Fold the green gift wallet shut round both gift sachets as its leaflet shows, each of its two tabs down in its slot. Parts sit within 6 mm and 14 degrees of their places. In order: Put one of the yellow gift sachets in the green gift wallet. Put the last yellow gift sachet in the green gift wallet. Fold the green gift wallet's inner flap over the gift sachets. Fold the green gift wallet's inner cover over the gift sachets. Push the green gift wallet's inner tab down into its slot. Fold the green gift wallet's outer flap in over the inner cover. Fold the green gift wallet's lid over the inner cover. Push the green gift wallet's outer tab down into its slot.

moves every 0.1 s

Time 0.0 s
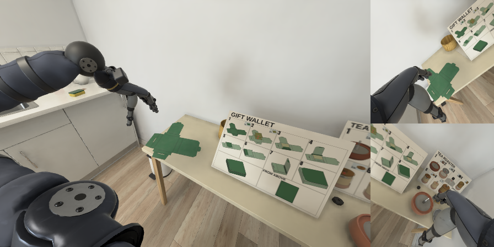C534 R626572246500600500561500580096t515488623i521606624m504606625r487607622l472604602e618556152 L460557345500600500439500420096t515512623i521394624m504394625r487393622l472396602e381531283 E537534

hold
R500498500 L500498500
R500494500e500494500 L500494500e500494500
R500489500e500488499 L500489500e500488500
R500484500e499483499 L500484500e500483500
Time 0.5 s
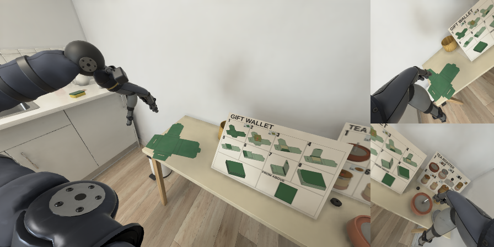C534 R626572246500600500561500580096t515488623i521606624m504606625r487607622l472604602e618557152 L460557345500600500439500420096t515512623i521394624m504394625r487393622l472396602e381532283 E537534

R500480499e500481500 L500480500e500481500
R500475500e501481503 L500476500e501480501
R500477500e502482503 L500477500e500481501
R500479500e501481501 L500479500e500481501
R500482500e500480499 L500481500e500480500
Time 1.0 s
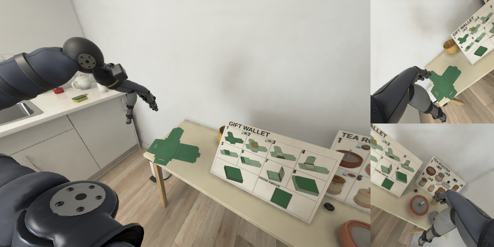C534 R626570246500600500561500580096t515488623i521606624m504606625r487607622l472604602e618557153 L460555345500600500439500420096t515512623i521394624m504394625r487393622l472396602e381532284 E537534

R500481500e500480500 L500481500e500480500
R500480500e500480500 L500480500e500480500
R500481500e500480500 L500481500e500481500
R500480500e500481500 L500480500e500481500
R499480500e500481500 L500481499e500481500
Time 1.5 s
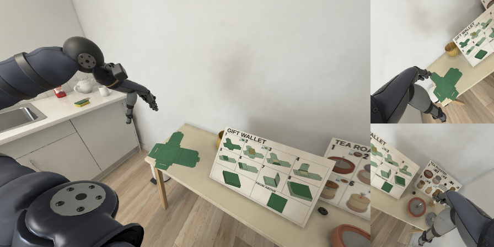C534 R626570246500600500561500580096t515488623i521606624m504606625r487607622l472604602e618557153 L460555345500600500439500420096t515512623i521394624m504394625r487393622l472396602e381532284 E537534

R499480500e500480500 L500480499e500480500
R500480500e500480500 L500480500e500480500
R500482500e500480499 L500481500e500480500
R500481500e500480500 L500480500e500480500
R500480500e500480500 L500480500e500480500
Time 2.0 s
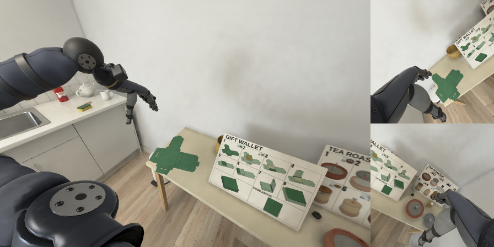C534 R626570246500600500561500580096t515488623i521606624m504606625r487607622l472604602e618556153 L460555345500600500439500420096t515512623i521394624m504394625r487393622l472396602e381531284 E537534

R500479500e500480500 L500480500e500480500
R500481500e500480499 L500481500e500480500
R500480500e500480499 L500480500e500480500
R500481500e499480499 L500481500e500480499
R500485500e498481497 L499485500e499481498
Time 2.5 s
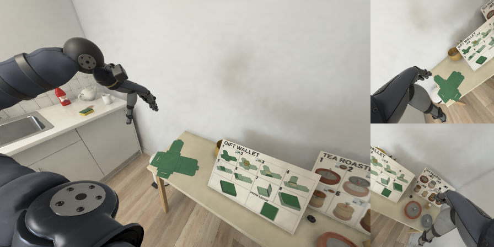C534 R626570246500600500561500580096t515488623i521606624m504606625r487607622l472604602e618557153 L460556345500600500439500420096t515512623i521394624m504394625r487393622l472396602e381532284 E537534

R500491500e498485497 L500491500e499486498
hold
hold
hold
hold
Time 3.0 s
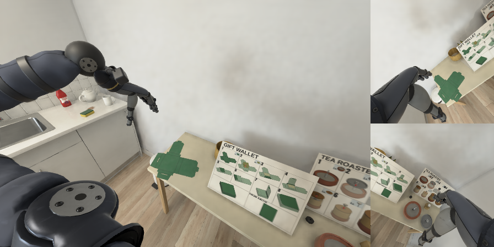C534 R626572246500600500561500580096t515488623i521606624m504606625r487607622l472604602e618555152 L460557345500600500439500420096t515512623i521394624m504394625r487393622l472396602e381531283 E537534

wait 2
R499499500
R498501503501501502500
R495502507503502505500
R492504510505502507500
R490505512506503509500
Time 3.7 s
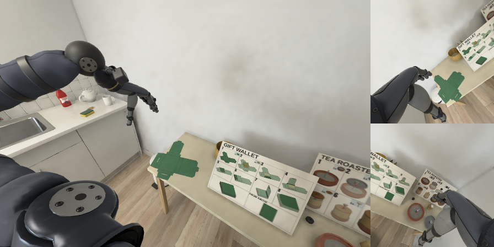C534 R624572249494600505562500578096t515488623i521606624m504606625r487607622l472604602e618556153 L460557345500600500439500420096t515512623i521394624m504394625r487393622l472396602e381531283 E537534

R487505515507504512500
R484505518509505515500
R481506521509507518500
R479505522510508521500
R477503523510509524500
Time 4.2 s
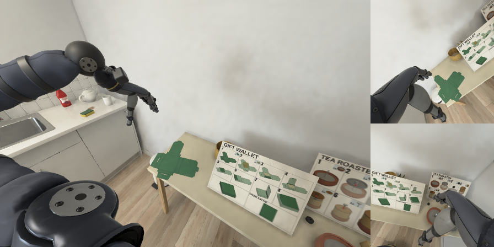C534 R614575260466591523570508571096t515488623i521606624m504606625r487607622l472604602e619558155 L460557345500600500439500420096t515512623i521394624m504394625r487393622l472396602e381531283 E537534

R475502524510510527500
R474500525510511530500
R474497525509512533500
R475494524508513537500
R476492523507514540500
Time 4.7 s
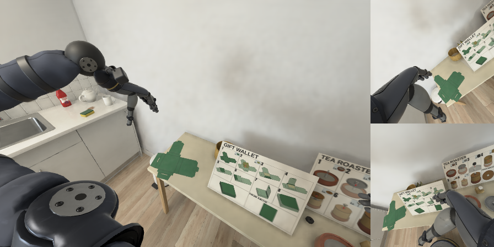C534 R598573275429552548569540560096t515488623i521606624m504606625r487607622l472604602e621562159 L460557345500600500439500420096t515512623i521394624m504394625r487393622l472396602e381531283 E537534

R478488522506515542500
R481485521505515545500
R486483519503515548500
R491482517501515550500
R496482515500514552500
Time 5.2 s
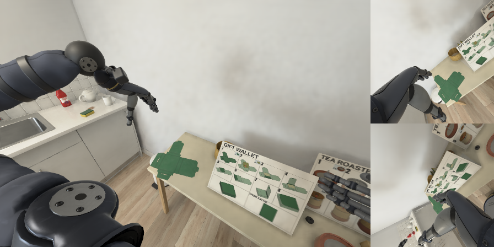C534 R589562287432481571528582549096t515488623i521606624m504606625r487607622l472604602e622567162 L460557345500600500439500420096t515512623i521394624m504394625r487393622l472396602e381531283 E537534

R501484513500513554500
R506487511499512555500
R511490510498510556500
R515494508498509557500
R517499506498508557500
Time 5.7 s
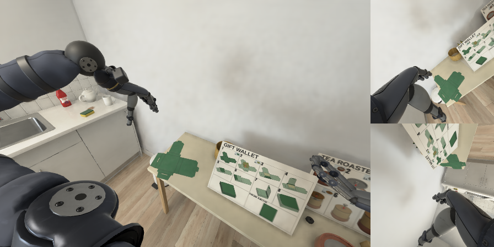C534 R596554293496441581449571549096t515488623i521606624m504606625r487607622l472604602e622572164 L460557345500600500439500420096t515512623i521394624m504394625r487393622l472396602e381531283 E537534

R518504505498508557500e498513504
R519508503499507556500e499508502
R519513501500506554500
R519517500501506553500e498510502
R518520499501507552500e498510503
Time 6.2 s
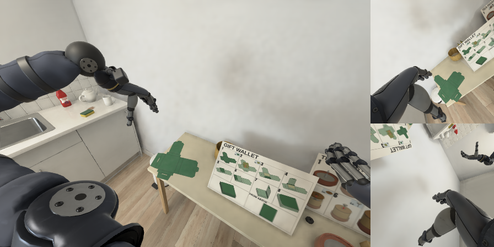C534 R609561295557474578419494558096t515488623i521606624m504606625r487607622l472604602e621578166 L460557345500600500439500420096t515512623i521394624m504394625r487393622l472396602e381531283 E537534

R516522497503507549500e498509502
R514525496504507546500e498508501
R512525495504508543500e498507502
R510525494504508541500e498507502
R509525493505508537500e498507501
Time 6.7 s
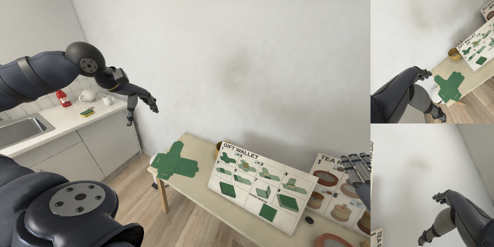C534 R617576292567527569462433563096t515488623i521606624m504606625r487607622l472604602e619583167 L460557345500600500439500420096t515512623i521394624m504394625r487393622l472396602e381531283 E537534

R508524493505509534500e498507501
R506522493505509530500e498506502
R504520493504509526500e499506500
R503519493504508523500e498506501
R503516493504507520500e498504500
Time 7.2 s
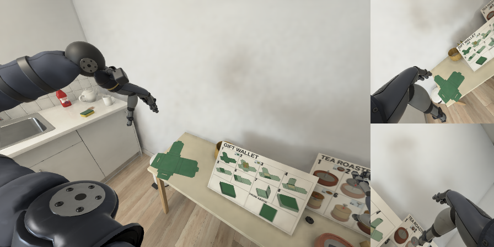C534 R619590288554555563515420558096t515488623i521606624m504606625r487607622l472604602e618586167 L460557345500600500439500420096t515512623i521394624m504394625r487393622l472396602e381531283 E537534

R503514494503507516500e499504500
R502511495502506513500e499504501
R501508496502504510500e499502501
R500505497502503506500e500501500
R500503498500502503500
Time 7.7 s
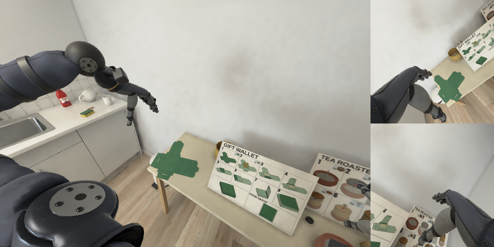C534 R620596285547564561538423551096t515488623i521606624m504606625r487607622l472604602e618587167 L460557345500600500439500420096t515512623i521394624m504394625r487393622l472396602e381531283 E537534

hold
R500500500500500500500
hold
hold
B500500501
B500500506
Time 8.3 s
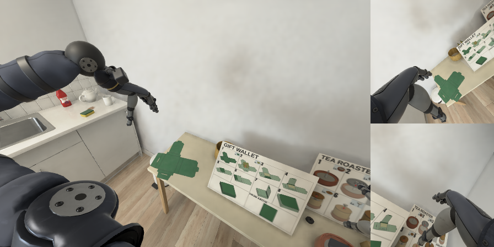C534 R620596285546564561539423551096t515488623i521606624m504606625r487607622l472604602e618587167 L460557345500600500439500420096t515512623i521394624m504394625r487393622l472396602e381531284 E537534

B500500515
L499500500 B500500526
R499499501 L498500500 B500500535
B500500543
R499500501 B500500551
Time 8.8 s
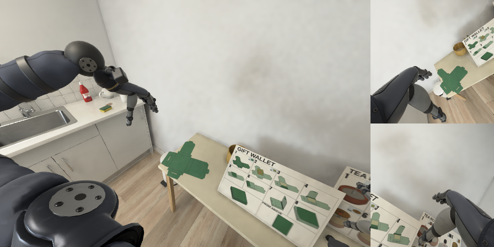C534 R620596285546564561539423551096t515488623i521606624m504606625r487607622l472604602e617587165 L460557345500600500439500420096t515512623i521394624m504394625r487393622l472396602e382531285 E537534

L499500500 B500500558
B500500564
B500500569
L499500499 B500500574
R499499501 B500500577
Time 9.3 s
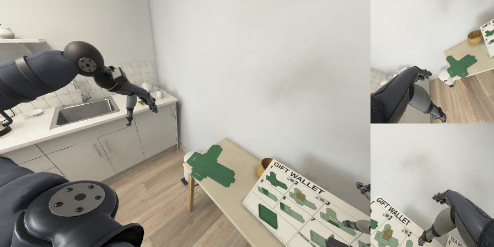C534 R620596285546564561539423551096t515488623i521606624m504606625r487607622l472604602e616588164 L460557345500600500439500420096t515512623i521394624m504394625r487393622l472396602e383531286 E537534

B500500579
R500500500 B500500580
B500500580
B500500578
B500500575
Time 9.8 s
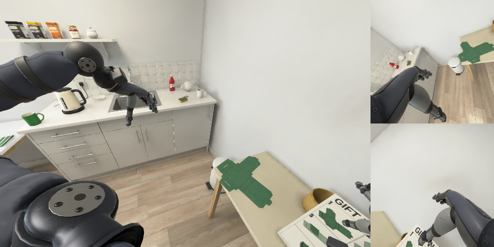C534 R620596285546564561539423551096t515488623i521606624m504606625r487607622l472604602e616588164 L460557345500600500439500420096t515512623i521394624m504394625r487393622l472396602e383531286 E537534

B500500571
B500500567
R500500499 B500500561
B500500554
B500500546
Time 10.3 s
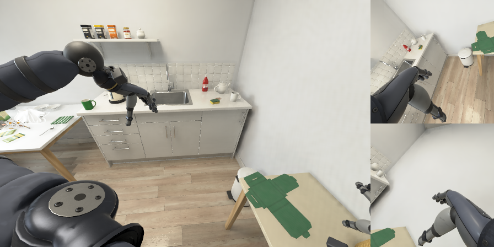C534 R620596285547564561539423551096t515488623i521606624m504606625r487607622l472604602e617588165 L460557345500600500439500420096t515512623i521394624m504394625r487393622l472396602e382531285 E537534

R501500499 L501500500 B500500538
B500500529
B500500520
L501499500 B500500511
R501500499 L502499500 B502500503
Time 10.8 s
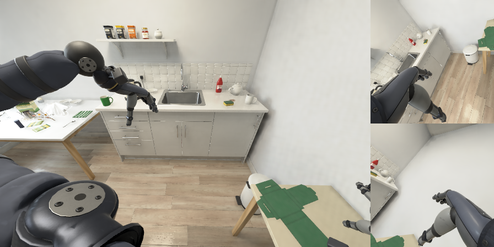C534 R620596285547564561539423551096t515488623i521606624m504606625r487607622l472604602e618588167 L460557345500600500439500420096t515512623i521394624m504394625r487393622l472396602e381531283 E537534

B510500499
B520500499
B531500500
L503502505 B540500500
B548500500
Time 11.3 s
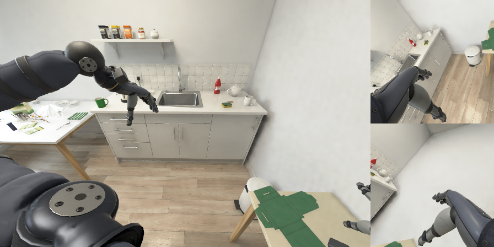C534 R620596285547564561539423551096t515488623i521606624m504606625r487607622l472604602e616587165 L460557345500600500439500420096t515512623i521394624m504394625r487393622l472396602e379531281 E537534

B555500500
B561500500
B564500500
B566500500
B566500501
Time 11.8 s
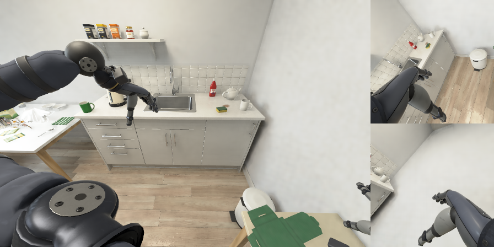C534 R620596285546564561539423551096t515488623i521606624m504606625r487607622l472604602e615587164 L460557345500600500439500420096t515512623i521394624m504394625r487393622l472396602e378531280 E537534

B564500501
B560500500
B555500500
B549500500
B541500500
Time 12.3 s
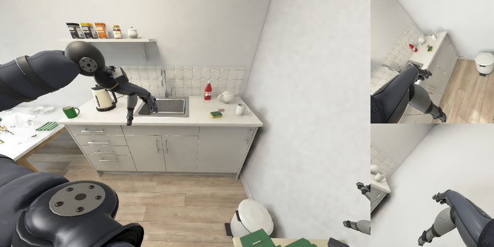C534 R620596285546565561539424551096t515488623i521606624m504606625r487607622l472604602e616587165 L460557345500600500439500420096t515512623i521394624m504394625r487393622l472396602e379531281 E537534

B531500500
B521500500
B511500500
B503500499
B500500494
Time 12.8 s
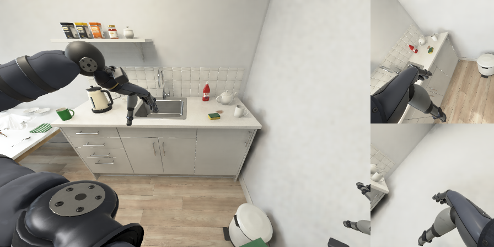C534 R620596285546564561539423551096t515488623i521606624m504606625r487607622l472604602e618587167 L460557345500600500439500420096t515512623i521394624m504394625r487393622l472396602e381531283 E537534

B500500487
B500500479
R502501500 B500500473
L502500500 B501500467
B501500461
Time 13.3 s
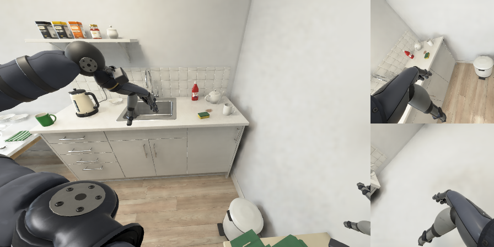C534 R620596285546564561539423551096t515488623i521606624m504606625r487607622l472604602e618587169 L460557345500600500439500420096t515512623i521394624m504394625r487393622l472396602e380531282 E537534

B501500455
B501500450
B501500445
L501500500 B501500441
R501500499 L501500500 B502500436
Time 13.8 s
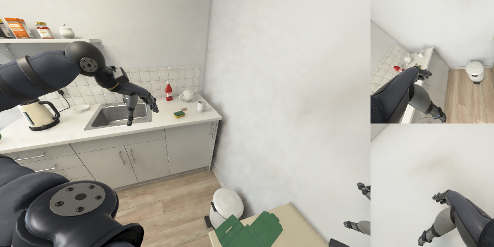C534 R620596285546564561539423551096t515488623i521606624m504606625r487607622l472604602e618587167 L460557345500600500439500420096t515512623i521394624m504394625r487393622l472396602e381531283 E537534

B502500432
B502500428
B501500425
R500500499 B502500422
B502500420
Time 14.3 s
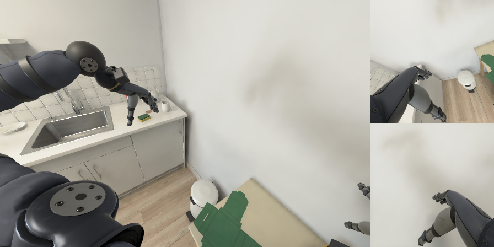C534 R620596284546564561539423551096t515488623i521606624m504606625r487607622l472604602e619587170 L460557345500600500439500420096t515512623i521394624m504394625r487393622l472396602e379531280 E537534

B502500419
L501500500 B502500418
B502500417
B502500416
B502500416
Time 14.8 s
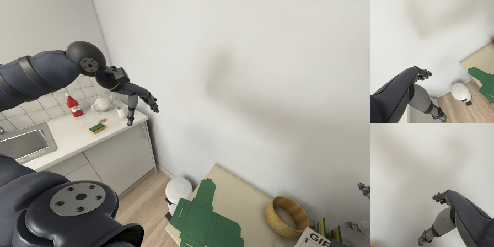C534 R620596284546564561539423551096t515488623i521606624m504606625r487607622l472604602e618587166 L461557345500600500439500420096t515512623i521394624m504394625r487393622l472396602e381531284 E537534

B502500418
B502500420
B502500421
B502500423
B502500427
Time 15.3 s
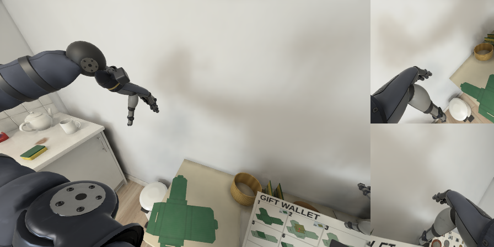C534 R620596284546564561539423551096t515488623i521606624m504606625r487607622l472604602e619587170 L461557345500600500439500420096t515512623i521394624m504394625r487393622l472396602e379531281 E537534

B502500431
B501500434
B501500438
B502500443
B502500449
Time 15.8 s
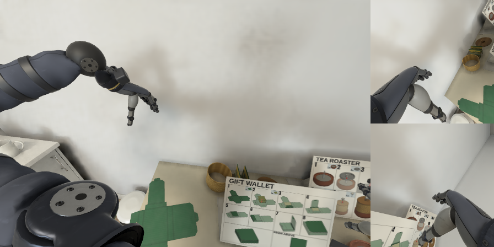C534 R620596284546564561539423551096t515488623i521606624m504606625r487607622l472604602e619587169 L461557345500600500439500420096t515512623i521394624m504394625r487393622l472396602e380531282 E537534

R500500501 L499500500 B501500454
B501500460
R499499500 B501500465
B500500471
B500500478
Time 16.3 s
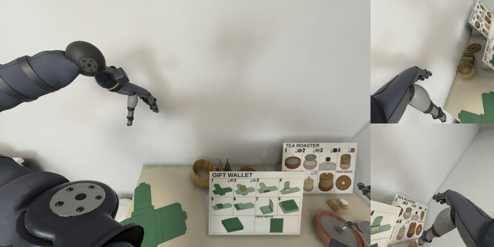C534 R620596285546564561539423551096t515488623i521606624m504606625r487607622l472604602e618587168 L460557345500600500439500420096t515512623i521394624m504394625r487393622l472396602e380531283 E537534

L499500500 B501500485
R499500501 L498500500 B501500491
hold
hold
hold
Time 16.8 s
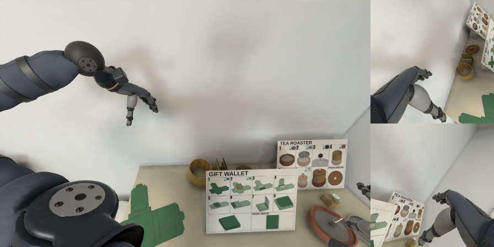C534 R620596285546564561539423551096t515488623i521606624m504606625r487607622l472604602e618587167 L460557345500600500439500420096t515512623i521394624m504394625r487393622l472396602e381531283 E537534

L516514502500505500500t500495501i500505501m500506500r500506500l500504502
L532528506500511500500t500489501i500512501m500512500r500512500l500509505
L538533508499513499500t500488501i500513501m500512500r500512500
L538533508499512499500t500487500i500511500m500512500r500512500l501506503
L538533507500512499500t500488500i500511500m500512500r500512500l501509503
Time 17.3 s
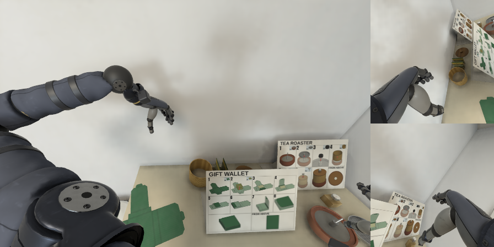C534 R620596285546564561539424551096t515488623i521606624m504606625r487607622l472604602e618587167 L477572348500600499425499434071t515496624i521411626m504410625r488409622l472406607e385537299 E537534

L537532505500512499500t500488500i500511500m500512500r500512500l501510502
L537531505500512499500t500488500i500511500m500512500r500512500l500511501
L538532507500512499500t500489500i500512500m500512500r500512500l500512500
R501500500 L539532508500512499500t500490500i500512500m500512500r500512500l500512500
L538532507500512500500t500491500i500506500m500505500r500505500l500511500
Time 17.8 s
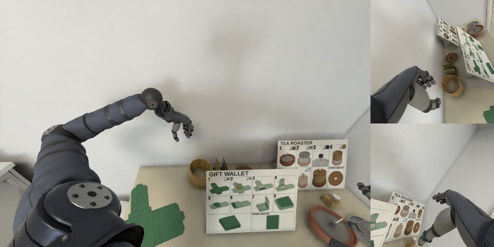C534 R620596285546564561539423551096t515488623i521606624m504606625r487607622l472604602e618587167 L498590352502600497412500453035t515479625i521430626m504429625r488429622l473426609e400565322 E537534

L538532506500513500500t500498500i500505500m500505500r500505500l500505500
L538532505500513499500t500497500l500503500
L537532505500512499500t500498499i500503499m500502499
L536532506500512499500t501489498i500506499m500503499
L535531507500510499500t500498500i500501500m500501500
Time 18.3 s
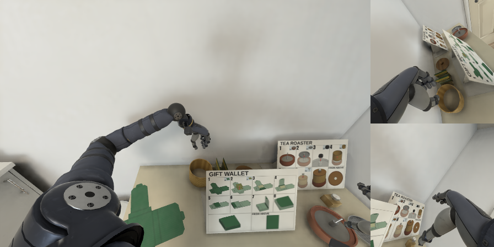C534 R620596285546564561539423551096t515488623i521606624m504606625r487607622l472604602e618587167 L517606355501600496404500474024t515473624i521435625m504433625r488432622l473430609e421585331 E537534

L533531508500508499500t500495499i500502499m500502500
L530530508500507499500t499504501i500497501m500499501
L528529508500506499500
L527529508500505499500i500497501m500499500
L527530509500505500500
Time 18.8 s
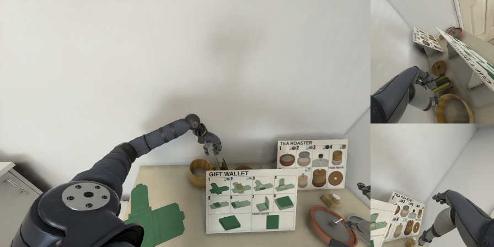C534 R620596285546564561539423551096t515488623i521606624m504606625r487607622l472604602e618587167 L535625360502600495401501488026t515474624i521433626m504433625r488432622l473430609e437595332 E537534

L528529509501505500500
L528529508501505499500
L527529508500504499500
L525528508500504499500
L515517505
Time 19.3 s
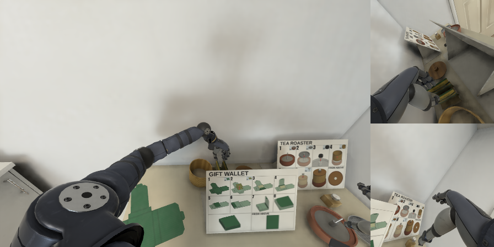C534 R620596285546564561539423551096t515488623i521606624m504606625r487607622l472604602e618587167 L550641364502600494400502497026t515474624i521432626m504433625r488432622l473430609e454601332 E537534

L504505501501501500500
hold
L499499500
hold
hold
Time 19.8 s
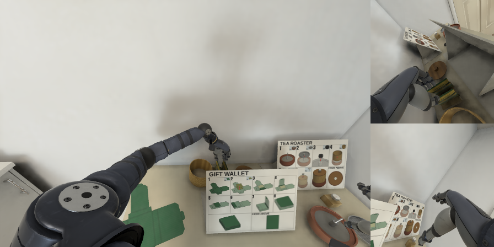C534 R620596285546564561539423551096t515488623i521606624m504606625r487607622l472604602e618587167 L550641364502600495400502497026t515474624i521432626m504433625r488432622l473430609e456601331 E537534

L500508501
L499517501
L498520500
L498520501
L500519501
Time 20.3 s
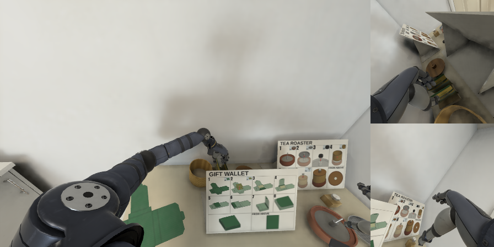C534 R620596285546564561539423551096t515488623i521606624m504606625r487607622l472604602e618587167 L550650365502600495400502497026t515474624i521432626m504433625r488432622l473430609e456603330 E537534

L501519500
L500519499e501504497
L500518500e501503498
L500511500
hold
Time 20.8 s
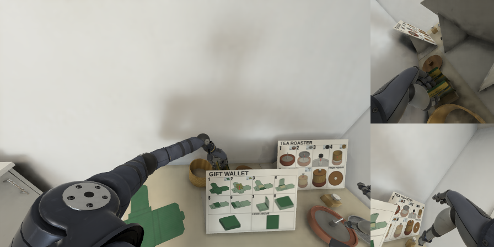C534 R620596285546564561539423551096t515488623i521606624m504606625r487607622l472604602e618587167 L550658365502600495400502497026t515474624i521432626m504433625r488432622l473430609e458606328 E537534

L500500500
hold
Lt500495500i500506499m500504500r500504500l500504500
Li500507499r500505500l500505500
Lt500495500i500506500m500505500r500505500l500505500
Lt500496500i500504500m500505500r500505500l500505500
Lt500496500i500504500m500505500r500505500l500505500
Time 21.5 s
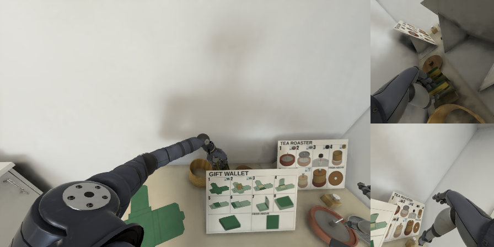C534 R620595285546564561539423551096t515488623i521606624m504606625r487607622l472604602e618587167 L550658365502600495400502497015t515469624i521439625m504438625r488438622l472435609e457606328 E537534

Lt500496500i500505500m500505500r500505500l500505500
Lt500495500i500505500m500505500r500505500l500505500
Lt500495500i500505500m500505500r500505500l500505500
Lt500500499i500501500m500505500r500505500l500505500
Lt500495498i500503499m500501499r500505500l500505500
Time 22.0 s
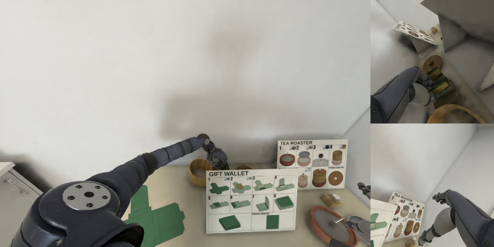C534 R620595285546564561539423551096t515488623i521606624m504606625r487607622l472604602e618587167 L550658365502600495400502497005t515465625i521445626m504445626r487445622l472444609e457606328 E537534

L500499500t501486495i499506497m500501498r500502499
L500491500t502478492i499509496m500502498r500503499
L500483500t502478492i499510496m500504498
L500480500t502480493r501503499
L499478500t502481493i500512495r501504498
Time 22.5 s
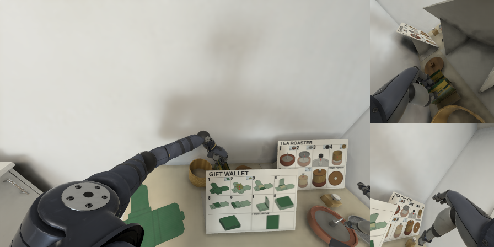C534 R620595285546564561539423551096t515488623i521606624m504606625r487607622l472604602e618587167 L550652365502600495400502497002t515462624i520444626m504445625r487447622l472448609e457604329 E537534

L499468500
L500457500t501482493
L500451500
L496453499499500500500
L481461499
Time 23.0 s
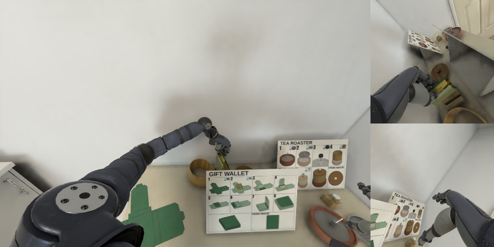C534 R620596285546564561539423551096t515488623i521606624m504606625r487607622l472604602e618587167 L549630365502600495400502497002t516462624i522444625m504445625r487448622l472448609e454597334 E537534

L465472498
L456485491
L454495484
L455499481e450492489
L456500480e449488487
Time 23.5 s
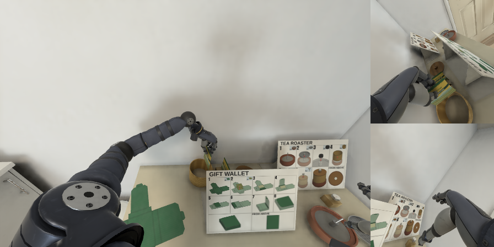C534 R620596285546564561539423551096t515488623i521606624m504606625r487607622l472604602e618587167 L527622359502600495400502497002t516462624i522444625m504445625r487448622l472448609e432593332 E537534

L457501478e450485484
L458502476
L459502474
L459503472t499482493
L460503471
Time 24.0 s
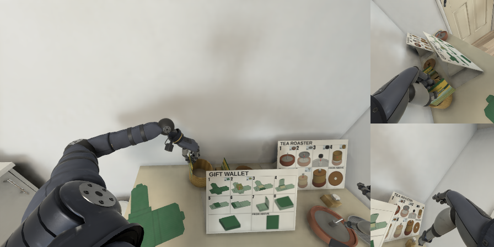C534 R620596285546564561539423551096t515488623i521606624m504606625r487607622l472604602e618587167 L503623345502600495400502497002t516462624i522444625m504446625r487448622l472448609e404579321 E537534

L464502473
L479500483
L493500495
hold
hold
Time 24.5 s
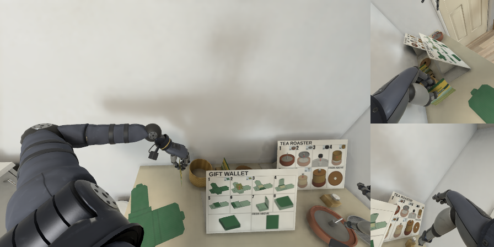C534 R620596285546564561539423551096t515488623i521606624m504606625r487607622l472604602e618587167 L493623338502600495400502497002t516462624i522444625m504446625r487448622l472448609e395561317 E537534

hold
hold
hold
hold
R500500501 B499500502
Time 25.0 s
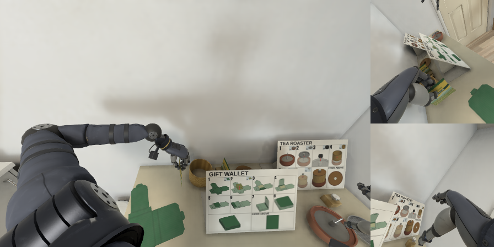C534 R620596285546564561539423551096t515488623i521606624m504606625r487607622l472604602e618587167 L493623338502600495400502497002t516462624i522444625m504446625r487448622l472448609e395561317 E537534

B498500508
R499500500 B496500519
B493500530
L498500499 B491500539
R498499500 B489500547
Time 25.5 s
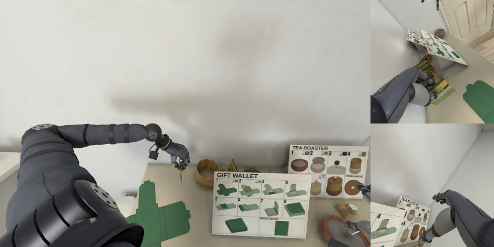C534 R620596285546564561539423551096t515488623i521606624m504606625r487607622l472604602e618587167 L493623338502600494400502497002t516462624i522444625m504446625r487448622l472448609e394561316 E537534

L498500500 B487499555
B485499563
R499499500 B484499568
B483499572
R499500500 L499499499500499500500 B482499575
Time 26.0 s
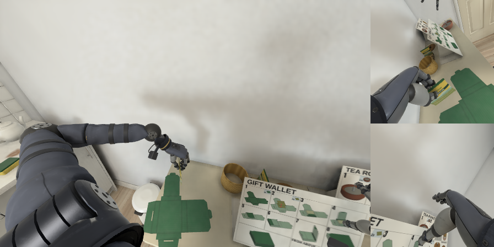C534 R620596285546564561539423551096t515488623i521606624m504606625r487607622l472604602e618588167 L493624338502600494400502497002t516462624i522444625m504446625r487448622l472448609e394560316 E537534

Lt498482493i498513495m501503499 B482499578
B482498580
B481498579
B481499576
B483499573
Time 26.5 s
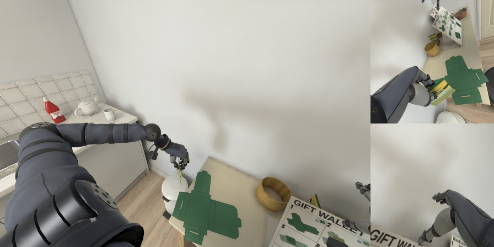C534 R620596285546564561539423551096t515488623i521606624m504606625r487607622l472604602e618588167 L493623338502600494400502496002t515462624i521444626m505445625r487448622l472448609e395559316 E537534

L501500499 B484499571
B485499565
B486499558
B488499550
R501500499 B490499542
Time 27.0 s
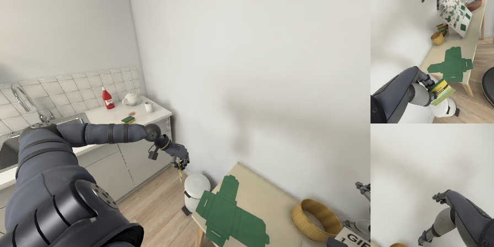C534 R620596285547564561539423551096t515488623i521606624m504606625r487607622l472604602e618588168 L493624338502600494400502496002t515462624i521444626m505445625r487448622l472448609e395560316 E537534

B492499533
L502500500 B494500523
R501500499 B497500513
R501500499 L502500500500501500500
hold
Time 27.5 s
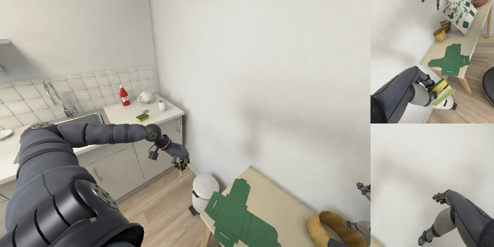C534 R620596285547564561539423551096t515488623i521606624m504606625r487607622l472604602e618588167 L493624338502600494400502496002t515462624i520444626m505445625r487448622l472448609e395560316 E537534

L501500501
hold
hold
hold
E488508
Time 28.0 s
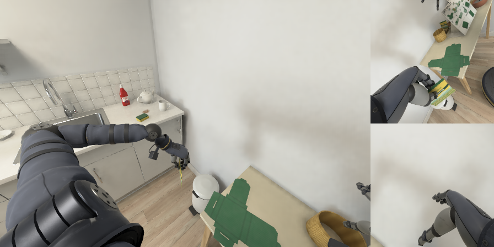C534 R620596285546564561539423551096t515488623i521606624m504606625r487607622l472604602e618588167 L493623338502600494400502497002t515462624i520444626m505445625r487448622l472448609e395561316 E537534

E461527
E428550
E403567
E396571
E409562
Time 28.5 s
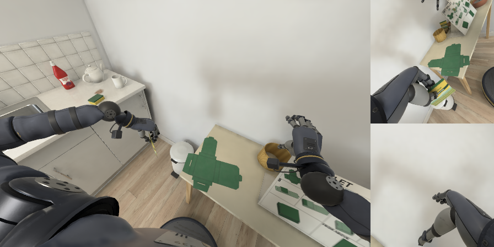C548 R590590328522564573518423562096t515488623i521606624m504606625r487607622l472604602e630581217 L453617331504600496408502461002t515462624i520444626m505445625r487448622l472448609e368555276 E516549

E440541
Lt498483493r501504498
hold
hold
hold
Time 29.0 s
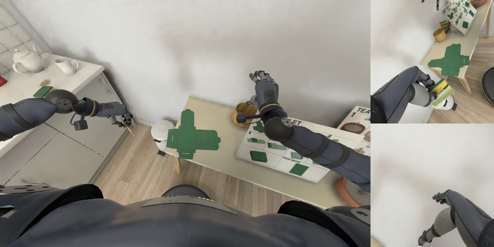C557 R567586347506564576505423564096t515488623i521606624m504606625r487607622l472604602e629578247 L432614322505600497418502443003t515463624i520445626m505446625r488448621l472448609e361552251 E504557

hold
hold
L515508501503512506500
L529516501506523512500
L534518503507527514500
L534518504507528515500
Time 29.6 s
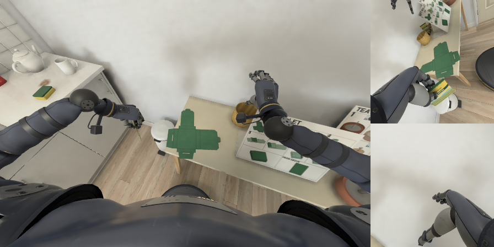C557 R567586347506564576505423564096t515488623i521606624m504606625r487607622l472604602e630578247 L443621323488599506404490473003t515463624i520445626m505446625r488448621l472448609e367573259 E504557

L534518502508527515500
L533518501508527515500
L533519501507527514500
L532519501507527514500
L532519501507527514500
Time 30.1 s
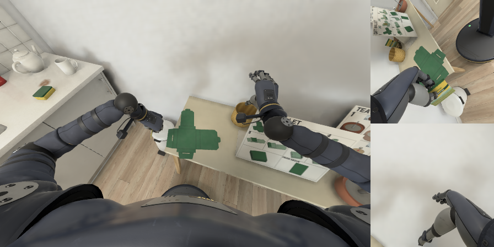C557 R567586347506564576505423564096t515488623i521606624m504606625r487607622l472604602e629578247 L460631325471590531409464520003t515463624i520445626m505446625r488448621l472448609e385590278 E504557

L532519501507527514500
L531519500507527514500
L531519500507528514500
L530520501507527514500
L530520501507527514500
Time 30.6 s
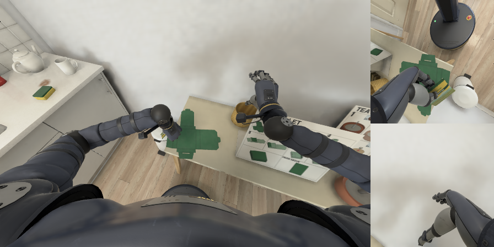C557 R567586347506564576505423564096t515488623i521606624m504606625r487607622l472604602e629578247 L478642327471576559443437553003t514463624i520445626m505446625r488448621l472448609e404597291 E504557

L530519501507527514500
L530519501507527514500
L529519501507527514500t500482494r500503499
L529519501507527514500
L529519502507527514500
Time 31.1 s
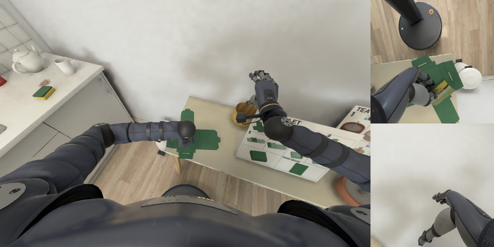C557 R567586347506564576505423564096t515488623i521606624m504606625r487607622l472604602e629578247 L495652328489560579494420560003t514463624i520445626m505446625r487448622l472448609e423599300 E504557

L526518502507525513500
L516511501504516508500
hold
hold
hold
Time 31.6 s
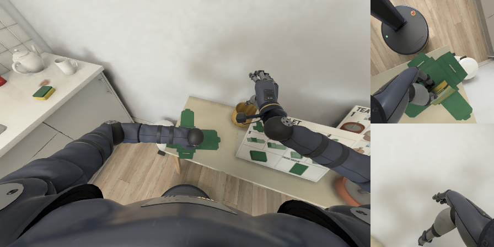C557 R567586347506564576505423564096t515488623i521606624m504606625r487607622l472604602e629578247 L501656329499555583513417555003t514463624i520445626m505445625r487448622l472448609e432598302 E504557

hold
hold
L500506499
L500513498
L499515497500500501500
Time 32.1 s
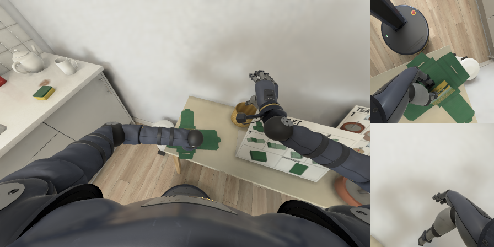C557 R567587347506564576505423564096t515488623i521606624m504606625r487607622l472604602e629578247 L501659328499555583513418555003t514463624i520445626m505445625r487448622l472448609e432599301 E504557

L499514497
L500513496
L500512495
L499511495
L499510495t500482493r501505498
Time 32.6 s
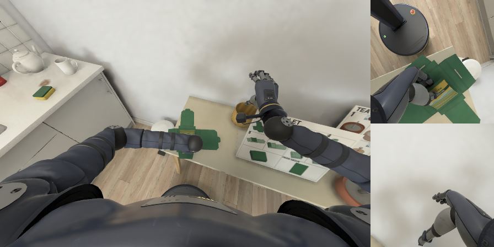C557 R567586347506564576505423564096t515488623i521606624m504606625r487607622l472604602e629578247 L501666326499555583514417555003t514462624i520445626m505445625r487447622l472447609e432602299 E504557

L500507496
L500503498499500500500m499503499l501502499
hold
hold
L500499501494499499500t500487496i500511496m500502499r501504498l500501500
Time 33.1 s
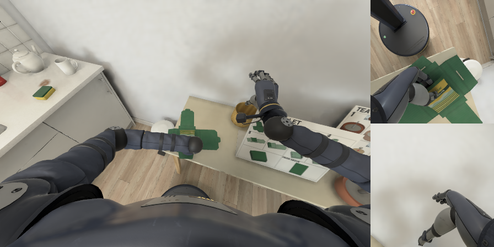C557 R567586347506564576505423564096t515488623i521606624m504606625r487607622l472604602e629578247 L501667325498556582514418556003t515462624i520444626m503445625r487448622l472448609e433603299 E504557

L500498502489499498500t500496499i500504499m500501500r500501499l500501500
L500498503487499497500t500501500i500499500m500499500r500499500l500499500
L500499504487499497500t500502500i499498500m500498500r500498500l499498500
L500499505487499497500t499502499i500497499m500496499r500496500l500497500
L500499505487499497500t499503500i500497500m500495500r500495500l500497500
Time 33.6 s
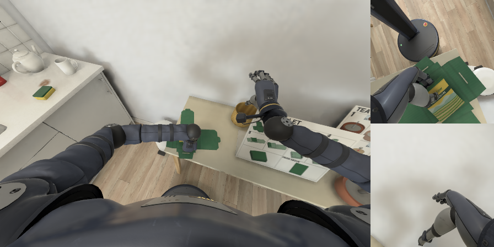C557 R567587347506564576505423564096t515488623i521606624m504606625r487607622l472604602e629578247 L501667326500575567509434574010t515466624i520440626m503442625r487444622l471444610e431601300 E504557

L500500504487499497500t500512500i500489499m500488500r500487500l501482500
L500501504487499498500t500522499i500480498m501486500r501484500l502474499
L500502505487499498500t500519499i500483499m501483500r500481500l501479499
L500502504488499497500t500510500i500491500r500487500
L499502497493499498500t500502501
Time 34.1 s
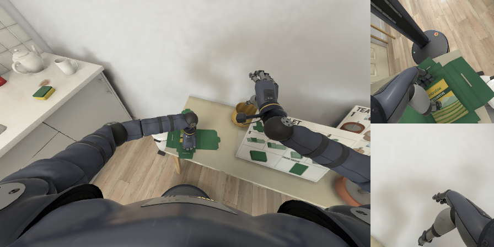C557 R567587347506564576505423564096t515488623i521606624m504606625r487607622l472604602e629578246 L501668328503588548504452588051t515487624i521420625m504422626r487422622l472419609e432599301 E504557

L499501490
L499500487
L499500488
L499500493
hold
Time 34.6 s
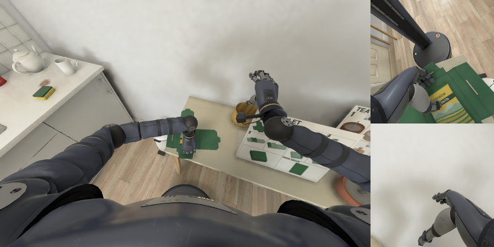C557 R567586347506564576505423564096t515488623i521606624m504606625r487607622l472604602e629578247 L500669323503588547504453588051t515486625i520421625m504421626r487421622l472419609e431601300 E504557

hold
L500485498499498500500
L501471497499494500500
L503477503500485498500
L505491509499475497500
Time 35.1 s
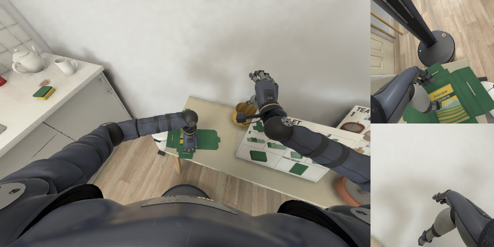C557 R567586347506564576505423564096t515488623i521606624m504606625r487607622l472604602e629578247 L501660323496589546489454588051t515486625i520421625m504421626r487421622l472419609e429599301 E504557

L505497512498470497500
L506498513499470496500
L506498513499470496500
L505498513499470496500
L505498513500470496500
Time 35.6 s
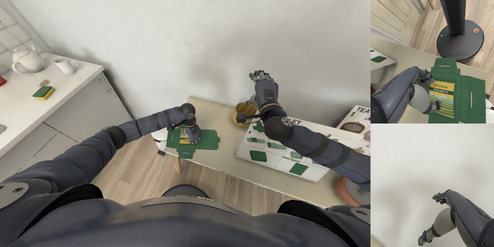C557 R567586347506564576505423564096t515488623i521606624m504606625r487607622l472604602e629578247 L503659330478591536439459567051t515486625i520421625m504421626r487421622l472419609e431602299 E504557

L505499513499470496500
L505500513499471497500
L505500513499471497500
L504500513499470496500
L504501513500470496500
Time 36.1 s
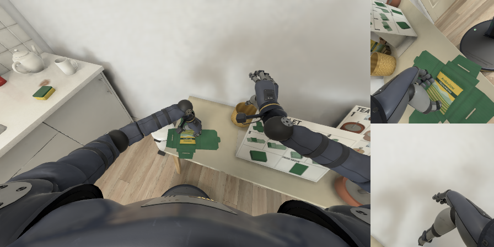C557 R567587347506564576505423564096t515488623i521606624m504606625r487607622l472604602e629578247 L506659337468593517409465523051t515486625i520421625m504421626r487421622l472419609e433605296 E504557

L504502514500470496500
L504503514499470496500
L504503514499470497500
L503504513499470497500
L503504513500471496500
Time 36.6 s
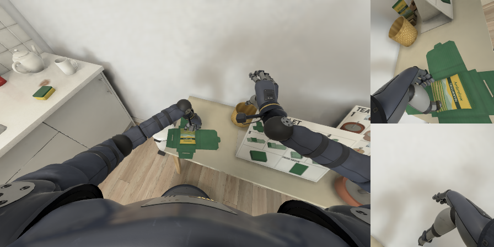C557 R567587347506564576505423564096t515488623i521606624m504606625r487607622l472604602e629578247 L508661343470595499408470475051t515486625i520421625m504421626r487421622l472419609e436608293 E504557

L503505513500471496500
L503505513499470496500
L503505513499470497500
L503506513499470497500
L503506511499472497500
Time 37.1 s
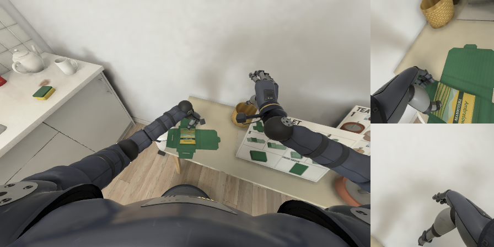C557 R567587347506564576505423564096t515488623i521606624m504606625r487607622l472604602e629578247 L510664350484597481439475425051t515486625i520421625m504421626r487421622l472419609e442612290 E504557

L501503507500483498500
hold
hold
hold
hold
L498506499
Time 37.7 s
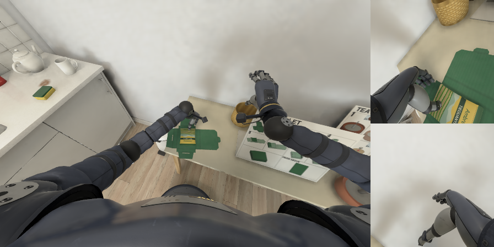C557 R567586347506564576505423564096t515488623i521606624m504606625r487607622l472604602e629578247 L511665351487597480446476420051t515486625i520421625m504421626r487421622l472419609e443613289 E504557

L496512498
L495514497
L495513497
L496508496
L497502494
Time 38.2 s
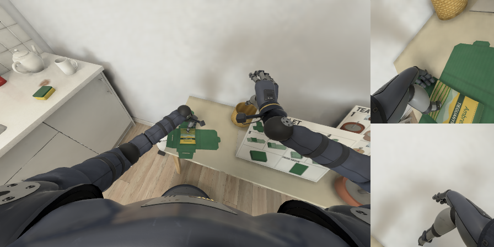C557 R567587347506564576505423564096t515488623i521606624m504606625r487607622l472604602e629578247 L508671350487597480446476420051t515486625i520421625m504421626r487421622l472419609e442614286 E504557

L496500493i501500500
L496500494
L496500495
L497500495
L498500496
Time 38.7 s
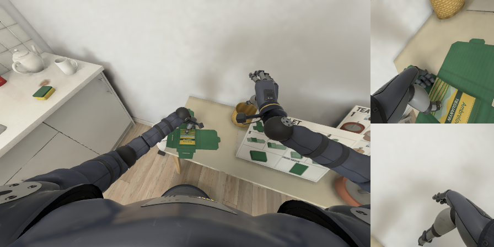C557 R567587347506564576505423564096t515488623i521606624m504606625r487607622l472604602e629578247 L506671347487597480446476420051t515486625i521421625m504421626r487421622l472419609e439616284 E504557

L500500499
L501499502
L503496505
L503487505
L502479503
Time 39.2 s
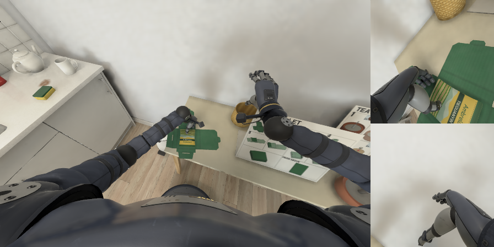C557 R567587347506564576505423564096t515488623i521606624m504606625r487607622l472604602e629578246 L507668348487597480446476420051t515486625i521421625m504421626r487421622l472419609e440615285 E504557

L501484502
hold
hold
hold
L494482498t500491499i500508500m500509499r500509500l500509500e489497503
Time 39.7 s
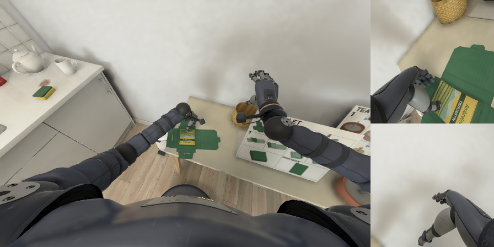C557 R567587347506564576505423564096t515488623i521606624m504606625r487607622l472604602e629578246 L507663348486597480446476420050t515486625i521421625m504421625r487421622l472419609e440614286 E504557

L487466495501501499500t501496499i500502500m500501499r500506500l500506500
L474466491502504498500t501484497i499508499m500504499r500505499l500505500
L463474486502505497500t500497500i500505500m500504500r500505499l500505500
L459477485501505496500t500498501m500504501r500505500
L458477485501506496500t500500502i500503501m500504501
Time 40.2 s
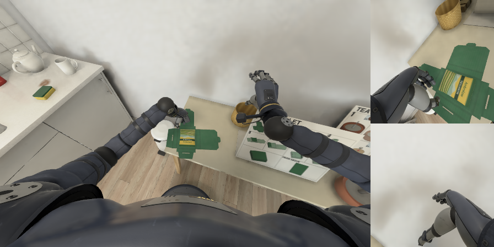C557 R567586347506564576505423564096t515488623i521606624m504606625r487607622l472604602e630578247 L491647342491598485438482423032t515476624i521430625m504429625r487431622l472429609e422613283 E504557

L458477485502506497500t500499500i500501500m500502500
L459477485502506497500t501485496i499508498m500505499
L459477485502506497500t500499500i500502500m500503500
L458477485501506497500t500492498i500504499m500502499
L458477485501506496500t499506502i500497501m500500501
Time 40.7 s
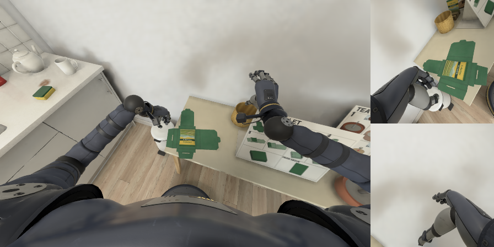C557 R567586347506564576505423564096t515488623i521606624m504606625r487607622l472604602e629578247 L468634334495599490429490430019t515468623i521435625m504433625r487432622l472430609e398607273 E504557

L458477486502506496500
L459478485502505497500
L459478485502505497500t500502500
L459477485502506497500
L458477485501506496500
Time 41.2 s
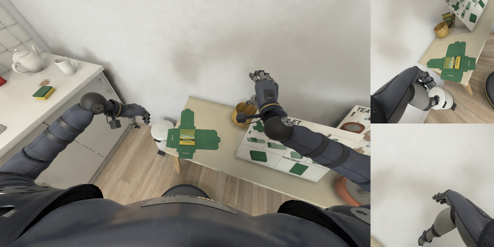C557 R567586347506564576505423564096t515488623i521606624m504606625r487607622l472604602e629578247 L445621327501600495421498438026t515473624i521433625m504433626r487432622l472430609e376591258 E504557

L458478486501505496500m500500499
L462479487502505497500e477462470
L478487492e489479482
L493496497
hold
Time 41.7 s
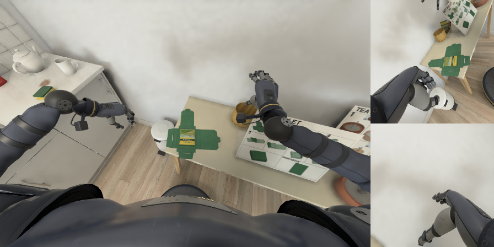C557 R567587347506564576505423564096t515488623i521606624m504606625r487607622l472604602e629578247 L432614322505600497418502443026t515474624i521433625m504433625r487432622l472430609e366576246 E504557

hold
hold
B501500495
B503500487
B505500476
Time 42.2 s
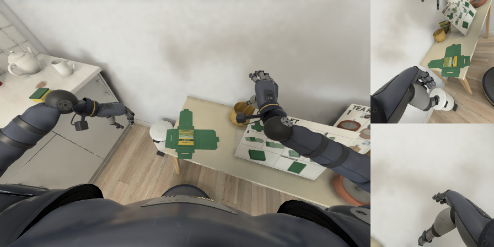C557 R567586347506564576505423564096t515488623i521606624m504606625r487607622l472604602e629578248 L432615322505600497418502442026t515474624i521433625m504433625r487432622l472430609e366576245 E504557

R502501501 L502500502500501500500 B508500466
B510500457
B511499449
B513499442
R501500499 B515499436
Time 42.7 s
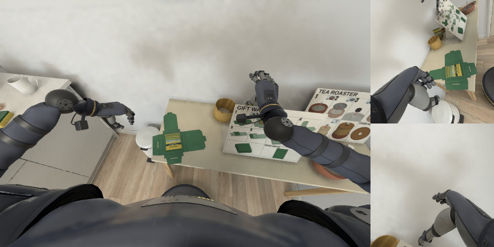C557 R568587347506564576505423564096t515488623i521606624m504606625r487607622l472604602e630578246 L433614323505600497418502443026t515474624i521433625m504433625r487432622l472430609e366576247 E504557

B516499431
R501500500 L501500501 B517499427
B517499424
L501500500 B518499421
B518499420
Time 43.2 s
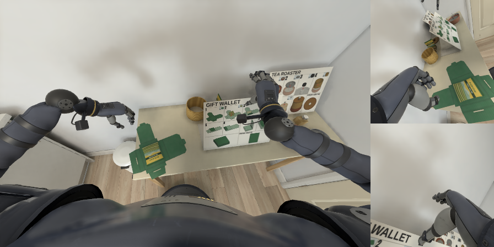C557 R568587346506564576505423564096t515488623i521606624m504606625r487607622l472604602e629578249 L433614323505600497418502443026t515474624i521433625m504433625r487432622l472430609e365577242 E504557

R501500500 B518499420
B518499422
B517499425
B516499429
B515499435
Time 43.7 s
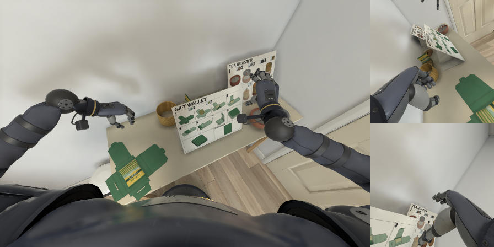C557 R568587346506564576505423564096t515488623i521606624m504606625r487607622l472604602e629578248 L433615323505600497418502443026t515474624i521433625m504433625r487432622l472430609e365577243 E504557

B514499441
B512499449
R499500500 L499500499 B510499457
B508499466
R499499499 B506499475
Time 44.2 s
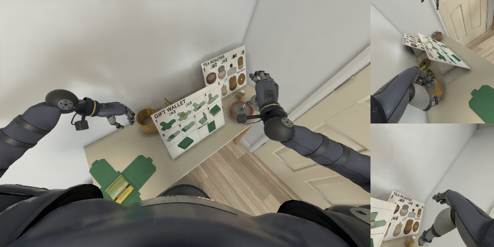C557 R568587347506564576505423564096t515488623i521606624m504606625r487607622l472604602e629578247 L433615322505600497418502443026t515474624i521433625m504433625r487432622l472430609e366576245 E504557

B503499485
R498499500 L499500499
hold
hold
hold
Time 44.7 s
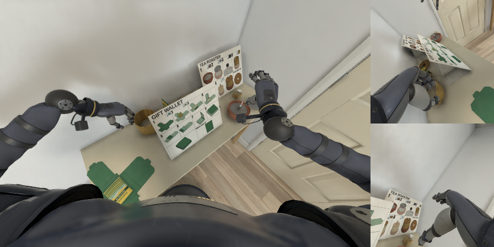C557 R567587347506564576505423564096t515488623i521606624m504606625r487607622l472604602e630578247 L433615322505600497418502443026t515474624i521433625m504433625r487432622l472430609e366576247 E504557

hold
L505502516500499500500e510519516
L509505532499498501500e520533532
L512506541499498501500e524530540
L514507546499497501500
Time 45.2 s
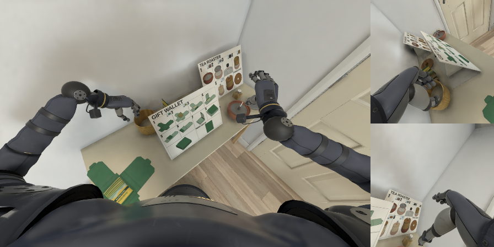C557 R567587347506564576505423564096t515488623i521606624m504606625r487607622l472604602e629578246 L437617336504600495419500441026t515474624i521433625m504433625r487432622l472430609e373587258 E504557

L516507548499497502500
L517506549500497502500
L519508546
L523511538
L527513532
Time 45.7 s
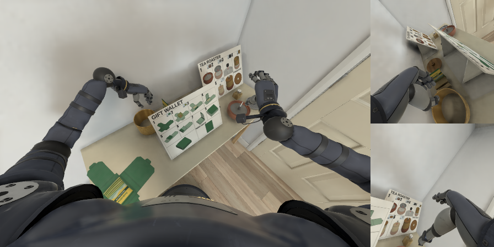C557 R567587347506564576505423564096t515488623i521606624m504606625r487607622l472604602e629578246 L448622360502600494421498438026t515474624i521433625m504433625r487432622l472430609e390594281 E504557

L529514530501499500500
L529514530
L528514530
L528514530
L528514530
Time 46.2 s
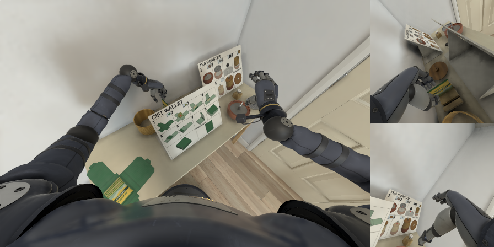C557 R567587347506564576505423564096t515488623i521606624m504606625r487607622l472604602e629578247 L464629377502600494422498438026t515474624i521433625m504433625r487432622l472430609e408596295 E504557

L524512525
L513507513
hold
hold
hold
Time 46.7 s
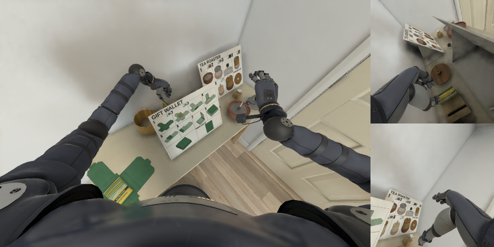C557 R567587347506564576505423564096t515488623i521606624m504606625r487607622l472604602e630578247 L469632382502600495422498438026t515474624i521433625m504433625r487432622l472430609e416595301 E504557

L499500500500500500500
hold
L500503501
L500511500
L500518500499499501500
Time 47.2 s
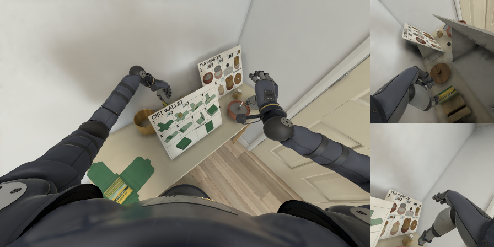C557 R567587347506564576505423564096t515488623i521606624m504606625r487607622l472604602e629578247 L469635382502600494422498438026t515474624i521433625m504433625r487432622l472430609e416595300 E504557

L500520500
L501520500
L500520499
L499519499
L499519499
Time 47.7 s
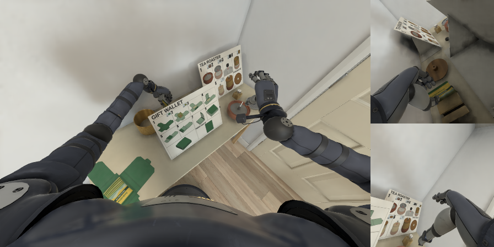C557 R567587347506564576505423564096t515488623i521606624m504606625r487607622l472604602e629578247 L469646382501600494422497437026t515474624i521433625m504433625r487432622l472430609e419598299 E504557

L500517499
L500509500
hold
L500499500
hold
hold
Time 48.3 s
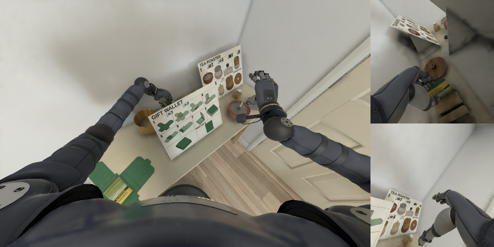C557 R567587347506564576505423564096t515488623i521606624m504606625r487607622l472604602e629578247 L469650382501600494422497437026t515474624i521433625m504433625r487432622l472430609e420599298 E504557

Lt500498500i500503500m500502500r500503500l500503500
Lt500495500i500505500m500504500r500506500l500505500
Li500505500m500504500l500505500
Lt500496500i500505500m500504500r500506500l500505500
Lt500496500i500505500m500504500r500506500l500505500
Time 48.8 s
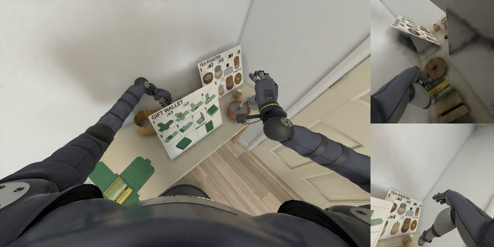C557 R567587347506564576505423564096t515488623i521606624m504606625r487607622l472604602e629578247 L469650382501600494422497437015t515468624i521439626m504438625r487440622l472436609e420599298 E504557

Lt500496500i500506500m500504500r500506500l500505500
Lt500496500i500506500m500504500r500506500l500505500
Lt500496500i500506500m500504500r500506500l500505500
Lt500496500i500506500m500504500l500505500
Lt500500499i500501499m500504500r500501499l500505500
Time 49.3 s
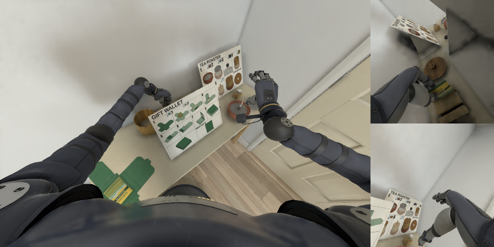C557 R567587347506564576505423564096t515488623i521606624m504606625r487607622l472604602e629578247 L469649382501600494422497437006t515465625i521446627m504444625r487447623l472444609e420599298 E504557

Lt500500499m500504500
Lm500504500
Lt501492499i500506499m500500499r500501500l500504500
L500493500t502484495i500510497m500501498
L500485500t502477492i499513495m500503497r501502499
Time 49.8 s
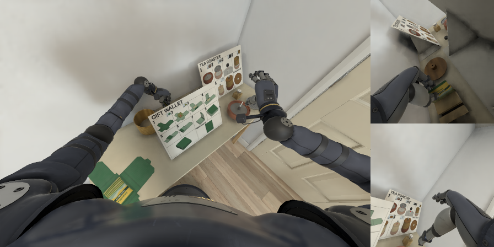C557 R567587347506564576505423564096t515488623i521606624m504606625r487607622l472604602e629578246 L469647382501600494422497437003t515465624i521447626m504446624r487447622l472449609e419599298 E504557

L500480500m500504498r501503499
L500479500t502479492
L500470500i499514495
L500458500l501501500
L499451500
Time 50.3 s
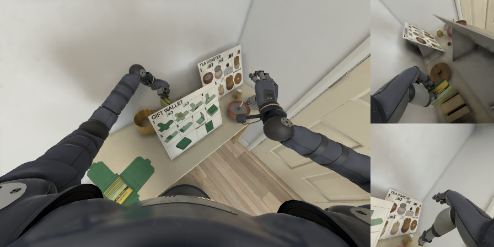C557 R567587347506564576505423564096t515488623i521606624m504606625r487607622l472604602e629578246 L469630382501600494422497437002t516464624i521446626m504447624r488448621l472450609e416595300 E504557

L498452498
L487459490
L474469480t501481493i499515494
L468483470
L468494464499500500500
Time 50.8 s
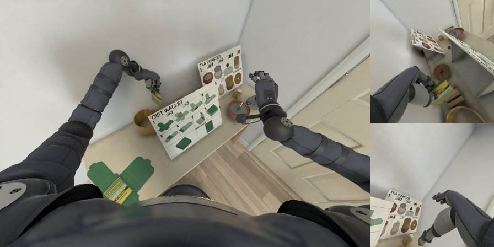C557 R567587347506564576505423564096t515488623i521606624m504606625r487607622l472604602e629578246 L458613372501600494422497437002t516464624i521446626m504447624r488448621l473450610e405591297 E504557

L469500461
L470500461
L471501461
L470501461
L472501460
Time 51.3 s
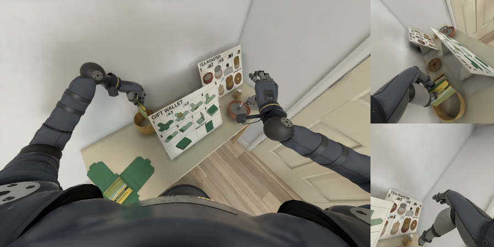C557 R567587347506564576505423564096t515488623i521606624m504606625r487607622l472604602e629578246 L442613353501600494422497437002t516464624i521446626m504447624r488448621l473450610e386592278 E504557

L475501458t500481492m500502499
L479502456
L482503454
L484503455
L486502457e484485454
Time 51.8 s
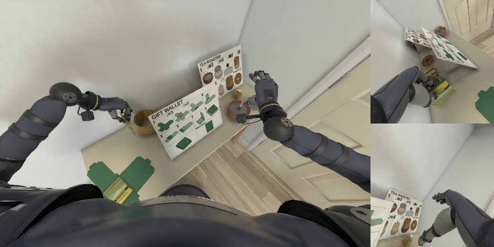C557 R567587347506564576505423564096t515488623i521606624m504606625r487607622l472604602e629578247 L430614326501600494422497437002t516464624i521446626m504447624r488448621l473450610e370582253 E504557

L490501469e496501467
L495501486
Lt500481493i499516493
L500501502
hold
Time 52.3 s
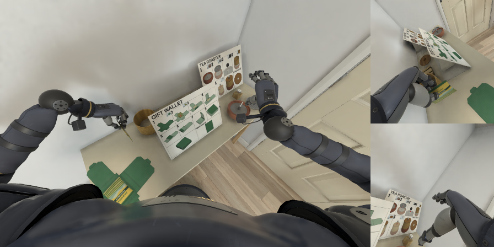C557 R567587347506564576505423564096t515488623i521606624m504606625r487607622l472604602e629578246 L428614320501600493422497437003t516465624i524448626m504447624r488448621l473450610e368583244 E504557

Li495513494m500501500l500501499
hold
B495500502
B482500506
B467500508
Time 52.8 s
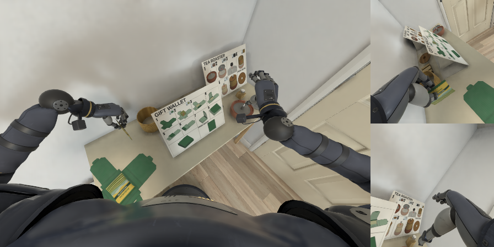C557 R567587346506565576505424565096t515488623i521606624m504606625r487607622l472604602e629578244 L428615320501600493422496437003t514465624i519447626m504447625r488448621l472450609e368582242 E504557

B456500505
B452501505
B456501504
B468502503
B484502499
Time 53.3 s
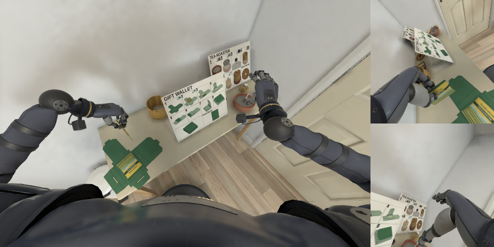C556 R567586347506564577505423564096t515488623i521606624m504606625r487607622l472604602e630578250 L428614321501600494422497437003t514465624i519447626m504447625r488448621l472450609e369583247 E504557

B495502500
B499502512
B498502526
R498498498 L498499497t502480493i501515494 B497502538
B495502548
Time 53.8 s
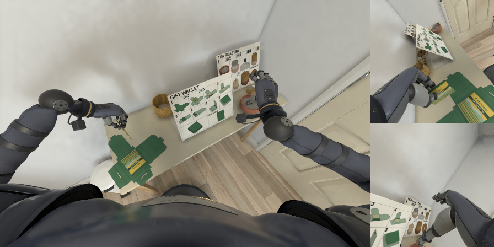C557 R567586347506564576505423564096t515488623i521606624m504606625r487607622l472604602e630578245 L428614321501600493422496437003t515465624i522447626m504447625r488448621l472450609e369583247 E504557

B494501556
B493501563
R500501501 L500500500l499500500 B493501568
R499500500 B492501573
B492501577
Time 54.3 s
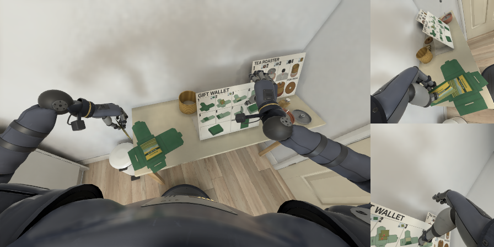C557 R567587347506564576505423564096t515488623i521606624m504606625r487607622l472604602e630579243 L428614320501600493422496437003t515465625i523448626m504447625r488448622l472449609e369583248 E504557

B492501578
B492501578
Lm501500500l501502500 B491501576
B492501573
B493501568
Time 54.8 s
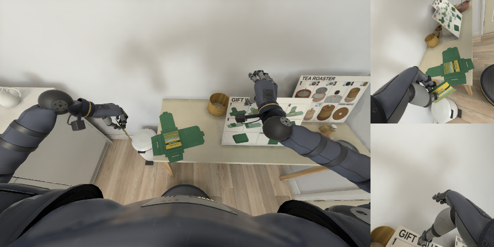C557 R567587347506564576505423564096t515488623i521606624m504606625r487607622l472604602e630579244 L428614320501600493422497437003t516465625i523448626m505446625r488448622l472450610e369583248 E504557

B493501560
Li496515493m499500500l501501499 B494501552
B495501543
R502500499 B496501532
L501500501 B497501519
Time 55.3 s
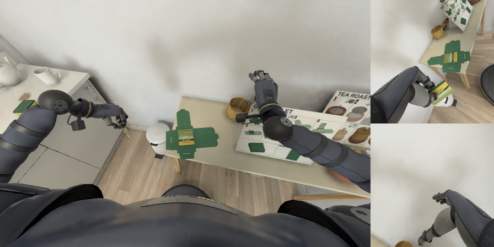C557 R567587347506564576505423564096t515488623i521606624m504606625r487607622l472604602e630579246 L428614320501600493422497437003t514465624i518447626m504446625r488449621l473451609e369583245 E504557

B499501508
R502500500 L502500501
hold
hold
Lt504480493m500501500l499500500
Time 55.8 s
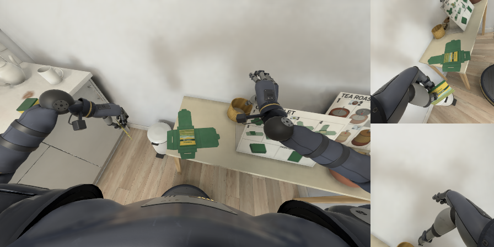C557 R567587347506564576505423564096t515488623i521606624m504606625r487607622l472604602e629578246 L428614321501600493422496437003t514465624i518447626m504446625r488449621l473451609e368583244 E504557

hold
hold
hold
L515508501502511506500 B500500500
L530515502504523512500e508507534
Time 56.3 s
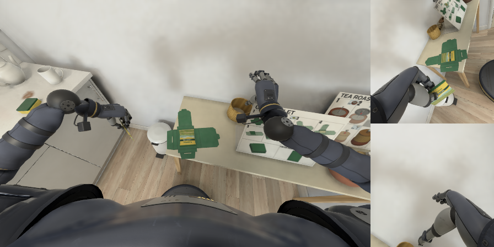C557 R568586347506564576505423564096t515488623i521606624m504606625r487607622l472604602e630578247 L431616321497600494418494442003t514465624i518447626m504447625r488449621l472450609e369582247 E504557

L535517503505527514500e517519539
L536518502505527513500e523524537
L536517501506527513500e526524536
L535517501506527514500e528523534
L534518501505527514500r499500500l499500500
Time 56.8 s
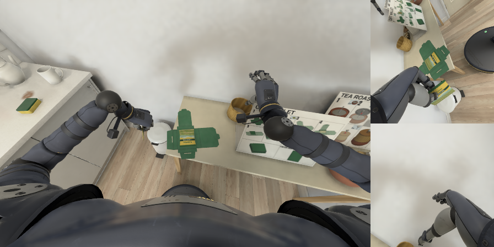C557 R567586347506564576505423564096t515488623i521606624m504606625r487607622l472604602e630578247 L451627323470594516405471493003t514465624i518447626m504447625r488449621l472450609e381594268 E504557

L534518501505526513500
L534518501505526513500
L534518500505527513500
L533518500505527513500
L532518500505527513500
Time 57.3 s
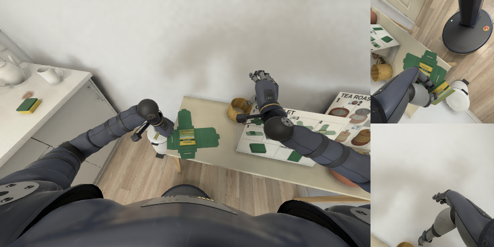C557 R567586347506564576505423564096t515488623i521606624m504606625r487607622l472604602e629578246 L469636324462582542423446535003t514464624i518447626m504446625r487448622l471450609e399601283 E504557

L532518501505526513500
L532519501505526514500
L532519501505527514500
L532518500505527513500
L531518500505527513500
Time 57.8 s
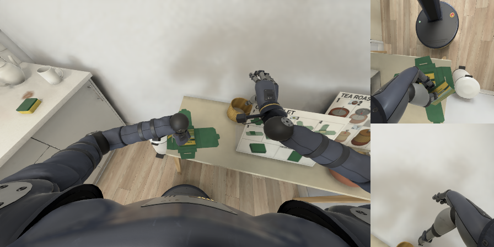C557 R567587347506564576505423564096t515488623i521606624m504606625r487607622l472604602e629578246 L487646325470567568465426557003t514464624i518447626m504446625r487448622l471450609e418603294 E504557

L531518501505527513500
L531518502505526513500
L528517502504524512500t502481493l501500500
L517510501502515507500
L505503500501505502500
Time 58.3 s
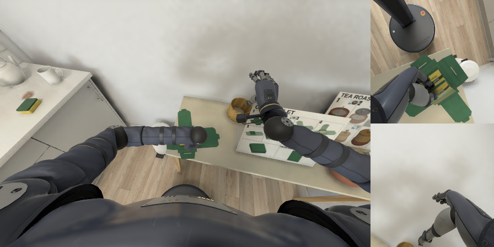C557 R567587347506564576505423564096t515488623i521606624m504606625r487607622l472604602e629578246 L501654327487557581504419558003t514464624i518447626m504446625r487448622l471450609e434602299 E504557

L500500499
hold
hold
hold
L500507500501500500500
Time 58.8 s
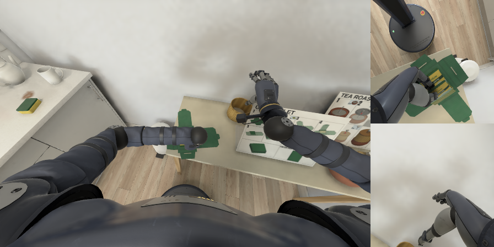C557 R567587347506564576505423564096t515488623i521606624m504606625r487607622l472604602e629578246 L501654327487557581504418557003t514464624i518447626m504446625r487448622l471450609e434602299 E504557

L499514499
L499516498502500499500
L499516499
L499515497501500500500
L501513495
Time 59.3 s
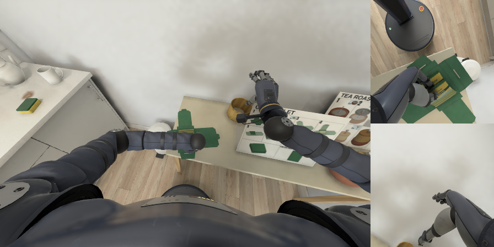C557 R567586347506564576505423564096t515488623i521606624m504606625r487607622l472604602e629578246 L501663326487554583503417555003t514464624i518447626m504446625r487448622l471449609e434605297 E504557

L501513494
L500513494
L500508496
Lt502483494l500502499
hold
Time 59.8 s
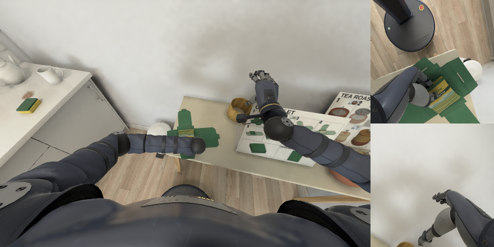C557 R567586347506564576505423564096t515488623i521606624m504606625r487607622l472604602e629578246 L501667324487554583503416555003t514464624i518446626m504446625r487448622l471449609e435607295 E504557

hold
L499499501494500498500t501491498i501509497l500501500
L499497502489500497500t499500500i500501500m500499500l500499500
L500497504487500496500t500501500i500499500m500498500r500498500l500498500
L500498504487500496500t500502499i499498499m500497500r500497500l501498500
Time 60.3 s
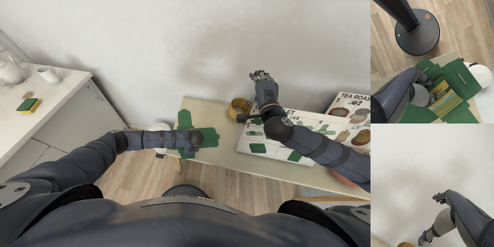C557 R567586347506564576505423564096t515488623i521606624m504606625r487607622l472604602e629578247 L501666324490567574500426567007t514467625i518444627m504445625r487447622l470447610e433605296 E504557

L499498504487500496500t500503499i499496500m500496500r500495500l500497500
L499498505487500496500t500507500i500490499m500491500r500489500l501489500
L499499506487500497500t500516500i501487498m500487500r500486500l502482500
L499499505487500497500t501519500i502479499m500482500r501483500l500479500
L500500505487500496500t501512500i502485500m500485500l500483500
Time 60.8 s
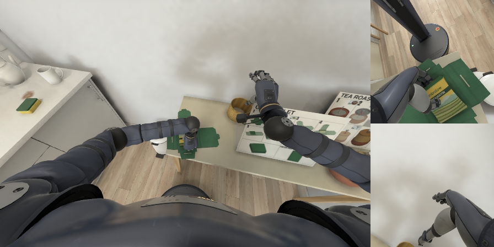C557 R567586347506564576505423564096t515488623i521606624m504606625r487607622l472604602e629578246 L501666326495584555496445583044t515484624i519425625m504427625r487428622l471425610e432603298 E504557

L499501504488500496500i502492501r500489500l501489499
L500501497493500498500r500494500
L500501491i501500500
L500502487t500499500
L500503488
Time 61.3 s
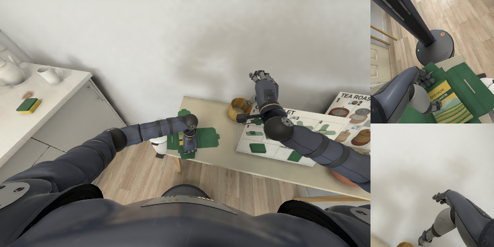C557 R567586347506564576505423564096t515488623i521606624m504606625r487607622l472604602e629578247 L501667322497588547494453588050t515486624i521421625m504421625r488421622l473418609e431604298 E504557

L501502493
hold
hold
hold
hold
L491482490
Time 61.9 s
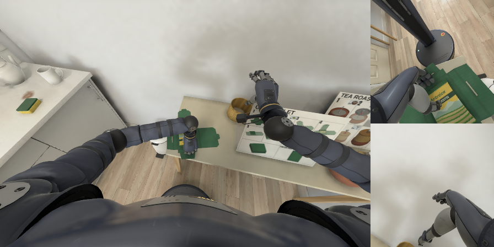C557 R567586347506564576505423564096t515488623i521606624m504606625r487607622l472604602e629578246 L501668321497588547494453588050t515486624i521421625m504421625r488421622l473418609e431604297 E504557

L484466482499498500500
L488474485500489497500
L496489491500478493500
L501497495499473492500
R498503500499499499500 L503498497500472491500
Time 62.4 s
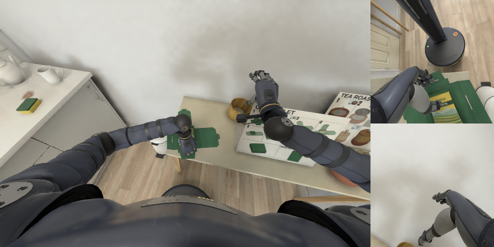C557 R568586347506564576505423564096t515488623i521606624m504606625r487607622l472604602e630578247 L497657315492589545467455583050t515485624i521421625m504421625r488421622l473418609e421605293 E504557

R485515499494491496500 L502499497500471491500e489513479
R470528498489482493500 L502499496500471491500
R464534498486478491500 L502499496500472491500
R463536498486478491500 L502500497500472491500
R463536499486478491500 L502501497500472491500
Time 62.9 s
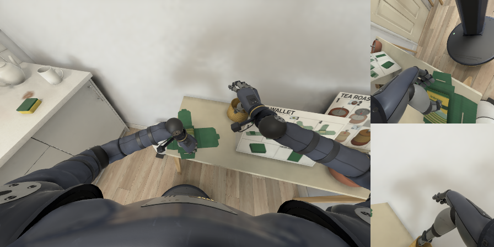C557 R552602346494578562474439575096t515488623i521606624m504606625r487607622l472604602e628579251 L498657313484591538421465551050t515485624i521421625m504421625r488421622l473418609e416612282 E504557

R464536499486477491500 L502502496500472491500
R466537500486478492500 L502502496500472491500
R468540502486479492500 L501502497501472491500
R472543505487480492500e485492537 L501502497501472491500
R475546508488482493500e482490539 L502503497500472491500
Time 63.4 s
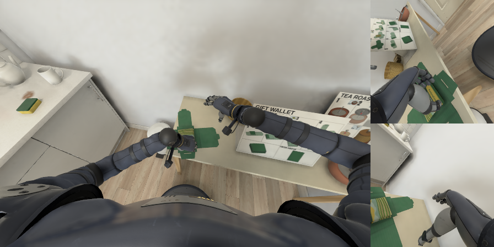C557 R535622345488592538440463571096t515488623i521606624m504606625r487607622l472604602e622577268 L498658311482594529402479507050t515485624i521421625m504421625r488421622l473418609e413619267 E504557

R477547509489482493500 L502504496500471491500
R477546508489482493500 L502505496500472491500
R479542507490484493500 L501505497500474492500
R481538508491486494500 L501505497500476493500e514510464
R482538509491486494500e462501530 L501505497501477493500
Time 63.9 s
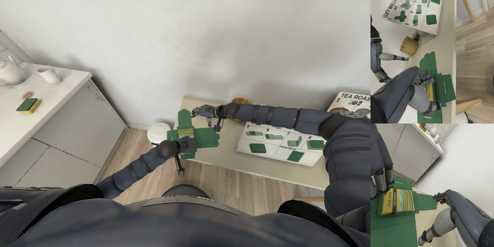C557 R522649349493599513414487550096t515488623i521606624m504606625r487607622l472604602e605569292 L500661309486597519412497452050t515485624i521421625m504421625r488421622l473418609e418625248 E504557

R481539509491486493500e459522520 L501505496501477493500
R482535504491487495500e462527513 L502506496500475492500
R489518502495492498500e478516506 L501507496500473492500e522504465
R497505500 L501508496500472492500e515501476
L502509495500472492500e508500488
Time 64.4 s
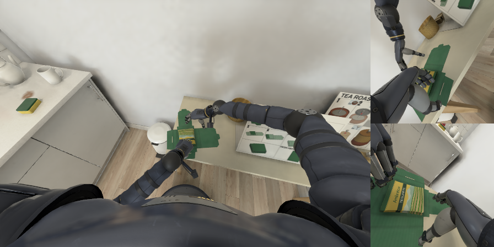C557 R515663352499600500406499535096t515488623i521606624m504606625r487607622l472604602e591578298 L500664306493599513446507416050t515485624i521421625m504421625r488421622l473418609e428627230 E504557

L502509495500472491500e505500494
L501509496500472491500e505501498
L500508497500475492500e505501501
L500504498500486496500e504501501
L501501499500496499500e502500501
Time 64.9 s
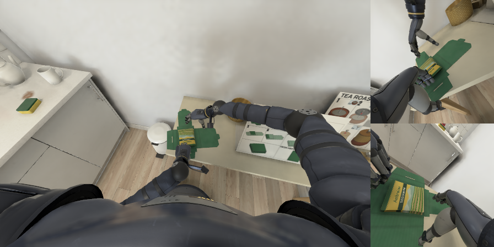C557 R516663352499600500406499535096t515488623i521606624m504606625r487607622l472604602e591578298 L501668304502599512489512401050t515485624i521421625m504421625r488421622l473418609e430628229 E504557

hold
hold
hold
Lt500504501i500495501m500507497r500502499l500501500
Lt500513501i498485501m501522486r500517492l501511500
Lt500521500i496479500m502532467r501534475l504530490
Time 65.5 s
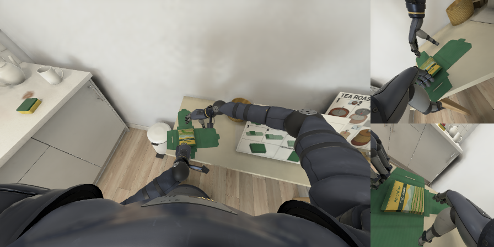C557 R516663352499600500406499535096t515488623i521606624m504606625r487607622l472604602e591578298 L501669304502599512489512401053t515491625i520414627m504431620r487427619l473421609e430628229 E504557

Lt500521498i495481497m502524460r502533457l506540469
Lm501512470r500519459l504528456
Lt500506498l501511465
Lm500502493r501501489l500501482
Li500499500m500500495
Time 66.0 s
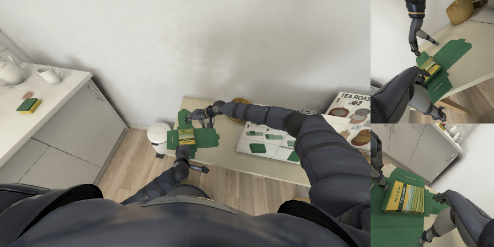C557 R516663352499600500406499535096t515488623i521606624m504606625r487607622l472604602e591578298 L501669304502599512489512401071t515512623i515395624m506457578r490460570l478461562e430628229 E504557

hold
Ri499500500m500493500r500499500 Lr500500498
Ri497500500m500467494r500480501l501492504
Ri495500500m501445473r501448487l503463506
Rm502451457r502438457l507439486
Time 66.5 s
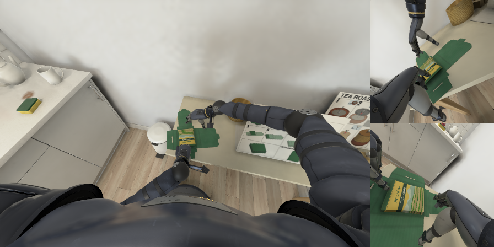C557 R516663352499600500406499535085t515488623i518605624m504570617r488580621l473590608e591578298 L501669304502599512489512401072t515512623i515394624m506456574r490460566l478461560e430628229 E504557

Ri497500500m502474462r502460448l506448460
Rr502488462l504475456
Rm500497492r501499488l500497475
Rm500499494r500500498l500500492
Rm500500496r500500498l501500498
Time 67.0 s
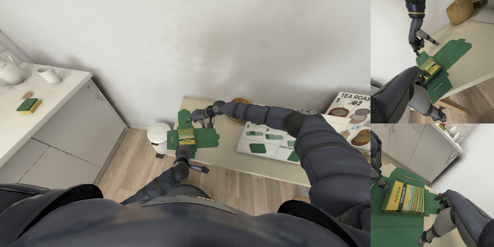C557 R516663352499600500406499535071t515488623i515605624m506543576r490540569l478539563e591578298 L501669304502599512489512401072t515512623i515394624m506456574r490460566l478461560e430628229 E504557

R500499500r500500497l500500496 L500499500
Rl500501497e502501501 Le500505500
Rr500500499l500500498e503503501 Le501509500
Rl500500499e504504501 Le501512500
Re505504502 L500499500e502515501
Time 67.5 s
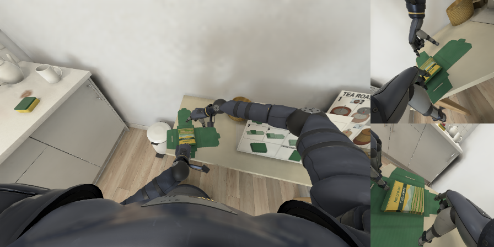C557 R515659352499600501406499535072t515488623i515605624m506543574r490540566l479539560e592576298 L501665304502599512489512401072t515512623i515394624m506456574r490460566l478461560e430628229 E504557

R500499500e506505502 Le502518502
Re506507501 L500499500e503519502
Re506507501 Le504520502
Re505507501 Le504521502
Re505508501 Le504521503
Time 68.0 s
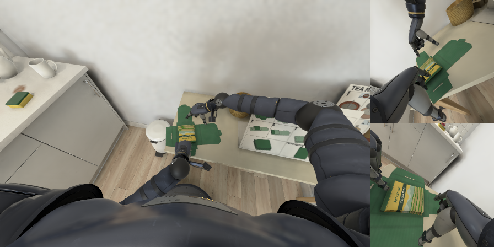C557 R515650352499600501406499535072t515488623i515605624m506543574r490540566l478539559e595570299 L501656305502599512489512401072t515512623i515394624m506456574r490460566l478461560e432629230 E504557

R500500500e505508501 L500500500e505519503
Re504507501 Le505517503
Re503506501 Le504515502
Re502505500 L500501500e503511502
R500501500 Le502508501
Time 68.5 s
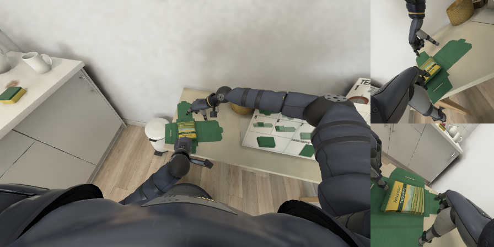C557 R515641352499600500406499535072t515488623i515605624m506543574r490540566l478539559e597564299 L501647305502599512489512401072t515512623i515394624m506456574r490460566l478461560e434628231 E504557

hold
hold
hold
hold
R500500500
Re501509497
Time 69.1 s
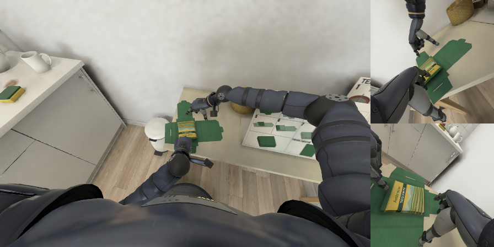C557 R515640352499600500406499535072t515488623i515605624m506543574r490540566l478539559e597564299 L501646305502599512489512401072t515512623i515394624m506456574r490460566l478461560e435629231 E504557

Re503518493
Re502524491
Re500527490
Re499527489
Re497527489
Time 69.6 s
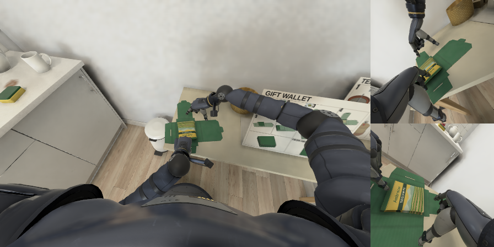C557 R516640352499600500406499535072t515488623i515605624m506543574r490540566l478539559e598577294 L501646305502599512489512401072t515512623i515394624m506456574r490460566l478461560e435629231 E504557

R499500499e495527489
Re493527489
Re491526489
Re489526489
Re487526489
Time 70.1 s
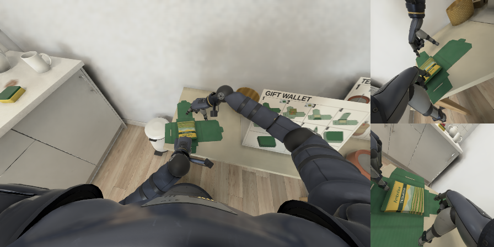C557 R515640352499600500406499535072t515488623i515605624m506543574r490540566l478539559e593591288 L501646305502599512489512401072t515512623i515394624m506456574r490460566l478461560e435629231 E504557

Re486523490
hold
R500500500e496505498
hold
hold
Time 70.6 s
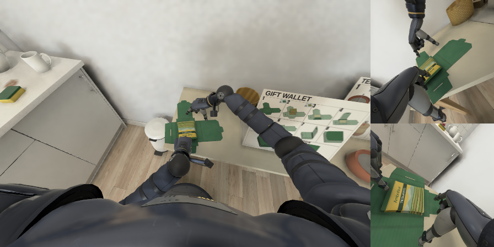C557 R515640352499600500406499535072t515488623i515605624m506543574r490540566l478539559e589598285 L501646305502599512489512401072t515512623i515394624m506456574r490460566l478461560e435629232 E504557

hold
hold
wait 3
R500513500t500502500i500495501 Lt500496501i500502500
R500524500t500505501i500494501 Lt500485502i500510502
R500525499t500506501i500496501 L500504500t500483499i500513502e496500503
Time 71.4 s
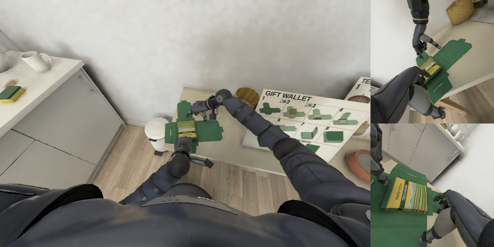C557 R515645352499600500406499535067t515490623i515600625m506543574r490540566l478539559e589600284 L501646305502599512489512401064t515507624i515398625m506456574r490460566l478461560e435629232 E504557

R500519500 L500507499t500486495i500515495e493499506
R500513500 L500506499t500489488i500512491e495499504
R500509499 L500502500t501490485i501512483
Lt501490488i501511487
Lt501489493i501510492
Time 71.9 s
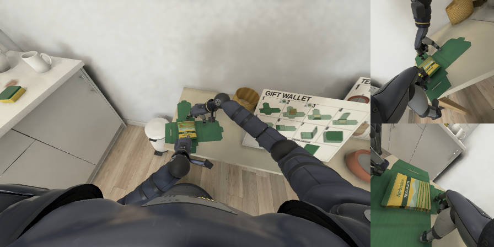C557 R515651352499600501406499535063t515493624i515600625m506543574r490540566l478539559e587601284 L501648305502599512489512401028t516483608i516424608m506456574r490460566l478461560e433628233 E504557

R501505500 Lt499500499i499498501l501499499
Lt500499499i500499500m500500499r500499499
Rt500503501i500499500 Lt500497499i500504499m501500500r500499500
R502505498 L494501500500505500500i501502498
R503505497500502501500 L487503500500511500500t501497500i501504500
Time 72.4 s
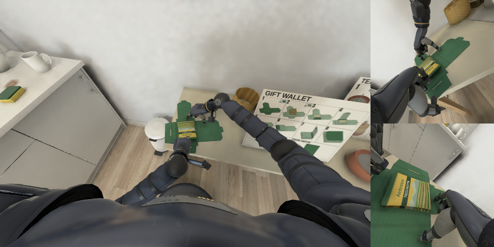C557 R515651352499600501406499535062t514494624i515599625m506543574r490540566l478539559e587601284 L499648305502599512484512402021t516478606i517427607m507456574r490459566l479460559e430628233 E504557

R503505496500505500500 L483504500500513500500t500502500i500501500r500500499
R504505494500507500500t502502501 L483503500500514500500r500501500
R505505491500509501500i500499501 L484503500500514500500i500501500
R506505489500511502500t505501501 L484503499500514500500m500500499r500500499
R506505487500512501500t506500500i500499500 L483504499500514500500t500498500m499500500r500499500
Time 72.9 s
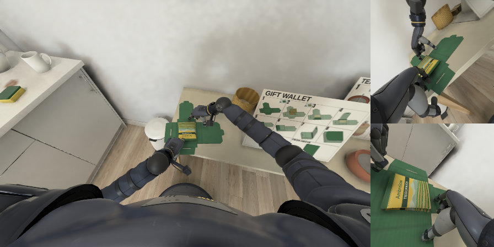C557 R517650348500600501413499549060t511496625i515599626m506543574r490540566l478539559e591603279 L490650304505599511458512410022t516480606i517429608m507456574r490460565l479460559e411623237 E504557

R505505487500513501500t506499500 L484503500500514500500t500500501m499500499
R504505487499513501500t505499500i500501500m500500499r500500499 L489502500500509500500t500499500m500500501r500500501
R504505488499512501500l501500499 Li500501500m501500500r500501500
R504505488500511501500m500500498r500501498 Lt501498500m500500501
R504505489500510500500 Lt500499500m500500499r500500499
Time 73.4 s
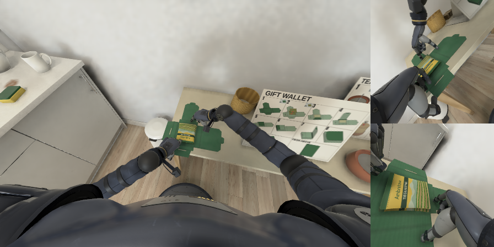C557 R519650343500600501425499567061t511495624i515598626m506543573r490540565l479539559e594607272 L486651304506599511449512415020t517478606i517430608m506456574r490460566l479460559e401618240 E504557

R502506492500507500500 Lt500498500m499500500r500499500
R501505495500505501500 Lt500499500
R501505496 Lm500500501r500500501
Rt505500501
L500500500500501500500
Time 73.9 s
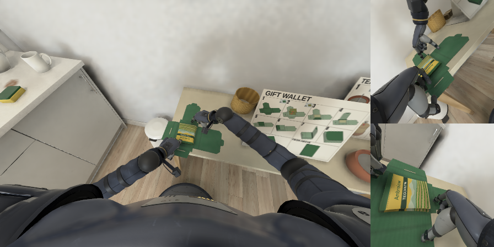C557 R519651341500600501429499570061t510495625i516599626m506543572r490541564l479539558e594608269 L486651304506599511449512415019t517477606i517430608m506456575r490460566l479460559e401618240 E504557

hold
hold
R501505497500502500500 L501502498505499496500
R502505496500504500500 L501504495511499493500
R502505494500505501500 L501505493514499492500
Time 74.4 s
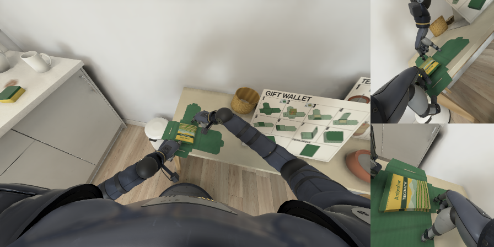C557 R519651341500600501431499573061t511495625i516599626m506543572r490541564l479539558e594608269 L487652303513597521450525417019t517477606i517430608m506456575r490460566l479460559e399617234 E504557

R503505494500505501500 L502505493514499492500e497494468
R503505495500505501500 L502505496511499493500e500495473
R502505496499504500500t504499500 L500504499510500495500
R501505497499503500500 L500504500510500495500
R501505497 L500504499508500495500
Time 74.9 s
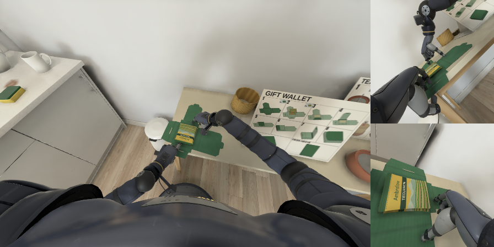C557 R520651339500600501436500577061t510495625i516599626m506543572r490541564l479539558e594610267 L488654302524588540455547424019t517477606i517430608m506456575r490460566l479460559e400614219 E504557

L500502499505500497500
L500501500
hold
hold
hold
L503503501502498499500
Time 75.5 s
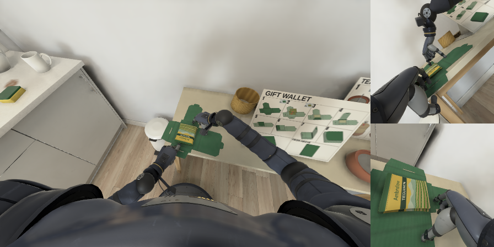C557 R520651339500600501436500577061t510495625i515599626m506543572r490541564l479539558e594610267 L488654302525587543456550425019t517477606i517430608m506456575r490460566l479460559e402614215 E504557

L504506502503497498500
L504505505501498499500
L504502508498499501500
L503500510495500503500
L503499509492500505500
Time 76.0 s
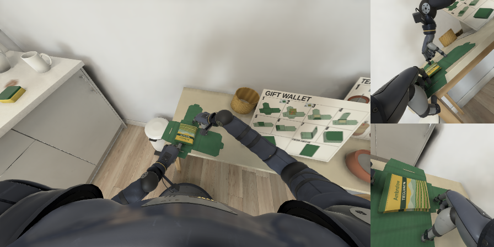C557 R520651339500600501436500577061t511495625i515599626m506543572r490541564l479539558e594610267 L490656305523587543458549423019t517477606i517430608m506456575r490460566l479460559e405617217 E504557

L502498506491500505500
L501498503491500505500
L501498501491500505500
L501498501491500504500
L500498501491500504500
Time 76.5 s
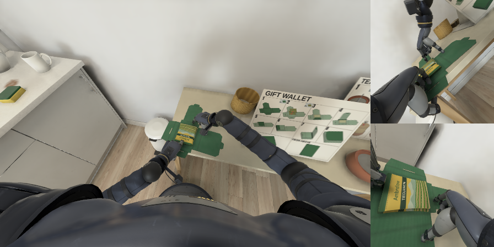C557 R520651339500600501436499577061t511495625i515599626m506543572r490541564l479539558e594610267 L490656306515595528455531416019t517477606i517430608m506456575r490460566l479460559e403619230 E504557

L500498500491500505500
L500498500491500505500
L501498500492501504500
L501499500495501503500
hold
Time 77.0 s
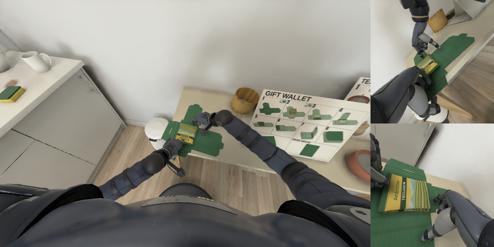C557 R520651339500600501436500577061t511495624i515599626m506543572r490541564l479539558e594610266 L490655305508599514452516414019t517477606i517430608m506456575r490460566l479460559e405620237 E504557

hold
L496499502497500501500t501496500i501504500
L493498503494500503500t501495500i501505500
L496498504493500504500i500505500
L500498504493500504500t500497500i500505500e506503518
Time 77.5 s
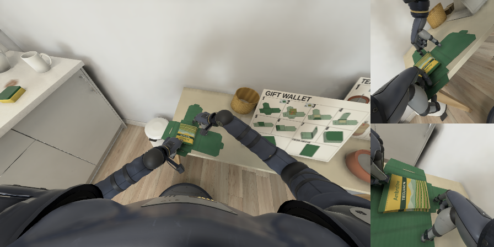C557 R520651339500600501436500577061t511495624i515599626m506543572r490541564l479539558e594610267 L488654306504600506452507413012t518473607i518435608m506456575r490460566l479460559e405620242 E504557

L502497503i500505500e504502513
L502498502500500500500t500498500i501505500
L502499502505500497500t500497500i501505500
L501499503508500496500t500496500i500505500
L501499503509500495500t500496500i500505500
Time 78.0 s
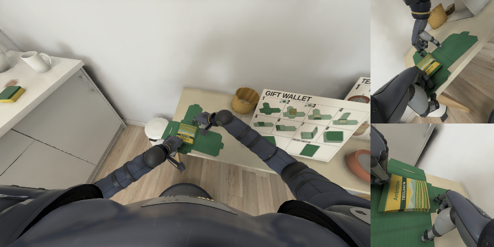C557 R520651339500600501436499577061t511495625i515599626m506543572r490541564l479539558e594610267 L489653308505599510452511413005t517469607i518442608m506456575r490460566l479460559e405620243 E504557

L502500503510500495500t500501499i500505500
L501501503510500494500i501505500
L501500503510500494500t500498499i500502499r500500499
L501500501507500497500t501490496i501506495m500500498r500500498l500500499
Lt502483492i503512490m500500497r500500497l500500497
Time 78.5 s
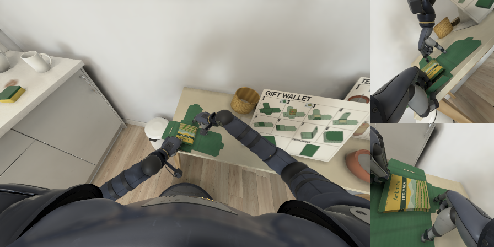C557 R520651339500600501436499577061t511495625i515599626m506543572r490541564l479539558e594610267 L490653310514596526454530416000t517466606i519448607m506456574r490460566l479460559e403619235 E504557

Lt503481489i504515489m500500497r500500497
Lm500500497r500500497l501500498
Lt502481489i503514491m500500497r500500497l501499498
Lm500500497l501499498
Lm500500497r500500497l500500498
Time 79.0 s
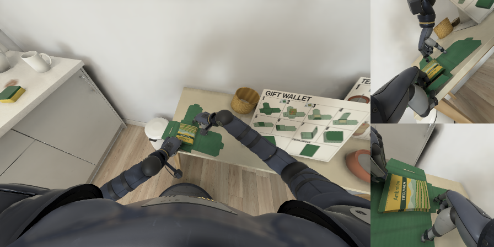C557 R520651339500600501436499577062t511495624i515599626m506543572r490541564l479539558e594610267 L490653309514595526454530417000t518464605i520451605m506456569r490459563l479460555e403619234 E504557

Li503514490m500500497l500500498
hold
L501500501498499501500t502482489m500500497r500500497l500499498
L503498502492499504500t502483490i503512491l500499498
L505495503487500507500t502484490i503511492m500500497r500500497
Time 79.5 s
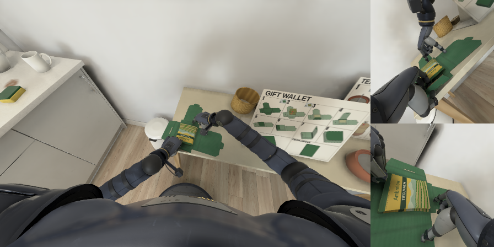C557 R520651339500600501436499577062t511495624i515599626m506543572r490541564l479539558e595610267 L490653310512597521454524415000t518464606i520452605m506455565r490459560l479459552e404620237 E504557

L505493506485500508500m500500497r500499497l500499498
L504493508485500509500t501484491i502510493
L504493509486500508500i502509493r500499497
L504494510487500507500t501485491
L505496510489500506500
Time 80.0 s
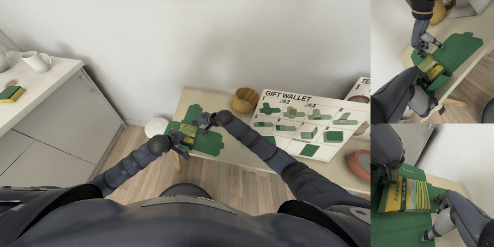C557 R520651339500600501436499577062t510494624i515599626m506543572r490541564l479539558e595610267 L491649312498600495452495412000t518465606i520452605m506454564r490457557l478458550e414623254 E504557

R500505498500501501500 L504498510491500506500
L504499510492500505500
L504500510493501505500
L504502509495501504500
L504503508497500502500
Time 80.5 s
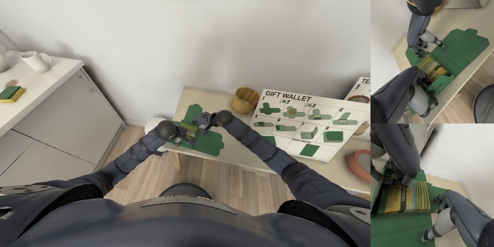C557 R520651339500600501436499577062t510494624i515599626m506543572r490541564l479539558e594610266 L493649316490598482453479414000t518465606i520452605m506454564r490457556l478458550e422623264 E504557

hold
hold
hold
Lt501490495i501506496
L502499499500499500500t500498499i500502499m500500499
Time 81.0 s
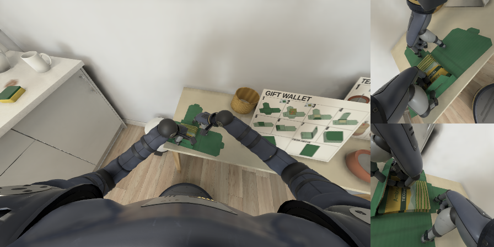C557 R520651339499600501436499577062t510494624i515599626m506543572r490541564l479539558e595610266 L493649317489598481453478414000t518465606i520452605m506454564r490457556l478458550e422622265 E504557

L502498498501499499500t500501500i500499500m500500501
L501496498504500498500t500503500i500498500m500500501
L500495498507500497500t500504499i500496500m500501500
L500495498509500496500t500505499i499493500m500501500r500500501l500500501e486499489
L499497498511500495500t499513499i498482501m500500502r500501502l500502503
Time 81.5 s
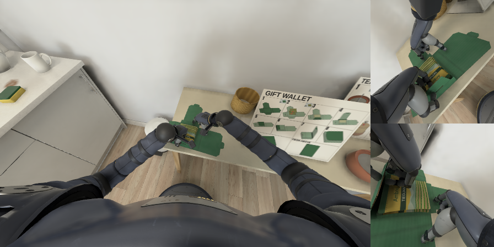C557 R520651339499600501436499577063t510493624i515599626m506543572r490541564l479539558e594610266 L493648316494599490453488413004t518470606i520447606m506455564r490457557l478458551e419623261 E504557

L499498499511500494500t497519504i496476502m500501508r500502506l501503504
L501497502509500495500t497518507i497480501m500500506r500501504l500501504
L503496506507500496500t498509506m500500505l500501503
L504499510m500501504r500500502
L505502513t499499501i500499500l501500502
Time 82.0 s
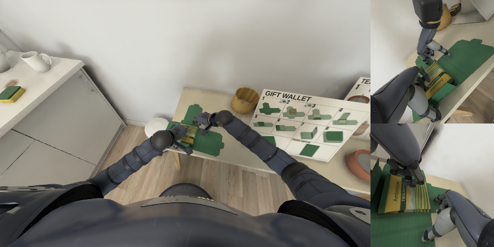C557 R520651339500600501436499577062t510494624i515599626m506543572r490541564l479539558e594610266 L495646319502600505452505412036t515490613i516422607m506456572r490459562l478461556e415623257 E504557

L505505513t500499501r500500502l501500502
L504507510r500500502
L503508507t499499501r500500502l500500502
L502507504
L500505500r500501501
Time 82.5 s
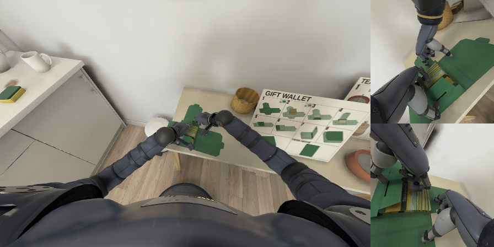C557 R520651339500600501436499577063t510493624i515599626m506543572r490541564l479539558e594610266 L497649324502600504452505412034t513488614i516422607m506457574r490459565l479461559e418623259 E504557

L499501497r500501501l500500501
L499492496
L499482497
L500474500498500501500t501501500
R501504499 L499473505496500502500t502500499
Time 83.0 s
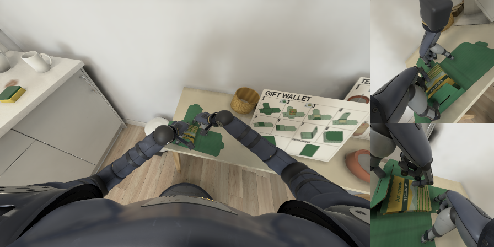C557 R520651339500600501436499577063t510493624i515599626m506543572r490541564l479539558e594610266 L496643322502600503453504412035t513489614i516422607m506457574r490460566l478461560e418623261 E504557

R501500499 L492481520496503502500
R501495498 L485491535497505502500
R501488496 L482497542498505501500t500499499
R503484494500499500500 L486498543499505501500t500497496
R506488489500492500500 L501503541499503501500t501496494
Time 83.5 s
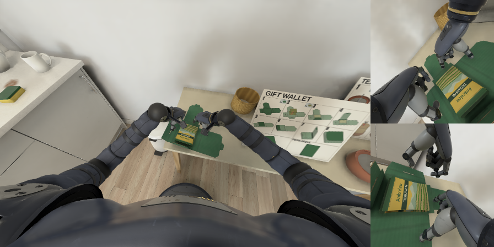C557 R521646337500600501436499577062t515494625i515599626m506543572r490541564l479539558e597609266 L490637340498600498446498416033t515488612i516422607m506457574r490460566l478461560e418617275 E504557

R507495485500485500500i500502499m500500502r500499501l500500501 L515509540499501500500
R509498484500482500500m500500501 L522513540499500500500
R508498483500482500500l500501500 L523513540499500501500
R507498483500482500500m500500499r500500499 L523513539
R508499482500482500500l500500499 L523513538
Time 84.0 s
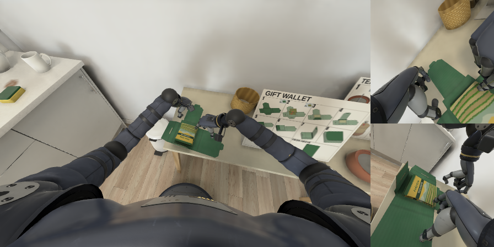C557 R524645329500600501417499556061t515494625i515596626m506543573r490540565l479539559e605603264 L499643360497600495445494417030t516485607i516422607m506457574r490460566l478461560e432611289 E504557

R511503476499486501500 L525513537
R514508471499492501500 L528514536
R510514479500496500500 L529514535
R503516493 L526512532501500500500e535473522
R500514500 L515508520e521480515
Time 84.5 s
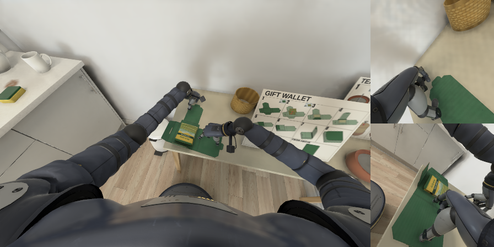C557 R529649318499600501408499539061t515494625i515596626m506543573r490540564l479539558e611600257 L514650382497600495445494417030t516485607i516422607m506457574r490460566l478461560e452599302 E504557

R499509501 L504503508
L501501500
R500505499
hold
hold
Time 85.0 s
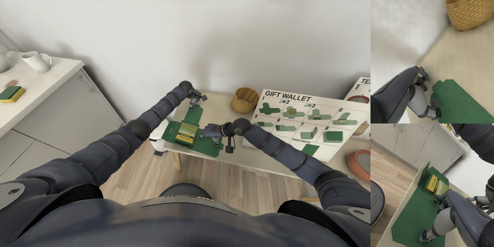C557 R529651318499600501408499539062t515492624i515596627m506543573r490540564l479539558e611601258 L516651383497600496445495417030t516485607i516422607m506457574r490460566l478461560e454598303 E504557

hold
hold
L502506499506501496500
L504511497512502492500
L502512497509502494500
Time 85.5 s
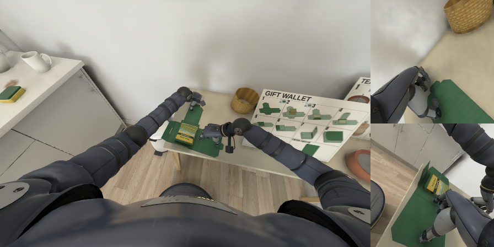C557 R529651318499600501408499539063t515492624i515596627m506543573r490540564l479539558e611601258 L517654383504600506443508418030t516484607i516422607m506457574r490460566l478461560e451602300 E504557

R500502499 L501508499
R497490496500500500500 L501506500
R491476493501499499500
R483468489503499498500
R475469484504498498500
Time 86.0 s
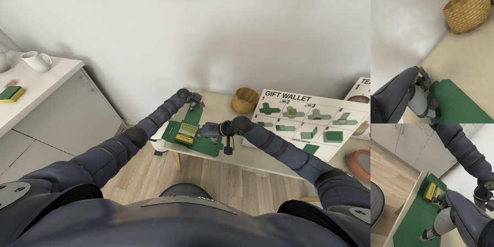C557 R524640314501600505408499538061t515494625i515596626m506543573r490540564l479539558e611600259 L517654383505600507443509418030t516484607i516422607m506457574r490460566l478461560e450604299 E504557

R471477480504498497500
R470484479504498497500
R468490478504498497500
R469495479504498497500
R481500487
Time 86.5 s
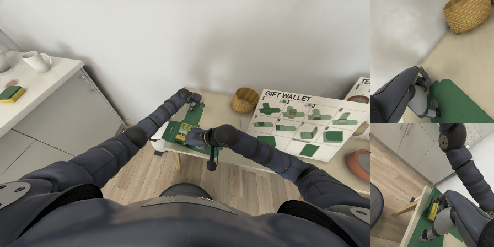C557 R508633303506599513406502535061t515494625i515596626m506543573r490540564l479539558e601607264 L517654383505600507443509418030t516484607i516422607m506457574r490460566l478461560e451604299 E504557

R494504496
R500505501500499500500
Lt501501501
hold
hold
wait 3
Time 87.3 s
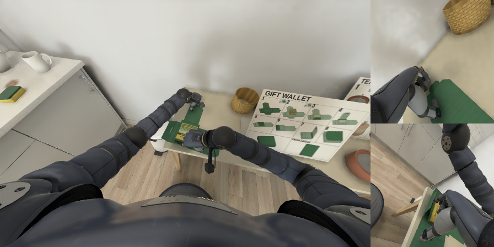C557 R507635303507599513406502534061t515494625i515597626m506543573r490540564l479539558e599608264 L517654383505600507443509418030t516484607i516422607m506457574r490460566l478461560e450604299 E504557

R501501502
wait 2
R500500501
Lt501501500
R500501501
R500503502
R501504503499500500500
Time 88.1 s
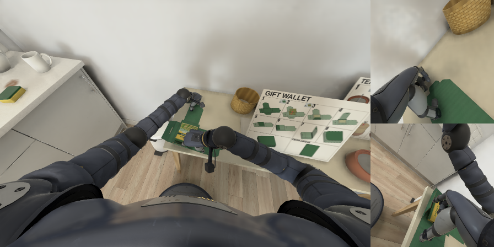C557 R507635303507599513406502534061t515494625i515597626m506543573r490540564l479539558e599608264 L517654383505600507443509418030t516485607i516422607m506457574r490460566l478461560e450604299 E504557

R502503505497500501500
R504502511495500502500
R505502515492500503500
R506504517491500503500
R506506517490500504500
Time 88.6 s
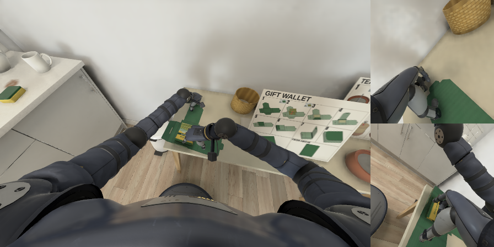C557 R509637308503600502406502534061t515494625i515597626m506543573r490540564l479539558e600606267 L517654383505600507443509418031t516485607i516422607m506457574r490460566l478461560e450604299 E504557

R505508515489501504500
R504510513489501504500
R503511510490500504500
R503511508492500503500
R502507505495500502500
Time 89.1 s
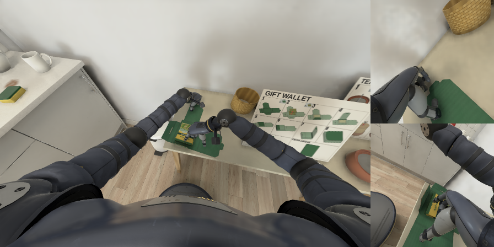C557 R511642313496599484406502534061t515494625i515597626m506543573r490540564l479539558e599605269 L517654383505600507443509418031t516485607i516422607m506457574r490460566l478461560e450604299 E504557

hold
hold
hold
R498487495504500497500
R495475488508500495500
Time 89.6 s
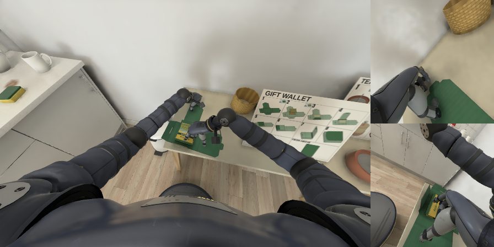C557 R511639312498599486406503534061t515494625i515597626m506543573r490540564l479539558e599604269 L517654383505600507443509418031t516485607i516422607m506457574r490460566l478461560e450604299 E504557

R492479479510500495500
R490490473509500496500
R490500473507500497500
R492508478504500498500
R497513490
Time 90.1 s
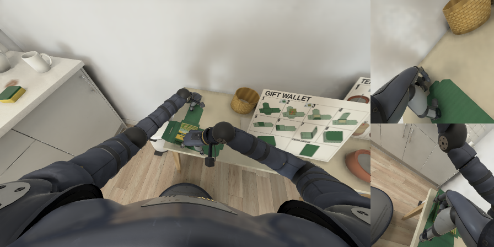C557 R506637300504600499406504534061t515494625i515597626m506543573r490540564l479539558e599607266 L517654383505600507443509418030t516485607i516422607m506457574r490460566l478461560e451603299 E504557

R501514503
R505508514
R507501521 Lt500501501
R508501523
R507505520
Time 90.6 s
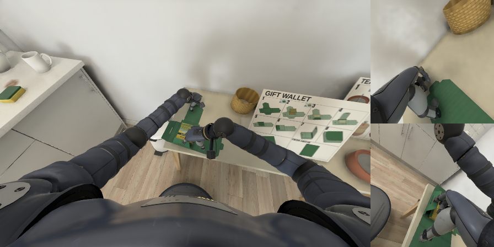C557 R509640308504600498406504534062t515494625i515597626m506543573r490540564l479539558e600605267 L517654383505600507443509418031t516485607i516422607m506457574r490460566l478461560e450604299 E504557

R506508516501500500500
R504510511
R502510506
R501509503 Lt501500500
R500507500
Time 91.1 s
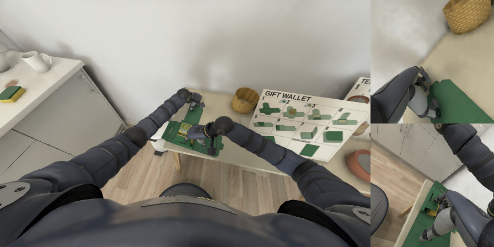C557 R511644312504600499406504534062t515494625i515597626m506543573r490540564l479539558e600605267 L517654383505600507443509418030t516485607i516422607m506457574r490460566l478461560e450604299 E504557

R499505498
R499502497
R498501497
R499501497 Lt501501500
R499500497
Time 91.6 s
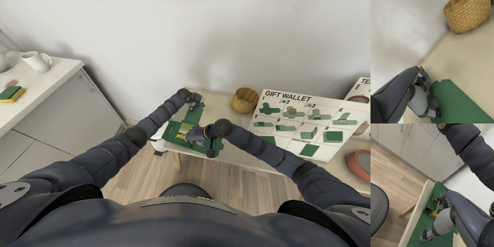C557 R510645311504600499406504534062t515494625i515597626m506543573r490540564l479539558e600606266 L517654383505600507443509418030t516484607i516422607m506457574r490460566l478461560e450604299 E504557

hold
hold
hold
R499498497
R498495493
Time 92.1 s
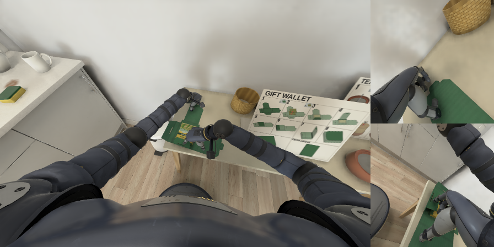C557 R510644309504600499406504534062t515494625i515598626m506543573r490540564l479539558e600606266 L517654383505600507443509418030t516484607i516422607m506457574r490460566l478461560e450604299 E504557

R502491487
R509488484
R521491488
R532496496
R536501508499501501500
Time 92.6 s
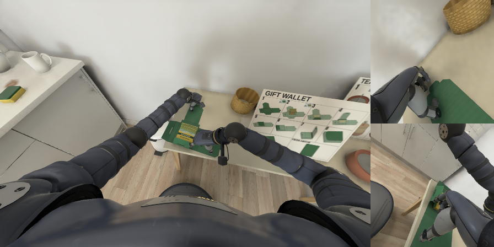C557 R520640304504600499406503534062t515494625i515598626m506543573r490540564l479539558e609602260 L517654383505600507443509418030t516484607i516422607m506457574r490460566l478461560e450604299 E504557

R535506521500502501500
R525512532501505502500
R513515537501507504500
R504515525501505503500
R501513510
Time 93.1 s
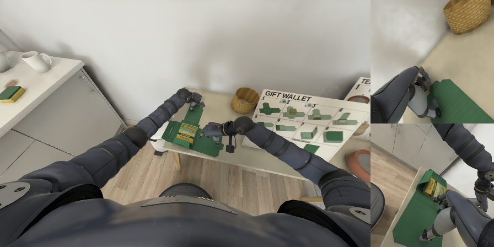C557 R529647317499600501409499542062t515494625i515598626m506543573r490540564l479539558e613599258 L517654383505600507443509418030t516485607i516422607m506457574r490460566l478461560e450603299 E504557

R500513501
R500513500500500500500
R500511500
R500507501
R501506500
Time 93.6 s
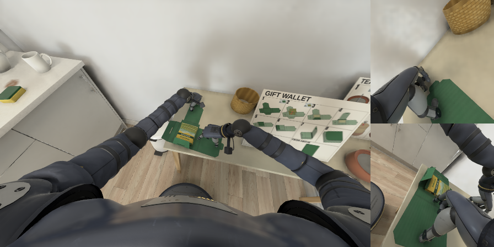C557 R529651318499600501409499542063t515492624i515598626m506543573r490540564l479539558e612600258 L517654383505600508443509418030t516484607i516422607m506457574r490460566l478461560e451604299 E504557

hold
Lt501502501
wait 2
L499505499493500504500
L499505498488500508500e512481516
L499503497491500506500e505485513
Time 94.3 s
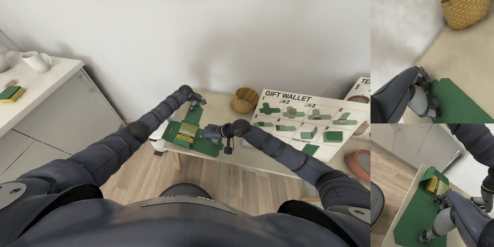C557 R529651317499600501409499542063t515492624i515598626m506543573r490540564l479539558e612600257 L517655382498600497443496418030t516484607i516422607m506457574r490460566l478461560e453599302 E504557

L498502496496500503500
L497501495t500502500
L498501496501500499500i500500501
L499501497504500497500t499499500
L499500498507500495500
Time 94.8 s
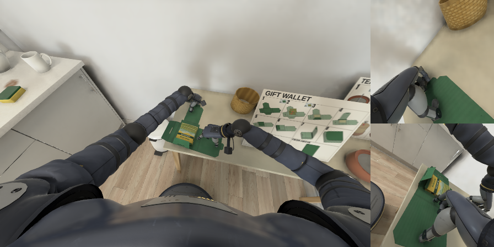C557 R529651317499600501409499542063t515492624i515598626m506543573r490540564l479539558e612600257 L516654380500600500443499418033t516485607i515419608m506457574r490460566l478461560e450600301 E504557

L499499498507500495500t499499500i500503500
L499499499507500495500i501504500
L500499499505500496500i501505499
L499499498504500497500i501505499
L499499497504500498500i501506498
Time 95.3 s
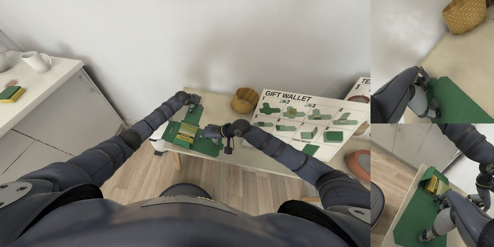C557 R529651317499600501409499542063t515492624i516598626m506543573r490540564l479539558e612600257 L516653380507599510443512418032t515485607i515419608m506457574r490460566l478461560e445606297 E504557

L499499496503500498500
L499500495502501498500i501506499
L498501494i501506499
L498502494
L498504495498500501500
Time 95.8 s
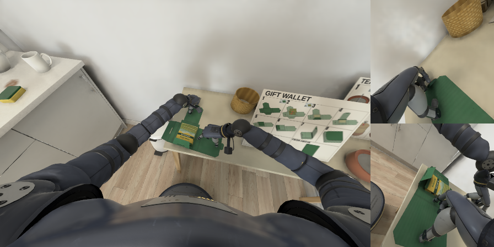C557 R529651318499600501409499542063t515492624i516598626m506543573r490540564l479539558e612600258 L515653377509599513443516419029t515485607i517426606m506457574r490460566l478461560e441608294 E504557

L499503496497500502500
L499502497496500503500i499499501
L499502498495500504500i499498502
L499502498495500504500i499497502
L500502500496500503500i499496501
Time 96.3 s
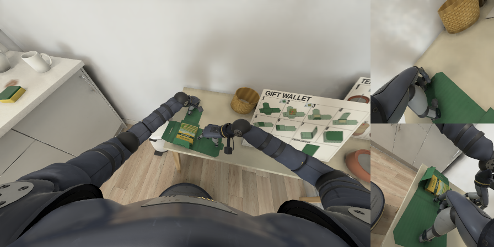C557 R529651317499600501409499542063t515492624i515598626m506543573r490540564l479539558e612600258 L514654375503600505443506418029t515485607i516424608m506457574r490460566l478461560e442607295 E504557

L501500502497500502500
L502495505500500500500i500498500
L502491510502500498500i500498500
L492494517498500501500i500499500
L483500520493500505500
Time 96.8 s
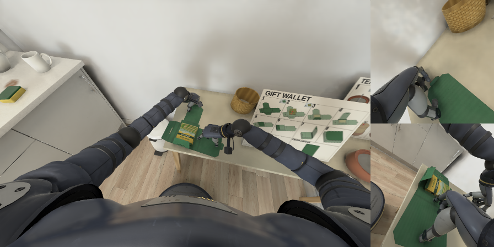C557 R529651318499600501409499542063t515492624i515598626m506543573r490540564l479539558e612600258 L512651380501600502443502418031t515485607i516421608m506457574r490460566l478461560e444604299 E504557

L487501514i500501500
L496501505
hold
hold
hold
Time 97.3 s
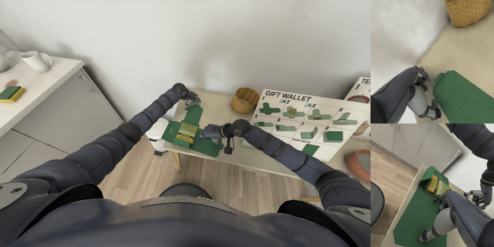C557 R529651318499600501409499542063t515492624i515598626m506543573r490540564l479539558e612600258 L510652382499600499443498418031t515485607i516422608m506457574r490460566l478461560e445600302 E504557

L499507498498500502500
L498512496496499503500
L498509496
L498504495499500501500
L498502495
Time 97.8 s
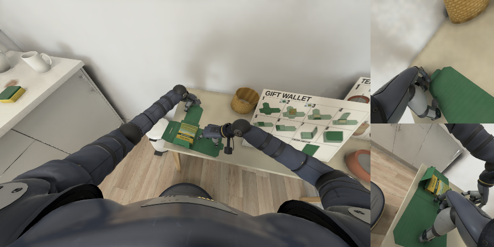C557 R529651318499600501409499542063t515492624i515598626m506543573r490540564l479539558e612600258 L508655380496600495443494418031t515485607i516422607m506457574r490460566l478461560e446601301 E504557

L498501495499500500500
L499497497498500501500e495498502
L500492499
L500487499
L499484498
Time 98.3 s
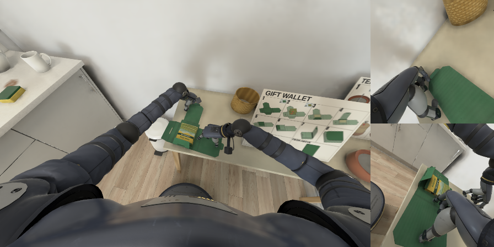C557 R529651317499600501409499542064t515492624i516598626m506543573r490540564l479539558e612600257 L508651378495600494444492418032t515485607i515419608m506457574r490460566l478461560e443600302 E504557

L499480496i501504499
L498477494
L497475491
L496474488i501505499
L495473484
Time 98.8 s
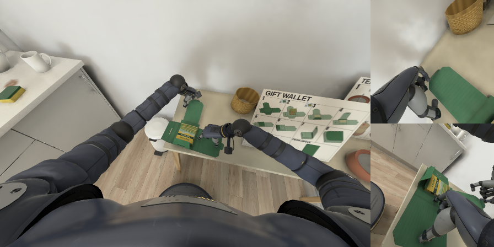C557 R529651317499600501409499542064t515492624i516598626m506543573r490540564l479539558e612600257 L506636374496600494444493418032t515485607i516420608m506457574r490460566l478461560e438600302 E504557

L495476485498501501500i501506499
L501489500496501502500
L507504518495500503500
L509521524495500503500
L508533521496500503500i500497501
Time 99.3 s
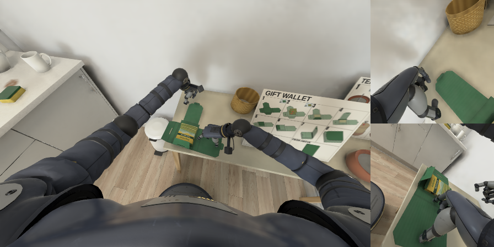C557 R529651317499600501409499542064t515492624i516598626m506543573r490540564l479539558e612600257 L508637378491599487444484419029t515485607i517425607m506457574r490460566l478461560e443595306 E504557

L505536514496500503500
L502530508497500502500
L501518503499500501500i499499500
hold
L500501501
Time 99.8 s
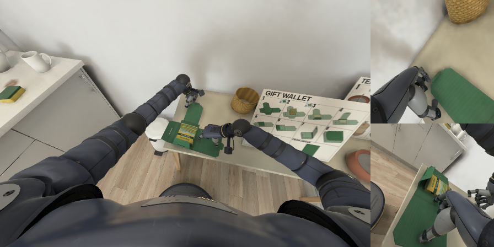C557 R529651317499600501409499542064t515492624i516598626m506543573r490540564l479539558e612600258 L509648380489598483444480420030t515485607i516422608m506457574r490460566l478461560e451593307 E504557

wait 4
L501501501
hold
L500501501
L500501501
hold
hold
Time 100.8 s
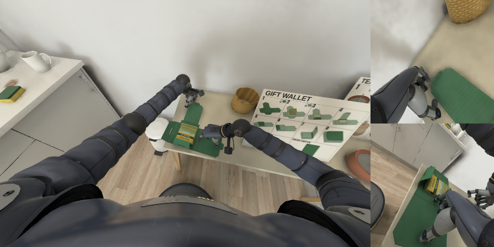C557 R529651317499600501409499542064t515492624i516598626m506543573r490540564l479539558e612600258 L509648381489598483444480420030t515485607i516422608m506457574r490460566l478461560e451593307 E504557

L499510500
L497519498500499500500
L496516493
L496504490
L497489491
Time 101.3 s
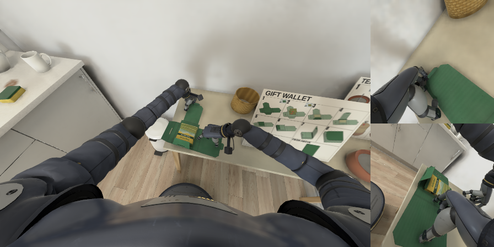C557 R529651317499600501409499542064t515492624i516598626m506543573r490540564l479539558e612600257 L507653378489598483445480419030t515485607i516422608m506457574r490460566l478461560e449596305 E504557

L497477493
L497470491500498501500
L496469487499496501500e484499501
L495470481499495500500e482500499
L494470478499495500500
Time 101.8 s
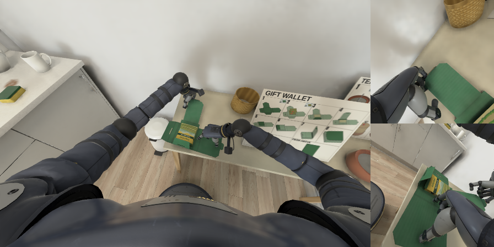C557 R529651317499600501409499542064t515492624i516598626m506543573r490540564l479539558e612600257 L505638371489598483449480416030t515485607i516422608m506457574r490460566l478461560e440597304 E504557

L493472474499496500500
L492474471499496500500
L491478469499495499500
L490482467498495499500
L489486465497495498500
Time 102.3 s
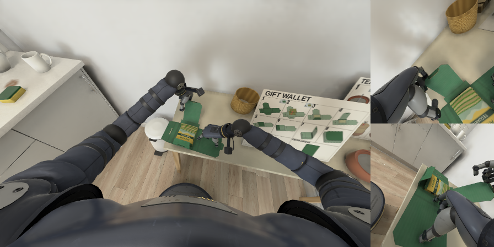C557 R529651317499600501409499542064t515492624i516598626m506543573r490540564l479539558e612600257 L500624355492598482457481412031t515485607i516421608m506457574r490460566l478461560e431601300 E504557

L489490463497495496500
L489495463497495496500m500499500
L489499465497495496500
L490504467497495497500
L492508470498496498500
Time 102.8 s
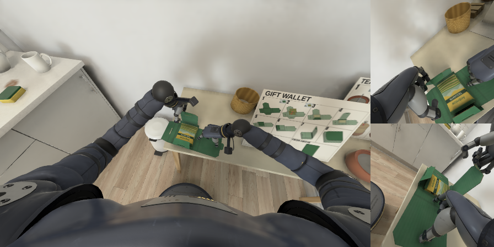C557 R529651317499600501409499542064t515492624i516598626m506543573r490540564l479539558e612600258 L494621335502598479464481409031t515485607i516422608m506456574r490460566l478461560e423609290 E504557

L495506483m500501500
L499502495
hold
L501501501499500500500
hold
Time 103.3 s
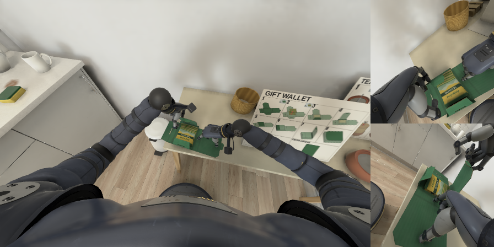C557 R529651317499600501409499542064t515492624i516598626m506543573r490540564l479539558e612600257 L493622330503597478466480408031t515485607i516422608m506457574r490460566l478461560e421611287 E504557

hold
L497504493501499499500t500505508i499491513
L494507486503497497500t500511515i499483518
L493509484504497496500t498518515i500484514
L494509486503497497500t499514508
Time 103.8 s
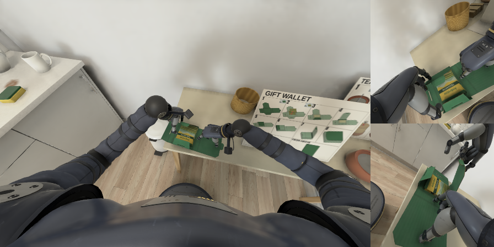C557 R529651317499600501409499542064t515492624i516598626m506543573r490540564l479539558e612600258 L491625325507598481468485407051t515497622i515404625m506457574r490460566l478461560e416613280 E504557

L495508491501498497500t502508502i501497500
L496507496500498498500t501504500
L498506500497497499500t500502500
L500504503494497499500
L500503505491497499500
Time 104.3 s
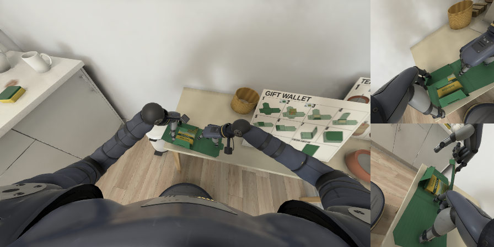C557 R529651317499600501409499542064t515492624i516598626m506543573r490540564l479539558e612600258 L489628323512597479472483405062t515506624i515401625m506457574r490460566l478461560e414615276 E504557

L500503507490497500500
L501503509490498500500
L501503509489500500500
L501502509489500501500
L501501509490500502500
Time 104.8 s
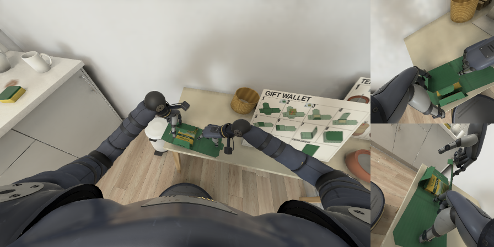C557 R529651317499600501409499542064t515492624i516598626m506543573r490540564l479539558e612600257 L490629326512591460475464410062t515506624i515401625m506457574r490460566l478461560e419614281 E504557

L501502508491501502500e505492515
L501502506493501501500e501491514
L500501504496501501500
hold
hold
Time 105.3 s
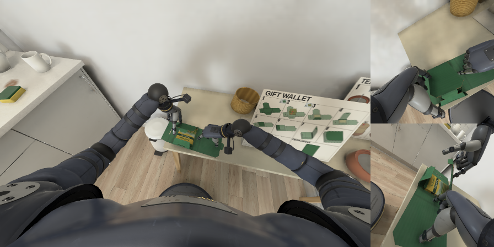C557 R529651317499600501409499542064t515492624i516598626m506543573r490540564l479539558e612600257 L490630328509586450475454415062t515506624i515401625m506457574r490460566l478461560e421610287 E504557

R501498500
R500491498500499501500
R493489489501492503500
R487490479501484504500
R484491474501480505500
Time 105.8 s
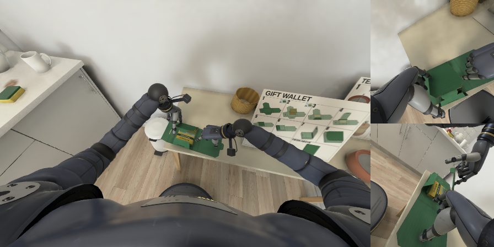C557 R526647312496600501405496531062t515494625i515598626m506543573r490540564l479539558e613599257 L490630328510586451475454415062t515506624i515401625m506457574r490460566l478461560e420610286 E504557

R484493474501479505500 L500500500
R486499477501480503500
R488504481500481502500
R489509491
R489513500499499500500
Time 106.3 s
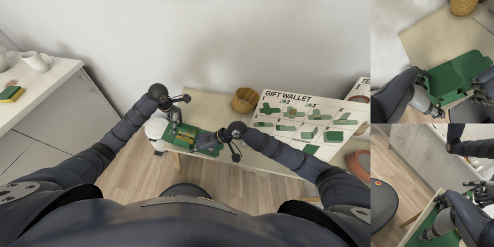C557 R518647302490600500401490498062t515494625i515598626m506543573r490540564l479539558e611600260 L490630328510586451475454415062t515506624i515401625m506457574r490460566l478461560e421610287 E504557

R494513502500503500500
R498510501
R501509500
hold
hold
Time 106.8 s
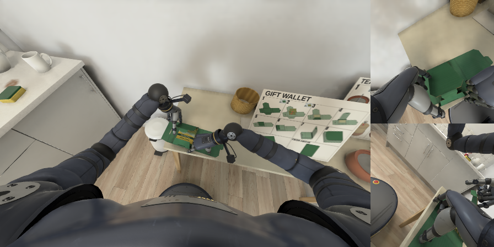C557 R516650303492600501400492501065t515491624i515598626m506543573r490540564l479539558e609602261 L490630328510587451475454415062t515506624i515401625m506457574r490460566l478461560e421610287 E504557

hold
hold
R503507501499504502500 L502500504495497501500e500494508
R503507503499507502500 L504501507490495501500e501488516
R503507504500507503500 L504502509488494501500e502486517
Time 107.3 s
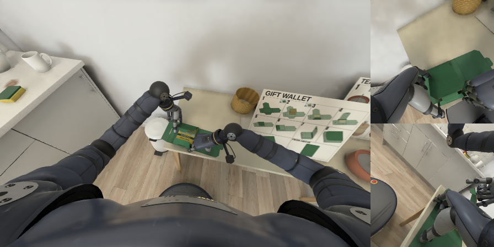C557 R516650304493600501400493506064t514492624i515598626m506543573r490540564l479539558e609602260 L491630329511583445478448418062t515506624i515401625m506457574r490460566l478461560e421608290 E504557

R502507503500507503500 L503502508489494501500e502487515
R502507502500506502500 L503504507e502492510
R502507501500504502500 L502506507
L502505503503501500500
R503507500 L501504500506501500500
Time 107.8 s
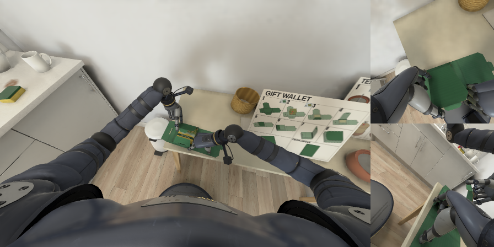C557 R516650305492600502401492514065t514491624i516598626m506543573r490540564l479539558e609602259 L492631332513578439482441421062t515506624i515401625m506457574r490460566l478461560e422604294 E504557

L500504497509501499500
L499505496510501499500
R502507500499501502500 L499505496510501499500
L500506496511501499500
L499509495513501499500t501497501
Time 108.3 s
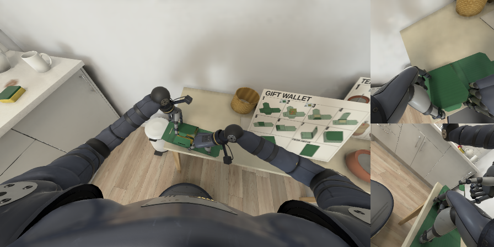C557 R516650305493600501401492515065t514491624i516598626m506543573r490540564l479539558e609602259 L491634330513588454480457412064t515508624i515401625m506457574r490460566l478461560e416607289 E504557

L499511494516501498500
L499512494517501497500e486512472
L499513494517500497500t501496501e487513470
L499513495516500497500
L500511497513500497500
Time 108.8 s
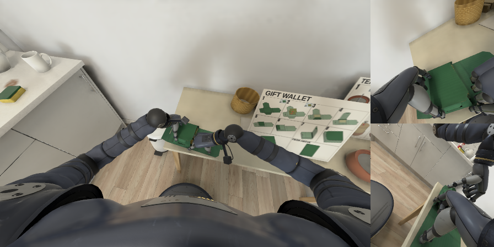C557 R516650305493600501401492515065t513491624i516598626m506543573r490540564l479539558e609602259 L491641328518597483477488403063t515506624i516400625m506457574r490460566l478461560e408612275 E504557

L500507499508500498500i499501500
Lt501497500
hold
hold
Li500501501
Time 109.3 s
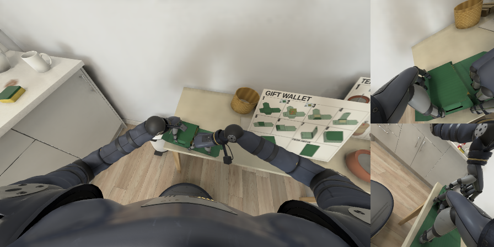C557 R516650305493600501401492515065t514491624i516598626m506543573r490540564l479539558e609602259 L490642328520598491477495403061t515505624i515400625m506457574r490460566l478461560e406613271 E504557

hold
hold
Lt500499501
L501502500500500500500i499502500
L500503499502500500500
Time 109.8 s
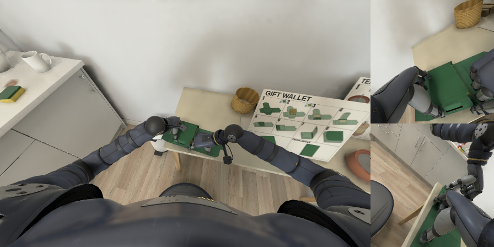C557 R516650305493600501401492515065t514491624i516598626m506543573r490540564l479539558e609602259 L491642328520598491477496403062t515505625i515401626m506457574r490460566l478461560e406613271 E504557

L500504499503500500500i500499500
L500505499503500500500m500500499r500500499l501500499
L500504500502500499500
L500503500
L500503500501500500500m500500499r500500499l500500499
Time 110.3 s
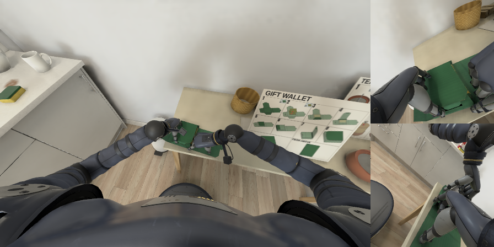C557 R516650305493600501401492515065t514491624i516598626m506543573r490540564l479539558e609602259 L490644327521598496476501403062t515505625i515399625m506457573r490460565l479461559e404614268 E504557

L500503500t500499500
hold
hold
L501501500
hold
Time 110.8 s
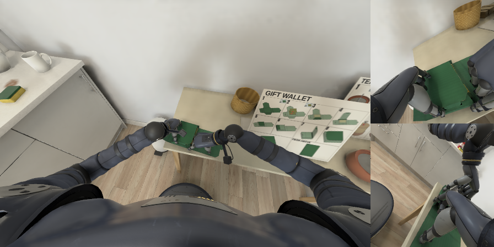C557 R516650305493600501401492515065t514491624i516598626m506543573r490540564l479539558e609602259 L490645327521598497476502403062t515504625i515399625m506457573r490460564l479461558e404614267 E504557

hold
hold
hold
L500501500
hold
L500502500
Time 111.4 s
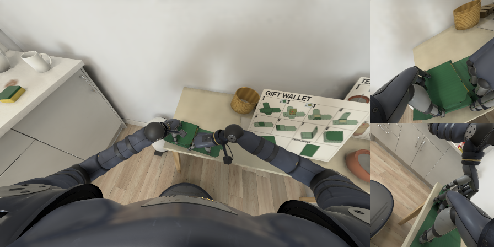C557 R516650305493600501401492515065t514491624i516598626m506543573r490540564l479539558e609602259 L490645327521598497476502403062t515504625i515399625m506457573r490460564l479461558e404614267 E504557

hold
L501502502
L501502502
hold
hold
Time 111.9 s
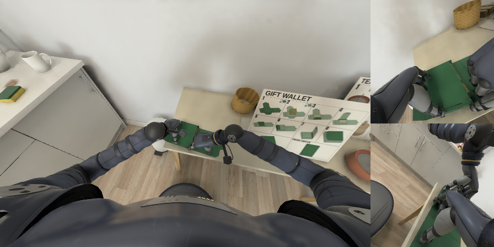C557 R516650305493600501401492515065t514491624i515598626m506543573r490540564l479539558e609602259 L490645327521598497476502403061t515504625i515399625m506457573r490460564l479461558e404614267 E504557

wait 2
L501499501
L500496501
L500496501
hold
Lt500502499i500501500m500500502r500500502l500500502
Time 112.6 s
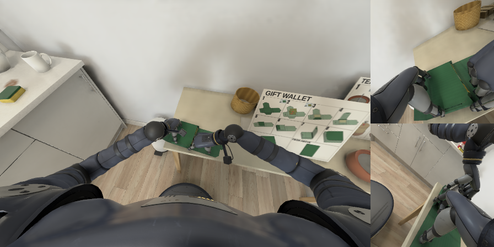C557 R516650305493600501401492515065t514491624i516598626m506543573r490540564l479539558e609602259 L490644327521598496476501403061t515504625i515399625m506457573r490460564l479461558e404614268 E504557

L501500501t500501500m500500501r500500501l500500501
Lt501500500
Lt500501500m500500501
L500499500t500497500i500504500
R503505499500497502500 L500493499t500491499i500512497
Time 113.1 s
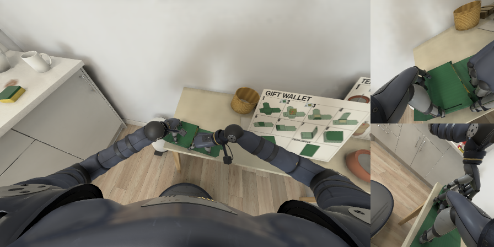C557 R516650305493600501401492515065t514491624i516598626m506543573r490540564l479539558e609602259 L490643327521598496476501403060t515504625i515402626m506457574r490460566l479461559e404614268 E504557

R504501499500494503500 L497486499t500489495i500512494
R503486499500495503500 L485479501t500490490i500512486
R502472502 L474477502501503500500t500488484i501511485
R499477519501508503500 L478487502503513499500t501489486i502510489
R497492538502519505500 L488500502504522498500t501488492i501509496
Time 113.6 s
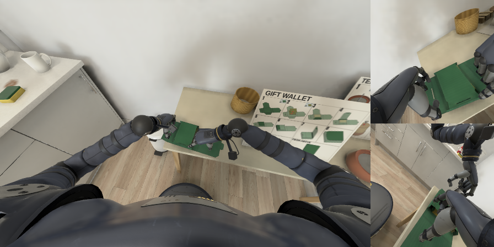C557 R517641308489599502401489513062t515494625i515598626m506543573r490540564l479539558e611600261 L482634327521598497468504405029t516485609i516424608m506457575r490460566l479461559e395607268 E504557

R497501548502524506500 L493507503505526498500t500499498i500499499m500500499
R498503549502525506500 L495508502506526498500t500497499i500503500
R497502548502525506500 L495507501506526498500t500497500
R497502544502523505500 L494507501506526498500
R498506528502515503500 L493507502506526498500t500501500i500501500
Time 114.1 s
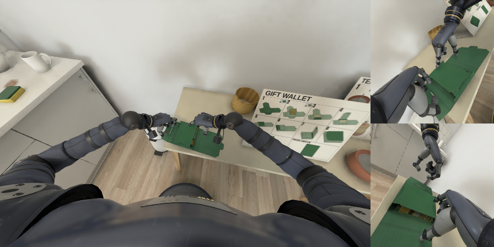C557 R515642334482598511419479554062t515494625i515598626m506543573r490540564l479539558e602606263 L479638328522598497427514433020t516478607i517429608m506457574r490460566l479461559e383595270 E504557

R500510510 L493507503505526498500t500501500i500501500
R501512501 L494507503505526498500
R500512499 L495507502506526498500
R500510499 L495507502506526498500t501498500m500500501
R500506500 L494507502506526498500
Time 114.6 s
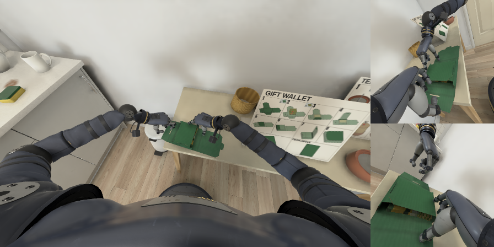C557 R515647336482597514422477558063t515493625i515598626m506543573r490540564l479539558e600608262 L475642329523597496405522477020t516478607i517430608m506457574r490460566l479461559e383590276 E504557

R500506500 L495506502506527498500
L495508502505526500500
L494517503505519506500
L492524504504512511500
L494517502502506509500
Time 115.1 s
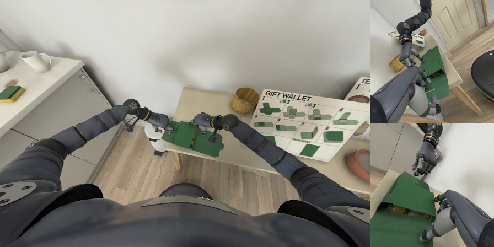C557 R515647337482598513422478558063t515493624i515598626m506543573r490540564l479539558e600608262 L471649331515599497403516518019t517477607i517430608m506457575r490460566l479461559e390593282 E504557

L498506501501502504500
hold
hold
hold
hold
L499506501499500495500
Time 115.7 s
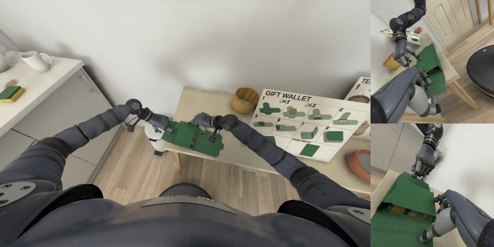C557 R515647337482598513421478558063t515493624i515598626m506543573r490540564l479539558e600608262 L471651331512599498403512520019t517477607i517430608m506457575r490460566l479461559e390593283 E504557

L497511501498500490500
L497511501497500484500
L499509501496500480500
L501507500496500479500
L503505499496500481500
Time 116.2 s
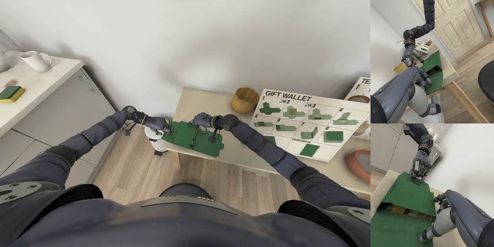C557 R515647337482598513421478558063t515493624i515598626m506543573r490540564l479539558e600608262 L471655331541591492411542518019t517477607i517430608m506457575r490460566l479461559e393600278 E504557

L506504498498500488500
L509502498499500495500e504503500
L510500498500500503500
L509499498502500509500
L506497499503500514500
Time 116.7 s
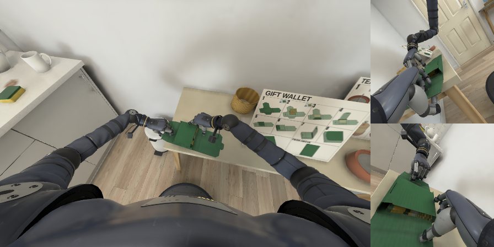C557 R515647337482598513421478558063t515493624i515598626m506543573r490540564l479539558e600608262 L476656329546588491413547518019t517477607i517430608m506457575r490460566l479461559e395602278 E504557

L503496499503499517500
L501495500503499517500
L500496501503500515500
L500498501502500509500
Lt499500499
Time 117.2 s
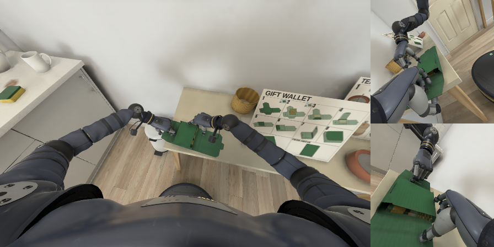C557 R515647337482598513422478558063t515493624i515598626m506543573r490540564l479539558e600608262 L475654329521598496404521519019t517477607i517430608m506457575r490460566l479461559e392596282 E504557

hold
hold
Lt500499500
L500500500500500501500t500496500i500504500
L499499498500500504500t501495500i501505500
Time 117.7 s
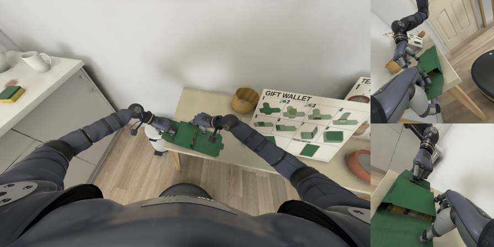C557 R515647337482598513422478558063t515492624i515598626m506543573r490540564l479539558e600608262 L475654329520598496404520519017t517476606i517431608m506457575r490460566l479461559e392596282 E504557

L498497496501500506500i501505500
L500496497501501505500t501497500i501505500
L502495499t500503500i500505500
L504494499500500501500i500505500
L504494499i500505500
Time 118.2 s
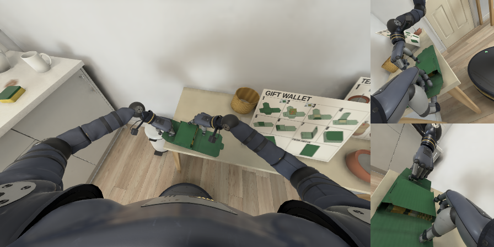C557 R515647337482598513422478558063t515492624i515599626m506543573r490540564l479539558e600608262 L475652328513599498403513520012t517475607i518439608m506457575r490460566l479461559e391594283 E504557

L504495500i501505500
L504496500499500499500i501505500
L504497500499500497500i501505500
L504498500499500495500i500505500
L503499500499500494500t500497499i500502499m500500499
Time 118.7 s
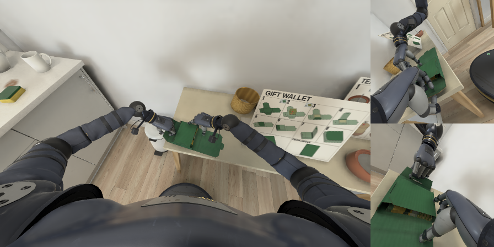C557 R515647337482598513422478558063t515493624i515599626m506543573r490540564l479539558e600608262 L477650327517598497403518519010t517476607i519447608m506457575r490460566l479461559e391594283 E504557

L503499500499500494500t500490497i501506495m500500497r500500498l500500499
Lt501483494i503512491m500500497r500500497l500500497
Lt502481492i503514489m500500497r500500497l501500497
Li502509493m500500497r500500497
Lt502480490i503515490m500500497r500500497l501499498
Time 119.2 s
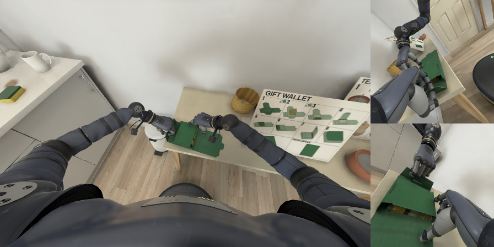C557 R515647337482598513421478558064t514492624i515599626m506543573r490540564l479539558e600608262 L478650327522597496405523519000t517466605i520453604m506456571r490460562l479461556e391595282 E504557

Lt503481489i504516489m500500497r500500497l500500498
Li504517487m500500497r500500497l500500498
Lt503481487m500500497r500499497l500500498
Li504517485m500500497l500499498
L501501501500499501500t503482487i504516486m500500497l500499498
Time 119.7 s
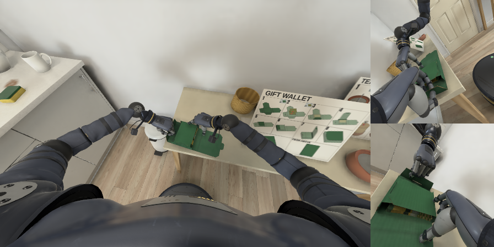C557 R515647337482598513421478558063t514492624i515599626m506543573r490540564l479539558e600608262 L478649327522597496405523520000t517465607i520453606m507456566r491459558l479460553e391595282 E504557

L504499500502499510500t503483488i504515487r499499499
L507496499503500521500t503484489i504515488m500499498r499499499l500499499
L509494498504500522500t502485490i503514489
L510493498504499518500t502486490r500499499e512489521
L509493498503499515500
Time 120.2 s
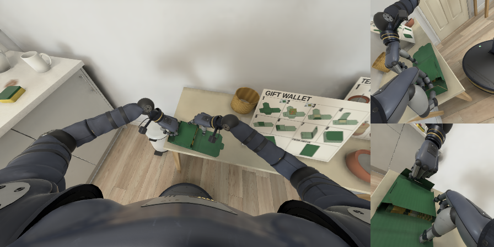C557 R515647337482597513422478558064t514492624i515599626m506543573r490540564l479539558e600608262 L480648326493600502402493520000t517465607i520453607m507455563r490458556l478459551e395591290 E504557

L510493498502500512500r500499499
L511495498502500510500
L511496498501500508500
L511498498501500508500
L511500498502499510500
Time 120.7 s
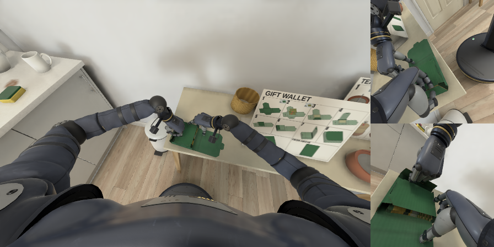C557 R515648337482598513421478558064t514492624i515599626m506543573r490540564l479539558e600608262 L484645325474597505405474519000t517465607i520453606m507455563r490457556l478459551e403589298 E504557

L510501497501499507500t502487491i503513489
L509502498
L505502499
L502502500500500500500
hold
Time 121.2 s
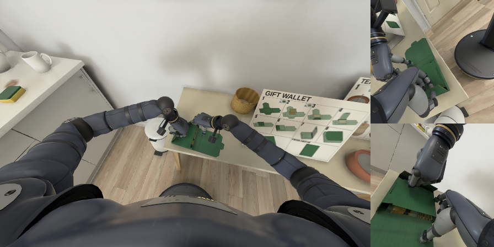C557 R515648337482598513421478558064t514492624i515599626m506543573r490540564l479539558e600608262 L487645324468595507407468518000t517465607i520453606m507455563r490457556l478459551e407590300 E504557

hold
hold
Lt503488494i503512490
Lt501494497i501506496
Lt500501500i500500501
Lt500502500i500498501
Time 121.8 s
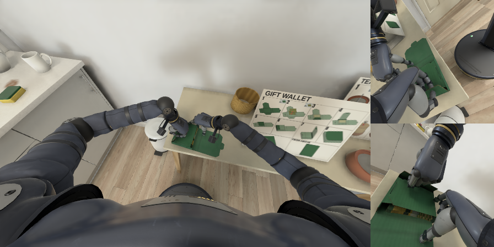C557 R515648337482598513421478558064t514492624i515599626m506543573r490540564l479539558e600608262 L487645324468595507407468518000t517466607i520453607m507455563r490457556l478459551e407590300 E504557

Lt500503500i499497501
Lt500504500i499496500
Lt500508500i498486500m500501504r500502502l500501502
Lt499516499i498479500r500502506l500501503
Lt498522505i497475501m500503505r500500505l501503504
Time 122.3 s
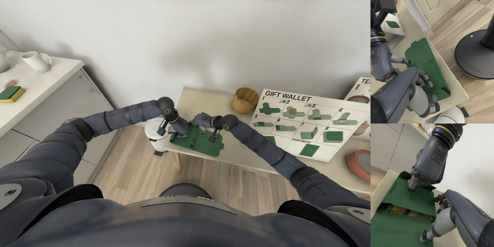C557 R515648337482598513421478558064t514492624i515599626m506543573r490540564l479539558e600608262 L487646324468595506407468518015t517477607i518438608m507456566r490459558l478459553e407590300 E504557

Lt498518514i497475514m500500506r500500503l501501505
Lt500521516i498478517m500500506r500500502
Lt499518510i499478513r500500502l500500503
Lt501511503i500474506m499500503r500500502
Lt500503500i500469499r500500502l500500502
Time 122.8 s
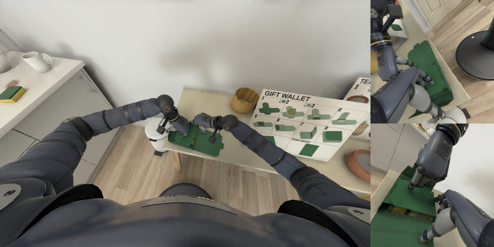C556 R515648337482597514421478558063t513493624i515599626m506543573r490540564l479539558e600609263 L488642325470595507406470518052t515508624i516426628m506457573r490459563l479461558e407589301 E504557

Lt500498500i499466495r500500502
Li499464493
Li498461491r500501501
L499511500i498458489r500501501
L499506499i498454486
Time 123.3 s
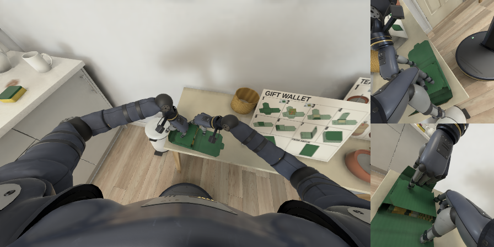C556 R515648337483598514421478558064t512492624i515598626m506543573r490540564l479539558e600609263 L487642325471595506406470518052t515506624i516421629m506457574r490460566l478461560e407589301 E504557

L499499499i498453484
L497492501i500469485
L492482507500493496500i500489493
L485479512498483488500i500514507
L482484514497477486500i500522510
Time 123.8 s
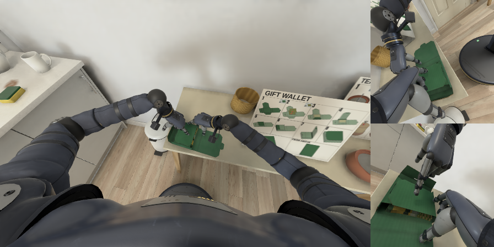C557 R515648337482598513421478558064t514492624i515599626m506543573r490540564l479539558e600608262 L484635326477597502403477507072t515506624i514381617m506457575r490460566l478461560e400586297 E504557

L484491516497475488500i500519508
L487495517496473490500
L487497517496473490500
L486497516496473490500
L486497515496473490500
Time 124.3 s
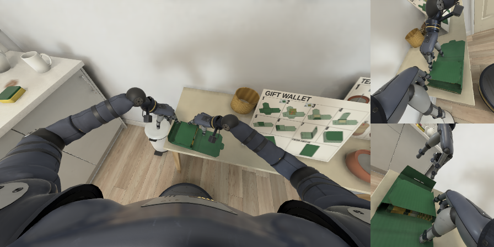C557 R515648337482598513421478558064t514492624i515599626m506543573r490540564l479539558e600608262 L477632334501599489409496459062t515506624i515402626m506457575r490460566l478461560e388586287 E504557

L489502512496473491500
L493509507496472492500
L495514503496472493500
L496517501495472493500
L496518501495472493500
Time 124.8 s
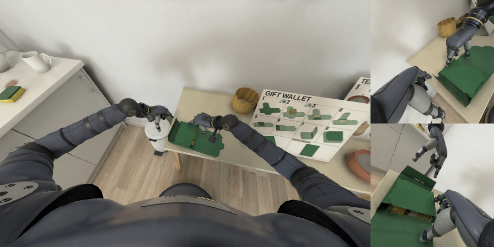C557 R515648337482598513421478558064t514492624i515599626m506543573r490540564l479539558e600608262 L473636338523596487443503418062t515506624i515402626m506457575r490460566l478461560e384591276 E504557

L497518501496472494500
L498513500497481496500e502511488
L500505500499492498500
L500501501
hold
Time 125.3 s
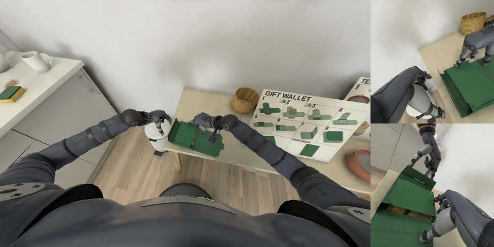C557 R515648337482598513421478558064t514492624i515599626m506543573r490540564l479539558e600608262 L473641338533594491468502405062t515506624i515402626m506457575r490460566l478461560e384595271 E504557

hold
L515503495
L529504491
L530503490
L524502492
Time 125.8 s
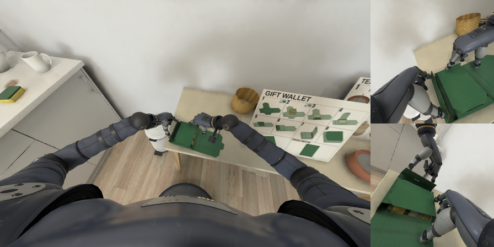C557 R515648337482598513421478558064t514492624i515599626m506543573r490540564l479539558e600608262 L483642334533594491468502405062t515506624i515402626m506457575r490460566l478461560e390601272 E504557

L521503493
L518504495
L512506497
L506507498
L502507499
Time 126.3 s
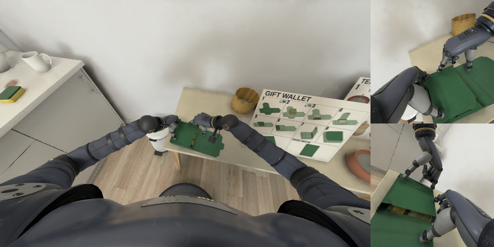C557 R515648337482598513421478558064t514492624i515599626m506543573r490540564l479539558e600608262 L489644332533594491468502405062t514507624i515402626m506457575r490460566l478461560e396606273 E504557

L501509500t501499501
hold
L500509498t501497501
Li501497499m500500499
Lr500500499l500500499
R501504500 Li500497499m501500498
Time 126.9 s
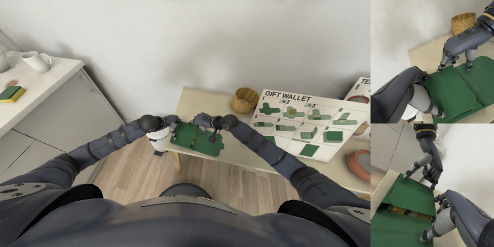C557 R515648337483598513421478558064t514492624i515599626m506543573r490540564l479539558e600608262 L490645333532594490468501405063t515507624i515402626m506457574r490460565l478461559e396606274 E504557

R501497500
R503490498500499500500 Ll501500499
R514491487499495498500 L500508498
R526499475497491495500
R531504470496489494500t501506500i500496500m500500502r500500502l500500502 Lr500499499
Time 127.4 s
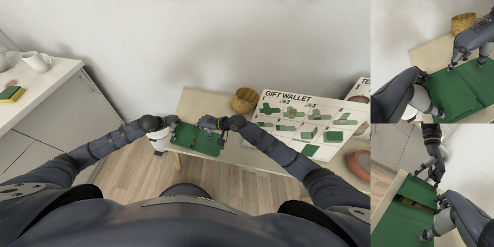C557 R523645329487599509415484551062t515494625i515598626m506543573r490540564l479539558e607604260 L490645333532594490467501405063t515508624i515402626m507457572r490460565l479461558e396606274 E504557

R532505470496489494500t501510498i500492499
R534507473496491494500t500510496l500500501
R536508477497493496500t500509492i500497497
R538510482498496498500t500511485i500492487
R538511487t501508493i500492493m500500499
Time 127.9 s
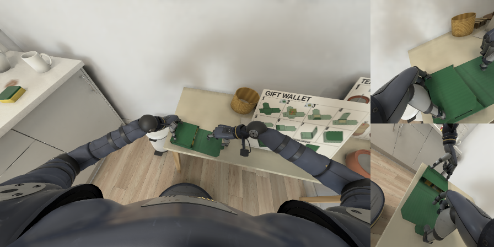C557 R543650315493600503409493540035t516513613i515583619m506543575r490540566l478539560e621593250 L490645333533594490467501405064t515508624i515402626m507457572r490459564l479461558e396606274 E504557

R524508493t499499501i500499497r500500499l500500499
R508504498t499500497i500498492m500501500r500501500l501500500
Rt500501494i500497492m500500501
Ri500497493
Rt500501499i500500501m500500499r500500499
Rt500501500i500500499m500500499r499500500
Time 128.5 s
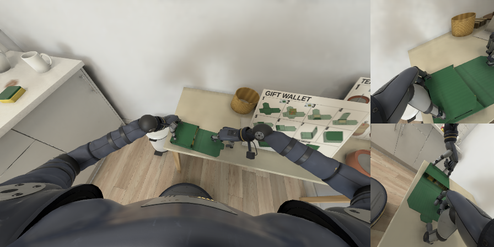C557 R547651314493600503409493540033t516514609i515580611m506544574r490541566l479539560e623590247 L490645333532594490468501405064t515508624i515402626m507457572r490459564l479461558e396606274 E504557

R500501501
R498507501500500499500t500500499m500500501
R497512501499500498500
R496509501
R496503502
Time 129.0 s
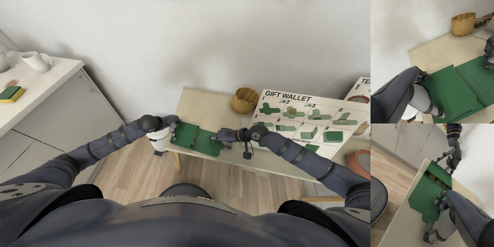C557 R545654314495600502409495540032t516514608i515580609m506544575r490540566l479539560e622592248 L490645333532594490468501405064t515508624i515402626m507457572r490459564l479461558e396606274 E504557

R495502502t500500501
R495502502500500499500
R495501502499499497500
R495500502498499496500
R496499502497500495500
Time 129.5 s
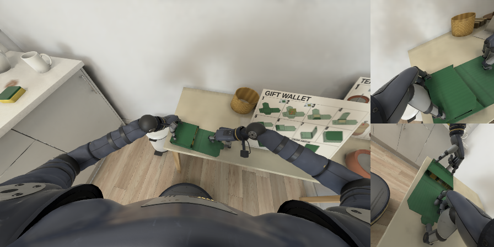C557 R544654315501600500408501540034t516512610i516579609m506544575r490540566l479539560e620593250 L490645333532594490468501405064t515508624i515402626m507457572r490459564l479461558e396606274 E504557

R496499501497500495500t500503499
R496499501498500496500
R495498502499500496500
R494498502499500496500t500504498
R494498502498500497500
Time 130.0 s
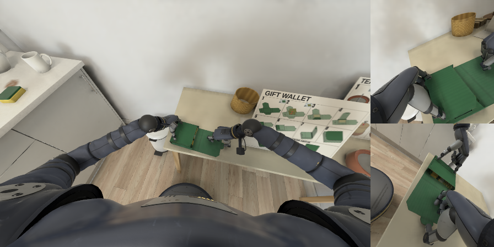C557 R544653315510599497409510540034t516512610i516579609m506544575r490540566l479539560e618594254 L489645333532594490468501405064t515509624i515402626m507457572r490459564l479461558e396606274 E504557

R493498502498500498500t500505498
R491498502t500505497
R490500502t499506497
R490502502500500502500
R494503502501500503500t500503499
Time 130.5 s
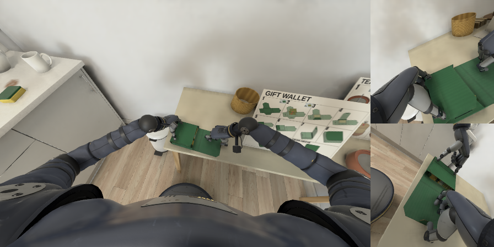C557 R541653316510599496409511540029t515517607i516579609m506544575r490540566l479539560e616595257 L490645333533594490468501405064t516509624i515402626m507457572r490459564l479461558e396606273 E504557

R496502502502500504500
R497502502502500505500
R497502501502500505500t500501500
R498502501502500504500t501500501
R499500501501500503500
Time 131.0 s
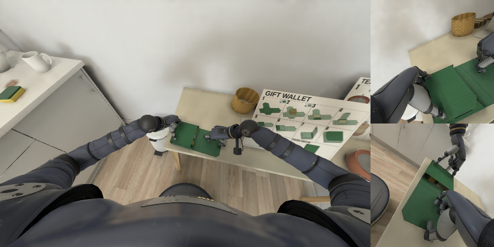C557 R539654316502600499408502540028t515518607i516579609m506544575r490540566l479539560e617596254 L490645333533594490468501405064t516509624i515402626m507457572r490459564l479461558e396606273 E504557

R504495499500500500500t501499501
R509491499499500497500t500498501
R512493507500500501500t500497501
R513498515502500506500
R515502518503500508500
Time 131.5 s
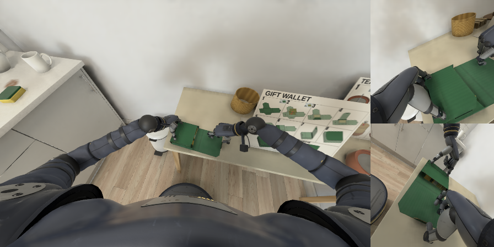C557 R544651320498600501408498540031t516515608i516579609m506544575r490540566l479539560e619593253 L490645333533594490468501405064t516509624i515402626m507457572r490459564l479461558e396606273 E504557

R514502518503500508500t500499500
R508501511502500505500
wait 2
R500500501
hold
R498504501
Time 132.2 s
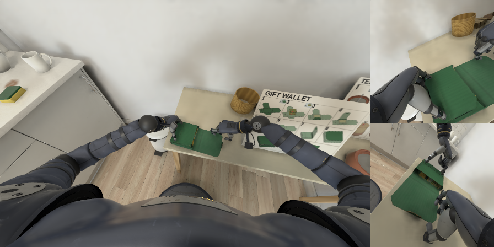C557 R547651324492600504409491540032t516515608i516579609m506544575r490540566l479539560e620593253 L490645333533594490468501405064t516509624i515403626m507457572r490459564l479461558e396606273 E504557

R495510503
R494511503500499500500
R494506503
R495502503
R496502502
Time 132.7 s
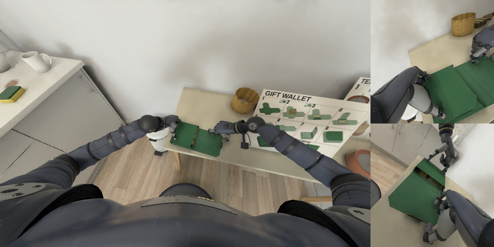C557 R544654325492600504408491539033t516514608i516579609m506544575r490540566l479539560e617595254 L490645333533594490468501405064t516509624i515402626m507457572r490459564l479461558e396606274 E504557

R496500501t499500501
R497496501
R497492501t499501500
R497487501t499502499
R496484502t500503499
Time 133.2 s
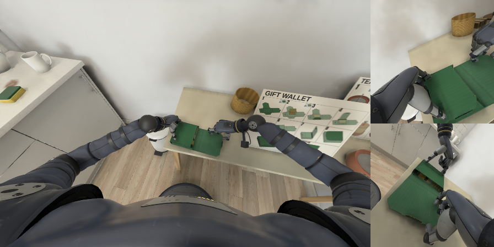C557 R544651325492600503408492539034t515513609i516579609m506544575r490540566l479539560e618594255 L490645333533594490468501405064t516509624i515403626m507457572r490459564l479461558e396606273 E504557

R494480503
R491477503
R488476503t500504498
R485475504t501504498
R481475505t501505498
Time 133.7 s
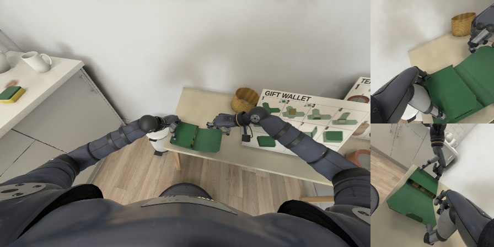C557 R541640327493600504408492539034t514513609i516579609m506544575r490540566l479539560e618592259 L489645333532594490468501405065t516509624i514403626m507457572r490459564l479461558e396606274 E504557

R489485503
R507502498499500499500t502504499
R519519494499500498500
R519530494499500498500t501500500
R514532496t500498501
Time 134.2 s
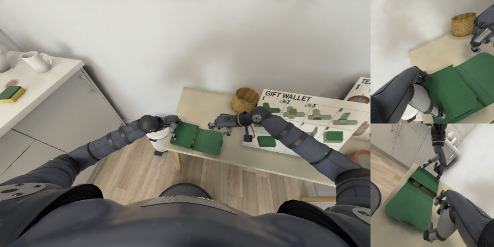C557 R543640326494600503408494539029t516517607i515580609m506544575r490540566l479539560e619591257 L490645333533594490468501405065t516509624i515402626m507457572r490459564l479461558e396606273 E504557

R508527499t499497501
R503517500
R501507500
hold
hold
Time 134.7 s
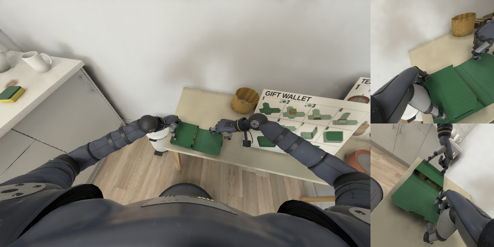C557 R546650325495600502408494539032t515515608i515580609m506544575r490540566l479539560e619593255 L490645333533594490468501405065t516509624i515402626m507457572r490459564l479461558e396606273 E504557

hold
R500510502500499501500
R498518503
R494513504500499501500
R490502504
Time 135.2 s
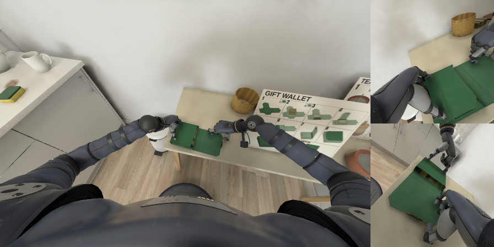C557 R544654326494600503408493538033t515514608i516579609m506544575r490540566l479539560e617596255 L490645333533594490468501405065t516509624i515402626m507457572r490459564l479461558e396606273 E504557

R490490503501500501500
R489479503501500502500
R486471504501500503500e502493508
R482468505501500503500t502503499
R477468506501500504500
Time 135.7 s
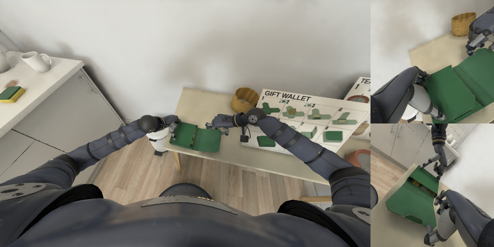C557 R539641328491599505408490537036t513511610i515579609m506544575r490540566l479539560e617593259 L489645333532594490468501405066t514511623i514402626m507457572r490459564l479461558e396606274 E504557

R471469507501500505500t503504498
R467471508501500505500t504505498
R463475509501500505500
R460480510501500506500t504505499
R460484511501500505500
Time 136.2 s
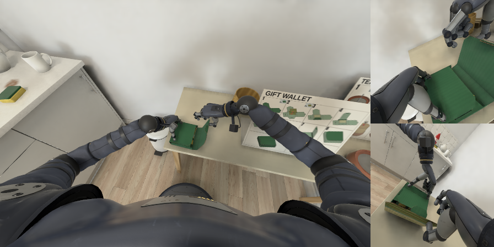C557 R521626333483598507409481537030t517516607i515580609m506544575r490540566l479539560e611595268 L490645332533594490468501405067t515511623i515402626m507457572r490459564l479461558e396606273 E504557

R461486513502500505500t500500501
R460491513502500505500t498498501
R460499512502500505500
R464503511502501504500
R478503507
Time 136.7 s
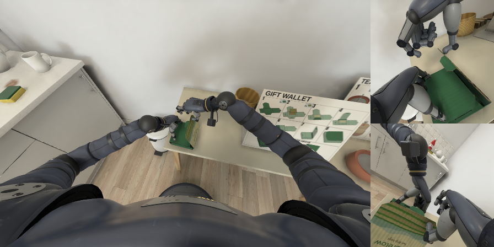C557 R500624339475596510411473536032t516515608i515580609m506544575r490540566l479539560e595600279 L490645332533594490468501405067t515511623i515402626m507457572r490459564l479461558e396606273 E504557

R493501503500500501500
hold
hold
hold
hold
R521497495t500494508i500508512
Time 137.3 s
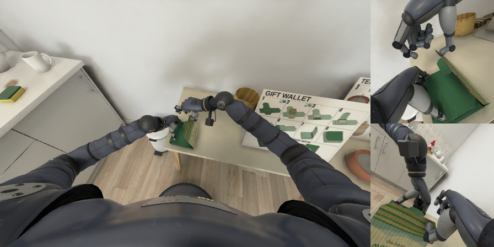C557 R499624340475596510411473536032t516515608i515580609m506544575r490540566l479539560e594601280 L490645333533594490468501405067t515511623i515402626m507457572r490459564l479461558e396606273 E504557

R541492489t500490515i500512517
R548488486500500499500t498490514
R546485486499500498500t500494507i500503504
R544484487498500497500t502498502
R544485487498500496500t501498501
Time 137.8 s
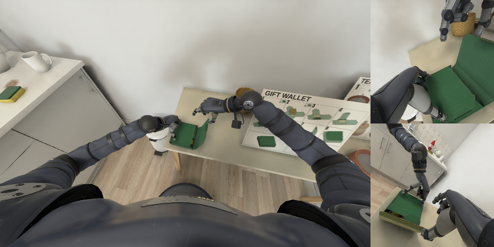C557 R523617332478597510410475537049t516503624i515592625m506544575r490540566l479539560e612593268 L490645333533594490468501405067t515511623i515402626m507457572r490459564l479461558e396606273 E504557

R544492484496499493500
R544499482495499489500t499499500
R543506484494500486500
R540510487494500486500
R525507493496500492500
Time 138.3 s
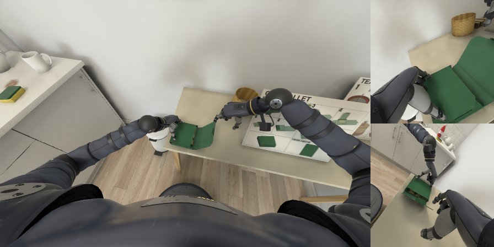C557 R547617323498600502407497538051t515502624i515592625m506544575r490540566l479539560e625581258 L490645333533594490468501405067t515511623i515402626m507457572r490459564l479461558e396606273 E504557

R508502498498500497500
hold
hold
hold
hold
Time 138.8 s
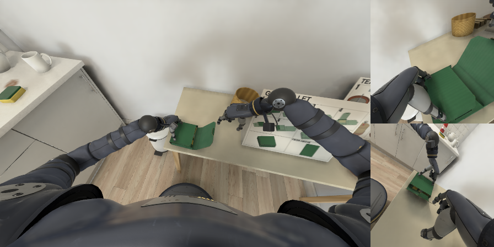C557 R549617322500600500407500538051t515502624i515592625m506544575r490540566l479539560e625581258 L490645332533594490468501405067t515511623i515402626m507457572r490459564l479461558e396606273 E504557

R503516503500498500500 L500507499500500499500
R504528505500497500500 L500507499499500498500
R495522506500498500500 L500508500499499497500
R483509506 L500507500500499497500
R472497508501500502500 L499507499499500497500
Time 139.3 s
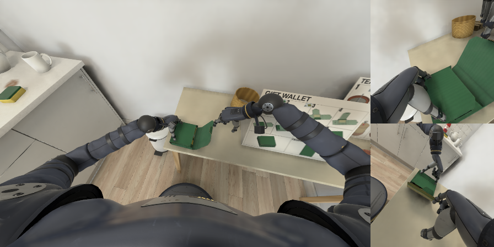C557 R545626324500600500406500535051t515502624i515592625m506544575r490540566l479539560e622585260 L490645333536592489468501405067t515511623i515402626m507457572r490459564l479461558e395605273 E504557

R465491510502500504500 L499508499499500497500
R461493509502500506500 L500507500500499497500
R460498507502500507500 L500507499500499498500
R461507505503500508500 L500507499499500498500
R463515503504500510500e484519502 L500508499499500497500
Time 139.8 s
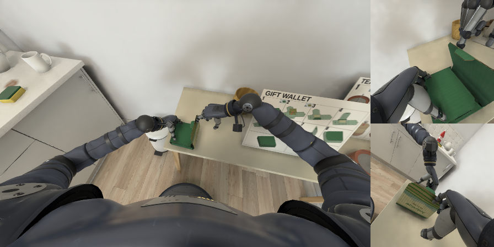C557 R523625328487599505407486534051t515502624i515592625m506544575r490540566l479539560e612593269 L490645333541590487468501405067t515511623i515402626m507457572r490459564l479461558e394605272 E504557

R466523501505500513500e486521493
R471528501505500514500 L500507499
R480529498505500515500
R487527496506500515500
R493520497506498514500
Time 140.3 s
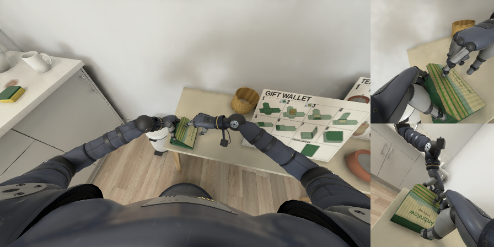C557 R509639328461591514414459531051t515502624i515592625m506544575r490540566l479539560e605604261 L489645333542590487468501405067t516511623i515402626m507457572r490459564l479461558e393604272 E504557

R496513500505495513500
R497508502503497510500
R496506502502499507500
hold
hold
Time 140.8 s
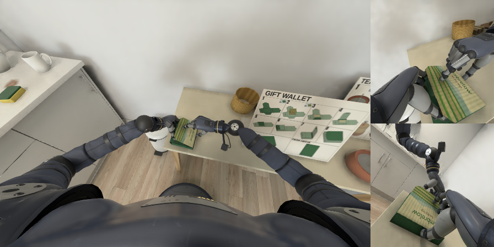C557 R508641328449584517420446525051t515502624i515592625m506544575r490540566l479539560e602609256 L489645333542590487468501405067t516511623i515402626m507457572r490459564l479461558e393605272 E504557

hold
R500501501
hold
hold
R499501501t499500500
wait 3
Rt500501500 L500502499
L498496499501499501500
L489492500502496506500
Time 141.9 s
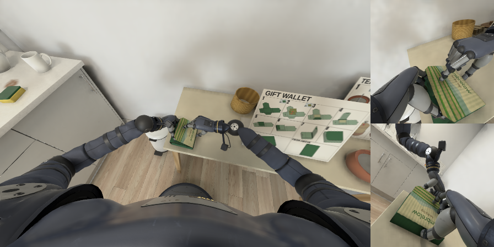C557 R507641328449584516420446525052t515501624i515592625m506544575r490540566l479539560e602609256 L489644332541590487468501405063t516507625i515402626m507457572r490459564l479461558e393604271 E504557

Rt500501500 L481491501503494509500
L477495503503496507500e488490498
L477501505
L479508506
L483514505t499501499i500499499m499500502r500501502l500500501
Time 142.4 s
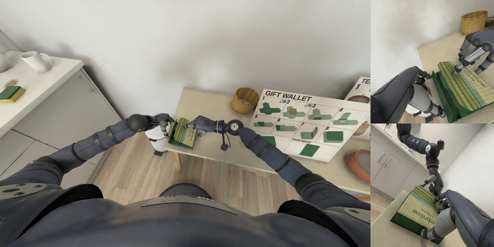C557 R507642328449584516420446525051t515502624i515592625m506544575r490540566l479539560e602609256 L478643334533594492474502404061t516505625i515402626m507457572r490459564l479461558e387600269 E504557

L491515502t499500500i500497499m499500501
L500514500i500497499r500500501
L509509498i500497499m500499501l500500501
L514503496t500499500i500496499m500499500l500501500
Ri500499500 L515500495r500500499l500500499
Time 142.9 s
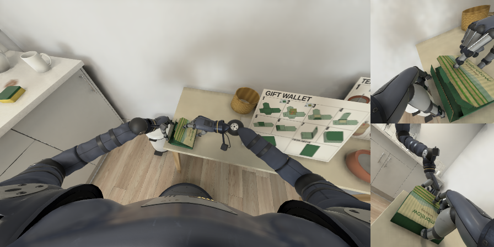C557 R507642328449584516420446525051t515502624i515592625m506544575r490540566l479539560e602609256 L478649334533594492474501404060t515505625i515404626m506456574r490460566l479461560e389602268 E504557

R500501499500500499500 L514499496m500500499
R498503500498500495500i501499500 L509500498
R496504501497500492500 Lm500500499
R495504501497500491500
R496504501498500492500 L500500500
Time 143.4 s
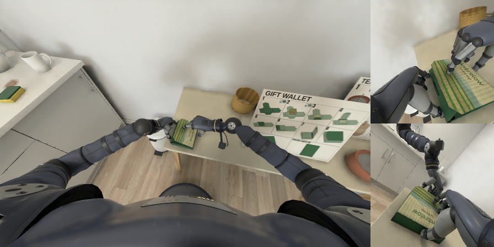C557 R507643328458590513414456527051t515501624i516591625m506544575r490540566l479539560e602607261 L482649333533594492474501404062t514505625i515400625m506456573r490460565l479461558e392604269 E504557

R496504501498500493500
R497503501498500494500i499500500
hold
R499502500500500499500t501502501i499501500
hold
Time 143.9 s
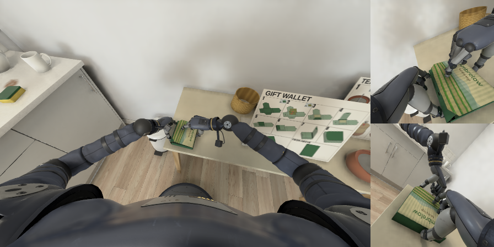C557 R506644329466593511411464528052t515500624i515591625m506544575r490540566l479539560e601606264 L482649333533594492474501404062t514505625i515400625m506456573r490460565l479461558e391604268 E504557

Rt501503501
hold
Rt500502500i500499500
Rt500501500i500498500m500500499r500500499l500500499
R499501500499500499500m500500498
R499501501499500497500
R499501501499500496500r500500499l500500499
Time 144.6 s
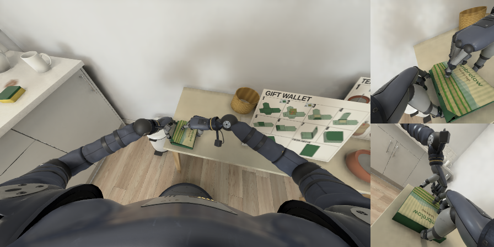C557 R506645329467594510410466528052t515500624i515591625m506544573r490540565l479539559e601606265 L482649333533594492474501404062t514505625i515400625m506456573r490460565l479461558e391604269 E504557

R499501500499500497500
R499502500499500498500t500501500 L501500500
R499501500499500498500
hold
R499500500500500499500
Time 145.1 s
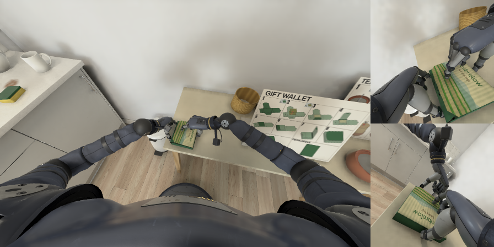C557 R505645329472596509409471529052t515499624i515590625m506544573r490540564l478539558e600605267 L482649333533594492474501404062t514505625i515400625m506456573r490460565l479461558e392604269 E504557

R500501500
hold
hold
R500500500
hold
hold
L501500499
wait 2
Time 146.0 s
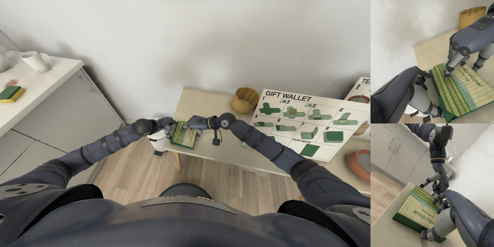C557 R506645329473596509409471529053t515499624i515590625m506544573r490540564l478539558e600605267 L482649333533594492474501404062t514505625i515400625m506456573r490460565l479461558e392604268 E504557

hold
Rt500501500 L501500499
R499500500500500499500 L502500499
R499500500499500498500i500501500 L503500499
R499501500499500498500
hold
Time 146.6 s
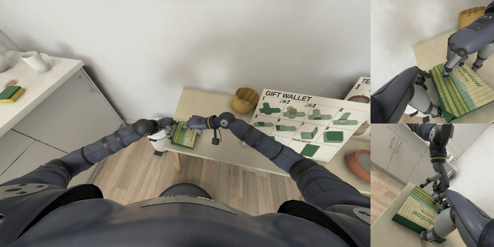C557 R505645329475596508408474529054t514498624i515590625m506544573r490540564l478539558e600605268 L483649332533594492474501404062t514505625i514400625m506456573r490460565l479461558e392605268 E504557

hold
hold
R499500500500500499500 L501500499
L502500499
R499500500500500499500
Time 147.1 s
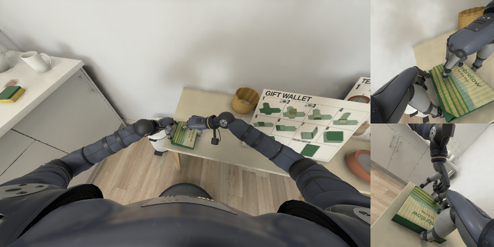C557 R505645329476597508408475529055t514497624i515590625m506544573r490540564l478539558e599605268 L483649332533594492474501404062t513505625i514399625m506456573r490460565l479461558e392605268 E504557

R499501500499500498500
R499501500499500497500
R499501500i501499500 L501500500
R499501500500500498500t501503501
R499501500499500497500
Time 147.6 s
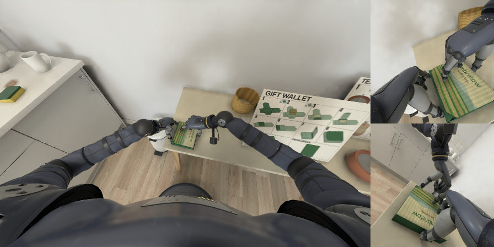C557 R505646329480598507407479530055t515497624i515590625m506544573r490540564l478539558e598605269 L483649332533594492474501404062t513505625i514399625m506456573r490460565l479461558e392605269 E504557

hold
hold
R500502500500500499500
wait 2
R501499499 L498500501
R503497499 L496499501
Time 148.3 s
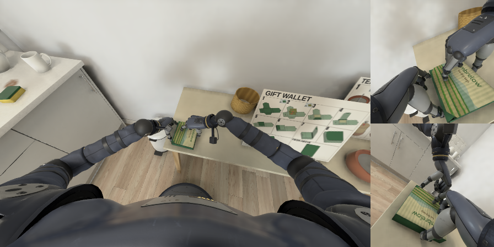C557 R505645328482598506406481530054t515498624i515590625m506544573r490540564l478539558e598605270 L483649332533594492474501404062t514505625i515400625m506456573r490460565l479461558e392605268 E504557

R504494499 L493497502
R504493499t500502500 L492497502
R503495499t500502500i500502500m500500502r500500502l501500501 L494498501
hold
Rm500500501
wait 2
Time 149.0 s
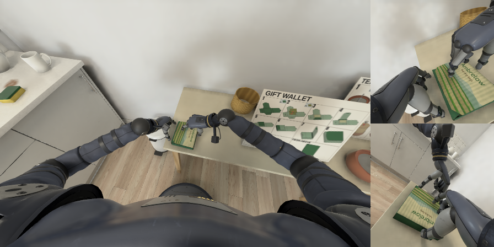C557 R507643328482598506406481530051t515502625i516592625m506544574r490540566l479539559e600604270 L480648333533594492474501404062t515505625i515400625m506456573r490460565l479461558e390603268 E504557

R507484494e511491500 L490484498
R513468487 L479468496
R515461484 L475461495
R515462483 L475462494
R516463484 L475463495
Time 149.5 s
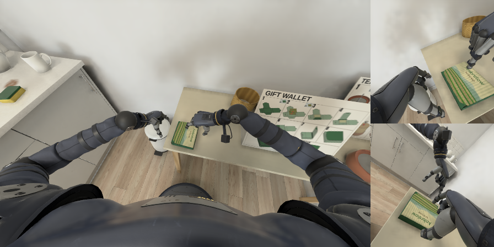C557 R513628322482598507406481530051t515502625i516592625m506544574r490540566l479539559e609597268 L470632331533594493474502404062t515505625i515400625m506456573r490460565l479461558e380592267 E504557

R514466486 L478465496
R509479491 L487478497
hold
hold
hold
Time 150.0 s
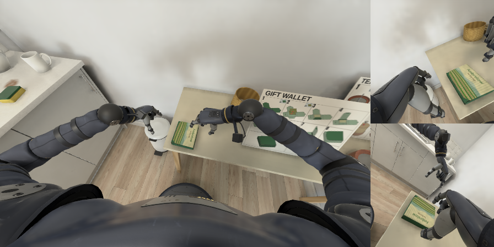C557 R517618317482598506406481530051t515502625i516592625m506544574r490540566l479539559e613592267 L464623330533594492474502404062t515505625i515400625m506456573r490460565l479461558e374584265 E504557

hold
L500500499
hold
hold
hold
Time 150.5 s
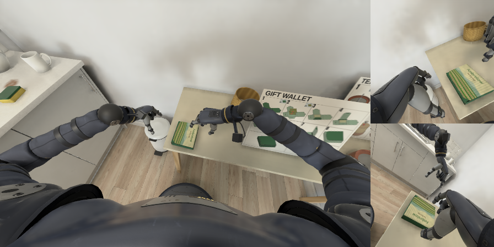C557 R517618318482598506406481530051t515502625i516592625m506544574r490540566l479539559e613592267 L464623330533594492474501404062t515505625i515400625m506456573r490460565l479461558e374584265 E504557

hold
hold
hold
hold
hold
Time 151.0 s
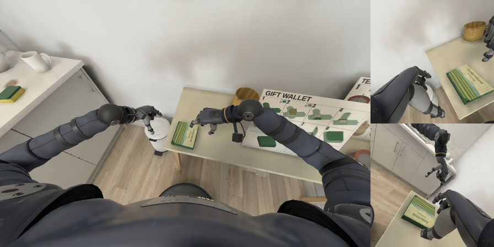C557 R517618318482598506406481530051t515502625i516592625m506544574r490540566l479539559e613592267 L464623330533594492474501404062t515505625i515400625m506456573r490460565l479461558e374584265 E504557

done
